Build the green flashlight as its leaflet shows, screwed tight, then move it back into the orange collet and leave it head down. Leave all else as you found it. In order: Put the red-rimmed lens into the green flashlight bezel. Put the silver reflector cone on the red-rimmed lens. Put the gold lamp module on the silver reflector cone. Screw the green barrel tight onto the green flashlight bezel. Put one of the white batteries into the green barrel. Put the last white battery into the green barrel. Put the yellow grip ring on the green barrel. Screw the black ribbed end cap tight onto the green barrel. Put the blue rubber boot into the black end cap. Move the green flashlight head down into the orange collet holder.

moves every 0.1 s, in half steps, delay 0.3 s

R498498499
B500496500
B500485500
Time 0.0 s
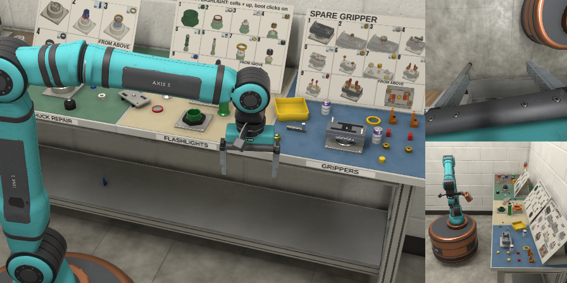C535 R517728539500600500401500511110

B500471500
B500457500
B500447500
B500441500
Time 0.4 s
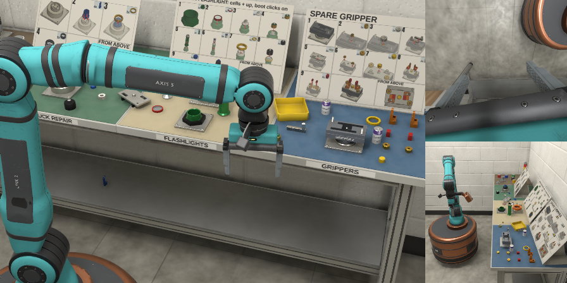C535 R520728538500600500401500511110

B500439500
B500441500
B500448500
B500458500
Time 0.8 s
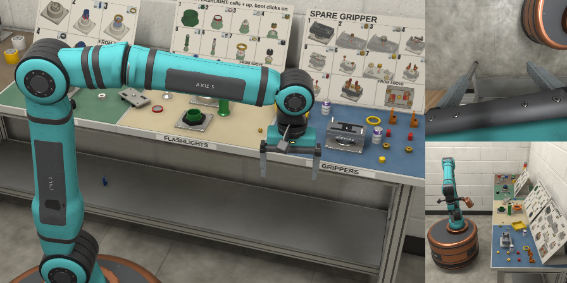C535 R547729536500600500401500511110

B500470500
B500485500
hold
hold
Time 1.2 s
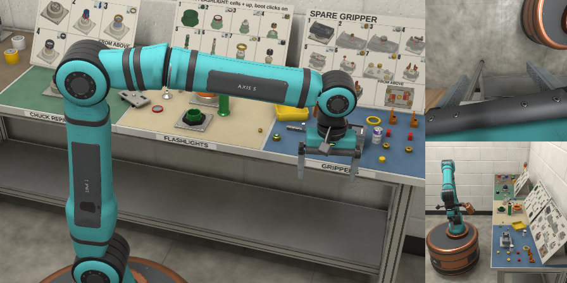C535 R565729534499600500401500511110

hold
hold
hold
hold
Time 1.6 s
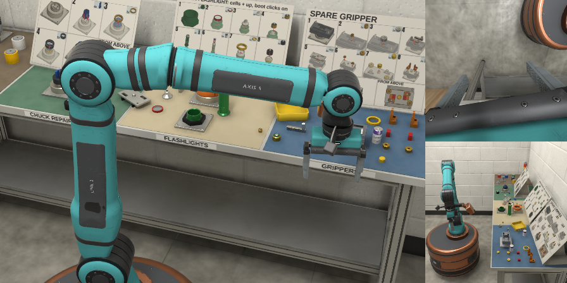C535 R566728534500600500401500511110

R489482509500498500460
R479468521500496500460
R455458549500492500460
R433460574500488500471
R416466597500486500500
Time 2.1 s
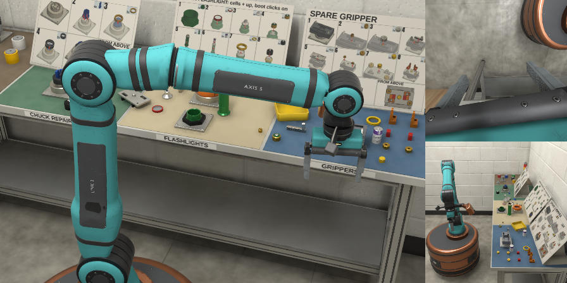C535 R566728534500600500401500511109

R407474607500486500500
R403480612501486498500
R399486611503486500500
R399490611502484501500
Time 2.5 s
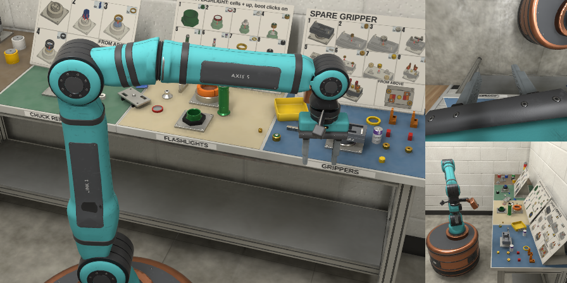C535 R556722547500600499400500504058

R399496611502484501500
R400500612502484501500
R400502612503484500500
R402504614502486501500
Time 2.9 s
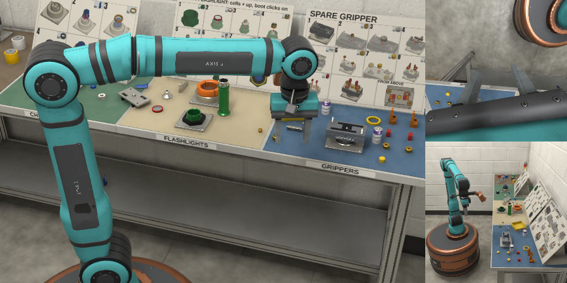C535 R540720565500600499400500496058

R401504615502486501500
R399508617502486501500
R399512617503484500500
R401514615503484500500
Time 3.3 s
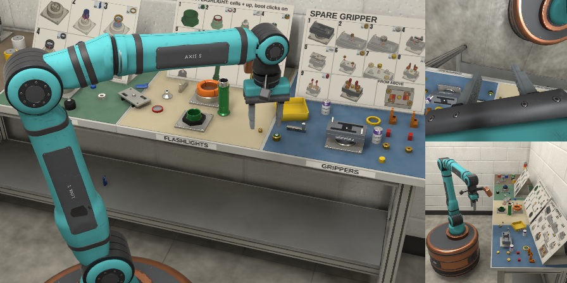C535 R525720583500600499401500487058

R403518615502484501500
R403518615502484501500
R403520615503486503500
R403520615503486503500
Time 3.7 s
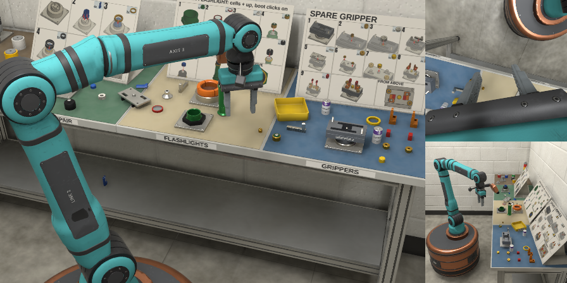C535 R511722600500600499402500480058

R402522614503486503500
R402524614502484501500
R402526614503484500500
R405528613503484500500
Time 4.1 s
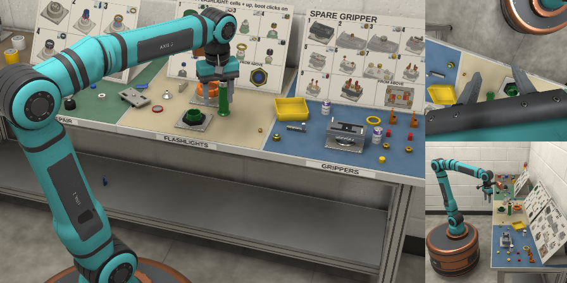C535 R496726619500600499404500472058

R403530612502484501500
R405534611503484503500
R405538611503484503500
R405548611502486501500
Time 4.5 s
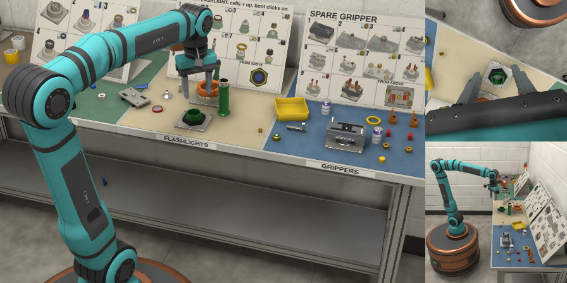C535 R479731639501600499407500463058

R406556609502486501500
R408568603502486501500
R413576594502484501500
R426588579502486501500
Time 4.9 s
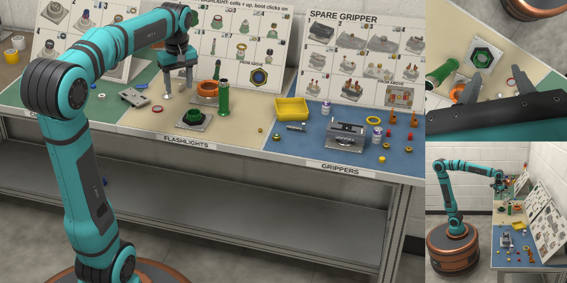C535 R466736655501600499410500456058

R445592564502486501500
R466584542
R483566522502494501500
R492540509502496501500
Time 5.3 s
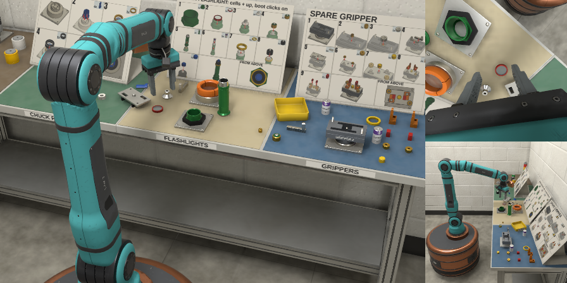C535 R452750672501600499415500448058

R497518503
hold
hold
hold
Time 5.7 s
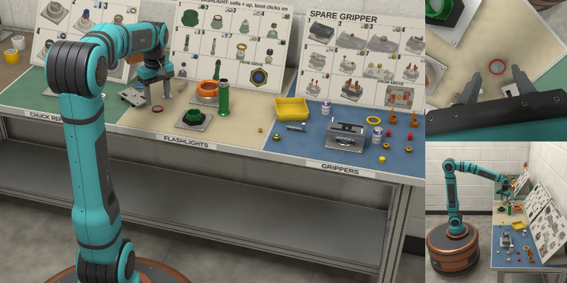C535 R449760676500600499417500445058

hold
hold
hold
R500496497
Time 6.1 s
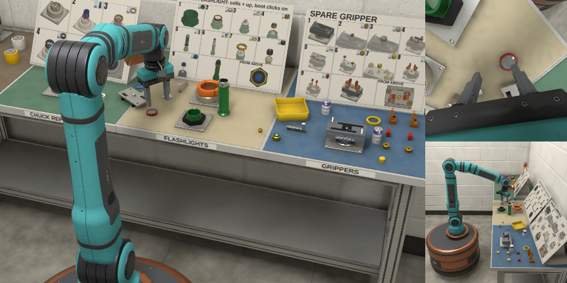C535 R449761676500600499417500444058

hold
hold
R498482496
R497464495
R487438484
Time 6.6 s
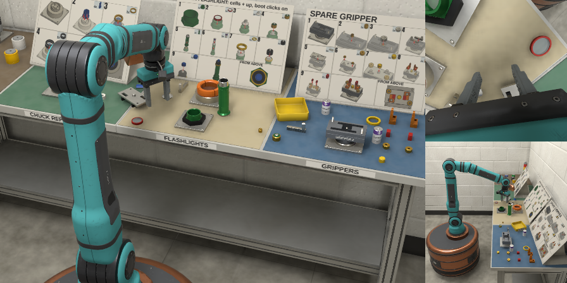C535 R449760676500600499417500444058

R475422471
R457422449
R441440431
R435478423
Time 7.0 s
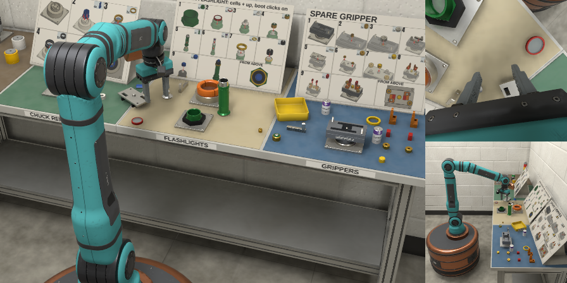C535 R447753675500600499417500444058

R436516424
R450550441
R464568459
R480564477
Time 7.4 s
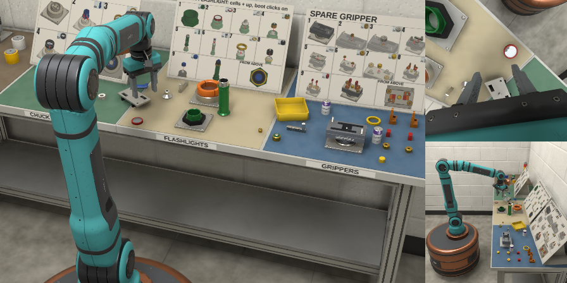C535 R437747664500600500417500444058

R492550488
R497530495
hold
hold
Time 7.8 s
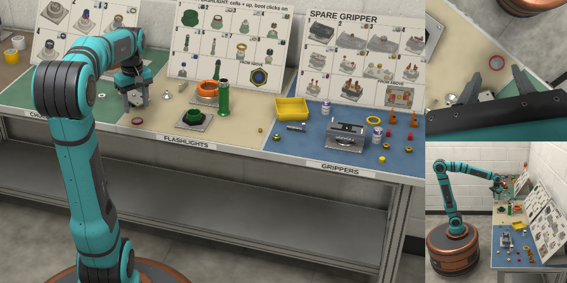C535 R433758659500600499417500444058

hold
hold
R498510499
R497522500
R499530502
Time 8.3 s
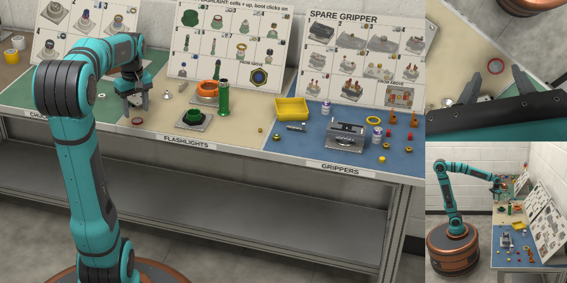C535 R433760659500600499417500444058

R500530500
R500524500
R498518499
R498512499
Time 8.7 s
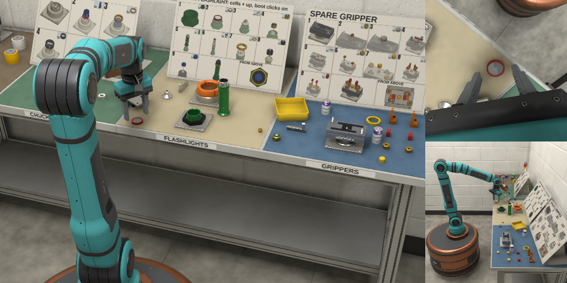C535 R433764659500600499417500444058

hold
hold
hold
R500498500500500500460
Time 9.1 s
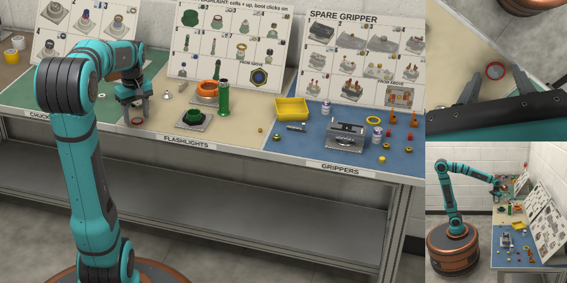C535 R432766659500600499417500444058

R500498500500500500460
R500498500500500500460
R500498497500500500464
R500498497
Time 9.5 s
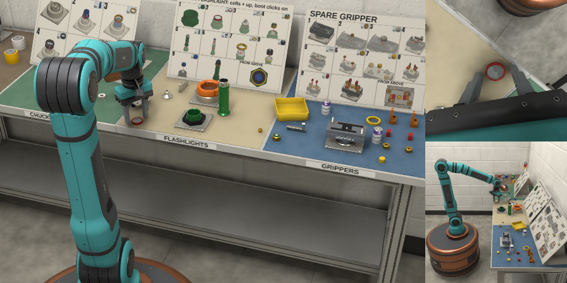C535 R433766659500600499417500444037

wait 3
R500482500
R503462500
R508432499
R520408496502498501500
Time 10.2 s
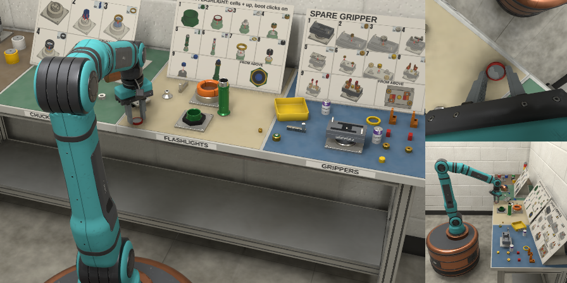C535 R433766659500600499417500444036

R541394496503496500500
R565394495501496498500
R589410498498496499500
R608428498498496499500
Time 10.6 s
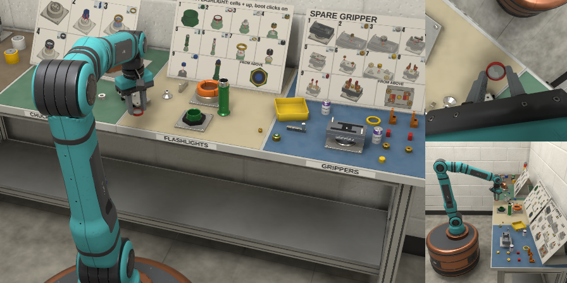C535 R434756659500600500417500444036

R620452498498494499500
R628472499
R630498499498494499500
R628522499
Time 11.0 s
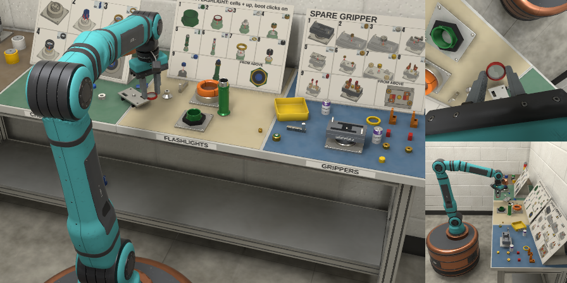C535 R451741659499600500419500441036

R613548497500494497500
R590564496
R559564496
R532554496501498498500
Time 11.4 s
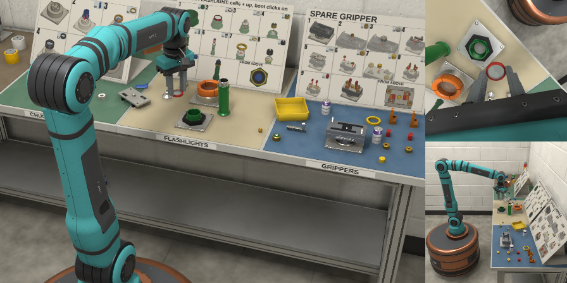C535 R471743659499600500421499439036

R513536498
R503520497
R500510497
R501506498
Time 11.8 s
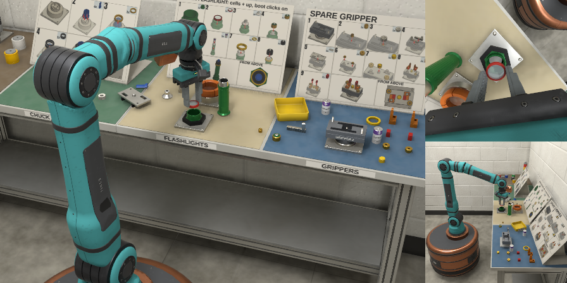C535 R479752658500600500422500438036

hold
hold
R498498499
hold
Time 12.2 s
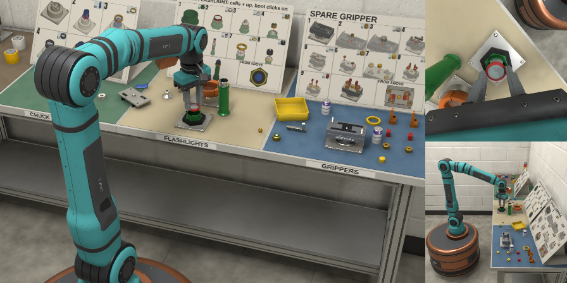C535 R479754658500600500422500438036

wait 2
R498502499
R498506499
R497512497
R497512497
R497510497
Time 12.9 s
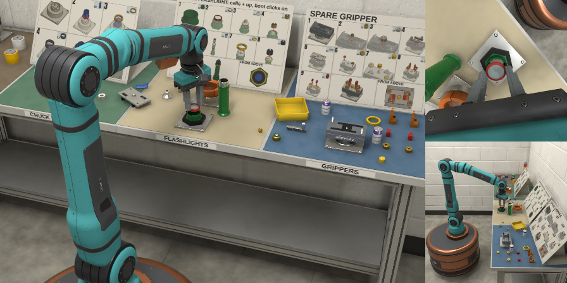C535 R479754658500600500422500438036

R498506499
R498504499
R498504499
hold
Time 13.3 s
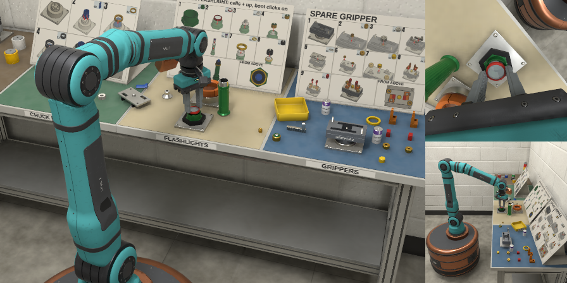C535 R479756658500600500422500438036

R498502499
R498502499
R500502497
R500502497
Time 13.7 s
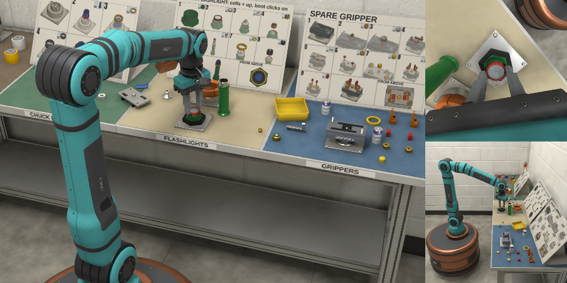C535 R479757658500600500422500438036

R500502497
R498502499498500499500
R498500499
hold
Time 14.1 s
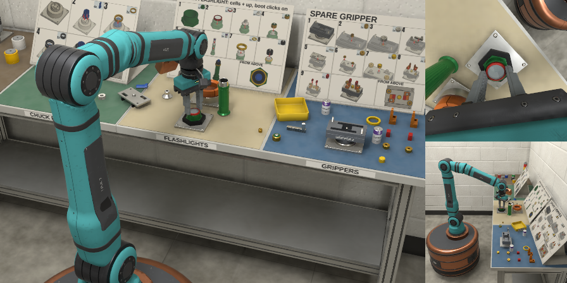C535 R479758658500600500422500438036

hold
R498498499500500500514
R498498499500500500511
hold
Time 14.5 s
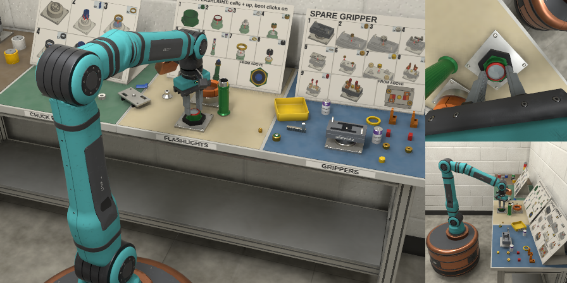C535 R479758658501600499422500438036

hold
hold
hold
R496478502501494498496
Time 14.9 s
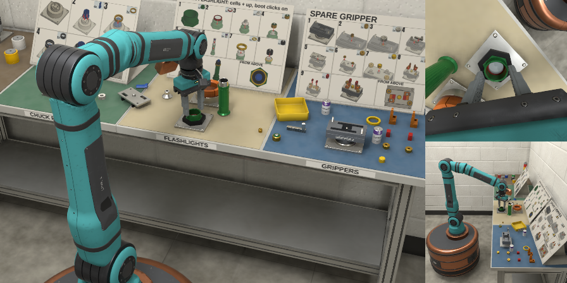C535 R478758658501600499422500438047

R492460509500488500500
R478442531500474500500
R463436558500464500500
R448442582500454500500
R439454595502450501500
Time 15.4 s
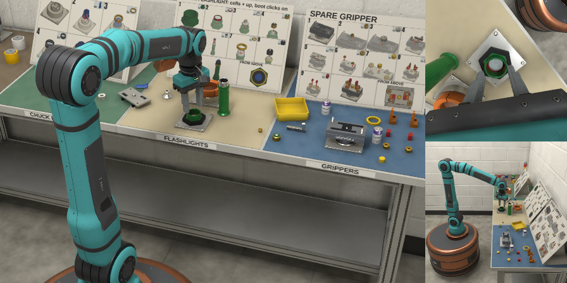C535 R477754660501600500426500433043

R435468603502450501500
R433482608502450501500
R431494610500448500500
R433508606499448502500
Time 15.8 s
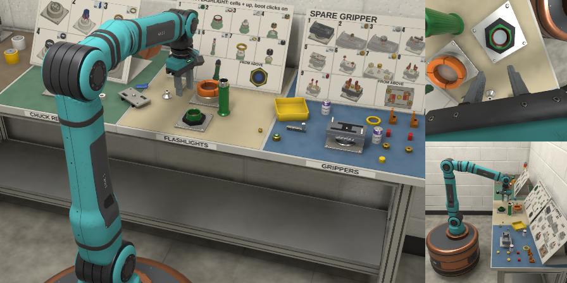C535 R469746674501600500446500416043

R439530592499450502500
R450552573502454501500
R467558548502464501500
R482552524502476501500
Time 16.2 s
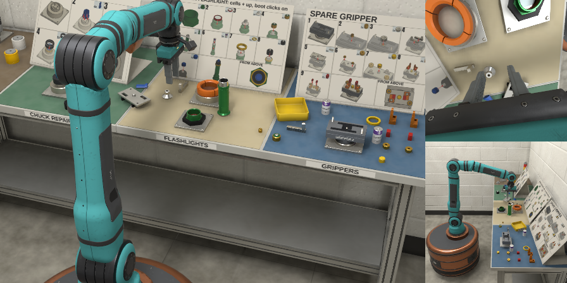C535 R459747691501600499472500404043

R492532509
hold
R498504499500498500500
hold
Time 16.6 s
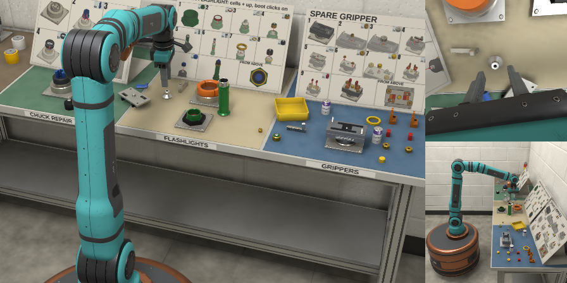C535 R454755698501600500488500401043

R500498497
hold
R501504498
R500514500
R500524500
R500528500
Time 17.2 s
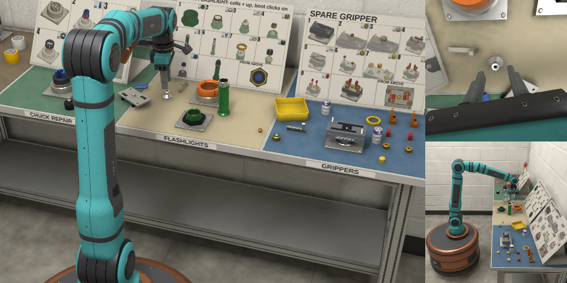C535 R454756698501600500489500401043

R498524499
R498520499
R498514499
hold
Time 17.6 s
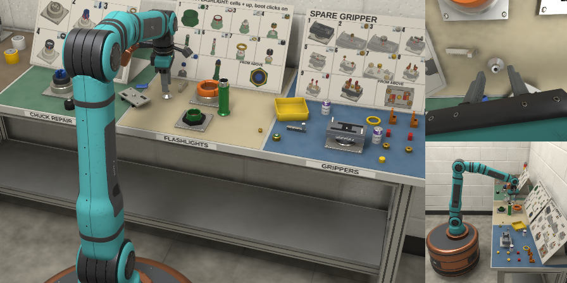C535 R454760698500600500489500401043

R501504498
hold
R501500498500500500460
R498498499500500500460
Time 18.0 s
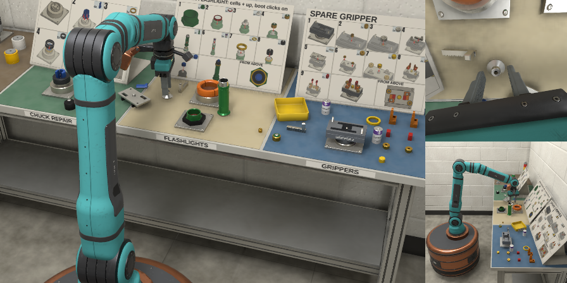C535 R454763698501600500489500401043

R498498499500500500464
hold
hold
hold
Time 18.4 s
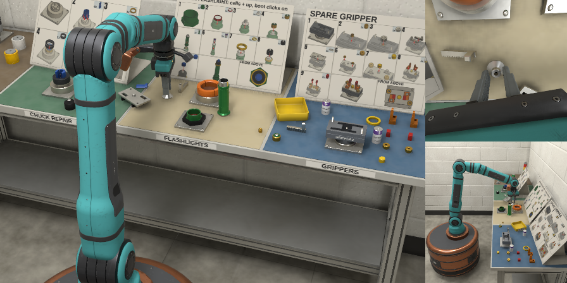C535 R455763698500600500489500401017

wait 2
R500480500
R501460498502504501500
R504428493502510501500
R510404482500516500500
R521392463500520500500
R533394441500522500500
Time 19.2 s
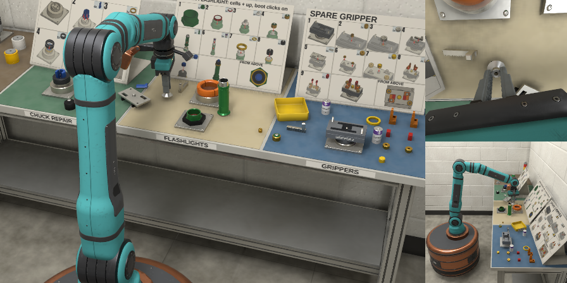C535 R455760698500600500488500401017

R547408419500524500500
R555430402500526500500
R562456392498526499500
R567478386498526499500
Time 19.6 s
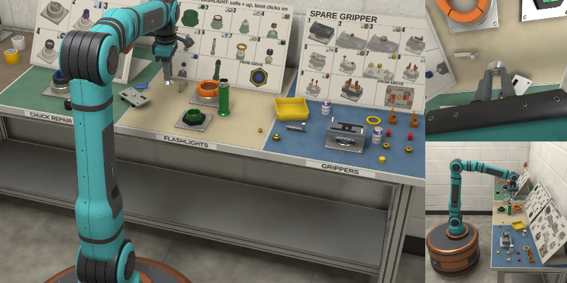C535 R458743692500600500477500403017

R568500384498526499500
R568522387498524499500
R560544403498524499500
R548562423498520499500
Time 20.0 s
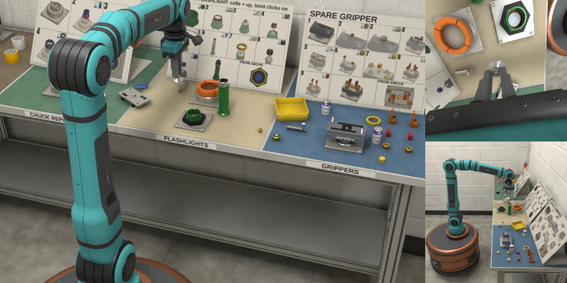C535 R468737675500600500463500407017

R530564450500516497500
R515554471501512498500
R505536485
R500520494500504500500
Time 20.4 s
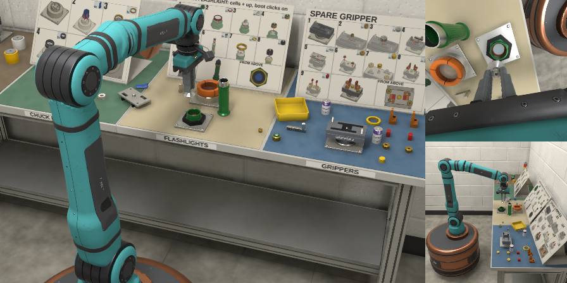C535 R477744660500600500452500412017

hold
R498502499
R498500499
hold
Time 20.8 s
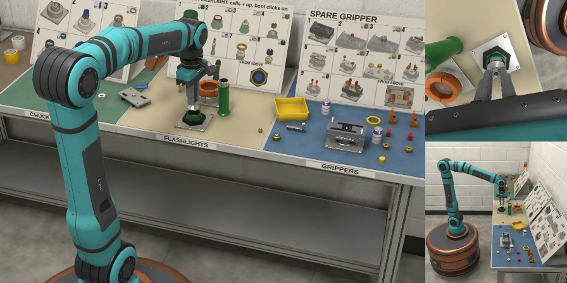C535 R479750658500600500448500414017

hold
R500502497
R500506497501500498500
R500510497
R497512497503500500500
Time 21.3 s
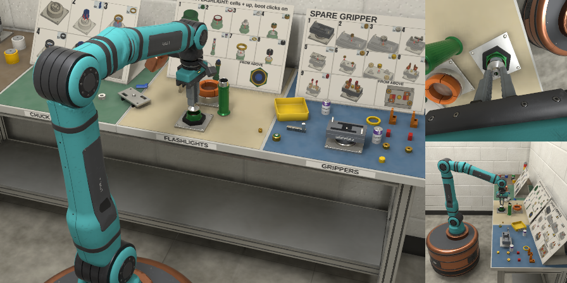C535 R479750658500600500448500415017

R497510497503500500500
R498508499
R500504497
R500504497
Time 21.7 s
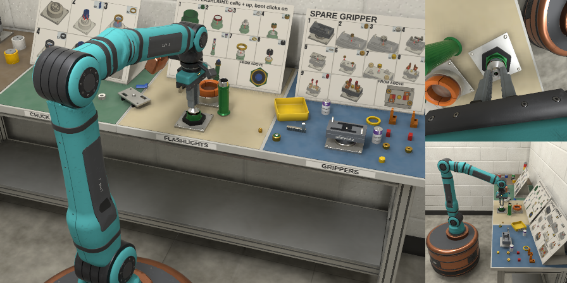C535 R479752658500600500448501415017

R498504499
R500504500
hold
hold
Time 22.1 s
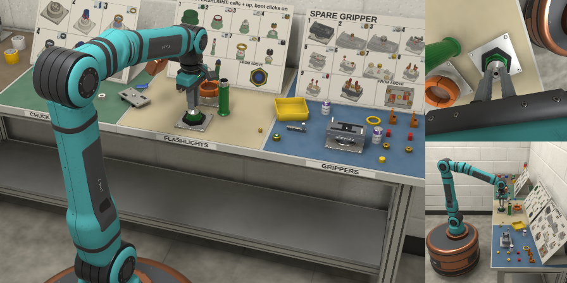C535 R479754658501600501448501415017

R500500497
hold
hold
hold
R498504499
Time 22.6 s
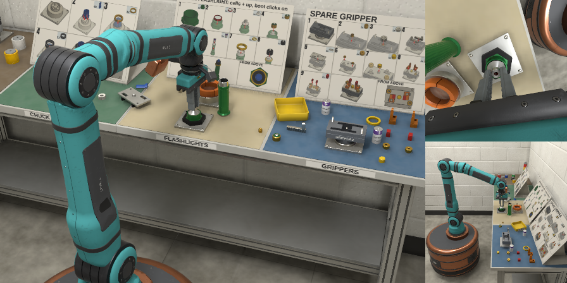C535 R479754658501600501448501415017

R498510499
R498514499
R498514499
R498512499
R498508499500500500515
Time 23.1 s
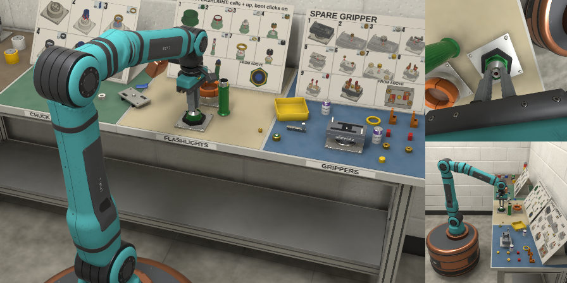C535 R479756658501600501448501415017

R498504499500500500512
hold
hold
hold
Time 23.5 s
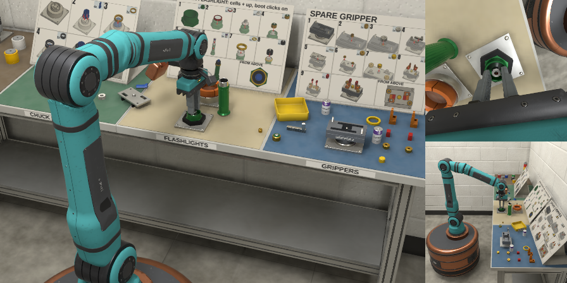C535 R479758658501600501448501415029

hold
R501482498
R508466497500500500518
R532446485
R560438473
R589436461
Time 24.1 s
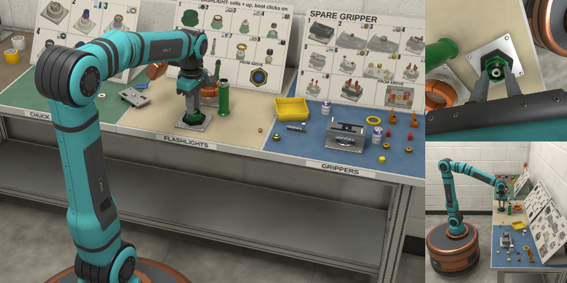C535 R479756658501600501448501415041

R607444455
R620452453498500499500
R627460451
R631470449
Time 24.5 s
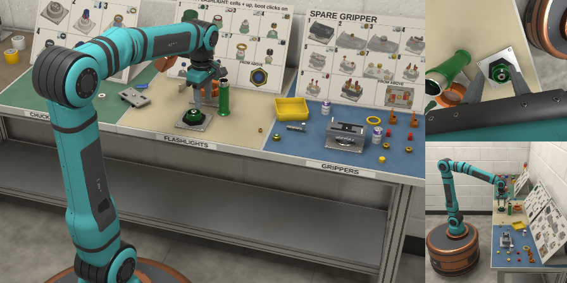C535 R489748654500600501448501415047

R632480448
R634492446
R635502445498500499500
R631522444
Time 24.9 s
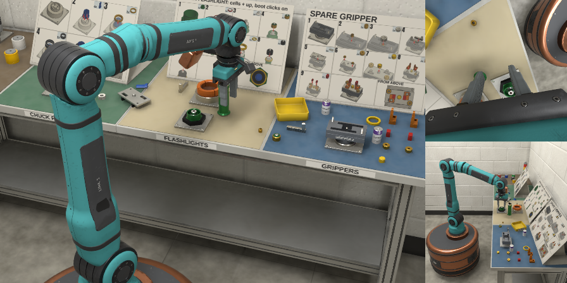C535 R509742646500600501448501414047

R624540446
R600562454
R576574468
R544570480498500499500
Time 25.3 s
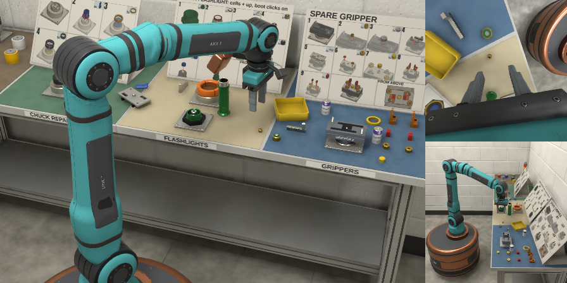C535 R532744636500600501448501414047

R520558489
R507536492498500499500
hold
hold
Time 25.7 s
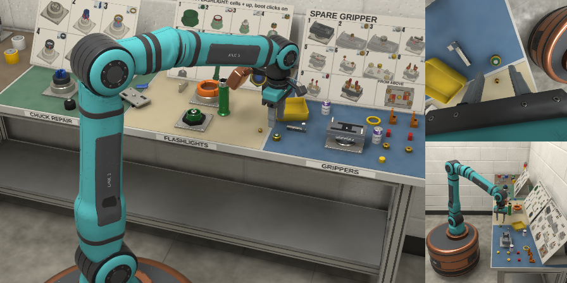C535 R542755632500600500448500414047

hold
hold
hold
hold
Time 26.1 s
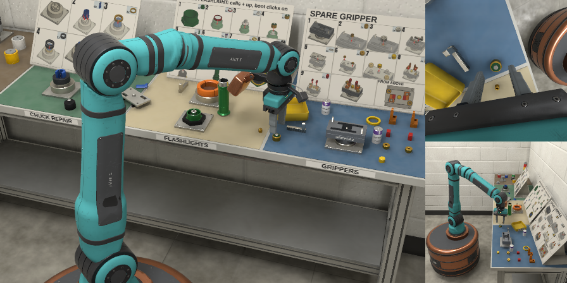C535 R543758632500600500448500414047

R496496499
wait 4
R500514500
R499530502
R499542502
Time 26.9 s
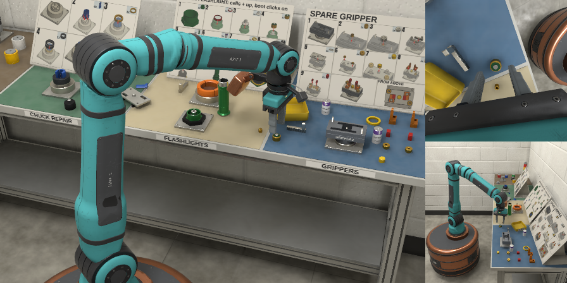C535 R542757632500600500448500414047

R497542500
R498530499
R497520497
hold
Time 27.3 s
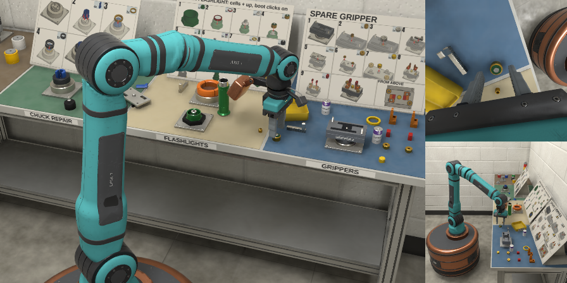C535 R542762632500600500448500414047

hold
hold
R498498499500500500460
R498496499500500500460
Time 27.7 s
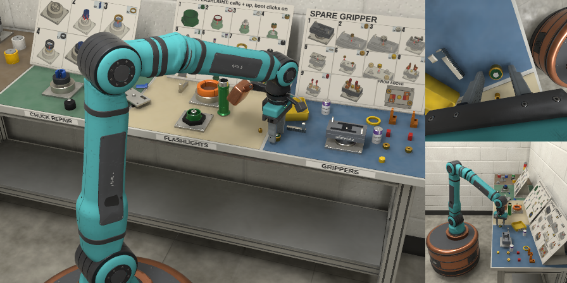C535 R542766632500600500448500414047

R498496499500500500460
R498496499500500500475
hold
hold
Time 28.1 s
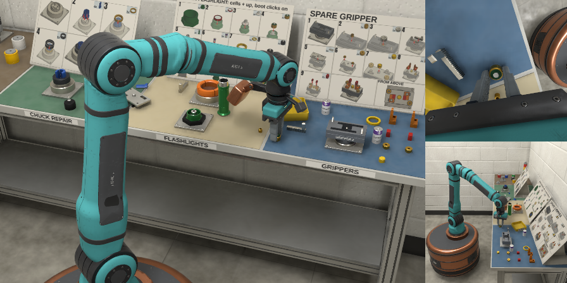C535 R542766632500600500448500414024

R498478499
R497454500
R492418503
R479394509
R453384518
R425390528
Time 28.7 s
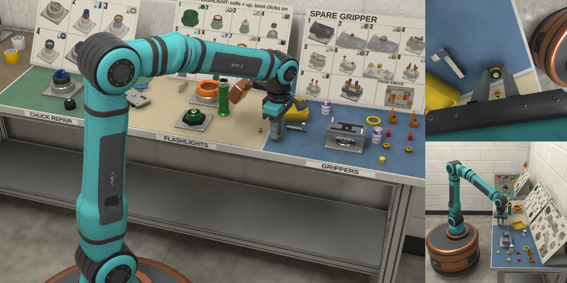C535 R542764632500600500448500414024

R399412537
R381438546
R370464549
R365482550
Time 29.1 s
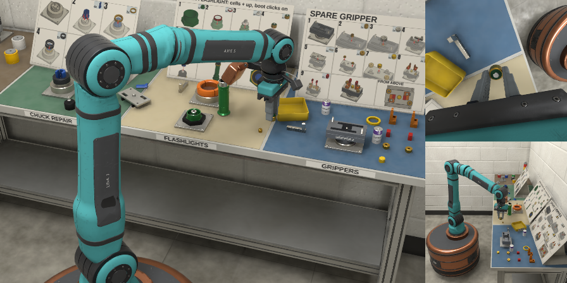C535 R535745636500600500448500414024

R362496550
R363510548
R365522550
R366532548
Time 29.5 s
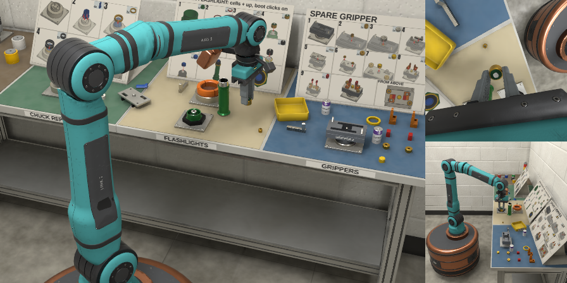C535 R515739644501600499448500415024

R370540546
R381546540
R407546531
R436542522
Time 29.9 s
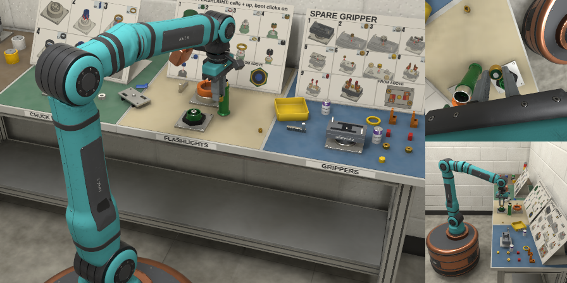C535 R493743652501600499448500415024

R465532510
R485522505
R494512500
hold
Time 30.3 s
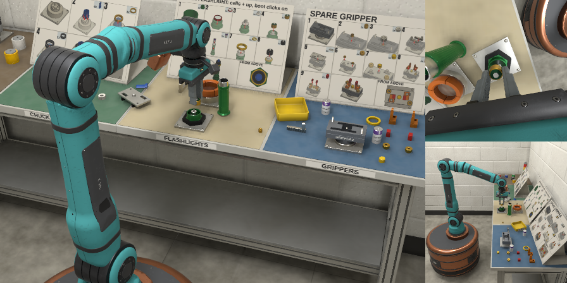C535 R479750658500600499448500414024

hold
hold
hold
R500502497
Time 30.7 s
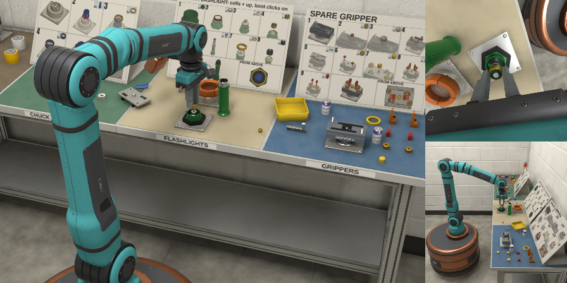C535 R478752658500600500448500414024

R500506497
R500510497
R498512499
R500510500
R500508500
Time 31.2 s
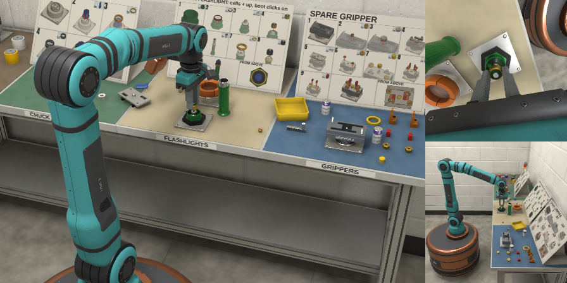C535 R478753658500600500448500414024

R500506497
R500506497
R500504497
R498504499
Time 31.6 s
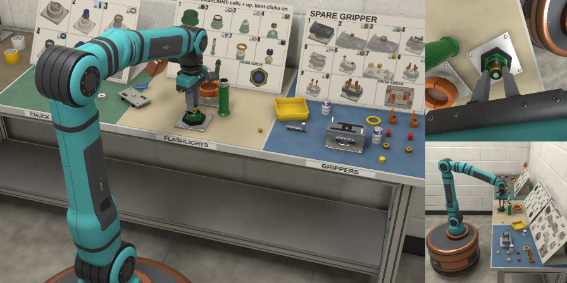C535 R478755658500600500448500414024

R498504499
R498504499
hold
R500502500
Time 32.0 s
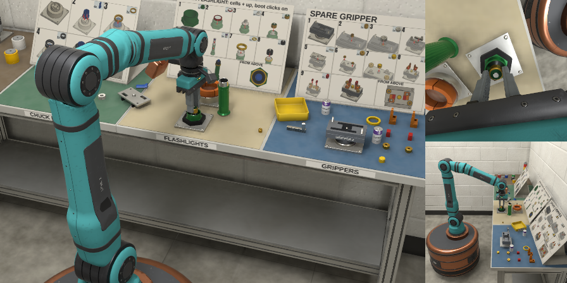C535 R478756658500600500448500414024

hold
hold
hold
hold
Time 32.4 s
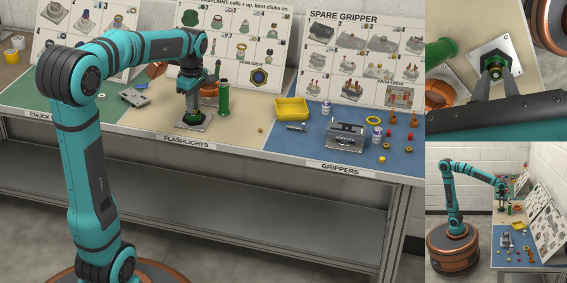C535 R479757658500600500448500414024

R500498497500500500515
R500498497500500500513
hold
hold
hold
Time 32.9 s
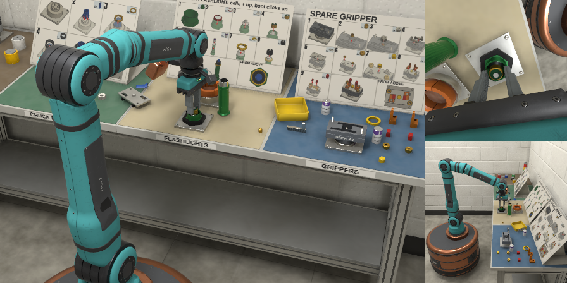C535 R479757658500600500448500414037

R498496499
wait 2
R498480499
R500460500500498500523
R509426502500486500500
R520402507500472500500
R541390520500458500500
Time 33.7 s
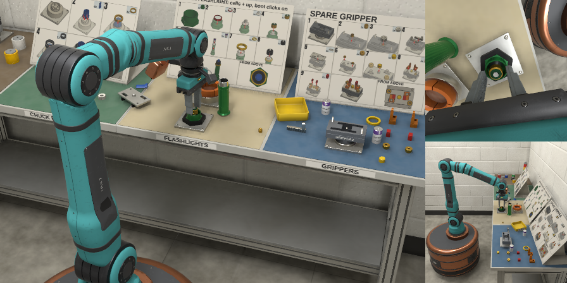C535 R479755658500600500448500414046

R560390531500452500500
R578402541500452500500
R591420544500452500500
R590442543501456498500
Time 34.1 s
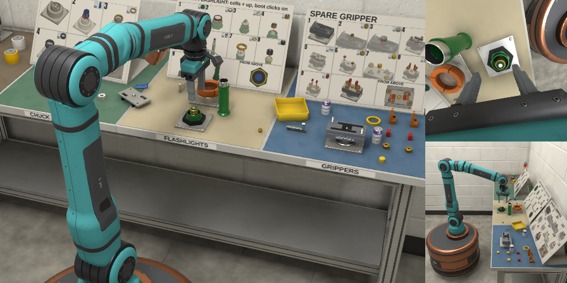C535 R484739661500600500466500406060

R581466538500462497500
R556490527500474497500
R534508516498484499500
R513512506500492500500
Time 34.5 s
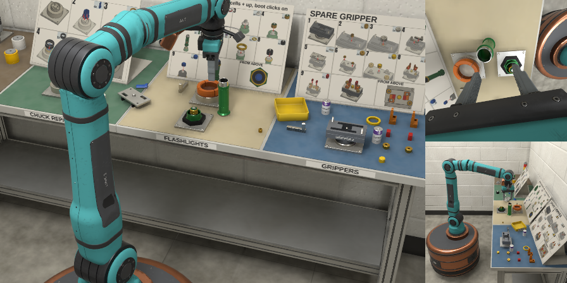C535 R498729668500600500490500400060

hold
hold
hold
R500514497
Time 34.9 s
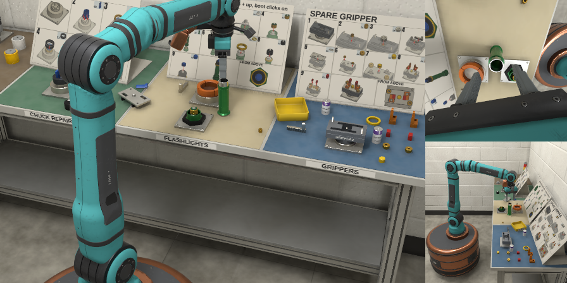C535 R502730670500600500497500400060

R500530497
R498552496
R498566496
R498564496
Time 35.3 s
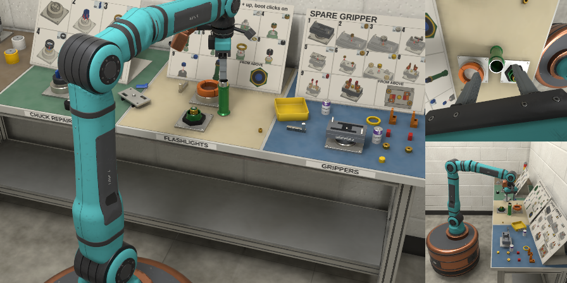C535 R502732670500600500497500400060

R500554497
R500536497
R498524499
hold
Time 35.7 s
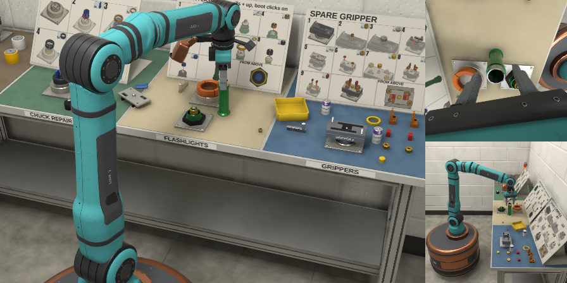C535 R503742669500600500497500400060

R498504499
hold
R498498499500500500460
R498498499500500500460
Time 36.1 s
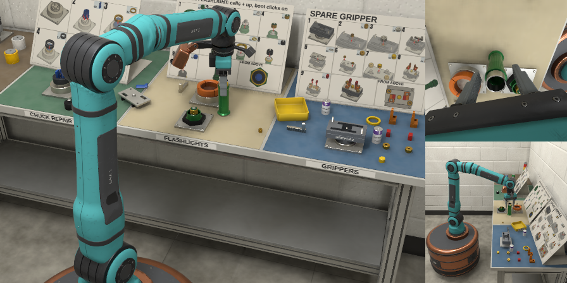C535 R503745669500600500497500400060

R498498499500500500460
R498496499500500500464
hold
hold
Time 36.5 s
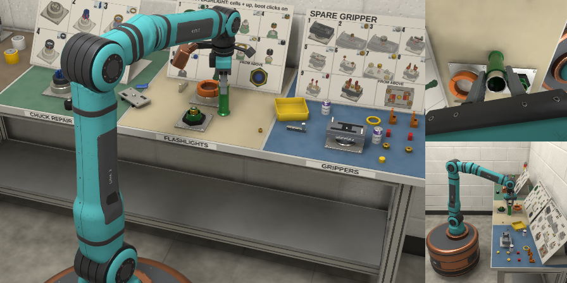C535 R503746669500600500497500400037

R498480499501498498500
R496460499501494498500
R491430498501482498500
R485404495500472500500
R469392487500464500500
R449394477498460499500
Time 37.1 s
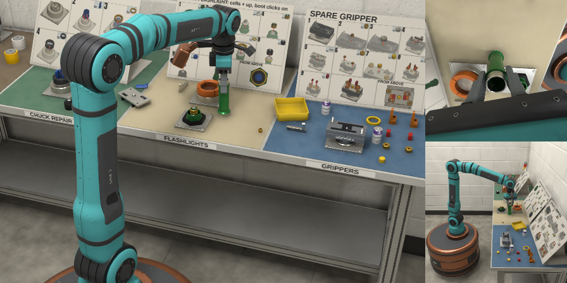C535 R503742670500600500499500400037

R422422462498456499500
R404454452498456499500
R400488448500458500500
R408512450499462502500
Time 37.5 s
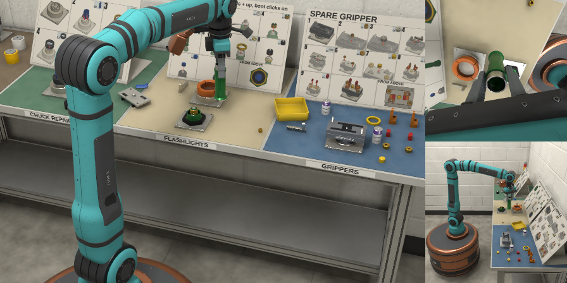C535 R497726668500600500519500402037

R432526462499470502500
R456532475499478502500
R476524488
R491516495
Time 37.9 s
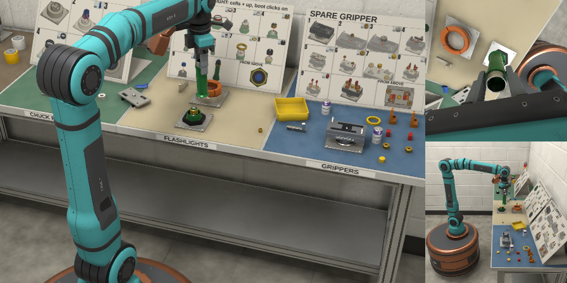C535 R482724660501600500541500409037

R497508497
R498504499
hold
hold
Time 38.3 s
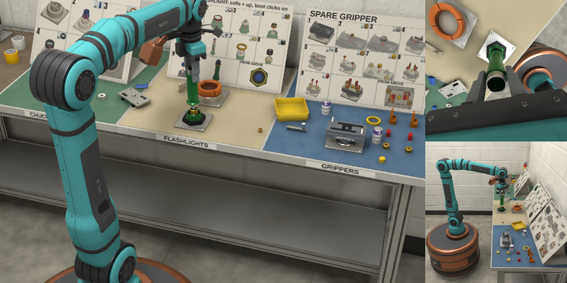C535 R478729658500600500548499412037

hold
R501502498
R501508498
R501514498
R500516497
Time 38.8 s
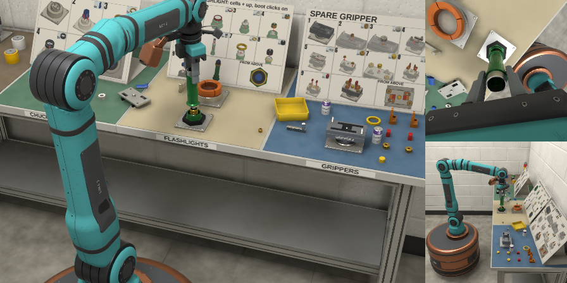C535 R478729658500600500548499412037

R498516499
R498518499
R498516499
R500514497
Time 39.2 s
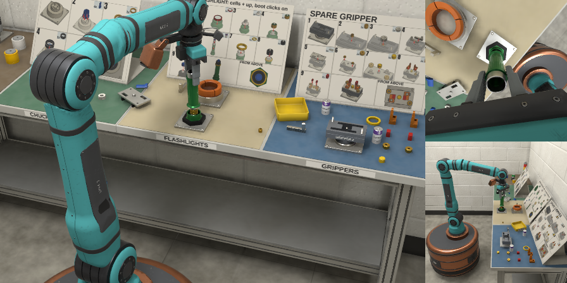C535 R479732658500600500548499412037

R500510497
R500508497
hold
R498504499
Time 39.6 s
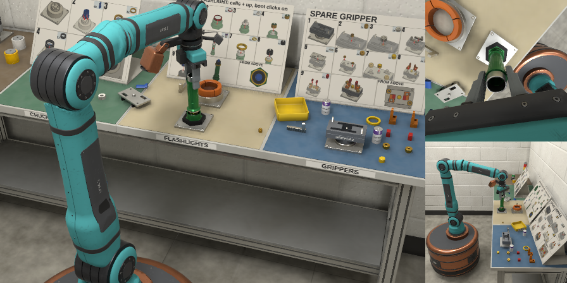C535 R479735658500600500548499412037

R498504499
R500504500
R500504500
R498504499
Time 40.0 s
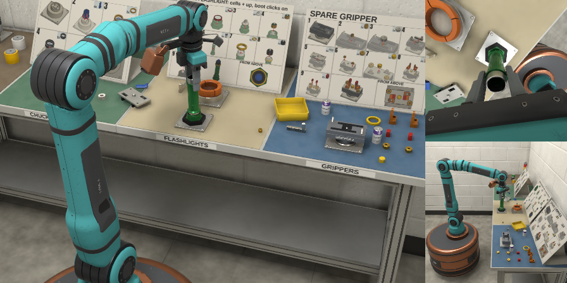C535 R479736658500600500548499412037

R500504497
hold
hold
R500504497500542500500
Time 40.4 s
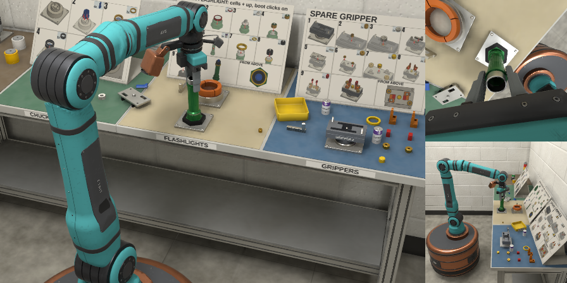C535 R479737658500600500548499412037

R500504497500586500500
R498504496500622500500
R498502496500634500500
R498502496500638500500
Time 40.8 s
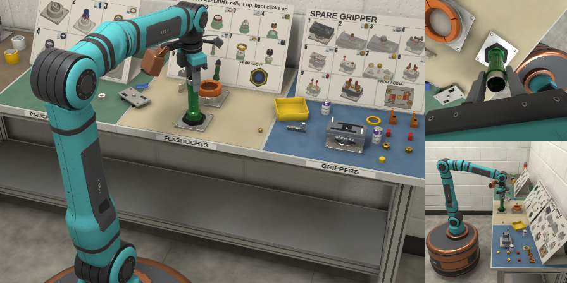C535 R479737658500600500538500408037

R498502496502640501500
R498502496502642501500
R497500497500642500500
R497500497500640500500
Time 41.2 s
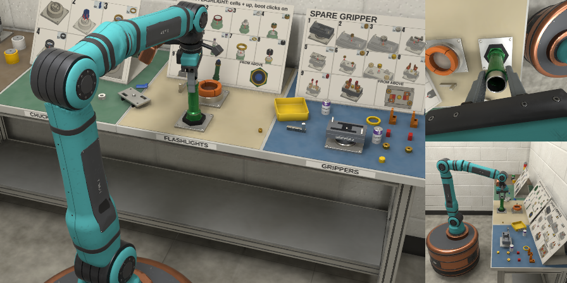C535 R479737658500600499467500406037

R497500497500640500500
R497500497501640498500
R498500499501640498500
R498500499500640500500
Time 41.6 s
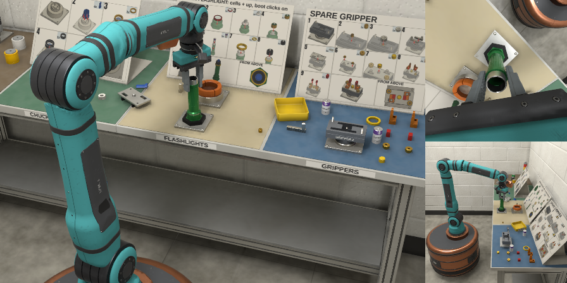C535 R479737658500600500410499457037

R498500499500640500500
R498500499501640498500
R497500497501640498500
R497500497501640498500
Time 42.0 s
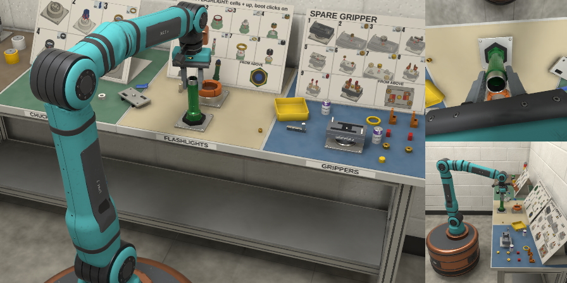C535 R479737658499600500406499533037

R498500499500640500500
R498500499500640500500
R500500500499640502500
R499500502500638500500
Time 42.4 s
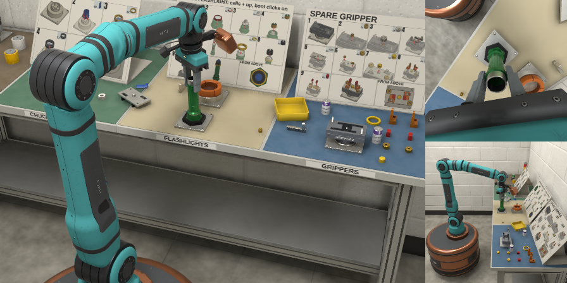C535 R479737658500600501448499586037

R499500502500638500500
R497500500500640500500
R500500500500640500500
R500500500500640500500
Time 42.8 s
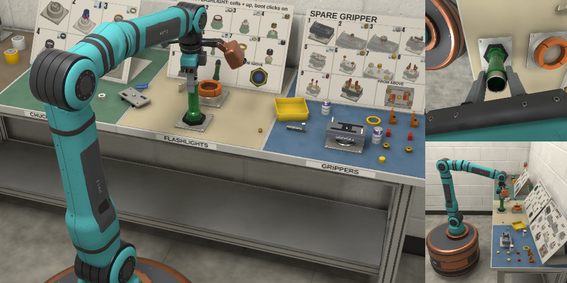C535 R478737658500600501533499594037

R501500498500640500500
R501498498500640500500
R501498498500632500500
R500498497500596500500
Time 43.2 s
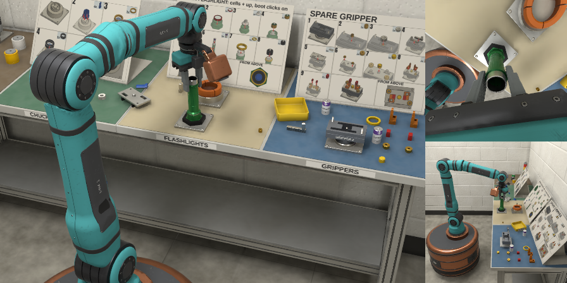C535 R478737658501600500590499543037

hold
R498498499
hold
R498498499500502500500
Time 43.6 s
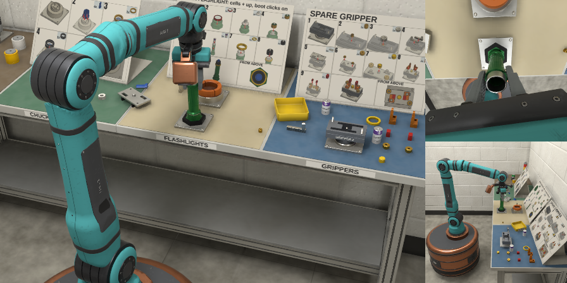C535 R479737658501600500598499478037

hold
hold
R498498499502500501514
R498498499500500500510
hold
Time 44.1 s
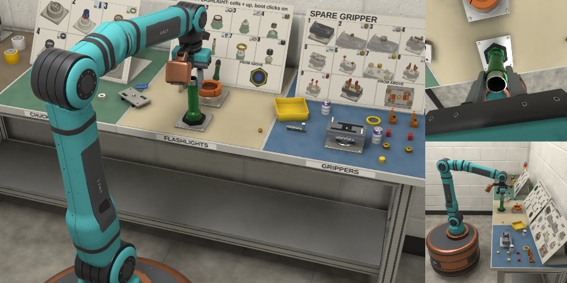C535 R479737658501600500596499473037

R498498499500500500500
R500498497500476500500
R500498497500432500500
R498498499500390500500
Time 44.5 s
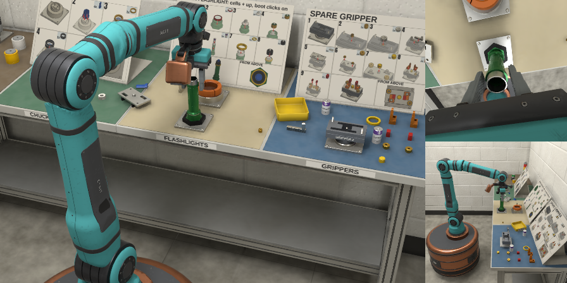C535 R479737658501600500596499473047

R498498499500364500500
R498498499500354500500
R498498499500352500500
R498496499500352500500
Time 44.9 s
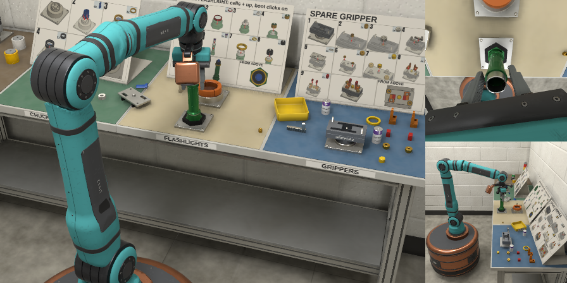C535 R479737658500600500599500511047

R498496499501352498500
R500496497501352498500
R500498497501352498500
R500498497500352500500
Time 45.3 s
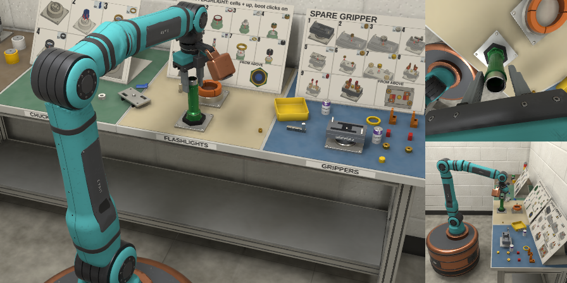C535 R479737658500600500559500581047

R498498496500352500500
R498498496500352500500
R497498497502352501500
R498498499502352501500
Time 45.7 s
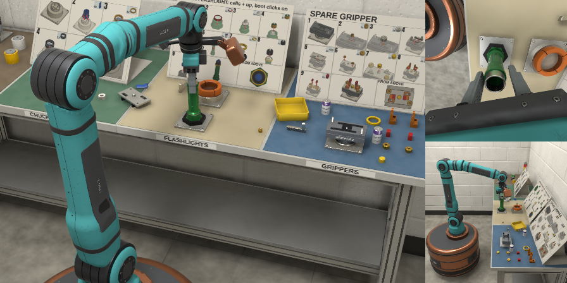C535 R479737658500600500480500598047

R498498499502352501500
R500498497500352500500
R500496497500352500500
R498496499500352500500
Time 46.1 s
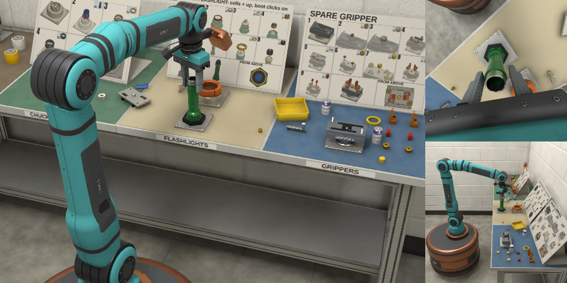C535 R479737658500600500414500551047

R498496499500352500500
R498498499500352500500
R500498497500352500500
R500498497499352502500
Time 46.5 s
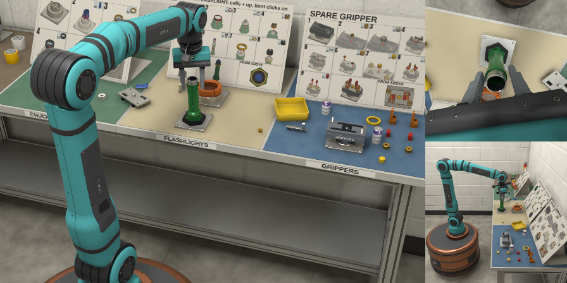C535 R479737658500600500404500471047

R500498497499352502500
R498498499499352502500
R498496499500352500500
R498496499500352500500
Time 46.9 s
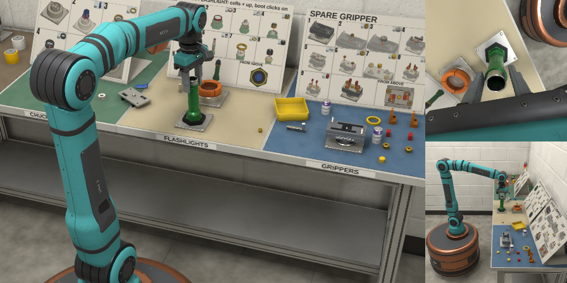C535 R479737658501600500457500410047

R498496499498352499500
R498498499498376499500
R498498499498420499500
hold
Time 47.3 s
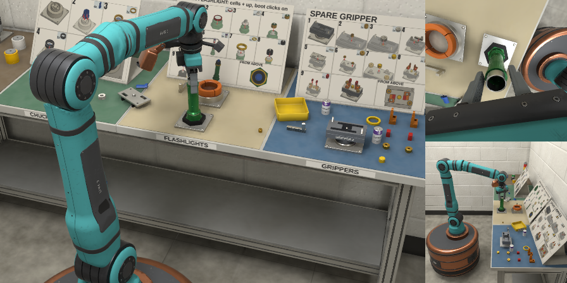C535 R479737658500600501538501407047

hold
R500498497500498500460
R500498497500500500460
R500498497500500500463
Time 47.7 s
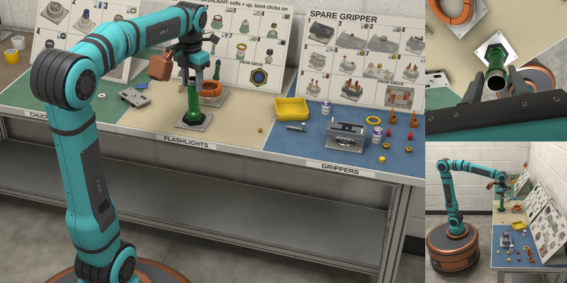C535 R478737658500600500575500433047

hold
R498498499500526500500
R498498499500570500500
R498498499500610500500
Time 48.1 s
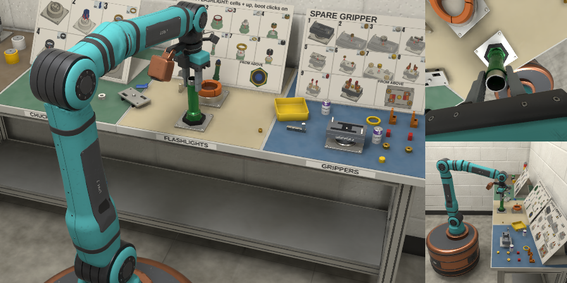C535 R479737658500600500575500434037

R500498497500634500500
R500498497500644500500
R500498497500648500500
R500498497500648500500
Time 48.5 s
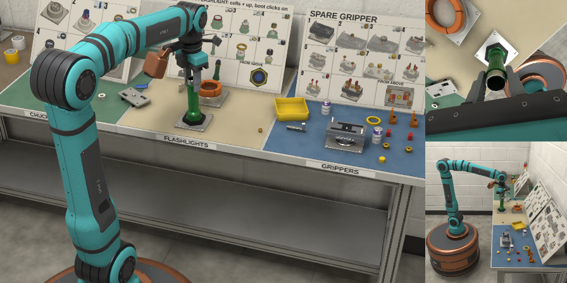C535 R479737658500600500544500410037

R498498499500648500500
R498498499500648500500
R498498499500648500500
R498498499500648500500
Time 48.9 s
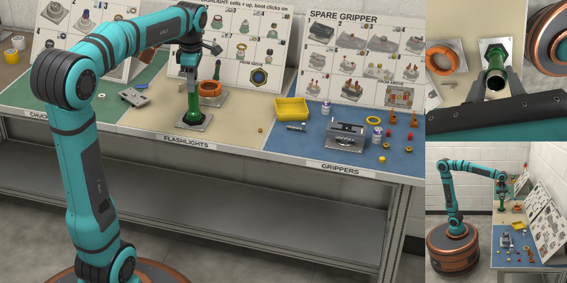C535 R479737658500600500464500407037

R498498499501648498500
R497498497501648498500
R497498497501648498500
R497498497503648500500
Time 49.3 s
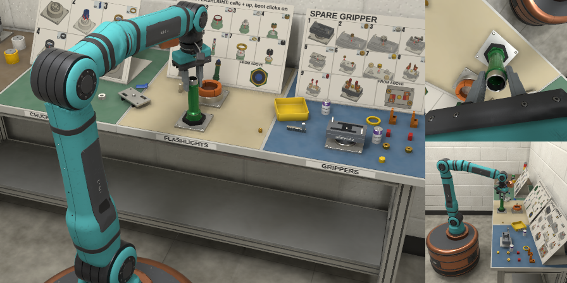C535 R479737658500600499411500454037

R498498499502650501500
R498498499500650500500
R498498499500648500500
R498498499500648500500
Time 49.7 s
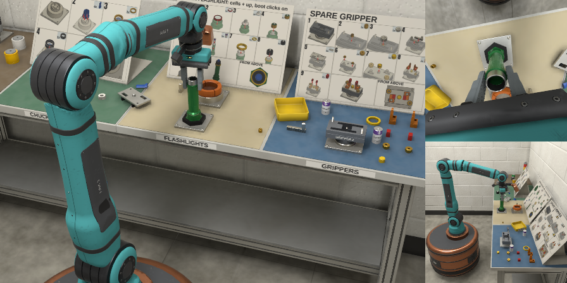C535 R479737658500600500410500544037

R498498499501648498500
R498498499500648500500
R498500499500648500500
R500500500500648500500
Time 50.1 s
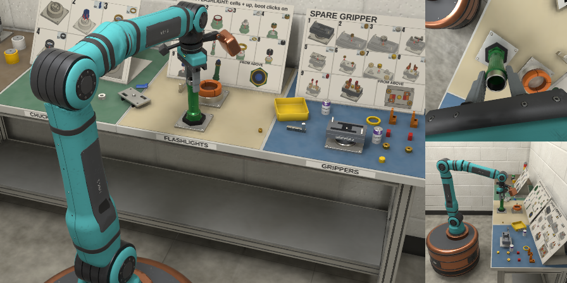C535 R479737658500600500473500596037

R500500500500648500500
R500500500500648500500
R498500499500648500500
R498500499500648500500
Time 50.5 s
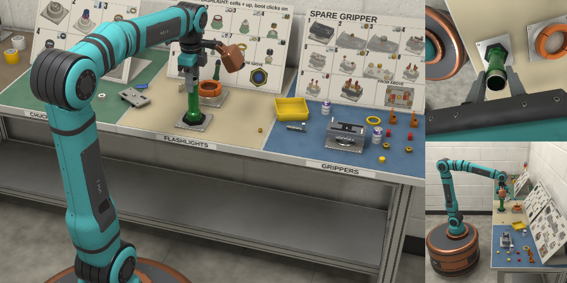C535 R479737658500600500553500585037

R498500499500648500500
R498500499500624500500
R498500499500580500500
hold
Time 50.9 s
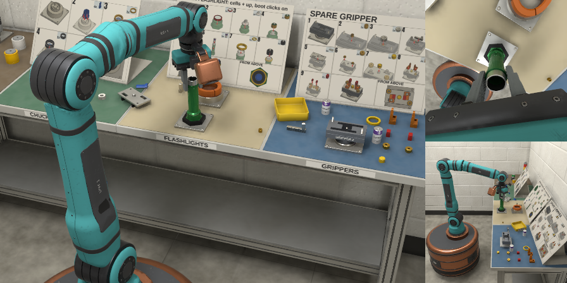C535 R479737658500600500598500518037

hold
hold
hold
R498500499500500500514
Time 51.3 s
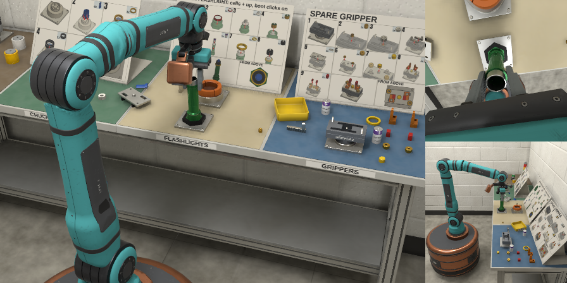C535 R478737658500600500597500474037

R498500499500500500509
hold
hold
R500496497500492500500
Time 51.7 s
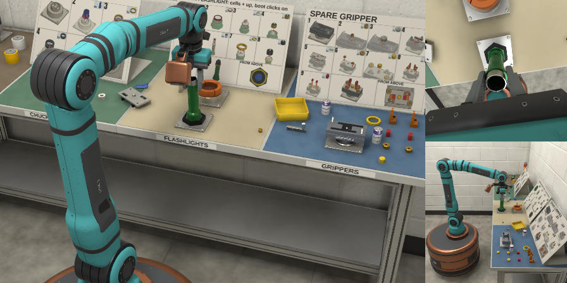C535 R478737658500600500596500473051

R500496497500454500500
R498496499500408500500
R498498499500374500500
R498498499500358500500
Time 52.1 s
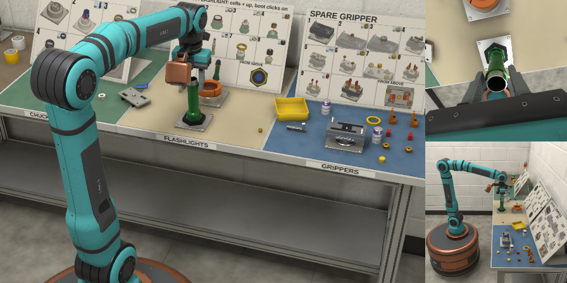C535 R478737658500600500597500475046

R500498497501354498500
R500498497501352498500
R500498497501352498500
R498498499500352500500
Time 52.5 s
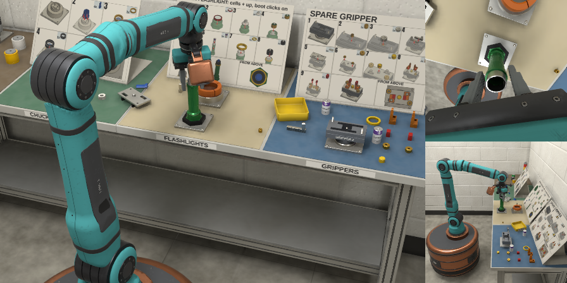C535 R478737658500600500591500541046

R498498499500352500500
R498498499500352500500
R500496497501352498500
R500496497501352498500
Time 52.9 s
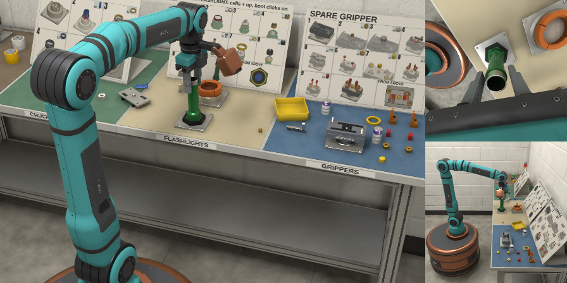C535 R479737658500600500531500595046

R498496499503352500500
R498496499502352501500
R498498499500352500500
R498498499500352500500
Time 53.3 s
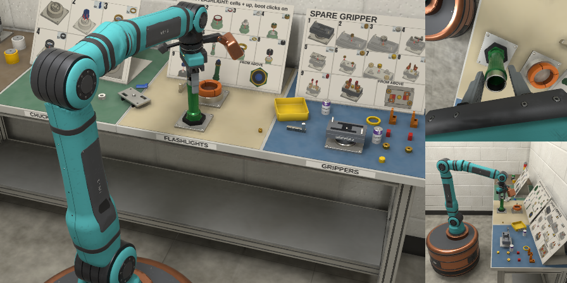C535 R479737658500600500451500587046

R498498499500350500500
R500498497500352500500
R500498497500352500500
R500498497500352500500
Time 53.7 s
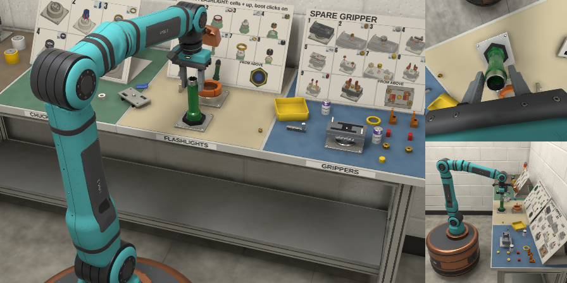C535 R479737658500600500403500522046

R498498499499352502500
R498498499499352502500
R498498499499352502500
R500498497499352502500
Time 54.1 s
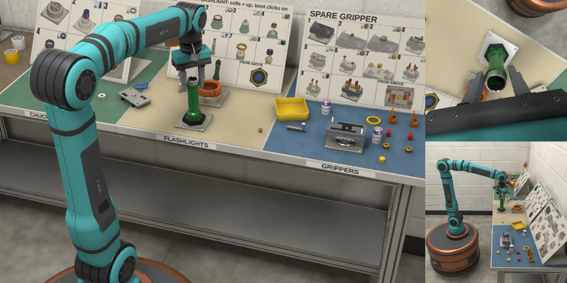C535 R479737658501600500412501452046

R500498497500352500500
R500498497500352500500
R498498499500352500500
R498496499498358499500
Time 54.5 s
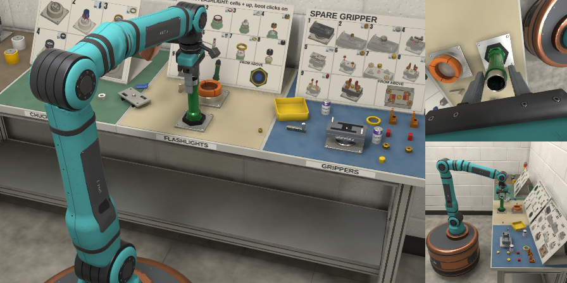C535 R479737658500600500487500401046

R498496499498398499500
R498498499498442499500
hold
R498498499500494500460
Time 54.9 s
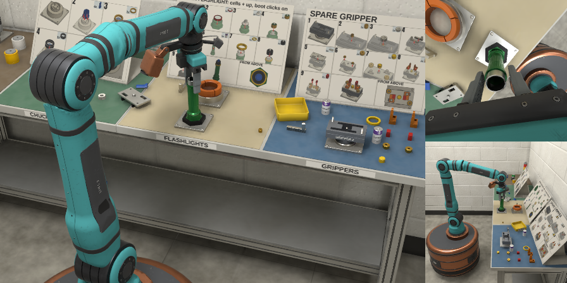C535 R479737658500600501563500422046

R498498499500500500460
R500498497500500500490
R500498497500500500490
R500498497500508500490
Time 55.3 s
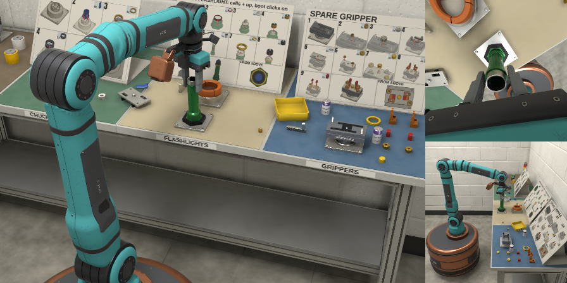C535 R479737658500600500575500434037

R498498499500546500500
R498498499500592500500
R498498499500626500500
R500498500500642500500
R501498498500646500500
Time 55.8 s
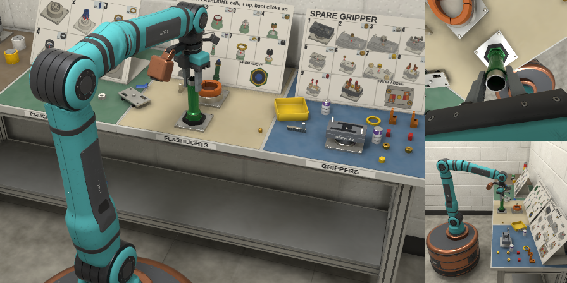C535 R479737658500600500566500425037

R501498498502648501500
R500498497503648500500
R500498497501648498500
R498498499501648498500
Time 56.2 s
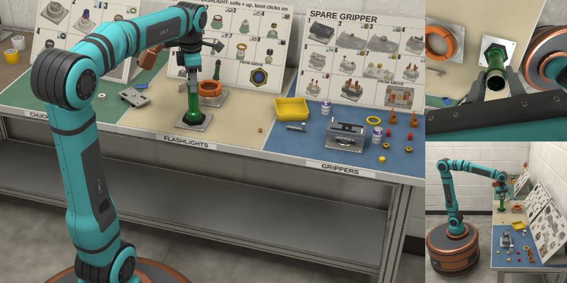C535 R479737658500600499505499400037

R498498499501648498500
R498498499501648498500
R498498499501648498500
R500498497501648498500
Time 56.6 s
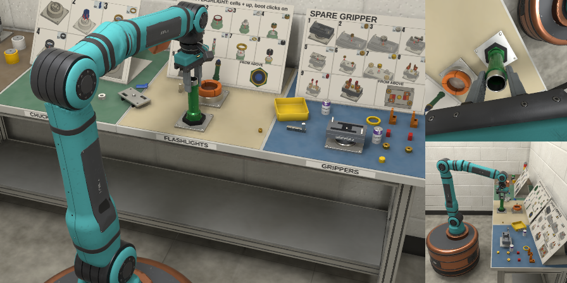C535 R479737658500600499422499437037

R500498497501648498500
R498498499501648498500
R498498499501648498500
R498498499500648497500
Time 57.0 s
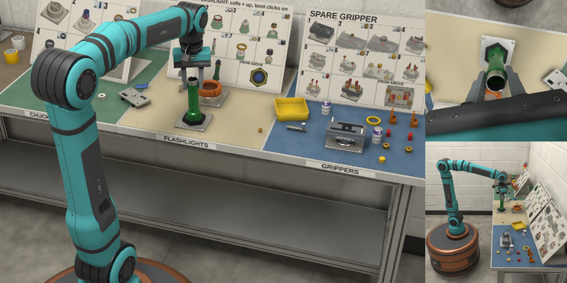C535 R479737658499600499400499504037

R498498499500648500500
R498498499500650500500
R498498499500650500500
R498498499500648500500
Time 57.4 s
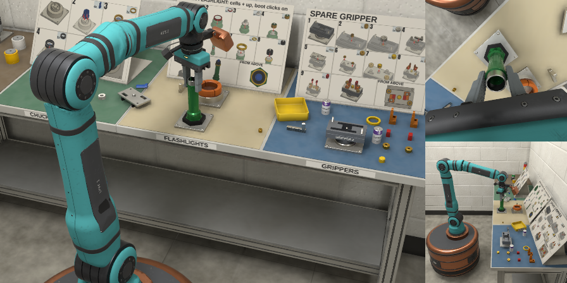C535 R479737658500600500444500583037

R498498499500648500500
R500498500500648500500
R500498500500648500500
R500498500500648500500
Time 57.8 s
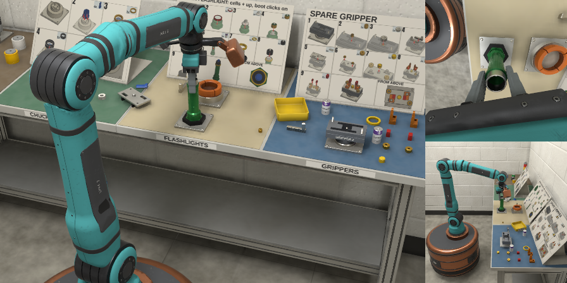C535 R479737658500600500514500599037

R500498500500648500500
R500500500500648500500
R500500500500642500500
R500500500500602500500
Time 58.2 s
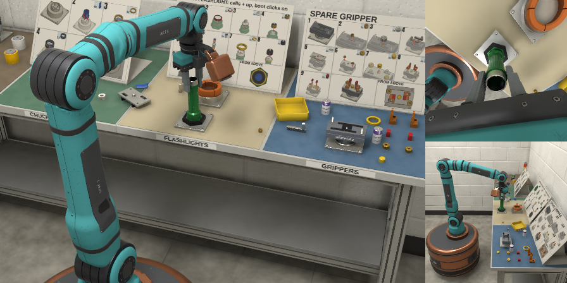C535 R479737658500600500588500547037

R500500500501558498500
hold
hold
hold
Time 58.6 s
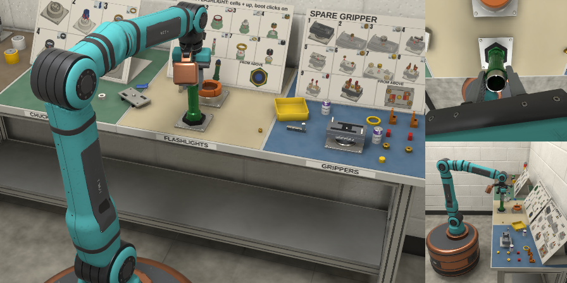C535 R479737658500600500598500483037

hold
R500500497500500500514
R500500497500500500509
hold
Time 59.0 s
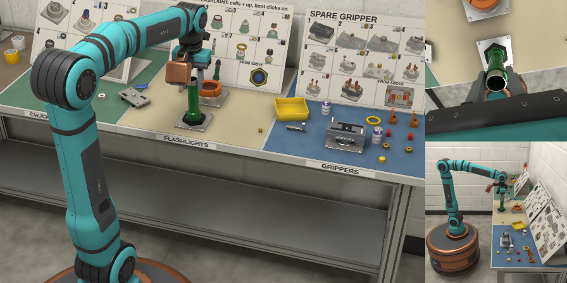C535 R479737658500600500596500473037

hold
hold
hold
hold
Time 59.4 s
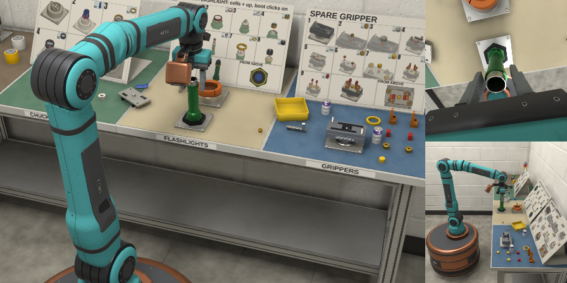C535 R479737658500600500596500473051

hold
R498496499500478500500
R498496499500440500500
R498496499500404500500
R498498499500382500500
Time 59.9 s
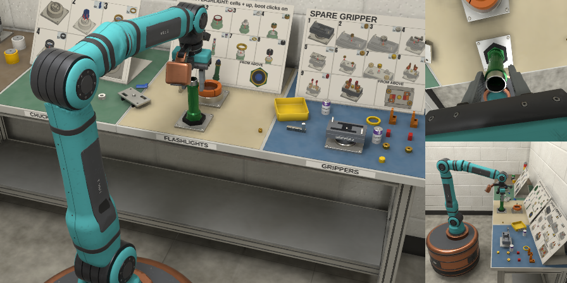C535 R479737658500600500596500473046

R498498499500374500500
R498498499500372500500
R497498497501372498500
R497498497501372498500
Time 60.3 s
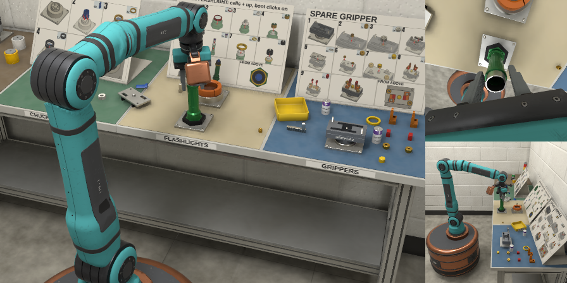C535 R479737658500600500595500532046

R497496497501372498500
R500496497500374500500
R500498497500374500500
R500498497500372500500
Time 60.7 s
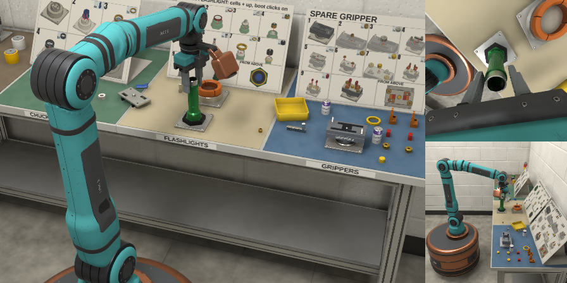C535 R478737658500600500550500587046

R498498499501372498500
R498496499501372498500
R498496499502394501500
R500498497502432501500
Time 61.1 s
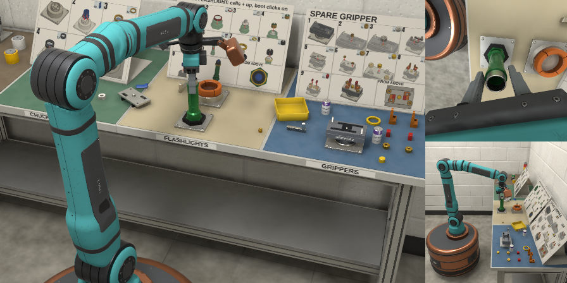C535 R479737658500600500490500599046

hold
hold
R498496499500498500460
R498496499500500500460
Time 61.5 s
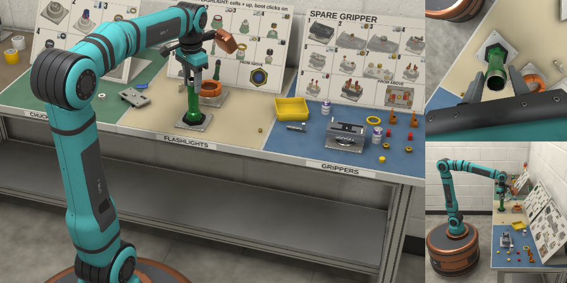C535 R479737658500600500438500579046

R498498499500500500460
R498498499500500500490
R498498499500524500490
R498498499500568500490
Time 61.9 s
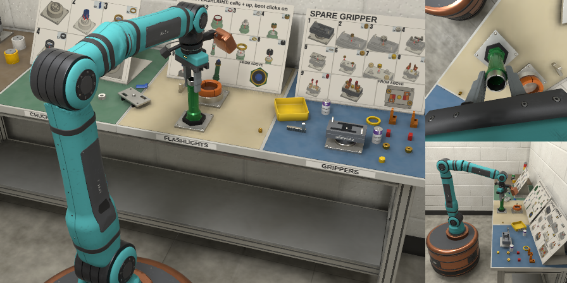C535 R479737658500600500438500578037

R498498499500608500500
R498498499500632500500
R498498499500642500500
R498498499500644500500
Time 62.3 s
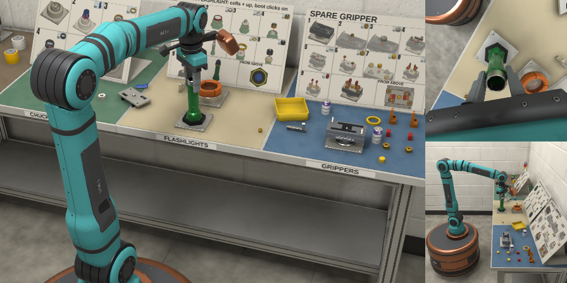C535 R479737658500600500462500593036

R500498497500644500500
R500498497500644500500
R498498499500644500500
R500498500500646500500
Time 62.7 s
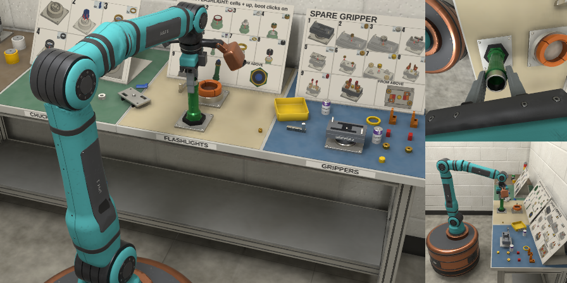C535 R479737658500600500540500592036

R500498500500646500500
R500498500500646500500
R498498499500622500500
R500498497500580500500
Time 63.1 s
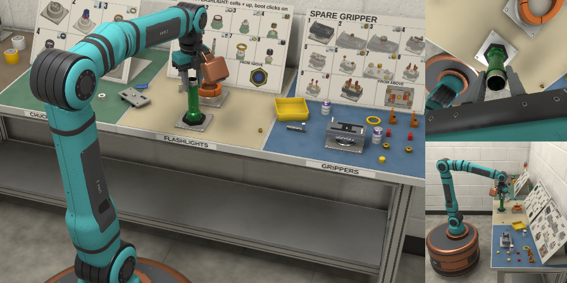C535 R479737658500600500590500544037

R500500497500540500490
R500498497500516500490
R498498499500506500490
hold
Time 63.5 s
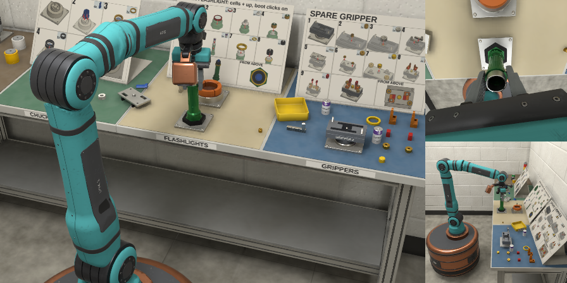C535 R479737658501600500598499483037

hold
R498498499502500501500
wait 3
R500498497500500500514
R500498497500500500510
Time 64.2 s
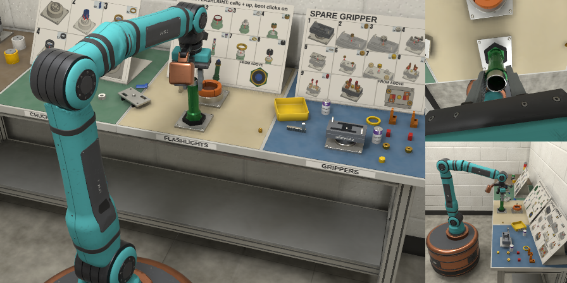C535 R479737658501600500598499480037

hold
R498498499
R498498499500494500500
R498498499500466500500
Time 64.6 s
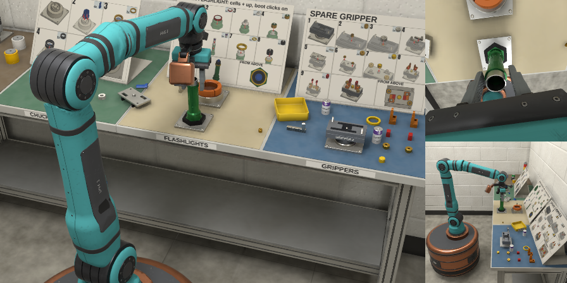C535 R479737658501600500598499480047

R498498499500436500500
R498498499500410500500
R498500499500404500500
R498500499500428500500
hold
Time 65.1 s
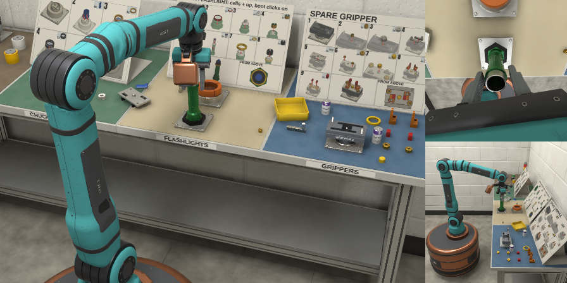C535 R479737658500600500600500501047

hold
R497496497500496500460
R498496499500500500460
R498496499500500500463
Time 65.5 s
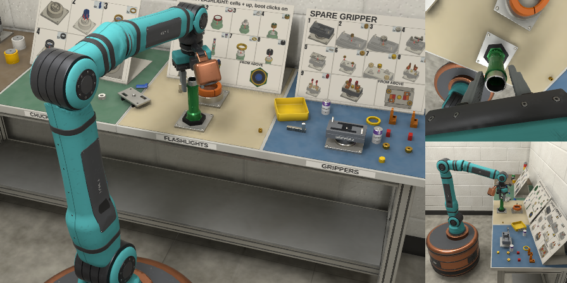C535 R479738658500600500593500538047

hold
R500496497500504500500
R500496497500524500500
R500496497500546500500
R498496499500566500500
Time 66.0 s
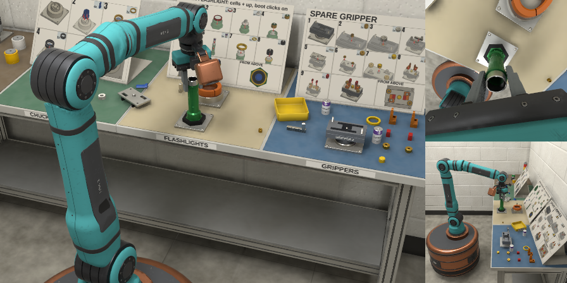C535 R479737658500600500592500538037

R498496499500570500500
R498496499500552500500
hold
hold
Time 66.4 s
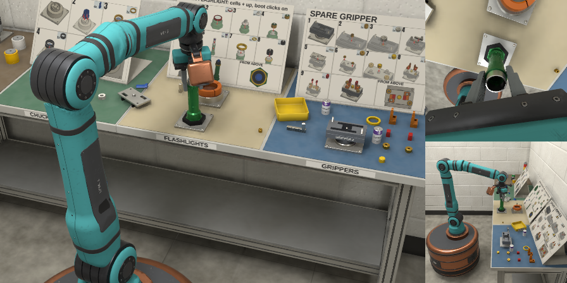C535 R479737658500600500599500515037

hold
hold
hold
R498498499500504500514
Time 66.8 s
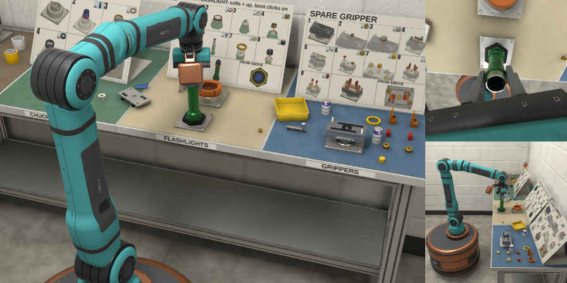C535 R479737658500600500600500499037

R498498499500504500511
hold
hold
hold
hold
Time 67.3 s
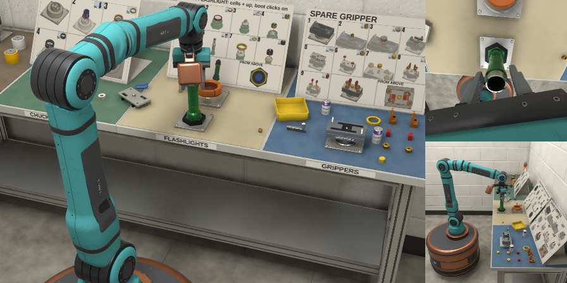C535 R479737658500600500600500498048

R498478496
R498458496
R498436496
R503428497500496500503
R528436492500488500500
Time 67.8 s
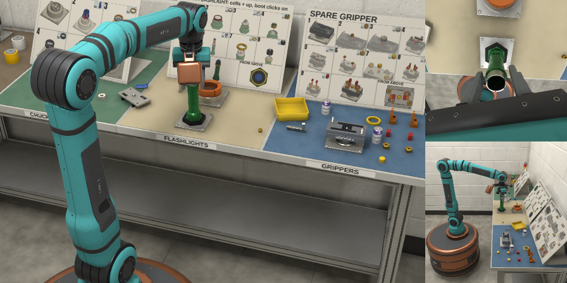C535 R479735658500600500600500498048

R556450485500480500495
R591468478500470500500
R617480472501462498500
R634490470501456498500
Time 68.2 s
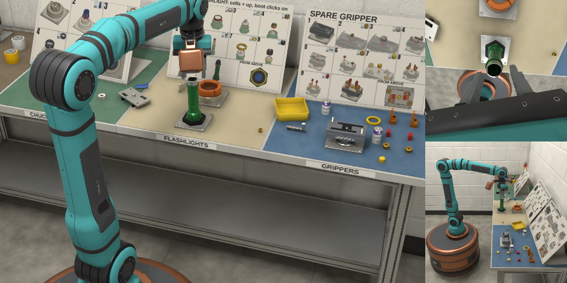C535 R482725657500600500600500503047

R641494468501454498500
R642500470500454500500
R645504470500454497500
R644508468500454497500
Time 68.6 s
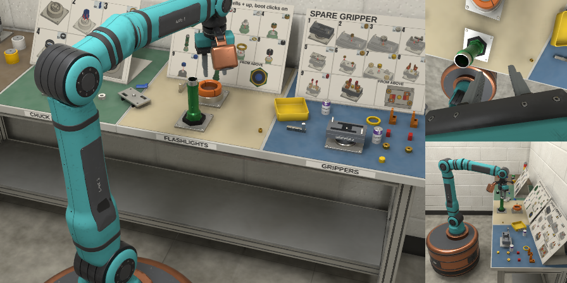C535 R499723653500600500598500522046

R645508467500454497500
R642510467500454497500
R641512466500454497500
R641514466500454497500
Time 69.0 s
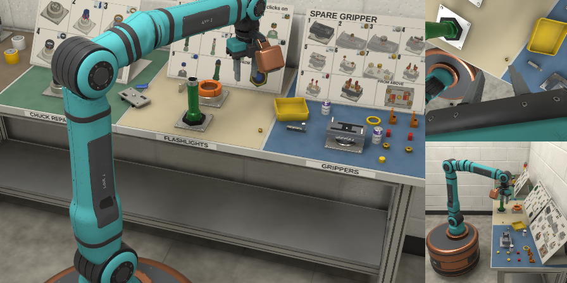C535 R525724648499600501587500549046

R641516466500454497500
R641518466500454497500
R642518467500454497500
R641520468500454497500
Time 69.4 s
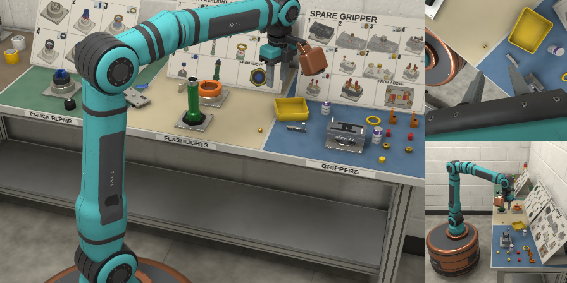C535 R547726642499600500571500570046

R641522471501454498500
R641526471501454498500
R640528470501454498500
R640532470500454497500
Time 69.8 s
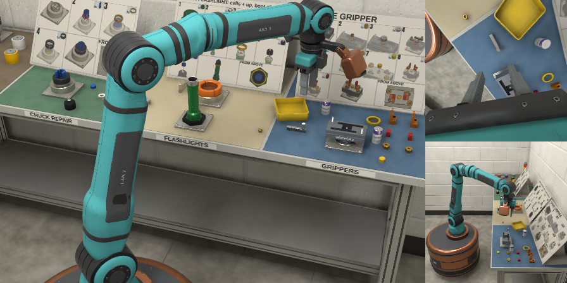C535 R570730637500600500551500586046

R640534470500454497500
R637540470498454499500
R634546470498454499500
R621554473500456500500
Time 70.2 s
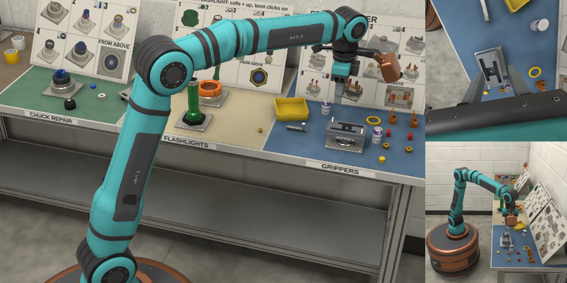C535 R593735633500600501527500596046

R602556474501462498500
R568554482501470498500
R536544489500480497500
R512528495
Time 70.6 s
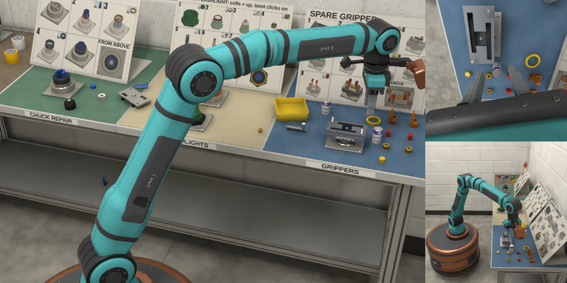C535 R611742629499600500505500600046

hold
hold
hold
hold
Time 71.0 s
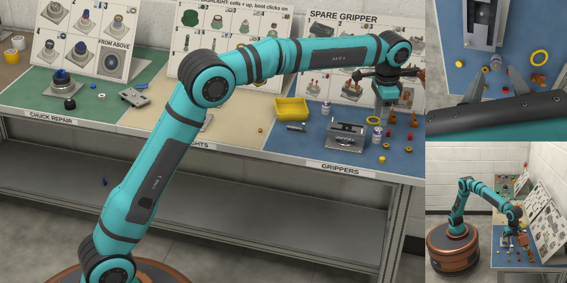C535 R618749627500600500494500600046

R498512499
R497526500
R497538500
R496540499
R497532497
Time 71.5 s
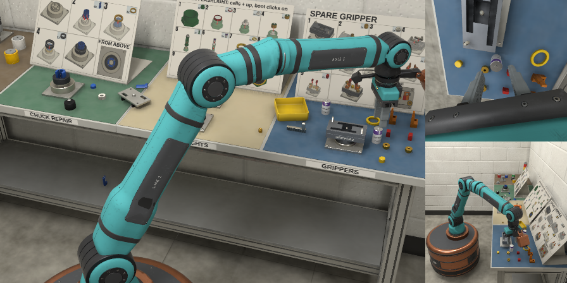C535 R618751627500600500494500600046

R497520497
R497510497
hold
hold
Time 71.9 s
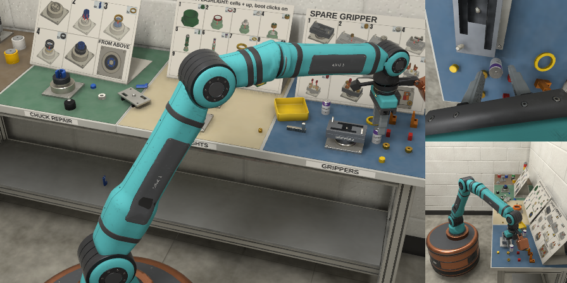C535 R618757627500600500494500600046

R498496499500500500460
R498496499500500500460
R498496499500500500467
hold
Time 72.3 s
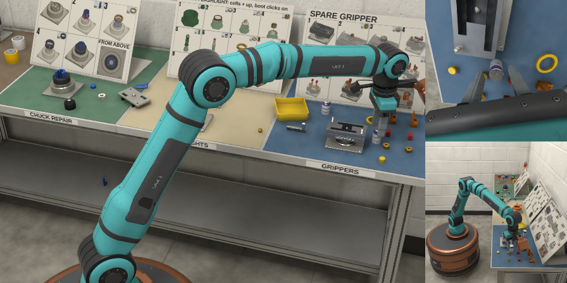C535 R618758627500600500494500600033

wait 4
R498478499
R497456500
R492418501
R482388500
R468368504
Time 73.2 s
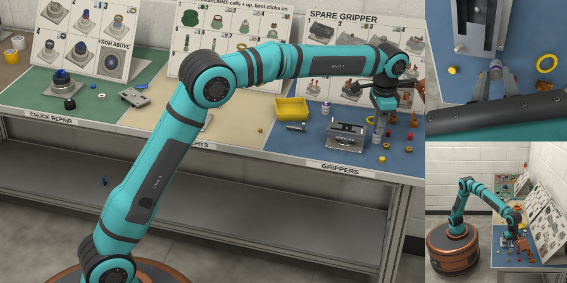C535 R618757627500600500494500600025

R451364508
R431372512
R413382515
R396398519
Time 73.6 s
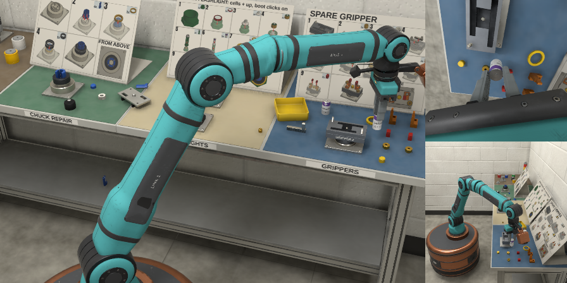C535 R615740628500600500494500600025

R384410521
R377426523502500501500
R373436525
R367446525
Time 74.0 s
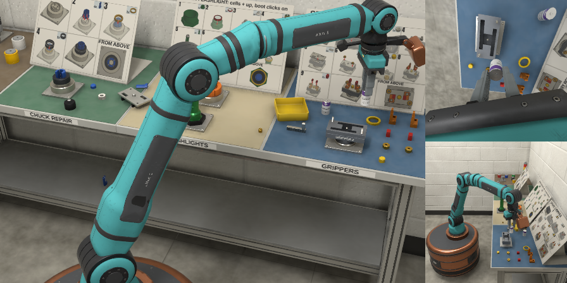C535 R604724630500600500494500600025

R362452526
R359460526
R357468527
R357476527
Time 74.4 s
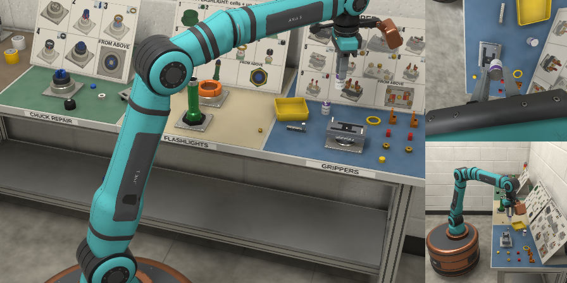C535 R581712635500600500494500600025

R356482529
R353486529
R353488529
R356492529
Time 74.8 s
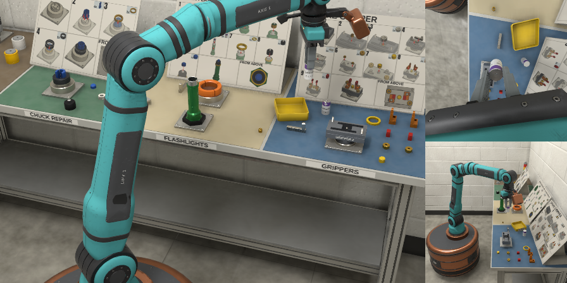C535 R559708640500600500494500600025

R357496527
R356500529
R353504529
R353508529
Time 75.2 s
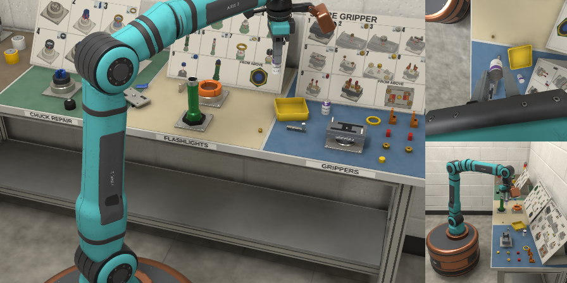C535 R536706645500600500494500600025

R355512528
R355514528
R353516529
R360518527
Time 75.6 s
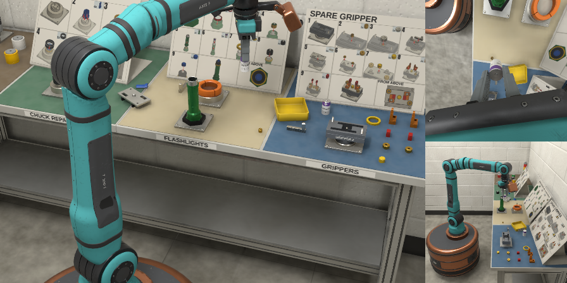C535 R512708651500600500494500600025

R373520525
R402522519
R433522513
R462518507
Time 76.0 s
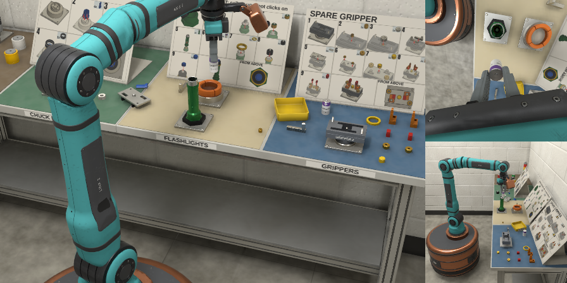C535 R490711655500600500494500600025

R482514503
R493508499
R498504499
hold
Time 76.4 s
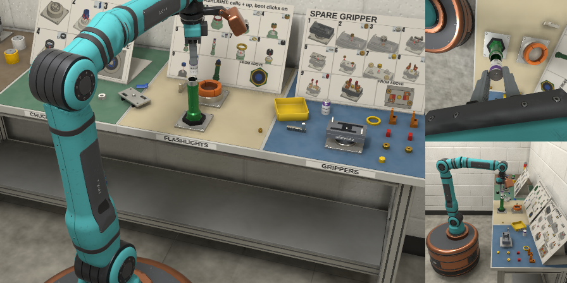C535 R479714658500600500494500600025

hold
hold
R498502496
R498506496
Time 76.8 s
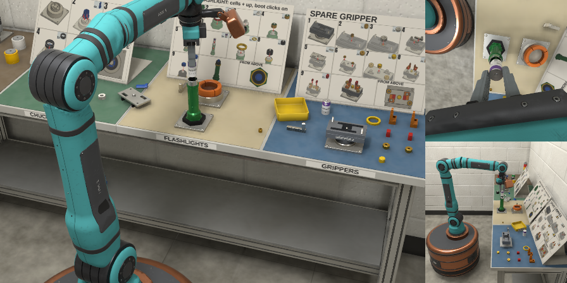C535 R479715658500600500494500600025

R495510496
R497510497
R497508497
R498506499
R500504497
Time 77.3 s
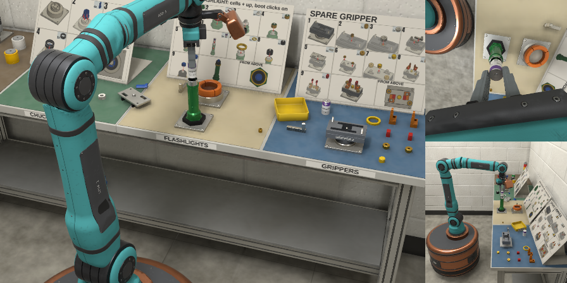C535 R479717658500600500494500600025

R500504497
R500504497
R498504499
hold
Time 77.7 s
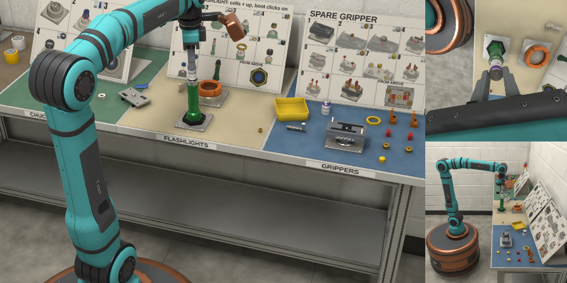C535 R479718658500600500494500600025

R498502499
hold
hold
hold
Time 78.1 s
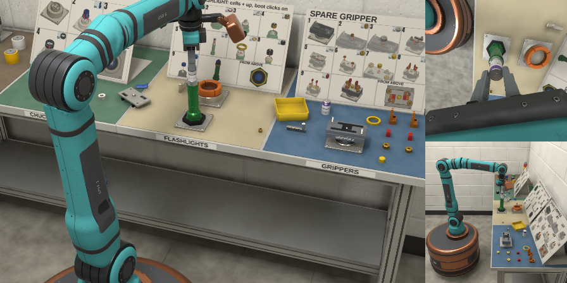C535 R479719658500600500494500600025

R498506499
R498518499
R500528497
R500532497
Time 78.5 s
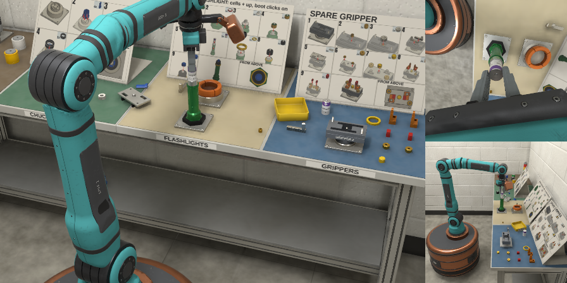C535 R479719658500600500494500600025

R500530497
R500528497
R498520499
R498514499498500499515
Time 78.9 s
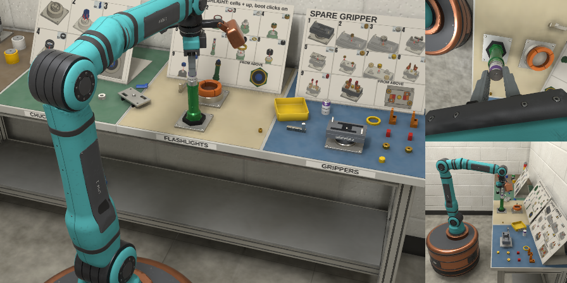C535 R479725658500600500494500600025

R497506500498500499512
hold
hold
hold
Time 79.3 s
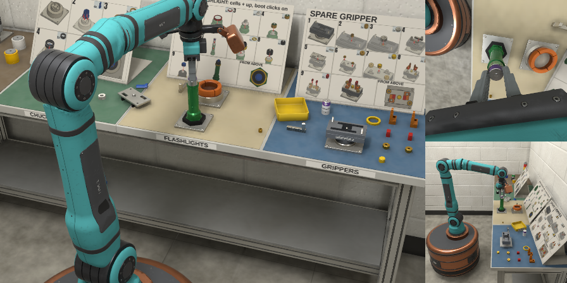C535 R479728658500600500494500600037

hold
R504486498
R514474499501500498509
R546470502
R579474507
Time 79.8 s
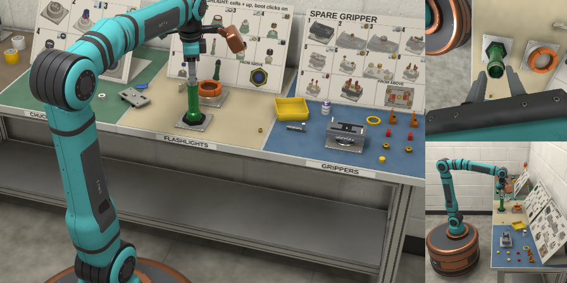C535 R479728658500600499494501600037

R609486512
R624496512
R633504512500500500500
R637510510
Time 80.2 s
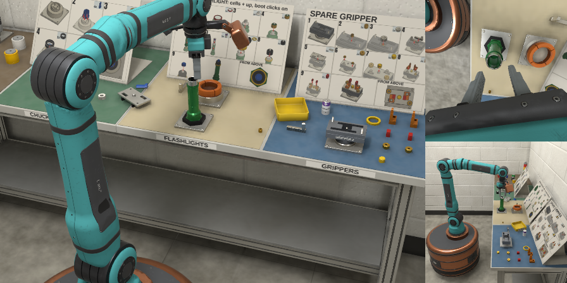C535 R486724659501600500494500600046

R638516511
R640520512
R639524517
R636526517
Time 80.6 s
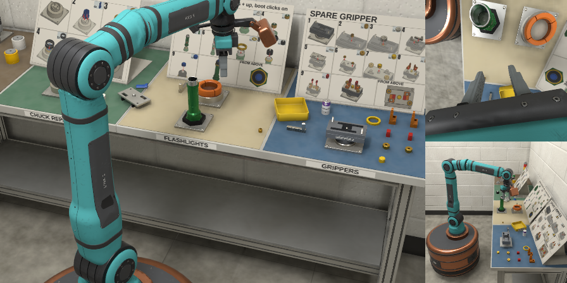C535 R508725661500600500494500600046

R634526516
R634524513
R634526513
R634530513
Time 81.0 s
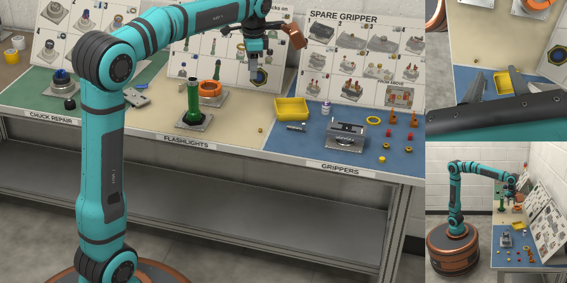C535 R530729663500600500494500600046

R634534513
R633536512
R630540512
R627544512
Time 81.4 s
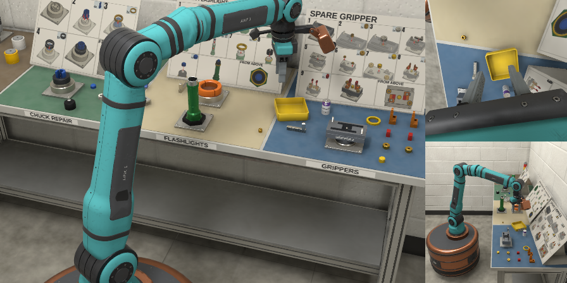C535 R552734666500600500494500600046

R617548511
R601550508
R571548506
R540540503
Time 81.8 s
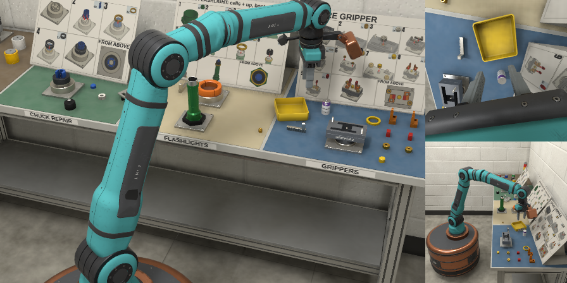C535 R573741668500600500494500600046

R517524502
hold
hold
R498498499
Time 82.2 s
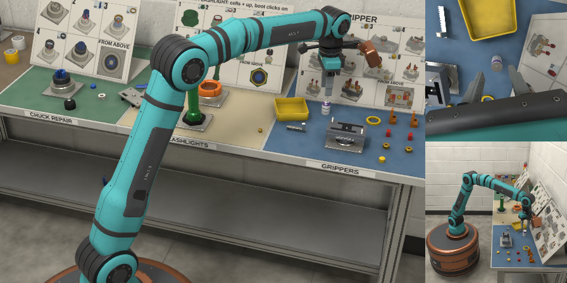C535 R585749669500600500494500600046

R498498499502500501500
hold
hold
hold
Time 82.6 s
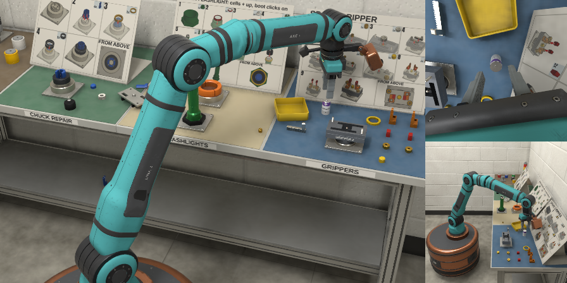C535 R585750669500600500494500600046

R497510497
R498526496
R498538496
R497540497
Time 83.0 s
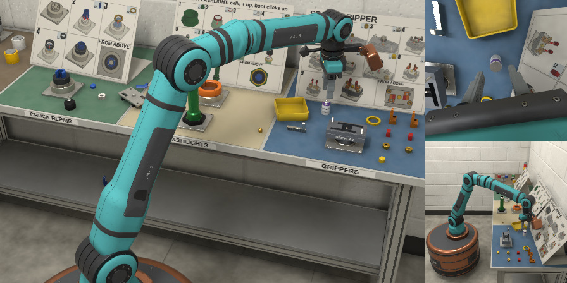C535 R586750669500600501494499600046

R497530497
R498520499
hold
hold
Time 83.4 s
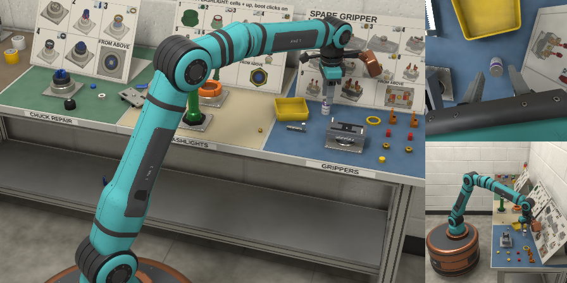C535 R585756669500600501494499600046

hold
R497498497500500500460
R498496499500500500460
R498496499500500500460
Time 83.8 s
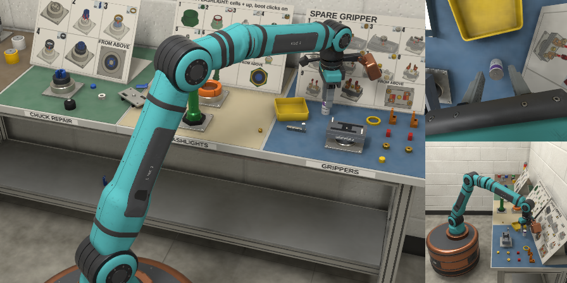C535 R586758669500600501494499600046

R498496499500500500475
hold
hold
hold
hold
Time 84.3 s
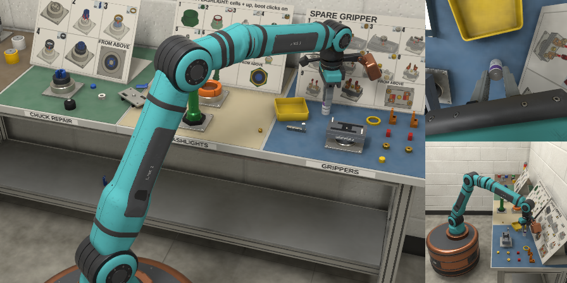C535 R586758669499600500494500600025

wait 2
R498474499
R496450499
R484412497
R468386494
R441376492
R415382488
R391398485
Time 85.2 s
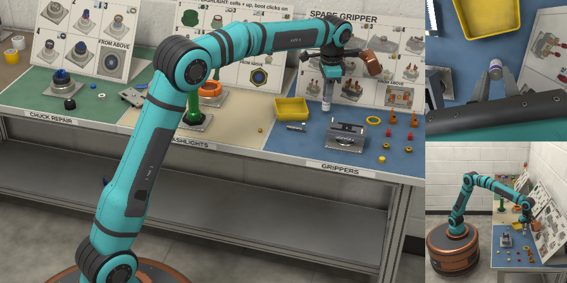C535 R585752669499600500494500600025

R378410482
R367422483
R361432483500500500500
R358442483
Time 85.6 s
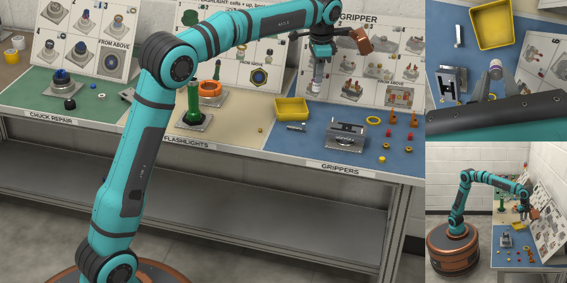C535 R571732667500600500494500600025

R357448482
R355454481
R355458481
R353464481
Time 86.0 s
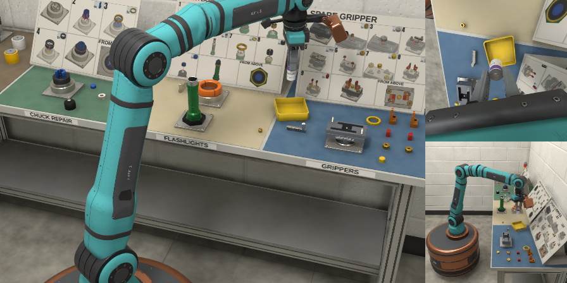C535 R552723665500600500494500600025

R351468480
R347474479
R345478480
R346484483
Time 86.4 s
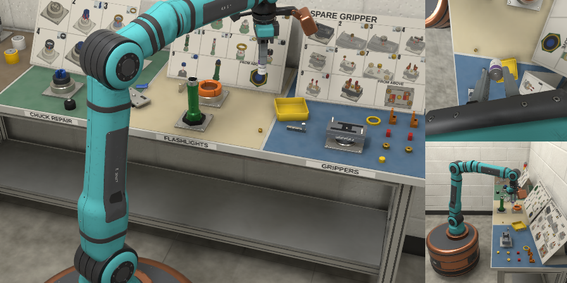C535 R526716662500600500494500600025

R350488484
R358494483
R370498483
R395506486
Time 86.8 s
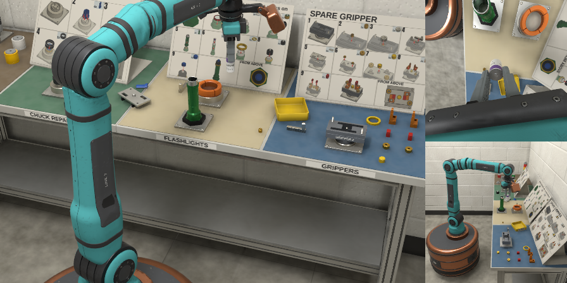C535 R502713660501600500494500600025

R426512491
R457514495
R481512497
R493508499
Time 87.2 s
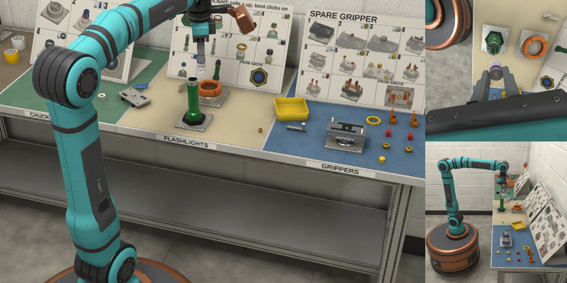C535 R484713658501600500494500600025

hold
hold
hold
hold
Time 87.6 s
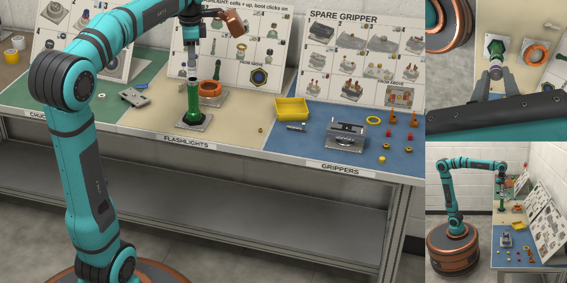C535 R479715657500600500494500600025

hold
R501498498
R501500498
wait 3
R498500499
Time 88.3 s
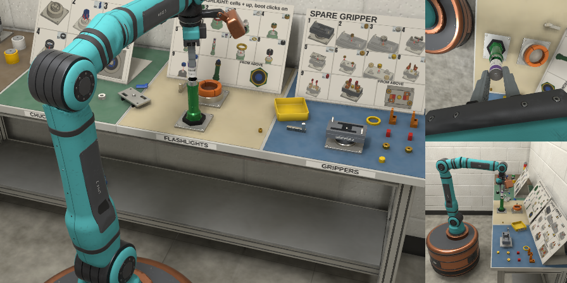C535 R479716658500600500494500600025

R498504499
R498510499
R498510499
R497510497
R497506497
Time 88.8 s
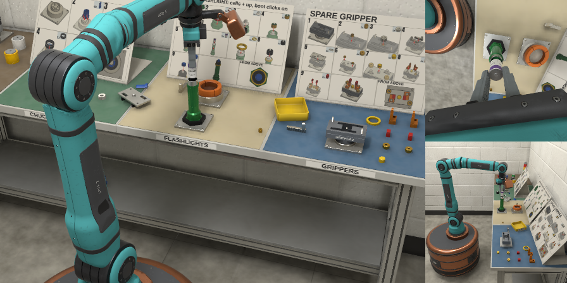C535 R479717658500600500494500600025

R497504497
R498504499
R498504499
R498504499
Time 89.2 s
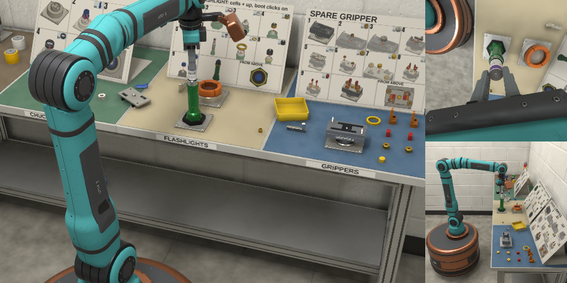C535 R479718658500600500494500600025

hold
R500500497
hold
hold
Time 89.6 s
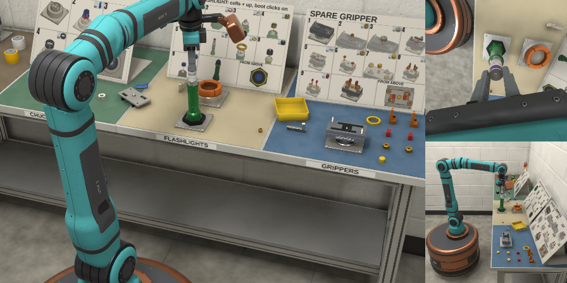C535 R479719658500600500494500600025

R498508499
R498518499
R498528499
R500530497
R498530499
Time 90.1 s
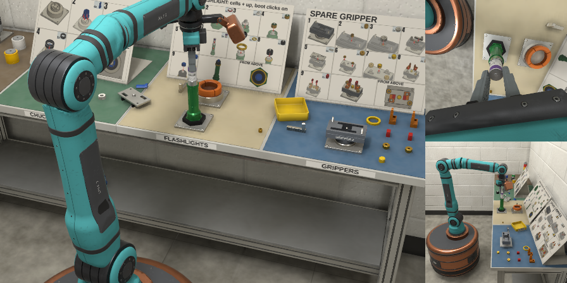C535 R479720658500600500494500600025

R498528499
R498520499
R498514499500500500514
R498506499500500500512
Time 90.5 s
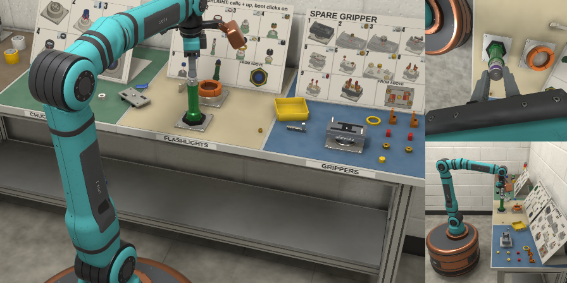C535 R479725658500600500494500600025

hold
hold
hold
hold
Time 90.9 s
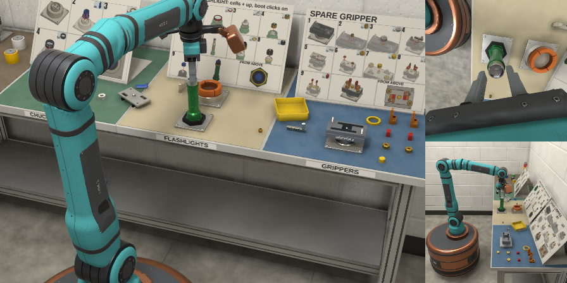C535 R479728658500600500494500600037

R505490497
R520480496500500500528
R551476496
R585478497
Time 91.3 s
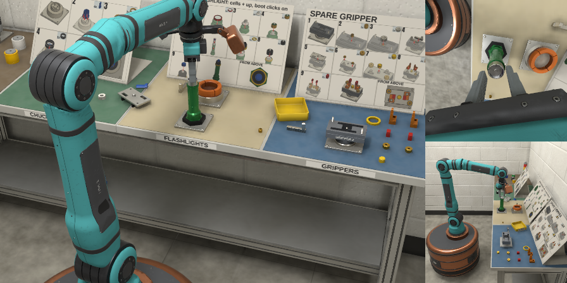C535 R479728658500600500494500600037

R615484496500502500500
R633488493
R643494494
R647498495501502498500
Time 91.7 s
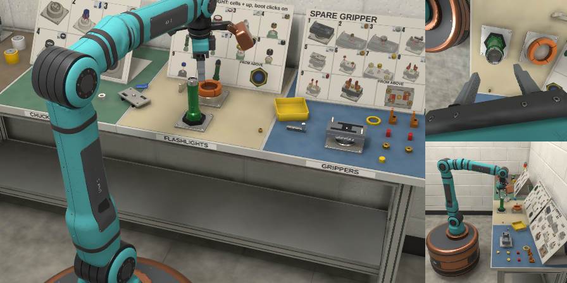C535 R490725657499600500494500600065

R649500496501504498500
R649500496
R649502496
R649506496498502499500
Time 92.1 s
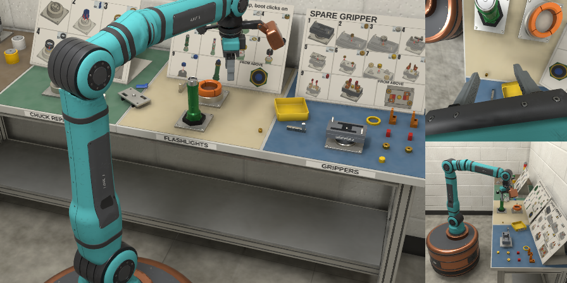C535 R513724657499600501495499600065

R647508498
R646510499500504497500
R644512498
R646514496
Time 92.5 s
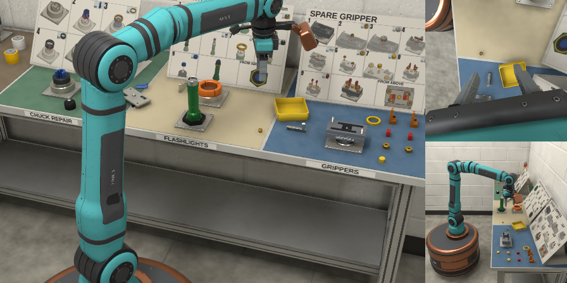C535 R534725656499600501496499600065

R644516495498502499500
R644518495498502499500
R643522497
R643528494501502498500
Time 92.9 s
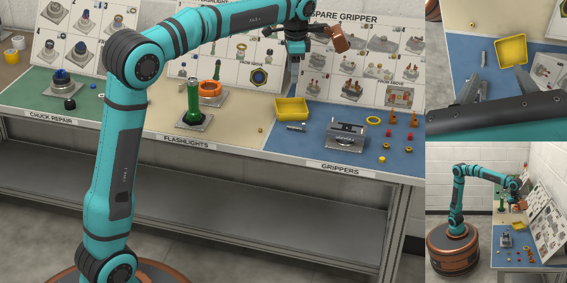C535 R561728656499600501498499600065

R643534494501504498500
R641538495
R639544496
R635552500
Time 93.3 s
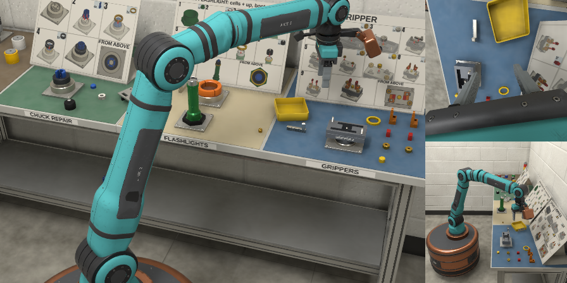C535 R584732655499600501499499600065

R627562496498502499500
R617574496
R597586494500504497500
R574592497
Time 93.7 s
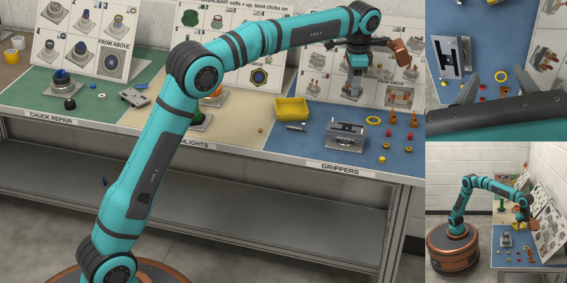C535 R606740655499600500500500600065

R544580498501502498500
R521562497
R505536497
hold
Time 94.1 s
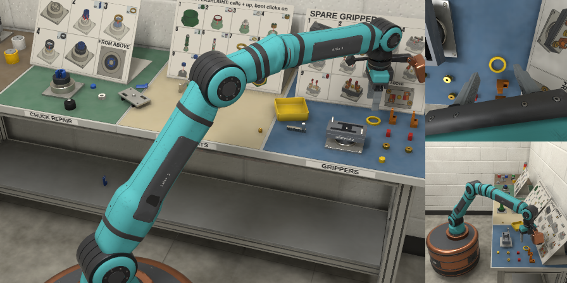C535 R620755655500600500502500600065

hold
hold
hold
R498510499
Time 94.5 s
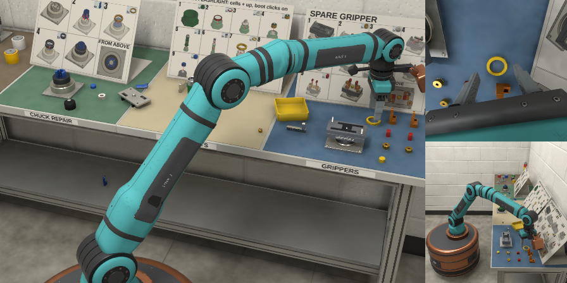C535 R621760654500600500502500600065

R500522500
R500532500
R500532500
R500524500
R500516500
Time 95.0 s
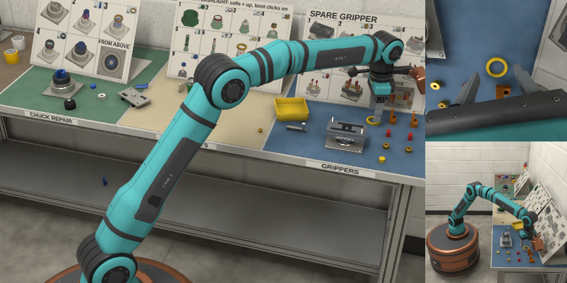C535 R621763654500600500502500600065

R498510499
hold
hold
R497498500
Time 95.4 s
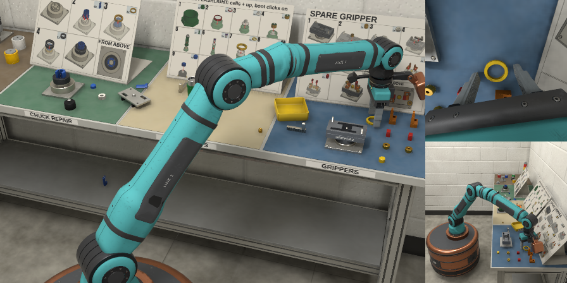C535 R622767655500600500502500600065

R497498500500500500460
R498498499500500500460
R498496499500500500460
R498496499500500500490
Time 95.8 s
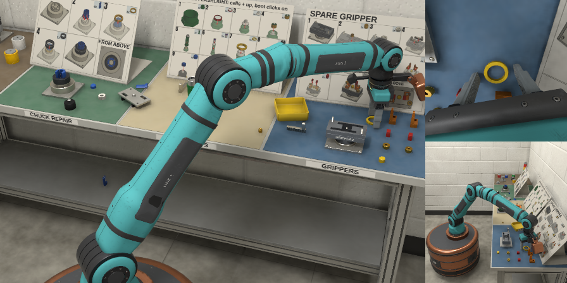C535 R622767655500600500502500600054

R498496499500500500490
R498496499500500500490
hold
hold
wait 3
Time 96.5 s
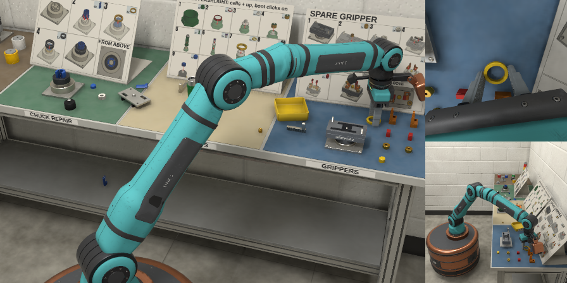C535 R622767655500600500502500600044

hold
R497496497
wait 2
R496476499500498500500
R494452500500494500500
R482418500501486498500
R466392500501478498500
R436384498500472500500
R412388498500468500500
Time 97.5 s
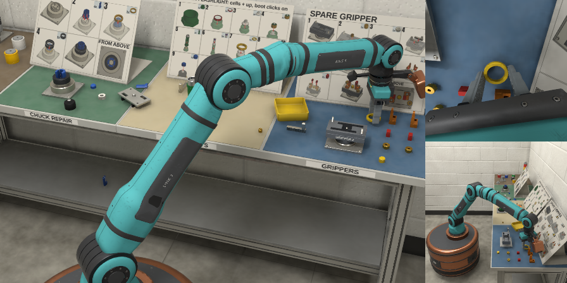C535 R621763655500600500500500600044

R389402500500466500500
R375416501500464500500
R368430500500464500500
R364440499500466500500
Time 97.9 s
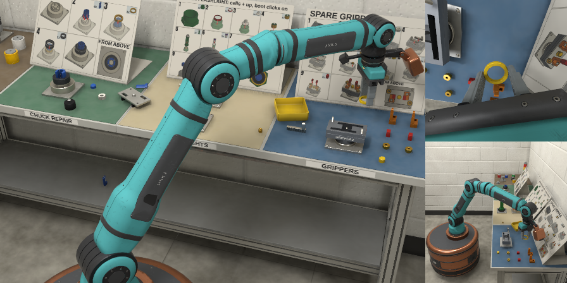C535 R611746655500600500485500599044

R360448500500466500500
R355454499500466500500
R355458499500466503500
R357462498500466503500
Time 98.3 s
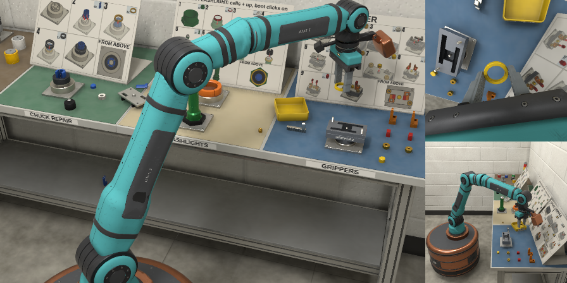C535 R588734656501600500463500593044

R358466499502466501500
R356468502500464500500
R353470502500464500500
R351474504500466500500
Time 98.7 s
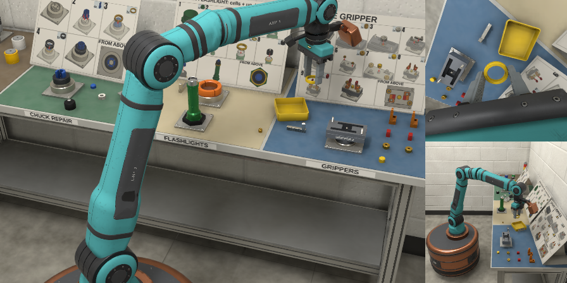C535 R565729656500600500446500584044

R353478502502466501500
R350480502502466501500
R350482500502466501500
R348484498499466502500
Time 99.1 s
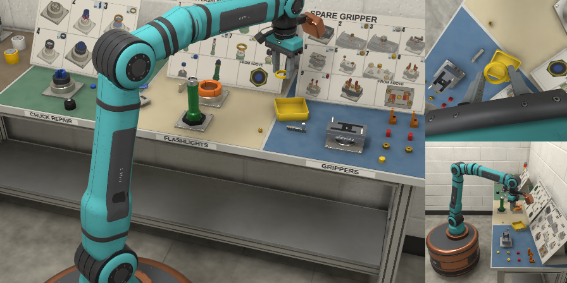C535 R542725657501600500430501572044

R348484498499466502500
R345486499500464503500
R347488500502464501500
R347494500502466501500
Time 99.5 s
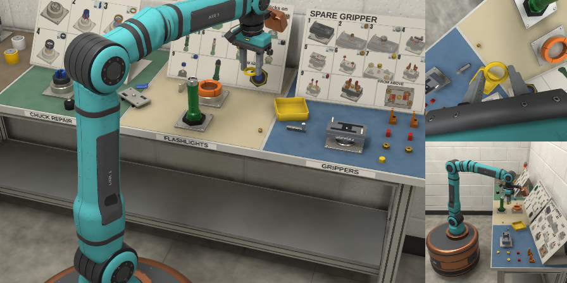C535 R518722657501600500418501557044

R356498502502468501500
R365502503502470501500
R395506502500476503500
R426510500500482503500
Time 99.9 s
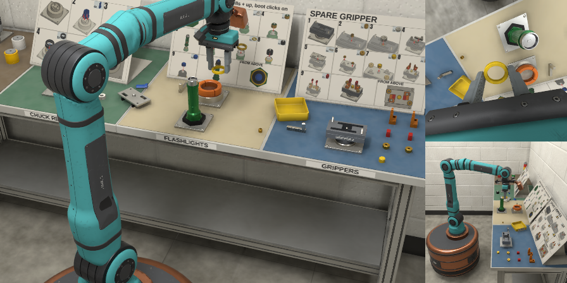C535 R493722658501600500408501540044

R459510499
R480508499
R491506498500498500500
R497504497
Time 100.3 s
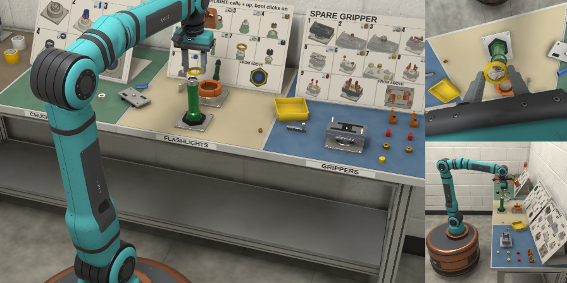C535 R479723658500600500404500529044

hold
hold
hold
hold
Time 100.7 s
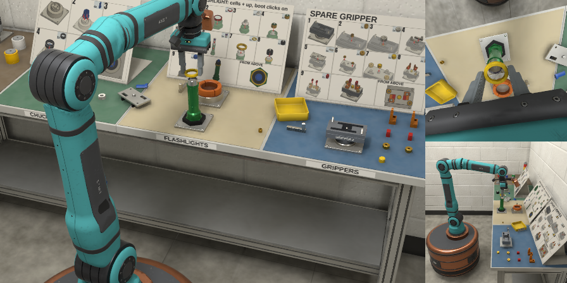C535 R478724658500600500404500528044

hold
R500498497
R501500498
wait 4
R498502496
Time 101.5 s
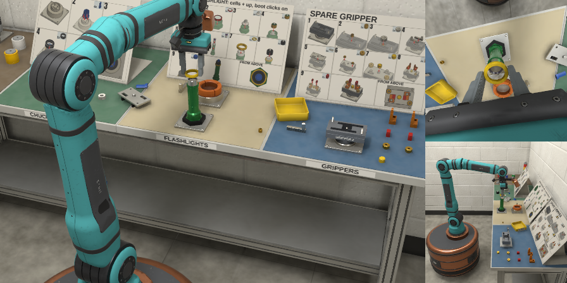C535 R479724658500600500404500528044

R498506496500500503500
R498512496
R498514496
R498512496502500501500
R498508496
R498504496
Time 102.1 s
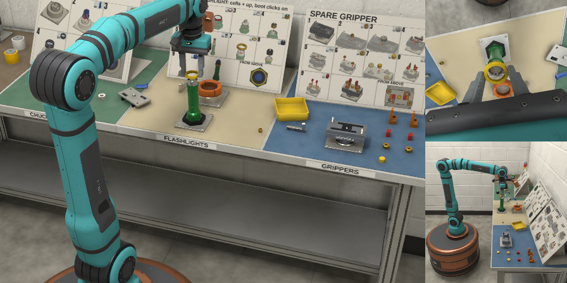C535 R479726658499600500404499528044

R498504499
R498504499
R498504499
R500504497
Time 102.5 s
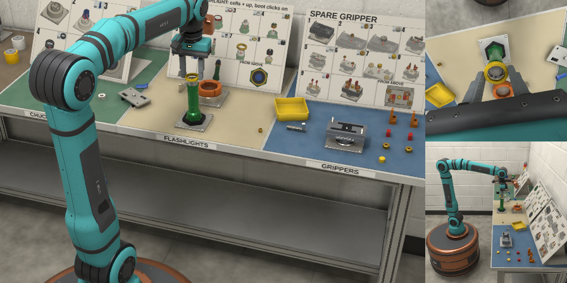C535 R479728658498600500404498528044

hold
hold
R498498499
R498496499
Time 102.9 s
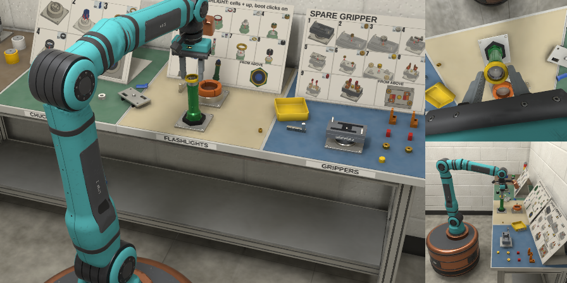C535 R479728658498600501404498528044

hold
hold
R500500497
R500502497
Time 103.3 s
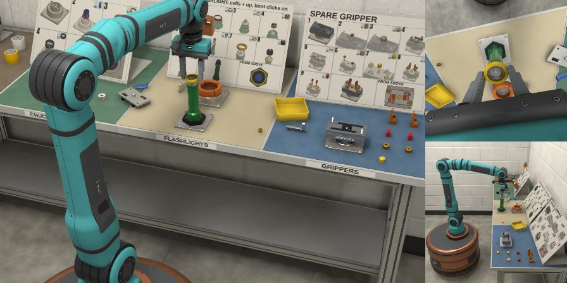C535 R479728658498600500404498528044

hold
hold
R498500499
R500496497
hold
R500498497
R498500499
R498502499
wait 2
R498496499
R498490499
R498484499499500502500
R498480499
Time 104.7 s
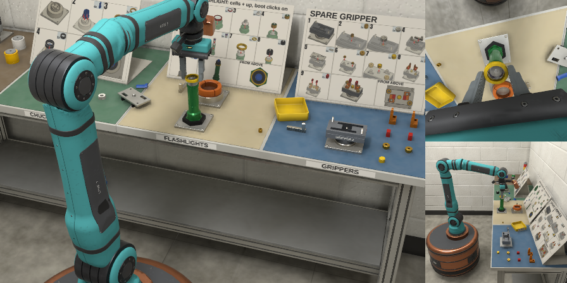C535 R479728658498600501404498528044

R498482499
hold
R498490499
R497492497
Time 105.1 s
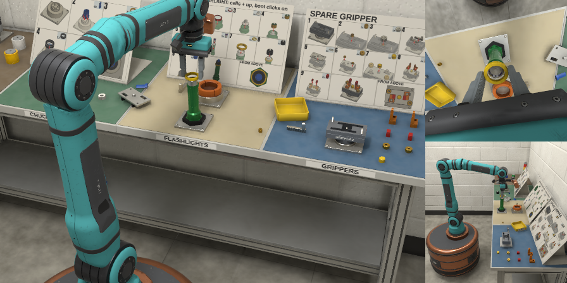C535 R479726658498600500404498528044

hold
hold
hold
hold
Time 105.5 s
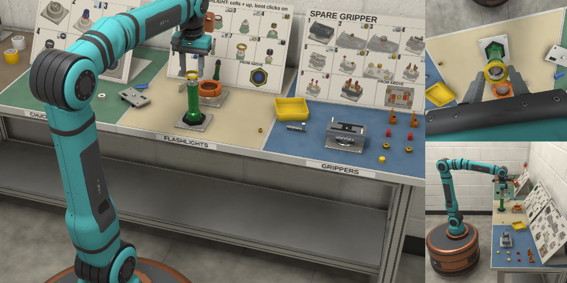C535 R478725658497600500404498528044

R500502500
R500504500
R500510500
R500510497
R500510497
R500508497
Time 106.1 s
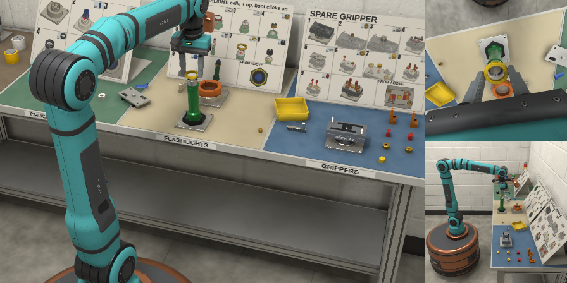C535 R479726658497600500404498528044

R498506499
R498504499
R498504499
R498504499
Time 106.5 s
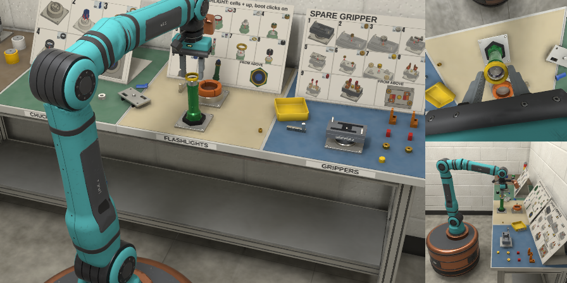C535 R479727658497600500404498528044

R498504499
hold
hold
hold
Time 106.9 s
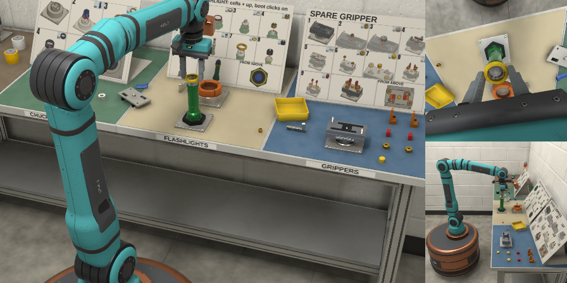C535 R479729658497600500404498528044

R500504497
R500510497
R500514497
R498514499
R498510499
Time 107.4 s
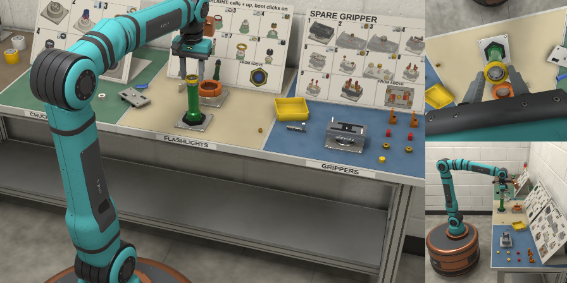C535 R479729658497600500404498528044

R498506499500500500514
R498502499500500500512
hold
hold
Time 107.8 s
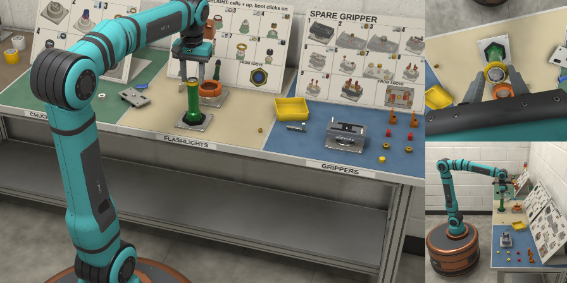C535 R479732658497600500404498528046

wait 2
R498480499
R496462499500498500505
R483450501501494498500
R465450504501484498500
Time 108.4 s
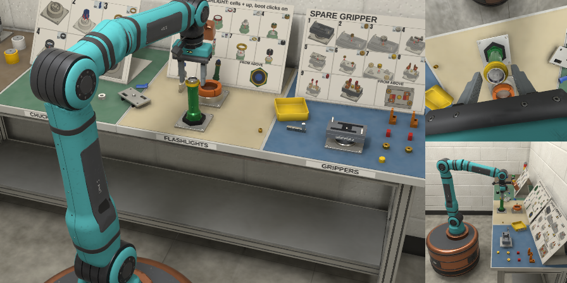C535 R479732658497600500404498528056

R431464512501472498497
R402478519500462500500
R381490524500456500500
R373498525500452500500
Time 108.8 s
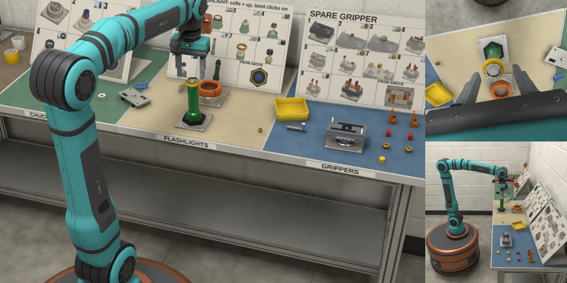C535 R477726658498600500403498525061

R367506525500450500500
R366512527500450500500
R366520527500450500500
R366524527502450501500
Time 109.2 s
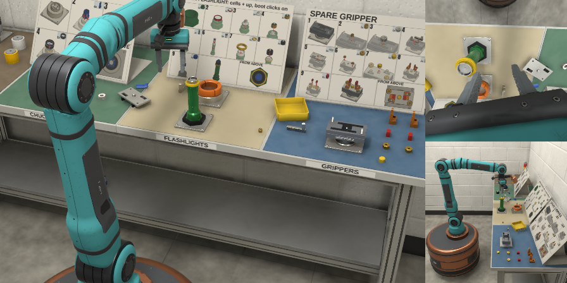C535 R458724663499600499400499499058

R366526527502450501500
R363526527500450503500
R364528526500450503500
R364530526500450503500
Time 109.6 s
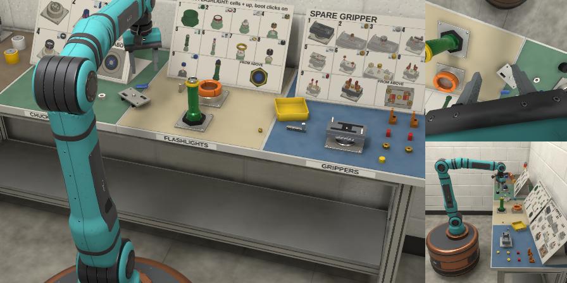C535 R436727668500600499404500471058

R367532525502450501500
R366536527502450501500
R367542528502450501500
R369546529500450503500
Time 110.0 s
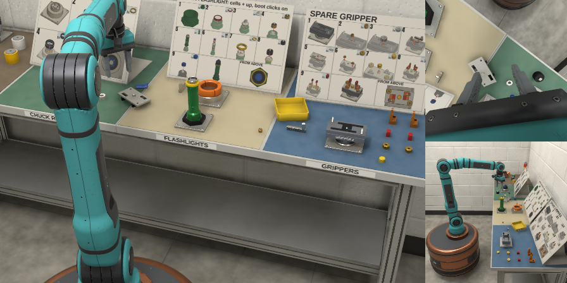C535 R418731672500600499414500449058

R373552528500450503500
R380558526500450503500
R394566522502452501500
R412570519502456501500
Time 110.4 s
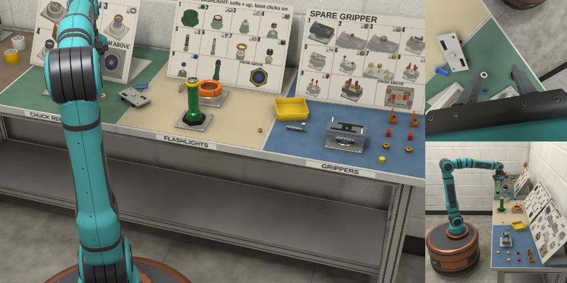C535 R394738677501600499435500424058

R441564513502466501500
R468552507500476503500
R487532502
R496516499
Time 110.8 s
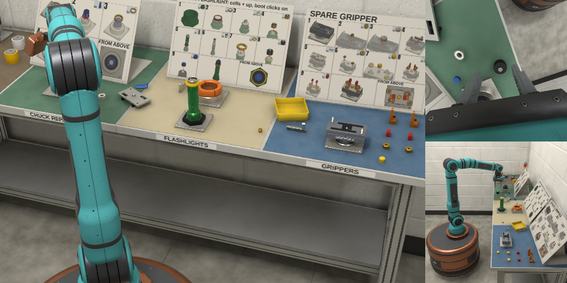C535 R379747681501600500454500411058

hold
R501500498500500500500
R501498498
hold
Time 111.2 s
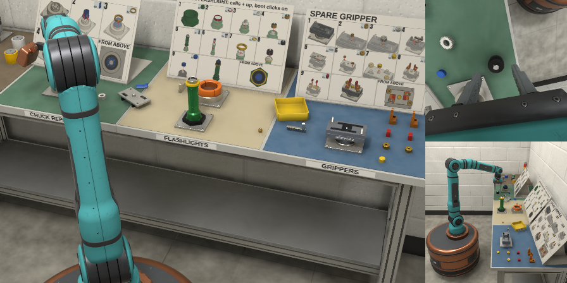C535 R374755682500600500464500407058

R501504498
R500514497
R498528499
R498544499
R500550500
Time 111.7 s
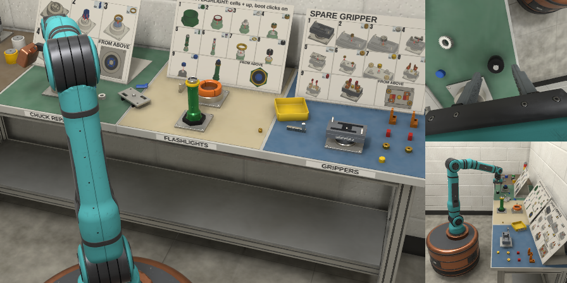C535 R374756682500600500464500407058

R500546500
R501534498
R501524498
hold
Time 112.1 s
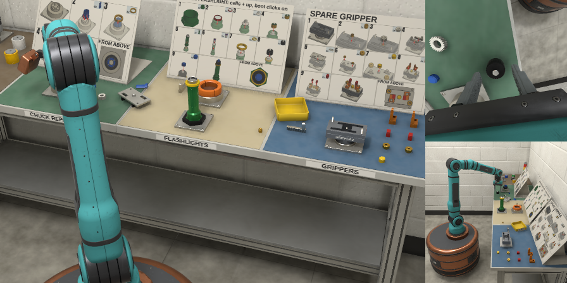C535 R374762682500600500464500407058

R501506498
hold
hold
R501498498500500500460
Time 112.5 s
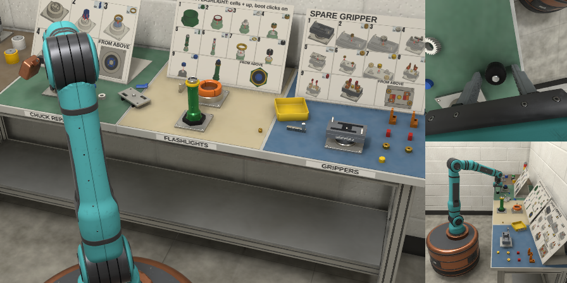C535 R374766682500600500464500407058

R501498498500500500460
R501496498500500500460
R501496498500500500490
R501496498500500500490
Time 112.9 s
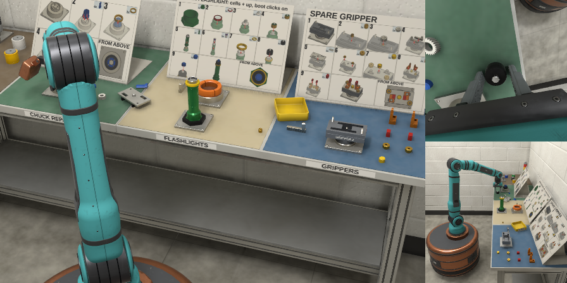C535 R374767682500600500464500407037

R501498498500500500490
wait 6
R503496497
R504496498
hold
hold
hold
R501478496502498501500
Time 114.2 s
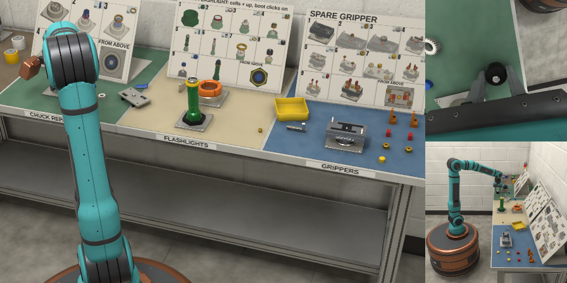C535 R374767682500600500464500407037

R504452495502494501500
R514414493500484500500
R528386492500474500500
R554378486500466500500
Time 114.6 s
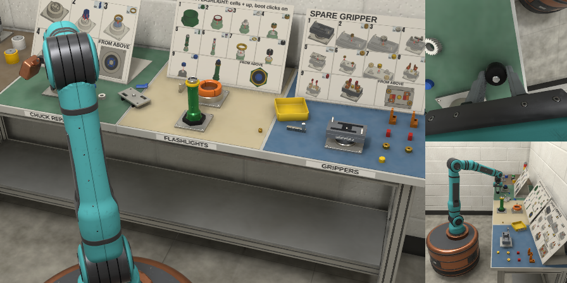C535 R374765682500600500464500407037

R581382480500464500500
R602396474500462500500
R617408472498462499500
R625424468498462499500
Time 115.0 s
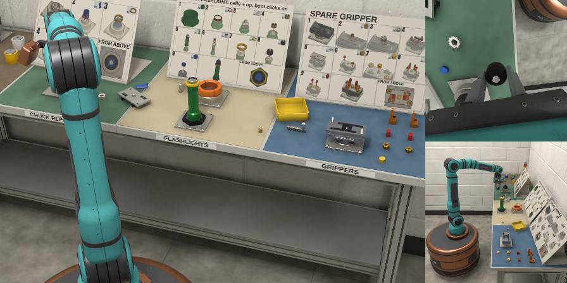C535 R381746681500600500481500402037

R632434466500462497500
R638442466500462497500
R642446467500460497500
R645454467500460497500
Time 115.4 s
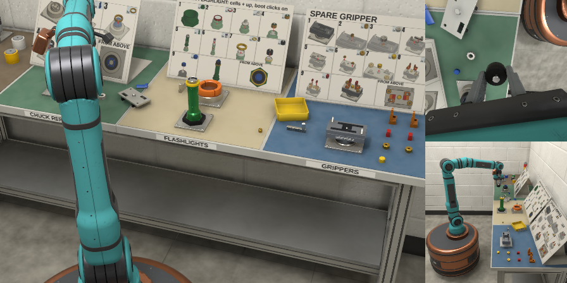C535 R398734677499600500499500400037

R645460467498462499500
R647468468500462497500
R647474468500462497500
R647478468500462497500
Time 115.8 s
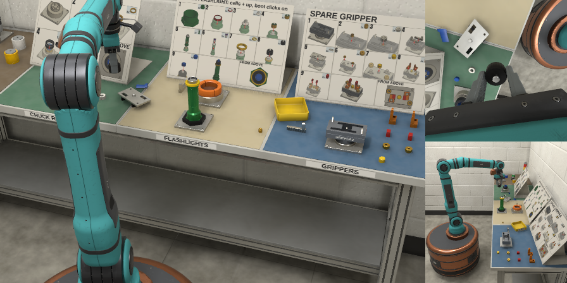C535 R423725671499600500524501403037

R646480465500462497500
R648484466500462497500
R649488468500462497500
R644494468500464497500
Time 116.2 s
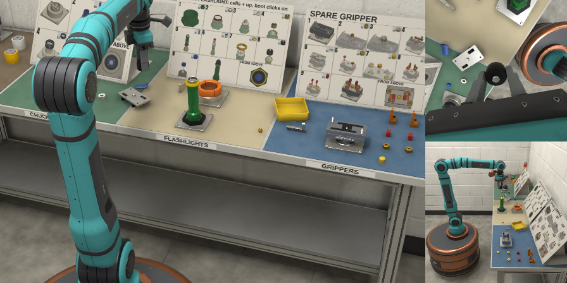C535 R443722666499600501542501409037

R634500470497466497500
R606508472497472497500
R576514479500480497500
R543514487500488497500
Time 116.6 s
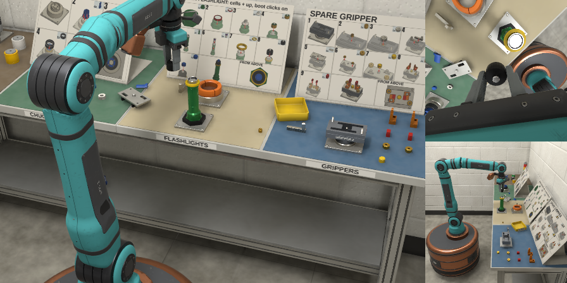C535 R466720661499600501560501420037

R521512494
hold
R501504498
R500502497
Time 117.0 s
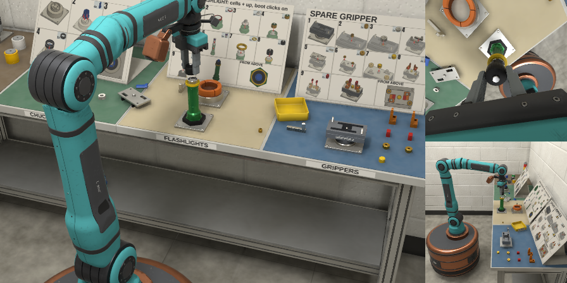C535 R478722658500600500569500428037

hold
hold
hold
hold
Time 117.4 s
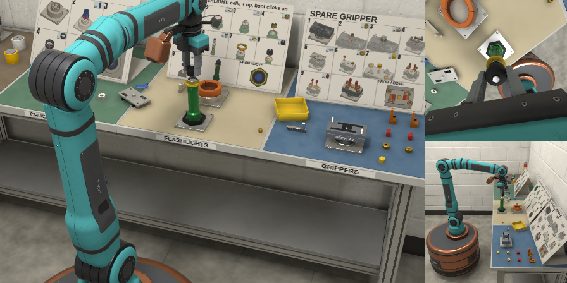C535 R479723658500600500569500428037

hold
R498498499
R496498499
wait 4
R497504497
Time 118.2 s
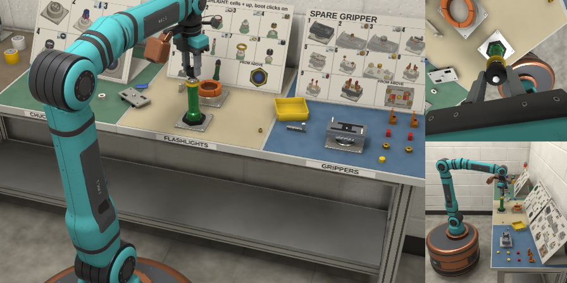C535 R478723658500600500569500428037

R497510497
R495516496
R498518496
R498514496
R498508496
R497504497
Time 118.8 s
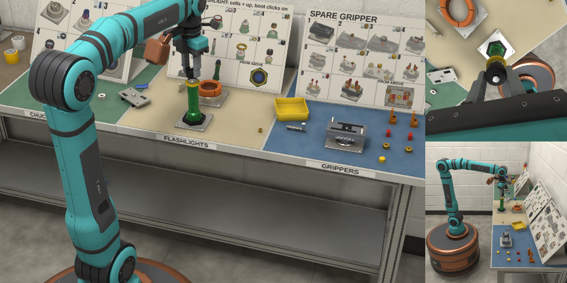C535 R478725658500600500569500428037

R497504497
R498504499
R498504499
R498506499
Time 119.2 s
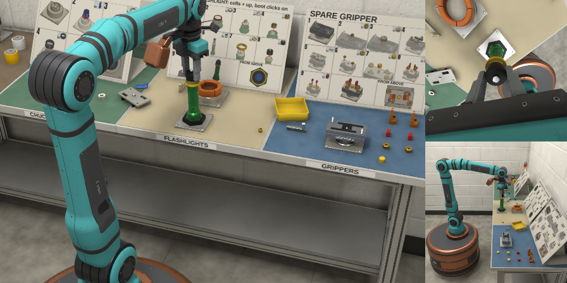C535 R478727658500600500569500428037

R498508499
R498510499
R500510497
R501510498
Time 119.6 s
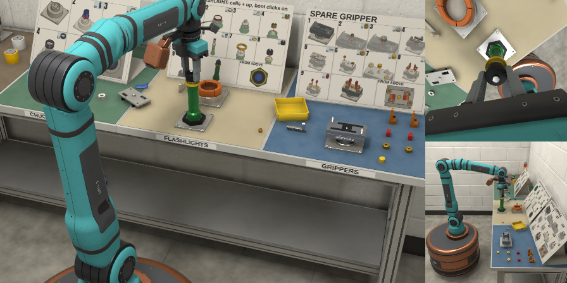C535 R478727658501600500569500428037

R501510498
hold
hold
R498504499500546500500
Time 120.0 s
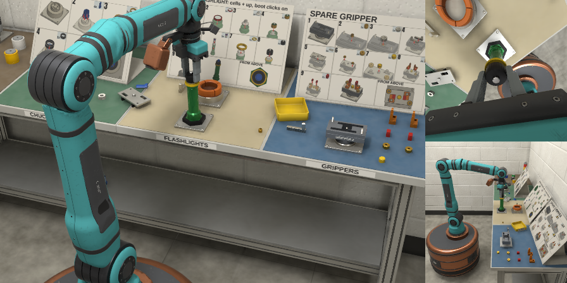C535 R478728658501600500569500428037

R498502499500592500500
R498502499500628500500
R498502499500642500500
R500502500500646500500
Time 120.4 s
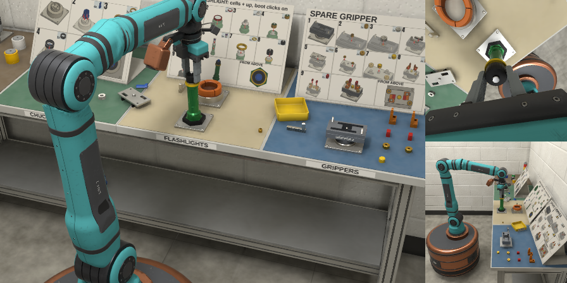C535 R478728658500600500561500421037

R500502500500648500500
R500502500500648500500
R498500499500648500500
R498500499500648500500
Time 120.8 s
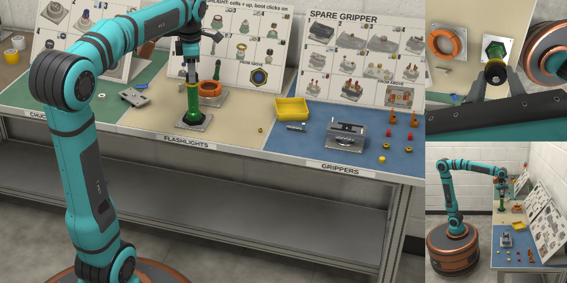C535 R478729658500600500498500400037

R498500499500648500500
R498500499500648500500
R500500497500646500500
R500500497500646500500
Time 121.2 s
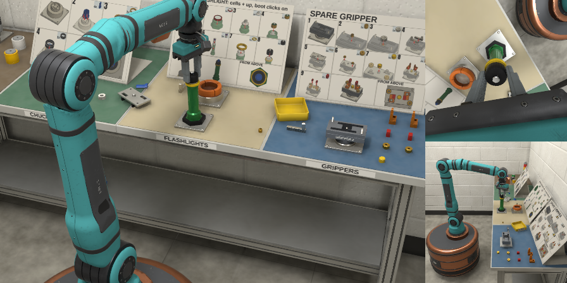C535 R478729658500600500419500441037

R500500497502648501500
R498500499500648500500
R498500499500648500500
R498500499500648500500
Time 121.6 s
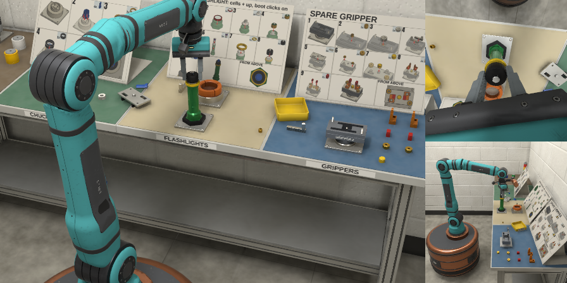C535 R479729658500600500402500519037

R500500497500648500500
R500500497502648501500
R498500496500648500500
R498500496500648500500
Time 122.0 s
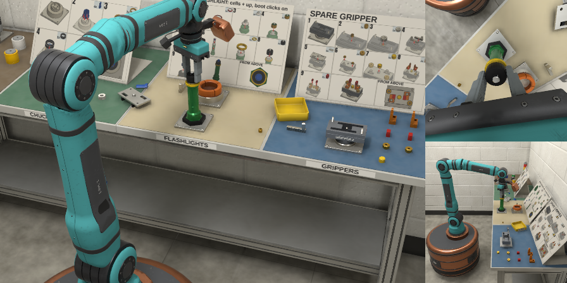C535 R479729658500600500447500585037

R497500497500648500500
R497500497500648500500
R497500497500648500500
R497500497500648500500
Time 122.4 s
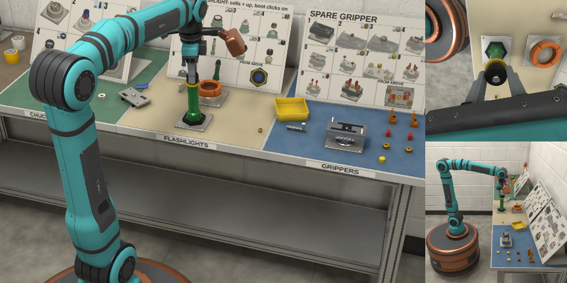C535 R479729658500600500526500596037

R497500497502648501500
R497500497502648501500
R498500499502640501500
R498500499499602502500
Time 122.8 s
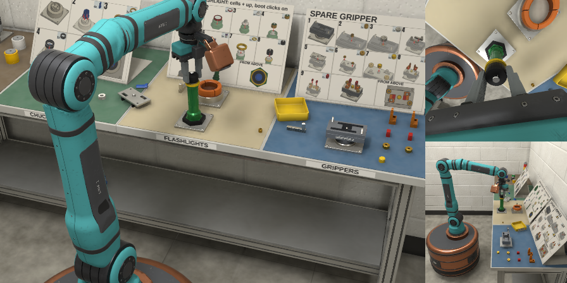C535 R478729657501600500589499546037

hold
R500500497500524500500
R500500497500508500500
hold
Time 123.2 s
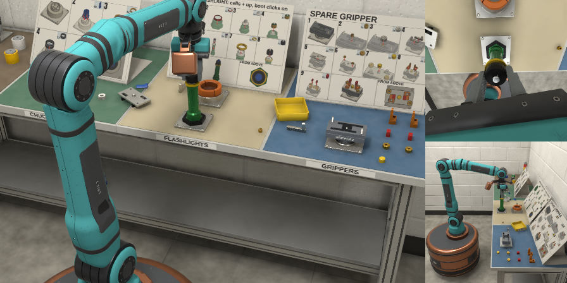C535 R478729657500600500598500478037

hold
R498500499500500500514
R498500499500500500509
hold
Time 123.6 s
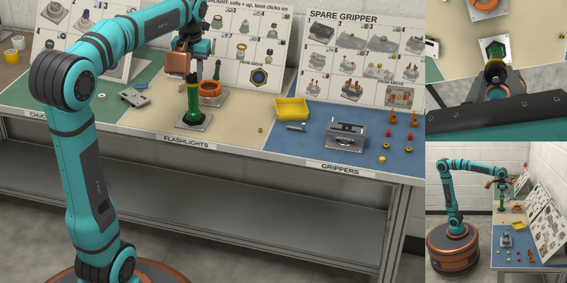C535 R478729657500600500596500473037

hold
R500496497500476500500
R500496497500432500500
R498496499500390500500
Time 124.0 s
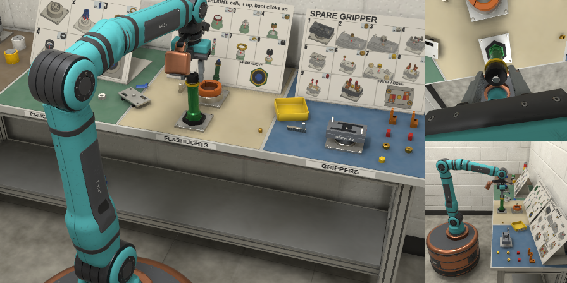C535 R478729657500600500596500473046

R498498499500364500500
R498498499501354498500
R498498499501352498500
R498496499501352498500
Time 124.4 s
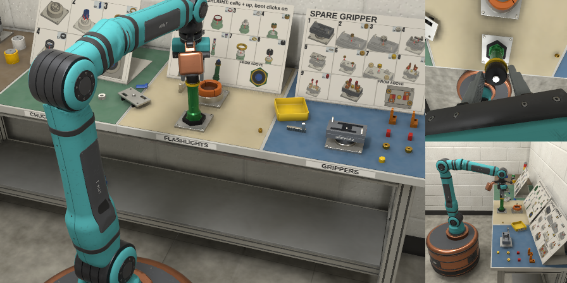C535 R478729657500600500598500521046

R498496499501352498500
R500496497501352498500
R500498497501352498500
R500498497501352498500
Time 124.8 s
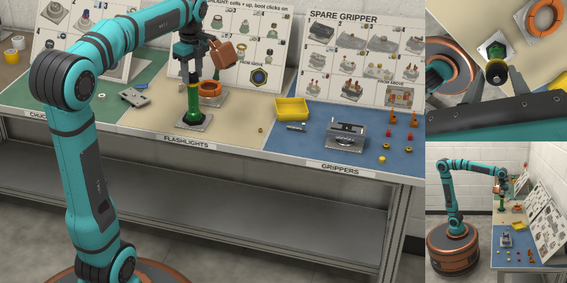C535 R478729657500600500551500586046

R498498499500352500500
R498496499500352500500
R498496499500352500500
R498496499503352500500
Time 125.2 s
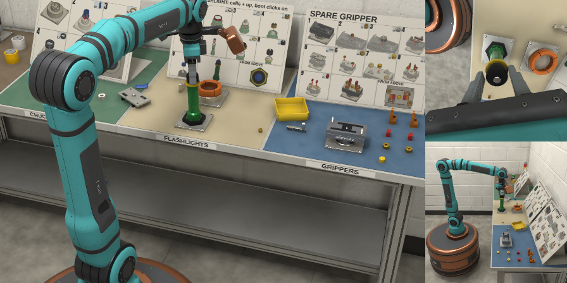C535 R479729657500600500470500595046

R498496499502352501500
R500496497500352500500
R500498497500352500500
R498498499500352500500
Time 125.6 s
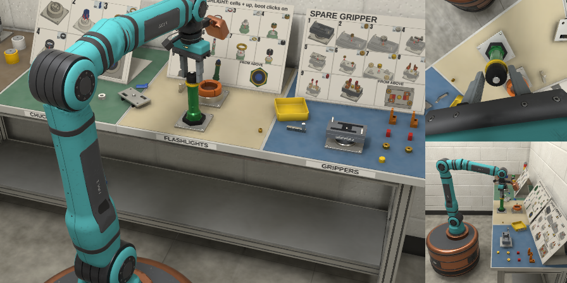C535 R479728658500600500409500542046

R498498499502352501500
R498498499500352500500
R500496497500352500500
R500496497500352500500
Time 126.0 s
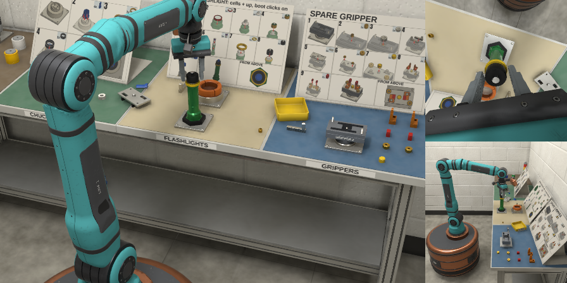C535 R479728658500600500408500461046

R498498499499352502500
R498498499499352502500
R498498499498352499500
R498498499500352500500
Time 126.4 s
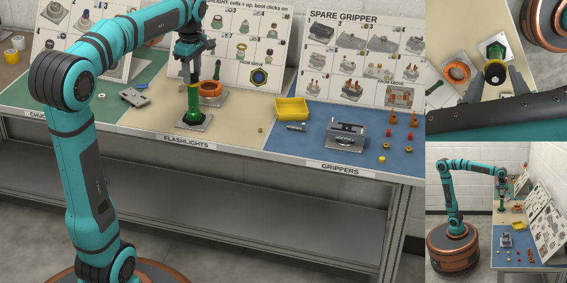C535 R479728658500600500466501406046

R498498499500352500500
R498498499500376500500
R498498499498420499500
hold
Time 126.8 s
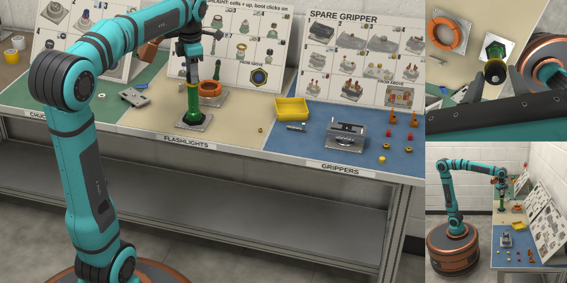C535 R478728658500600501547501412046

hold
R498498499500498500460
R498496499500500500460
R498496499500500500463
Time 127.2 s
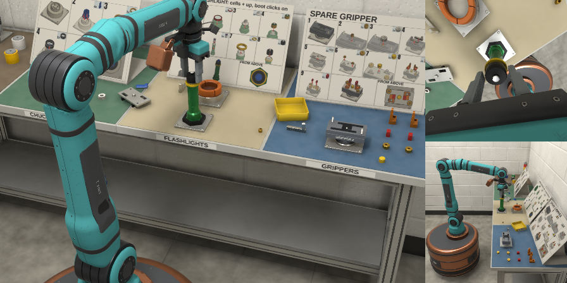C535 R478728658500600500574500433046

hold
R500496497500526500500
R500496497500570500500
R500496497500610500500
R500496497500634500500
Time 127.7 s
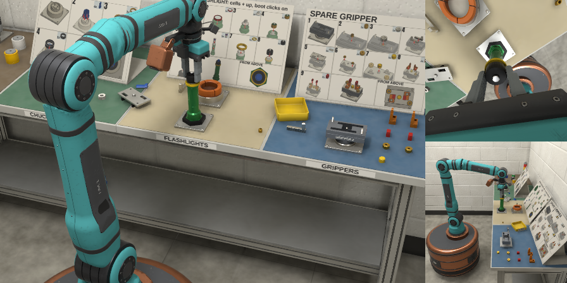C535 R478728658500600500574500433037

R498496499500644500500
R498496499500648500500
R498496499500648500500
R500496497500648500500
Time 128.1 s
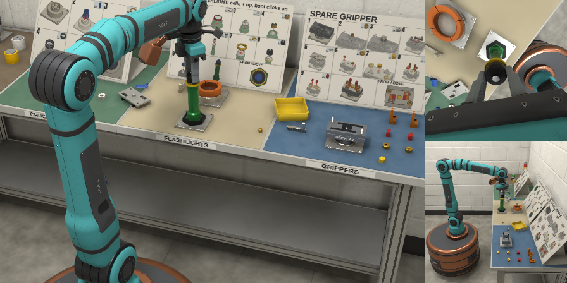C535 R478728658500600500525500403037

R500496497500648500500
R498498496500648500500
R498498496500650500500
R498496496500650500500
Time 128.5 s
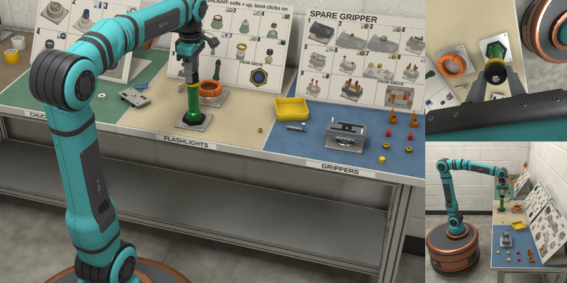C535 R479728658500600500445500416037

R498496496500650500500
R498496496499648502500
R498496496499648502500
R497496497499648502500
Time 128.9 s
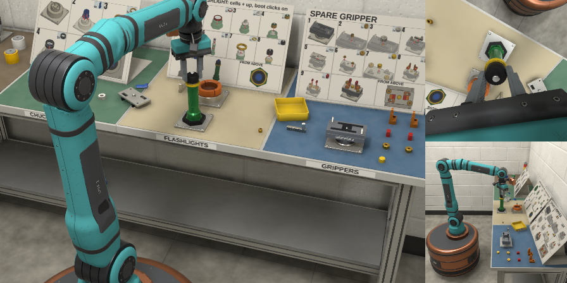C535 R479728658500600501403500474037

R497498497500648500500
R497498497500648500500
R497498497500648500500
R498498499499648502500
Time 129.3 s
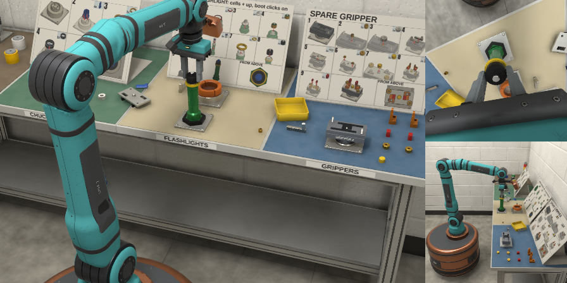C535 R479728658500600501422499563037

R498498499499648502500
R498498499499648502500
R498498499499648502500
R498498499500648500500
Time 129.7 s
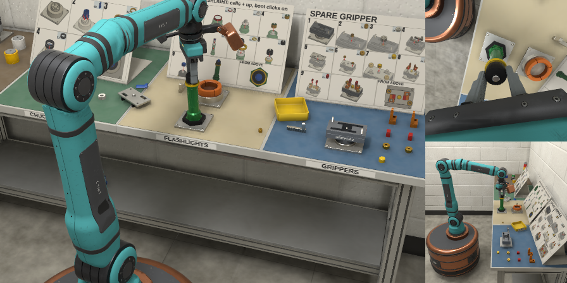C535 R479728657500600501494499600037

R498498499499650502500
R498498499499650502500
R498498499499648502500
R498498499500648500500
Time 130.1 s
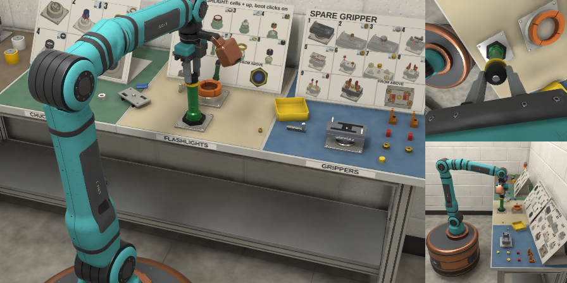C535 R478729657500600501569499572037

R498498499500624500500
R498498499500580500500
hold
hold
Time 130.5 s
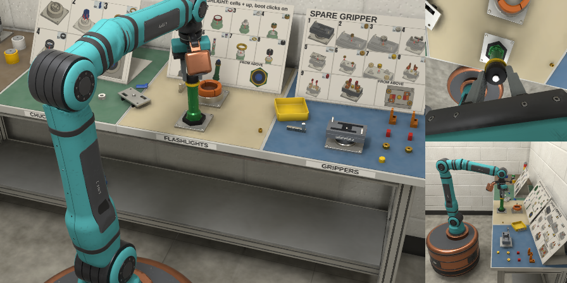C535 R478729658501600501600499497037

hold
hold
R498498499500500500514
R498498499500500500509
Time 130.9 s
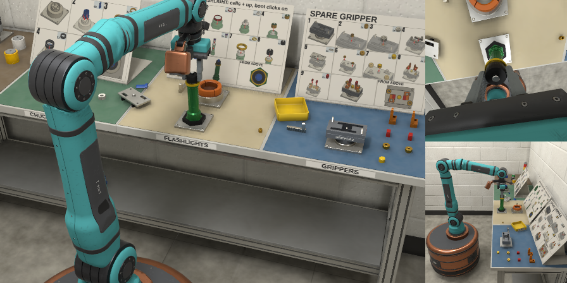C535 R478729658501600500596500473037

R498498499500492500500
R498498499500454500500
R498498499500410500500
R498496499500374500500
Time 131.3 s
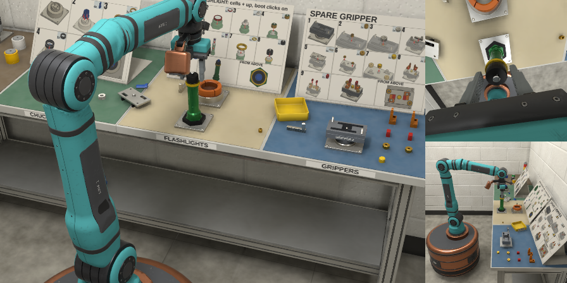C535 R478729658501600500596500473050

R498496499500358500500
R498496499500354500500
R500498497501352498500
R500498497501352498500
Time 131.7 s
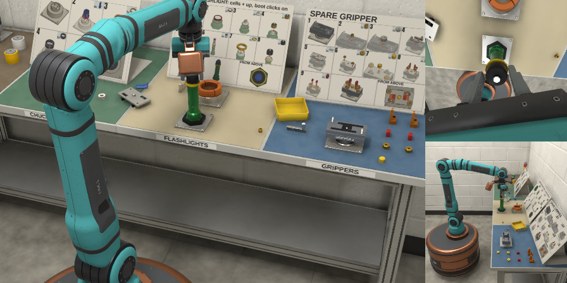C535 R478729658500600500598500521046

R500498497501352498500
R500496497501352498500
R498496499501352498500
R498498499501352498500
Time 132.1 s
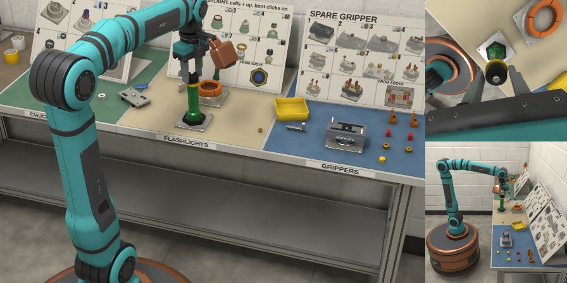C535 R478728658500600500551500586046

R498498499501352498500
R500498497500352500500
R500498497500352500500
R500498497500352500500
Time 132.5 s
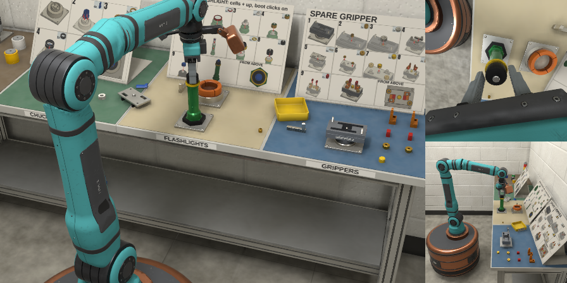C535 R479728658500600500470500595046

R500498497500352500500
R500498497502352501500
R498498499502352501500
R498498499502352501500
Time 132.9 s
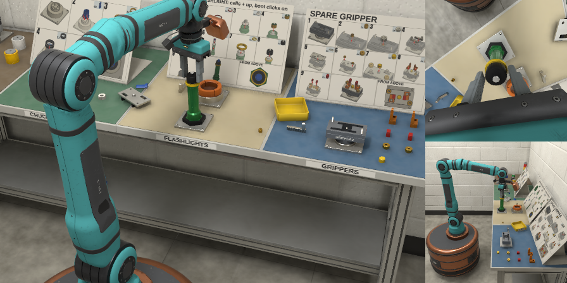C535 R479728658500600500409500542046

R498498499500352500500
R497498497500352500500
R497498497500352500500
R498498499500352500500
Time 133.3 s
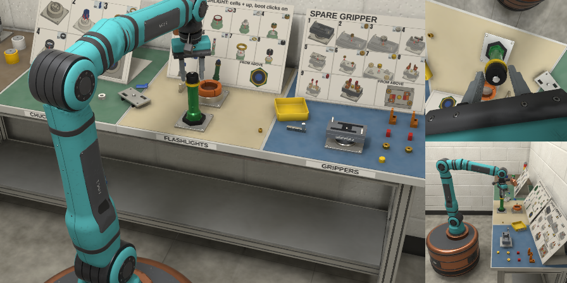C535 R479728658500600500408500462046

R498498499500352500500
R500498500500352500500
R498496499498352499500
R500496497498352499500
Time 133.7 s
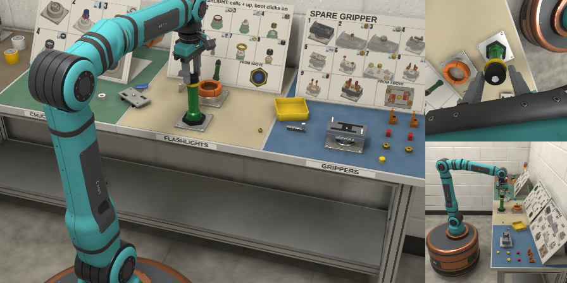C535 R478728658500600500466501406046

R500496497498358499500
R501498498498398499500
R500498500500442500500
hold
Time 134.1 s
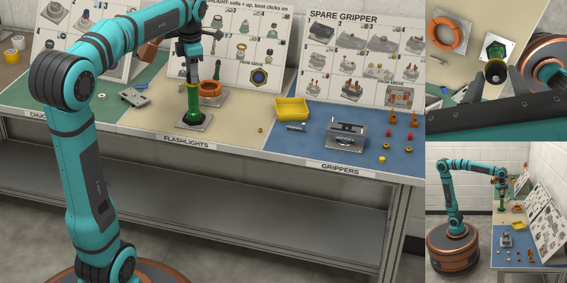C535 R478728658500600501547500412046

R498498499500494500460
R500498497498500499460
R500498497498500499463
hold
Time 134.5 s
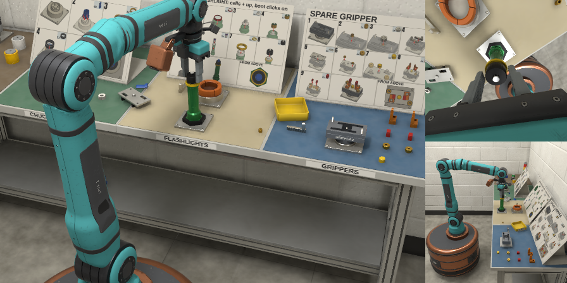C535 R479728658500600501574500433046

R498498499500508500500
R498498499500546500500
R497498497500592500500
R497498497500626500500
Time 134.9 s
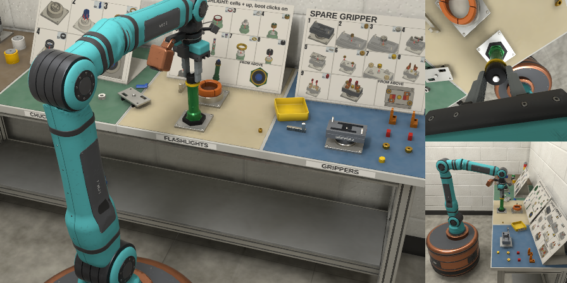C535 R479728658500600500574500433037

R498498496500642500500
R500498497500646500500
R500498497500648500500
R500498497500648500500
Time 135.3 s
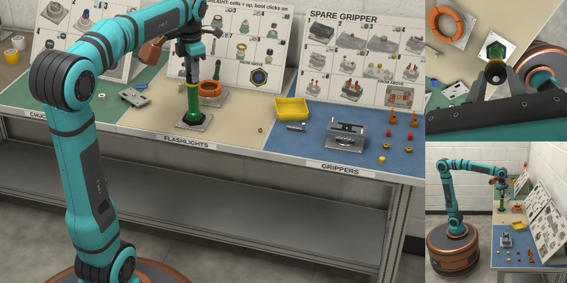C535 R478728658501600500534500406037

R498498496500648500500
R498498496502648501500
R498500496500648500500
R497500497500648500500
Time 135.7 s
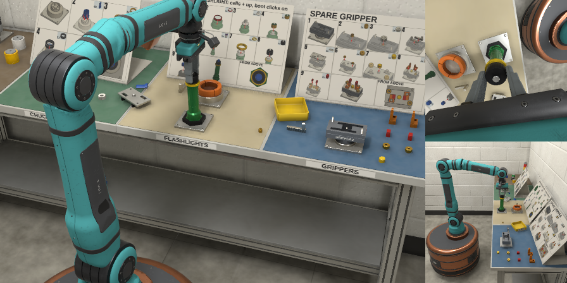C535 R479728658500600500445500416037

R498500499500648500500
R498500499500648500500
R498500499500648500500
R498498499500648500500
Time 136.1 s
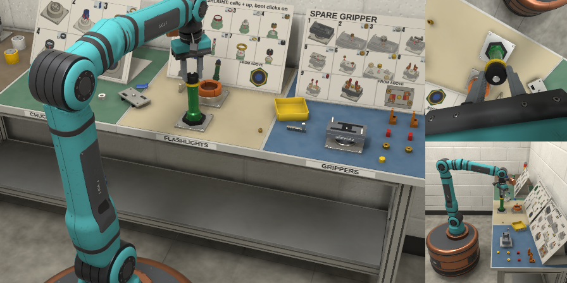C535 R479728658500600500401500484037

R498498499500648500500
R498498499500650500500
R498498499500650500500
R498498499500648500500
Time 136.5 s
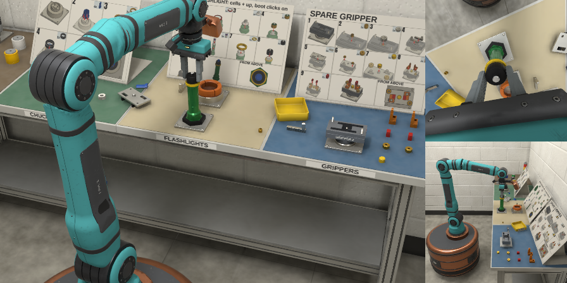C535 R479728658500600500416500554037

R498500499500648500500
R498500499500648500500
R498500496500648500500
R497500497500648500500
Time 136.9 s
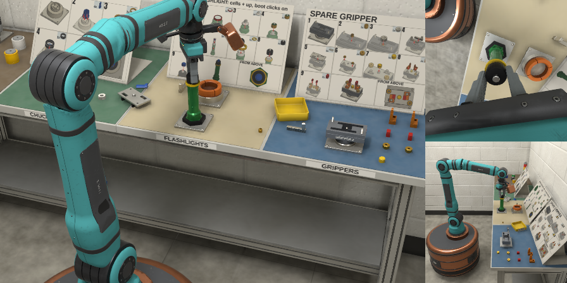C535 R479728658500600500494500600037

R498500499500648500500
R498500499500648500500
R498500499500648500500
R498500499500648500500
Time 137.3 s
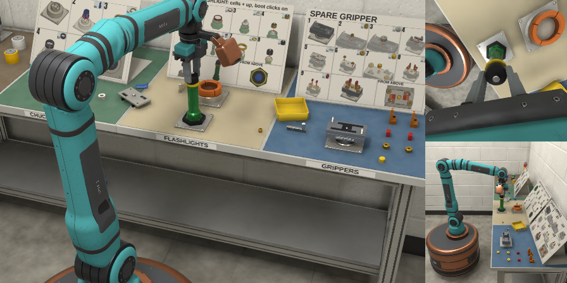C535 R478729658500600501562499579037

R500500497500642500500
R500500497500604500500
hold
hold
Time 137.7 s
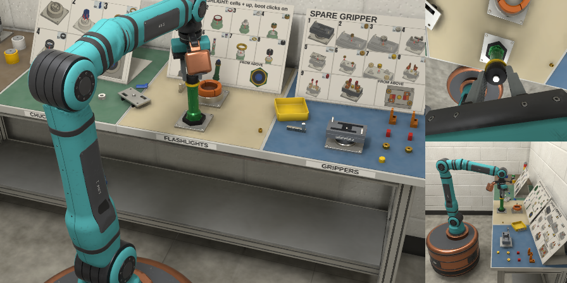C535 R478729658501600500600499508037

hold
hold
R498500499500500500500
hold
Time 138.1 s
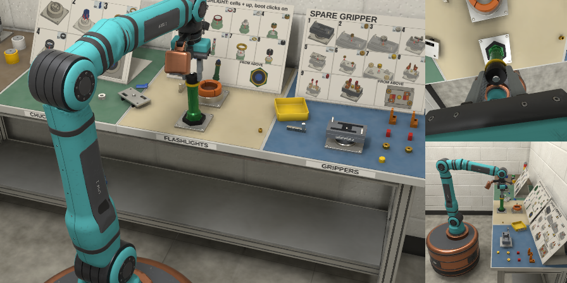C535 R478729658500600500596500473037

R498500499500500500514
R500500497500500500509
hold
hold
R498498499500476500500
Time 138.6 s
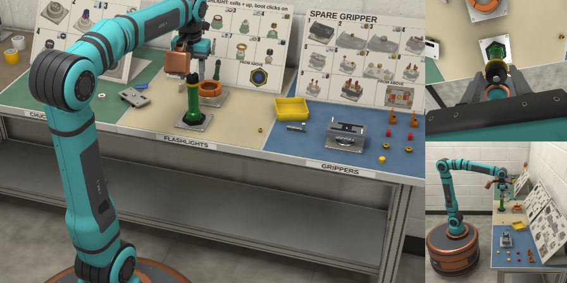C535 R478729658500600500596500472046

R498498499500436500500
R498498499500398500500
R498496499500376500500
R498496499500366500500
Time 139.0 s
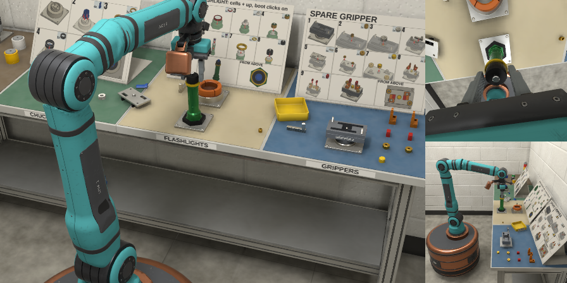C535 R478729658500600500599500483046

R498496499500364500500
R498498499501364498500
R500498497501364498500
R500498497501364498500
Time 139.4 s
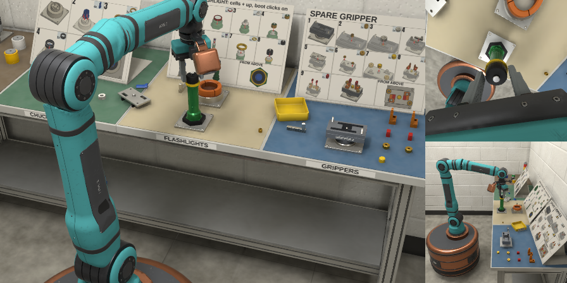C535 R478729658499600500585500552046

R500498497501364498500
R498498499501364498500
R498498499501364498500
R498496499500364500500
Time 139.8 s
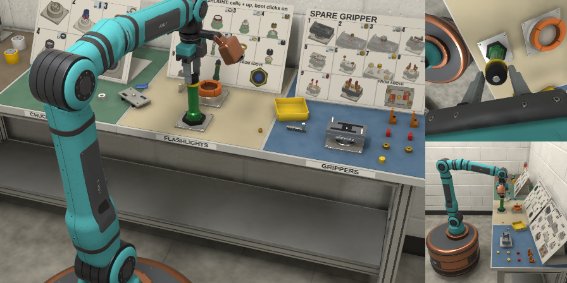C535 R479729658500600500525500597046

R498496499500364500500
R498498499500364500500
R500498497502364501500
R500498497502364501500
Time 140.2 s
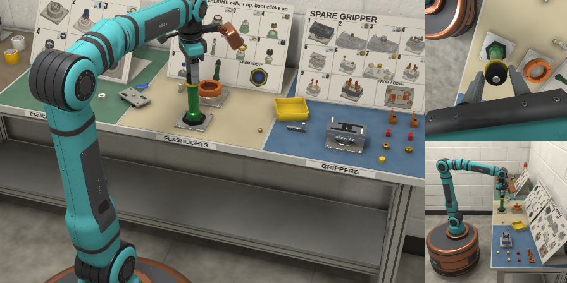C535 R479729658500600500451500587046

R500496497502364501500
R498496499501388498500
R498496499501428498500
hold
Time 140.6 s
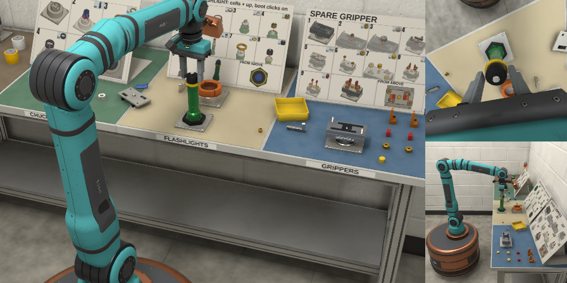C535 R479729658500600500404500529046

hold
R500498497500498500460
R500498497500500500460
R498498499500500500460
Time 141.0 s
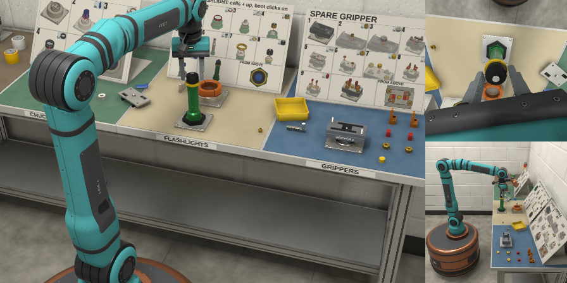C535 R479728658500600500400500498046

R498498499500500500490
R498498499500524500490
R500498497500566500490
R500498497500606500500
R500500497500630500500
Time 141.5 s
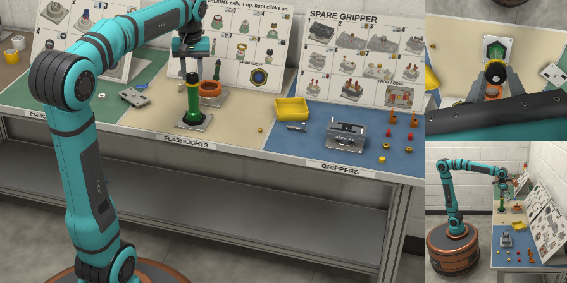C535 R479728658500600500400500498036

R498500499500638500500
R498500499500640500500
R498500499500642500500
R498500499500642500500
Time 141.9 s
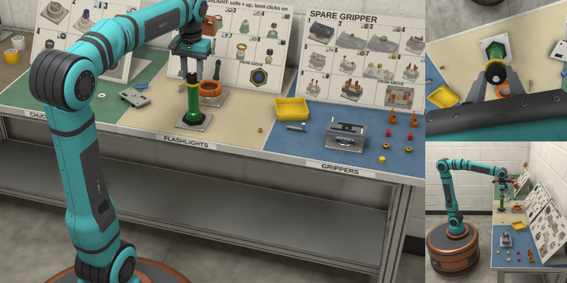C535 R479728658500600500415500552036

R497500497500642500500
R497500497500642500500
R497502497500644500500
R500502497500646500490
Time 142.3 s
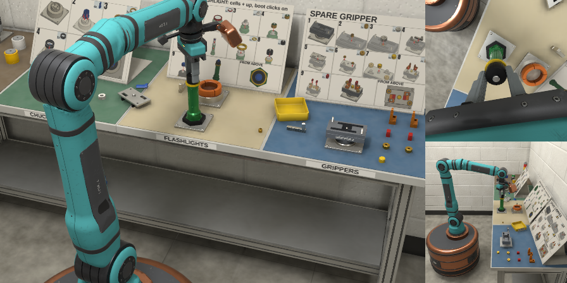C535 R479728658500600500477500597036

R500502497500646500490
R501502498500646500490
R500502497499644502500
R500502497499646502500
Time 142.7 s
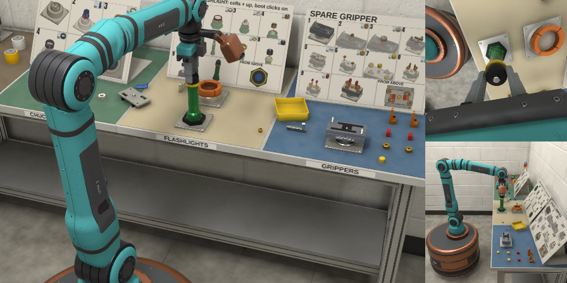C535 R478728658500600501552499585037

R500502497499620502500
R500502497500580500500
hold
hold
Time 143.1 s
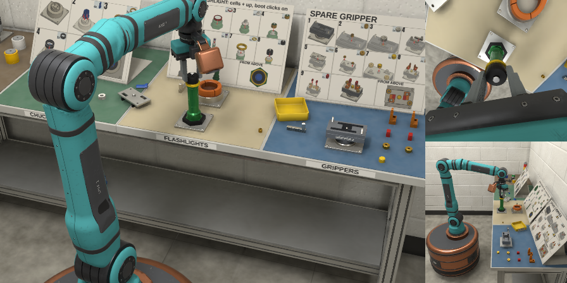C535 R478728658500600500597499523037

hold
hold
R498502499500502500514
R498502499500502500511
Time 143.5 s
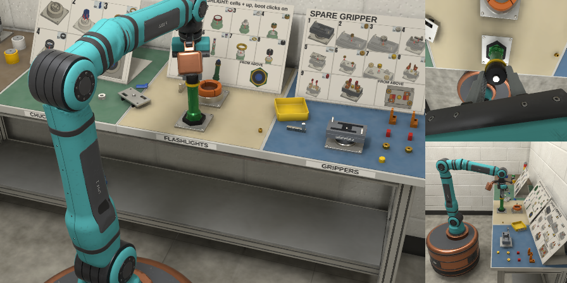C535 R479728658500600500600500499037

hold
hold
hold
hold
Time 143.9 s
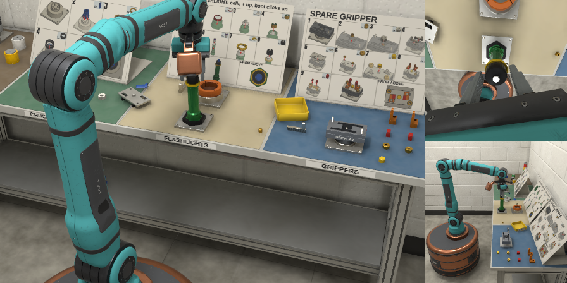C535 R479729658500600500600500498048

R498478499
R498458499500500500493
R493442502500496500500
R481440510500490500500
R454452526500478500500
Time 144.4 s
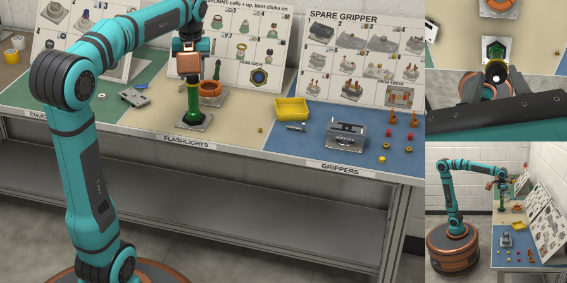C535 R478728658500600500600500498048

R425468544500466500500
R397486559500456500500
R382498567500452500500
R375508572502450501500
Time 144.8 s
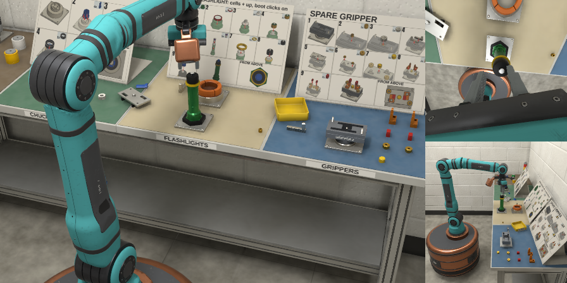C535 R473719661500600500600500507041

R375514574502448501500
R375520574502448501500
R372526575502448501500
R372532575502448501500
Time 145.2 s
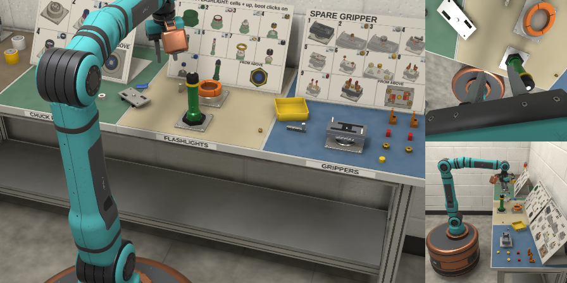C535 R454719673501600500594499534041

R375534574502448501500
R377538576502448501500
R378540574502448501500
R379546573502448501500
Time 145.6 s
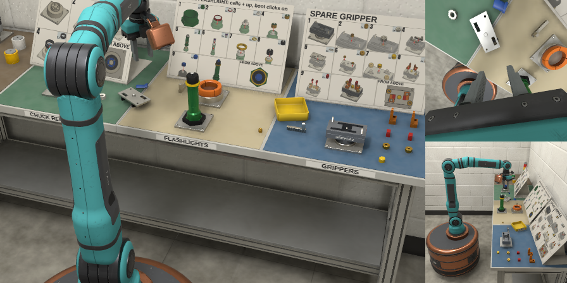C535 R437724684501600500582499557041

R382550572502448501500
R382556572502448501500
R385564572499448502500
R387574569499448502500
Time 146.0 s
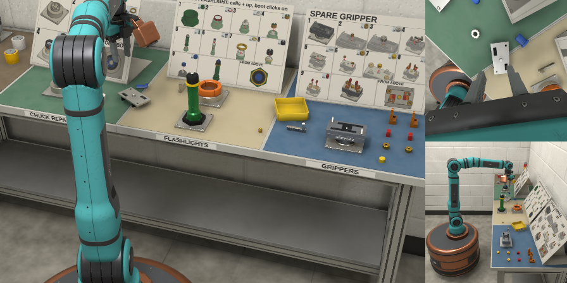C535 R415731698501600500560499580041

R394582567502448501500
R410590555502450501500
R429594542502456501500
R457582526502466501500
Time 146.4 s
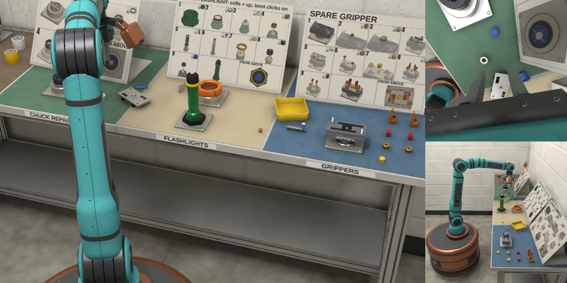C535 R397743709501600500534500594041

R478564513502476501500
R495538503
hold
R501504498
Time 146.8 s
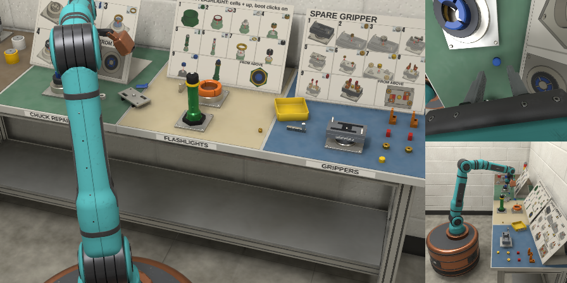C535 R388755715501600500515500599041

hold
hold
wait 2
R504496498
hold
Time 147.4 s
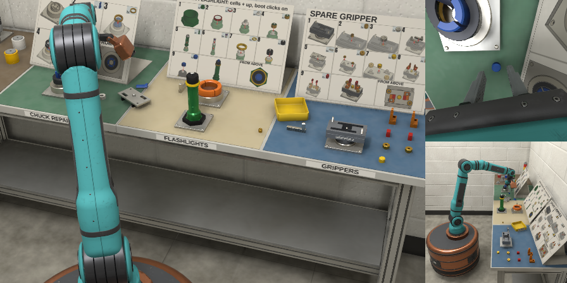C535 R387759715500600500511500599041

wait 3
R503510497
R504522498
R504532498
R504534498
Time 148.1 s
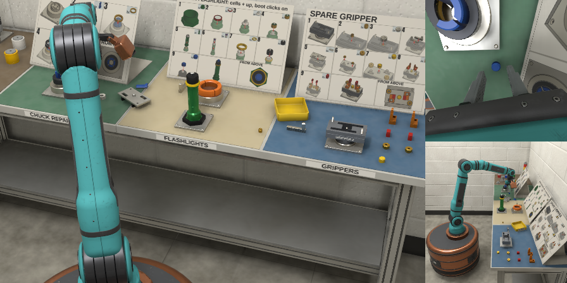C535 R388759715500600500511500599041

R503528497
R503520497
hold
R501504498
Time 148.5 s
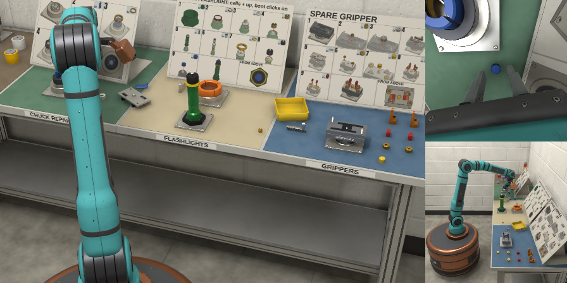C535 R388763715500600500511500599041

hold
R501500498500500500460
hold
hold
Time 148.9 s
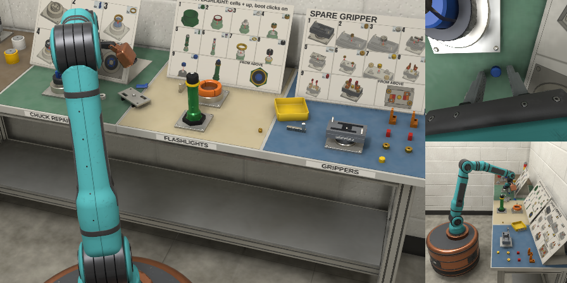C535 R388766715500600500511500599041

hold
hold
hold
hold
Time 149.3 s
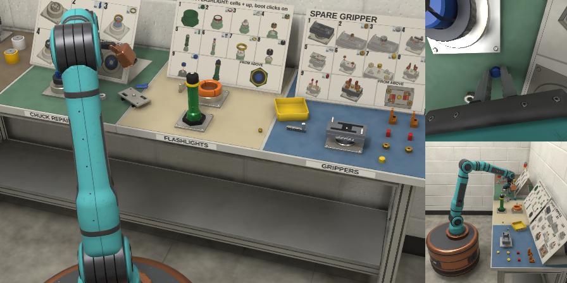C535 R388767715500600500511500599019

hold
R501480498500498500500
R503458497500494500500
R509424492502486501500
R519398484502476501500
R538384475500468500500
R555382463500464500500
R574394451500462500500
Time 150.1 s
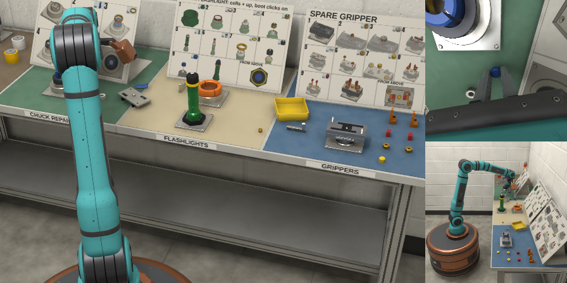C535 R389760715500600500506500600019

R588406441500462500500
R599418435500462500500
R607428431500462500500
R610436431500462500500
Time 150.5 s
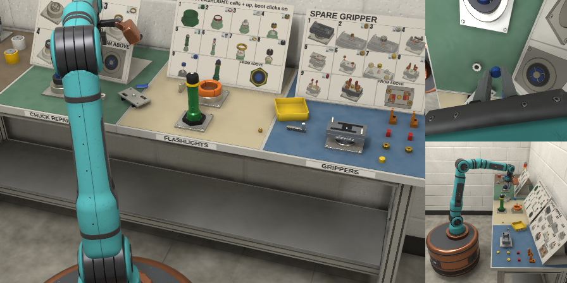C535 R398742709500600500486500599019

R608442430498460499500
R610448428500460497500
R612454428500462497500
R615458428501462498500
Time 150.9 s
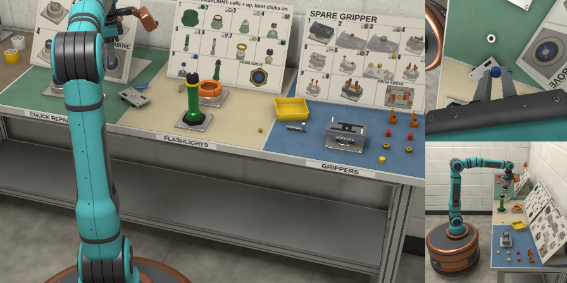C535 R414730698499600501465499594019

R618460430500462500500
R620462429498462499500
R619466426498462499500
R618470425500462497500
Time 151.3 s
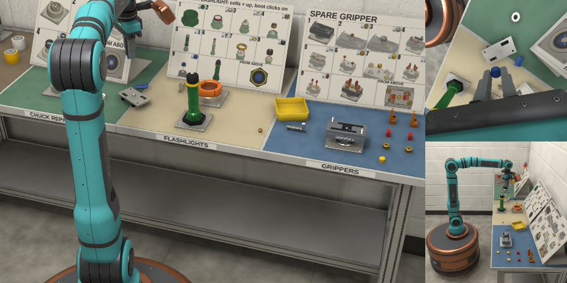C535 R432723687499600501446499584019

R616476423501462498500
R615480425501462498500
R614486426500462497500
R611490429498464499500
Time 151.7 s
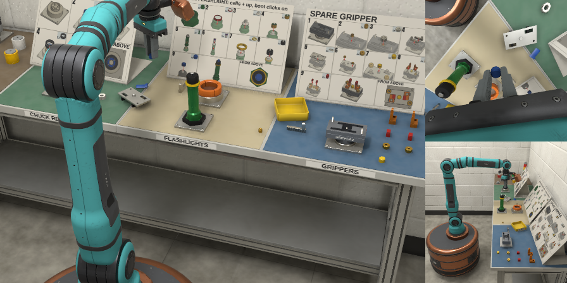C535 R449719677499600500431499572019

R603496436498466499500
R581502449498474499500
R554510465500480497500
R528512479
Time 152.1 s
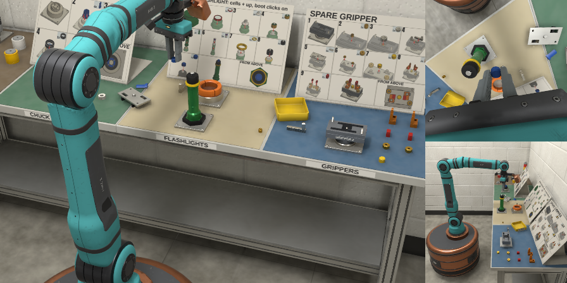C535 R467716665499600500417499556019

R512510489
hold
R500502497
hold
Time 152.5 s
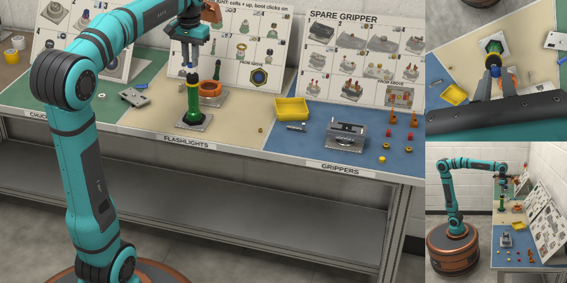C535 R478718658500600500410500545019

hold
hold
hold
hold
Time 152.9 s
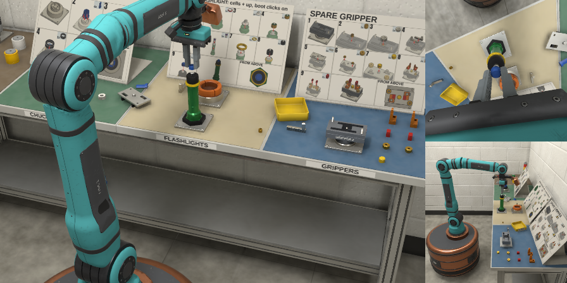C535 R479718658500600500410500544019

R497500497
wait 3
R497502497503500503500
R497506497503500505500
R500510497
R500512497503500503500
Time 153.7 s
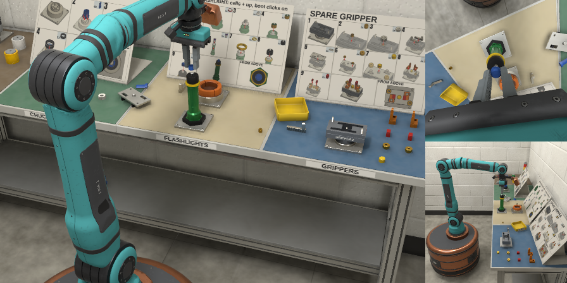C535 R479719658500600500410500544019

R501510498
R498506499502500501500
R498504499
hold
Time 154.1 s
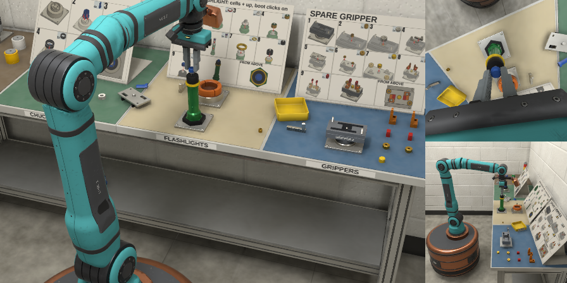C535 R479721658498600502410497544019

R500504497
hold
R498502499
R498502499
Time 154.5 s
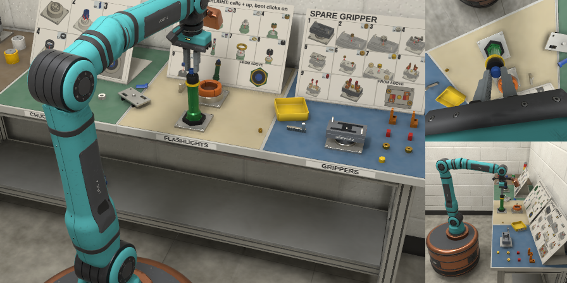C535 R479722658497600502410497544019

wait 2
R498498499
R500496500
hold
R501498498
hold
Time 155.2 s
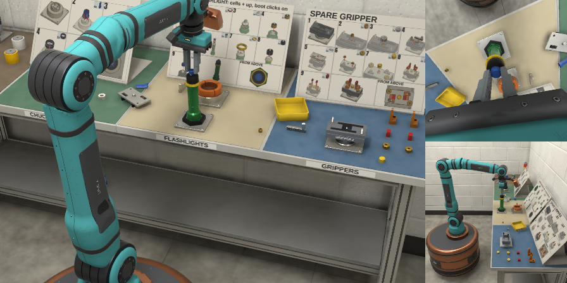C535 R479722658497600502410497544019

R500502497
hold
hold
hold
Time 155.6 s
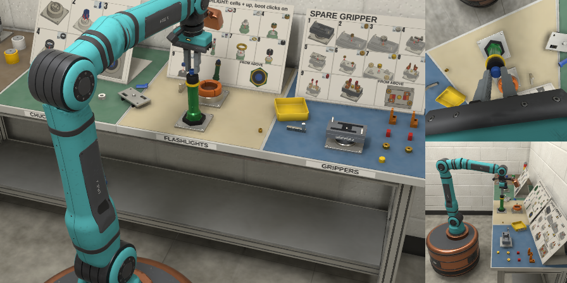C535 R479722658497600502410497544019

hold
R498502499
R498506499
R498510499
R498512499
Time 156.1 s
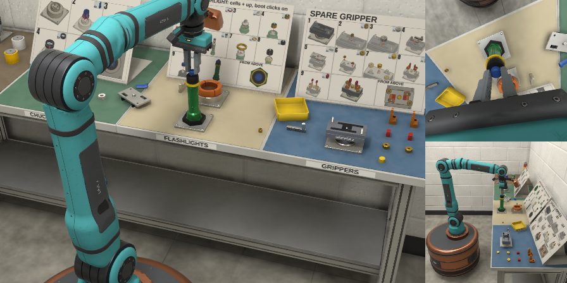C535 R479723658497600502410497544019

R498512499
R498512499
hold
hold
R498508499
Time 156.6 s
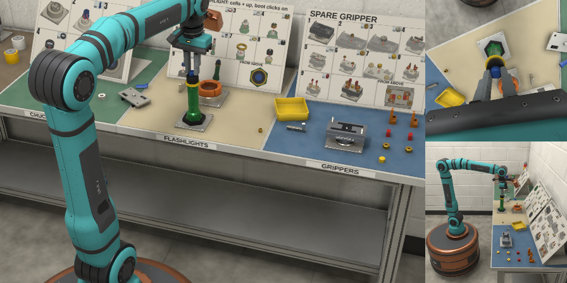C535 R479724658497600502410497544019

R498502499
R498496499
R498492499
R498490499
R500488497
R500488497
hold
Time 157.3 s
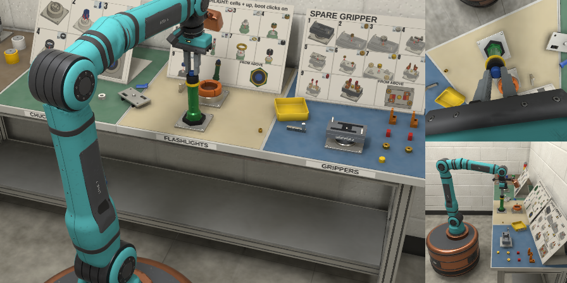C535 R479723658497600502410497544019

R498492499
hold
hold
hold
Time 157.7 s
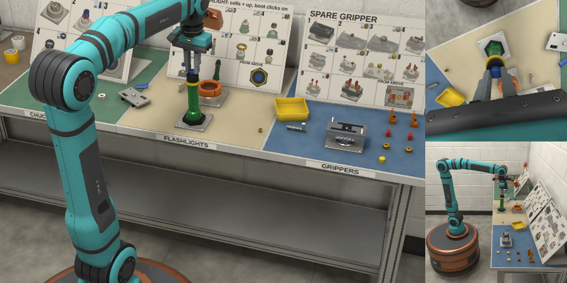C535 R479722658497600502410497544019

R498502499
R498508499500500500531
hold
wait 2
R500502497
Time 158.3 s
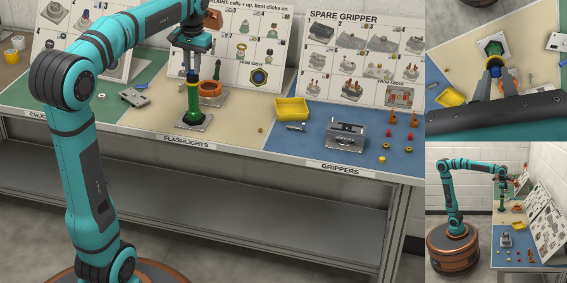C535 R479723658497600502410497544042

R498510496500500497500
R498522496498500496500
R495528496
R497526497497500497500
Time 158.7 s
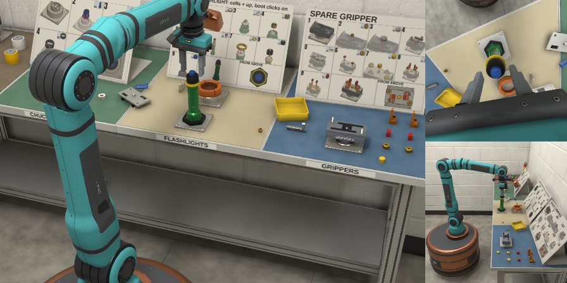C535 R479724658497600502410497544050

R498518496497500497500
R500508497
hold
R498498499500500500460
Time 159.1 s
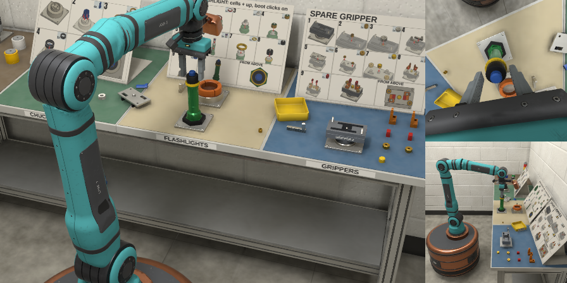C535 R479728658499600501410499544050

R498498499500500500460
R498498499500500500460
R498498499500500500490
R498498499500500500490
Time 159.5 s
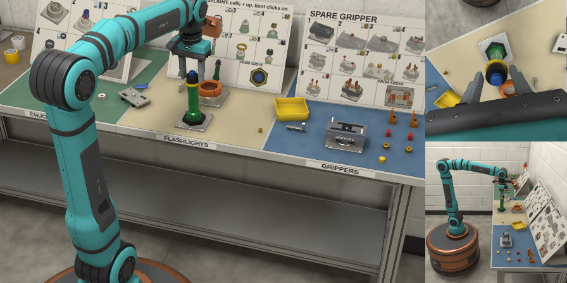C535 R479729658500600500410500544044

R498498499500500500490
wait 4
R500492497
R500484497
R498474499
R498464499
R499450502
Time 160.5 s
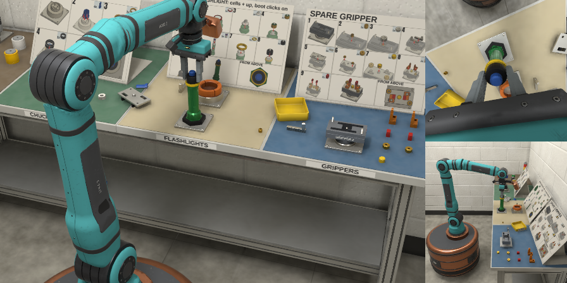C535 R479729658500600499410500544037

R502434510
R508422533
R517420560
R525432585
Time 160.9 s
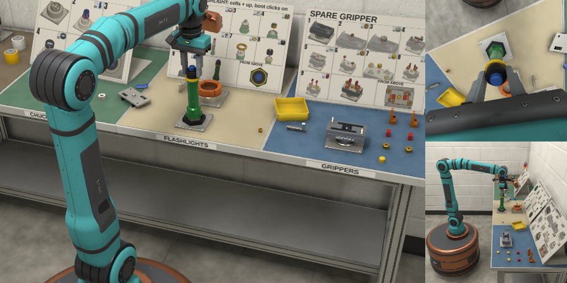C535 R479722658500600500410500544037

R532448601
R534468611
R535482615
R532498610
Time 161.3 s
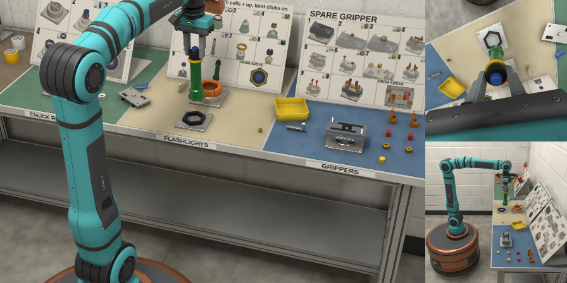C535 R482712668500600499410500544037

R528508599
R521518574
R515522547
R506520524
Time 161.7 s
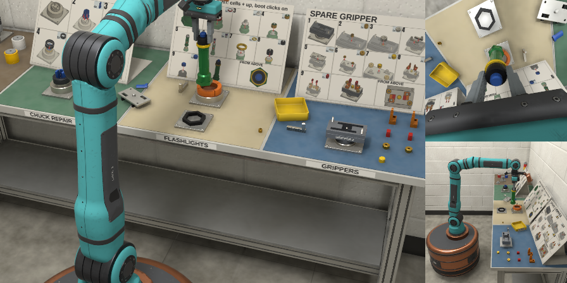C535 R488710688500600499410500544037

R502512510
R500506503
hold
hold
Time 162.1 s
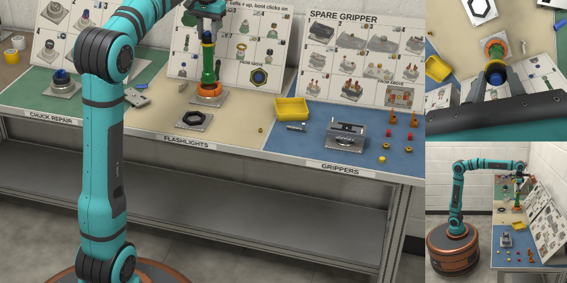C535 R490714694500600499410500544037

hold
R498500499
R498506499
R500510500
R498512499
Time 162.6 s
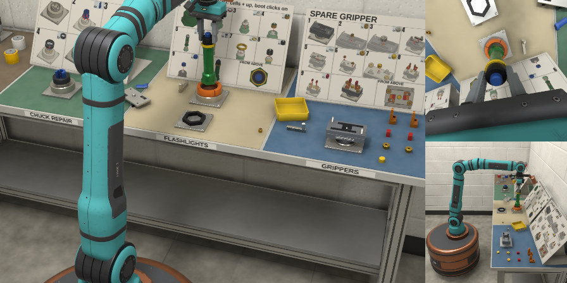C535 R491715695500600500410500544037

R498512499
R497514497
R498516499
R498520499
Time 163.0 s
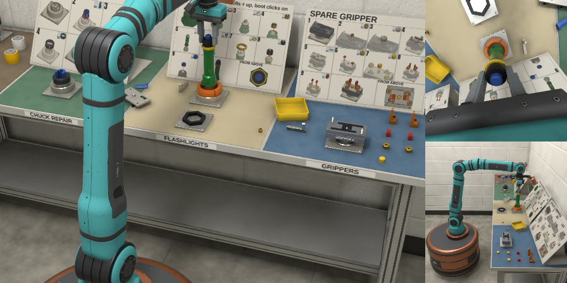C535 R491717695500600499410500544037

R498522499
R498520499
R498514499
R497510497
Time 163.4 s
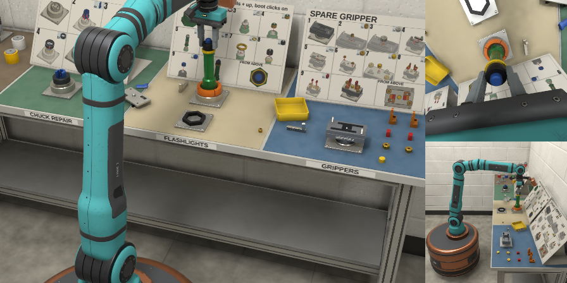C535 R491721695500600499410500544037

hold
hold
hold
R498498499
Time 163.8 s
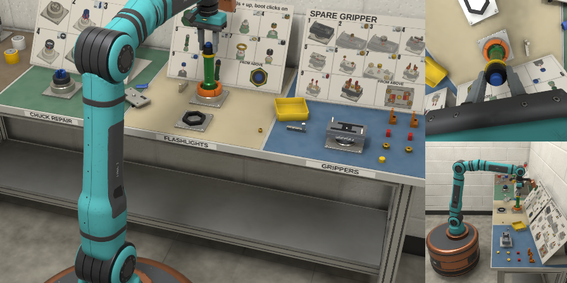C535 R491723695500600500410500544037

hold
hold
R498500499500500500525
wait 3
R498488496
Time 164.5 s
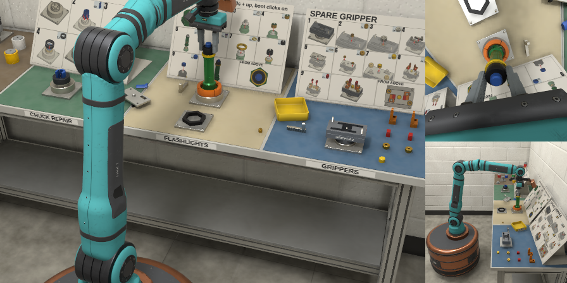C535 R491724695500600500410500544050

R498474496
R498450496
R498426496
R492412485
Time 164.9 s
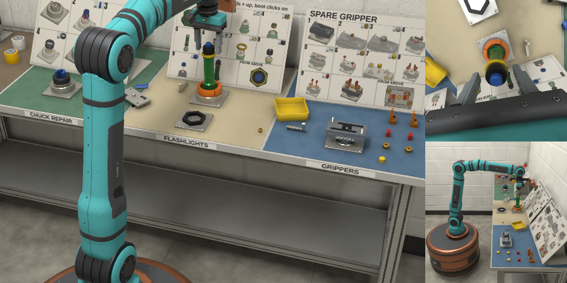C535 R491723695500600499410500544062

R482412463
R468426436
R458446408
R451464397
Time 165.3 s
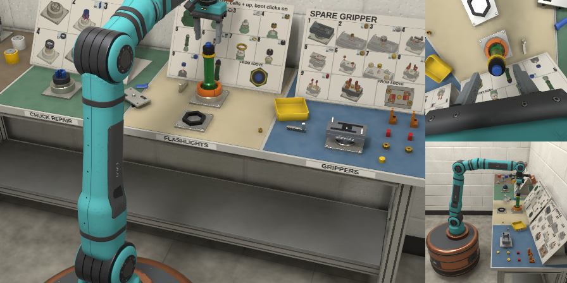C535 R490711693500600500410500544062

R453480399
R460490415
R470494437
R480496459
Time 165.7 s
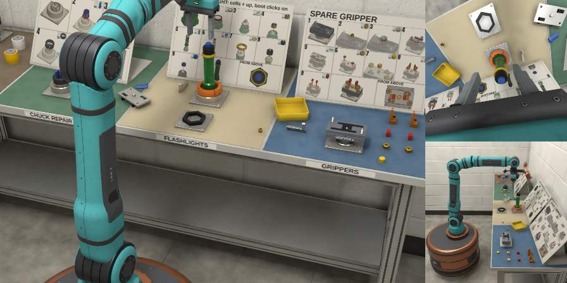C535 R483704678500600500410500544062

hold
R496498489
hold
R498498496
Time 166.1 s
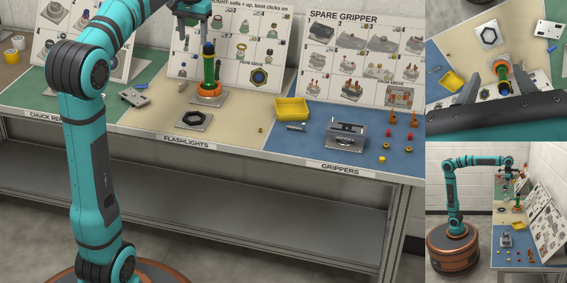C535 R479703670500600500410500544062

hold
hold
hold
hold
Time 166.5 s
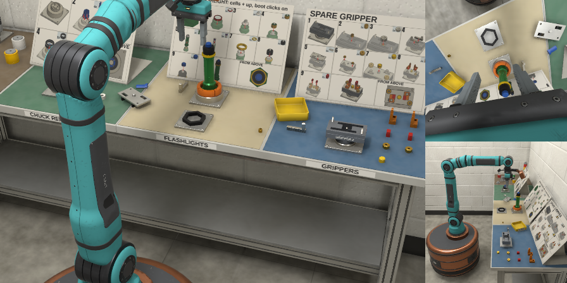C535 R479703670500600500410500544062

hold
hold
hold
hold
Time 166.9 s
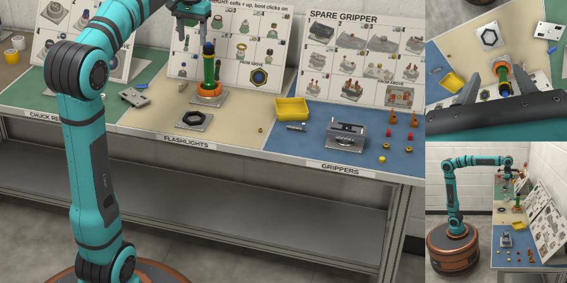C535 R479703670500600500410500544062

hold
hold
hold
hold
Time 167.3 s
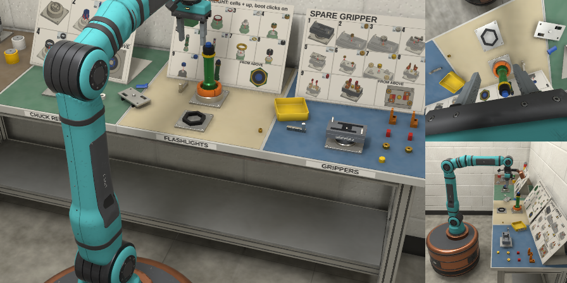C535 R479703670500600500410500544062

done
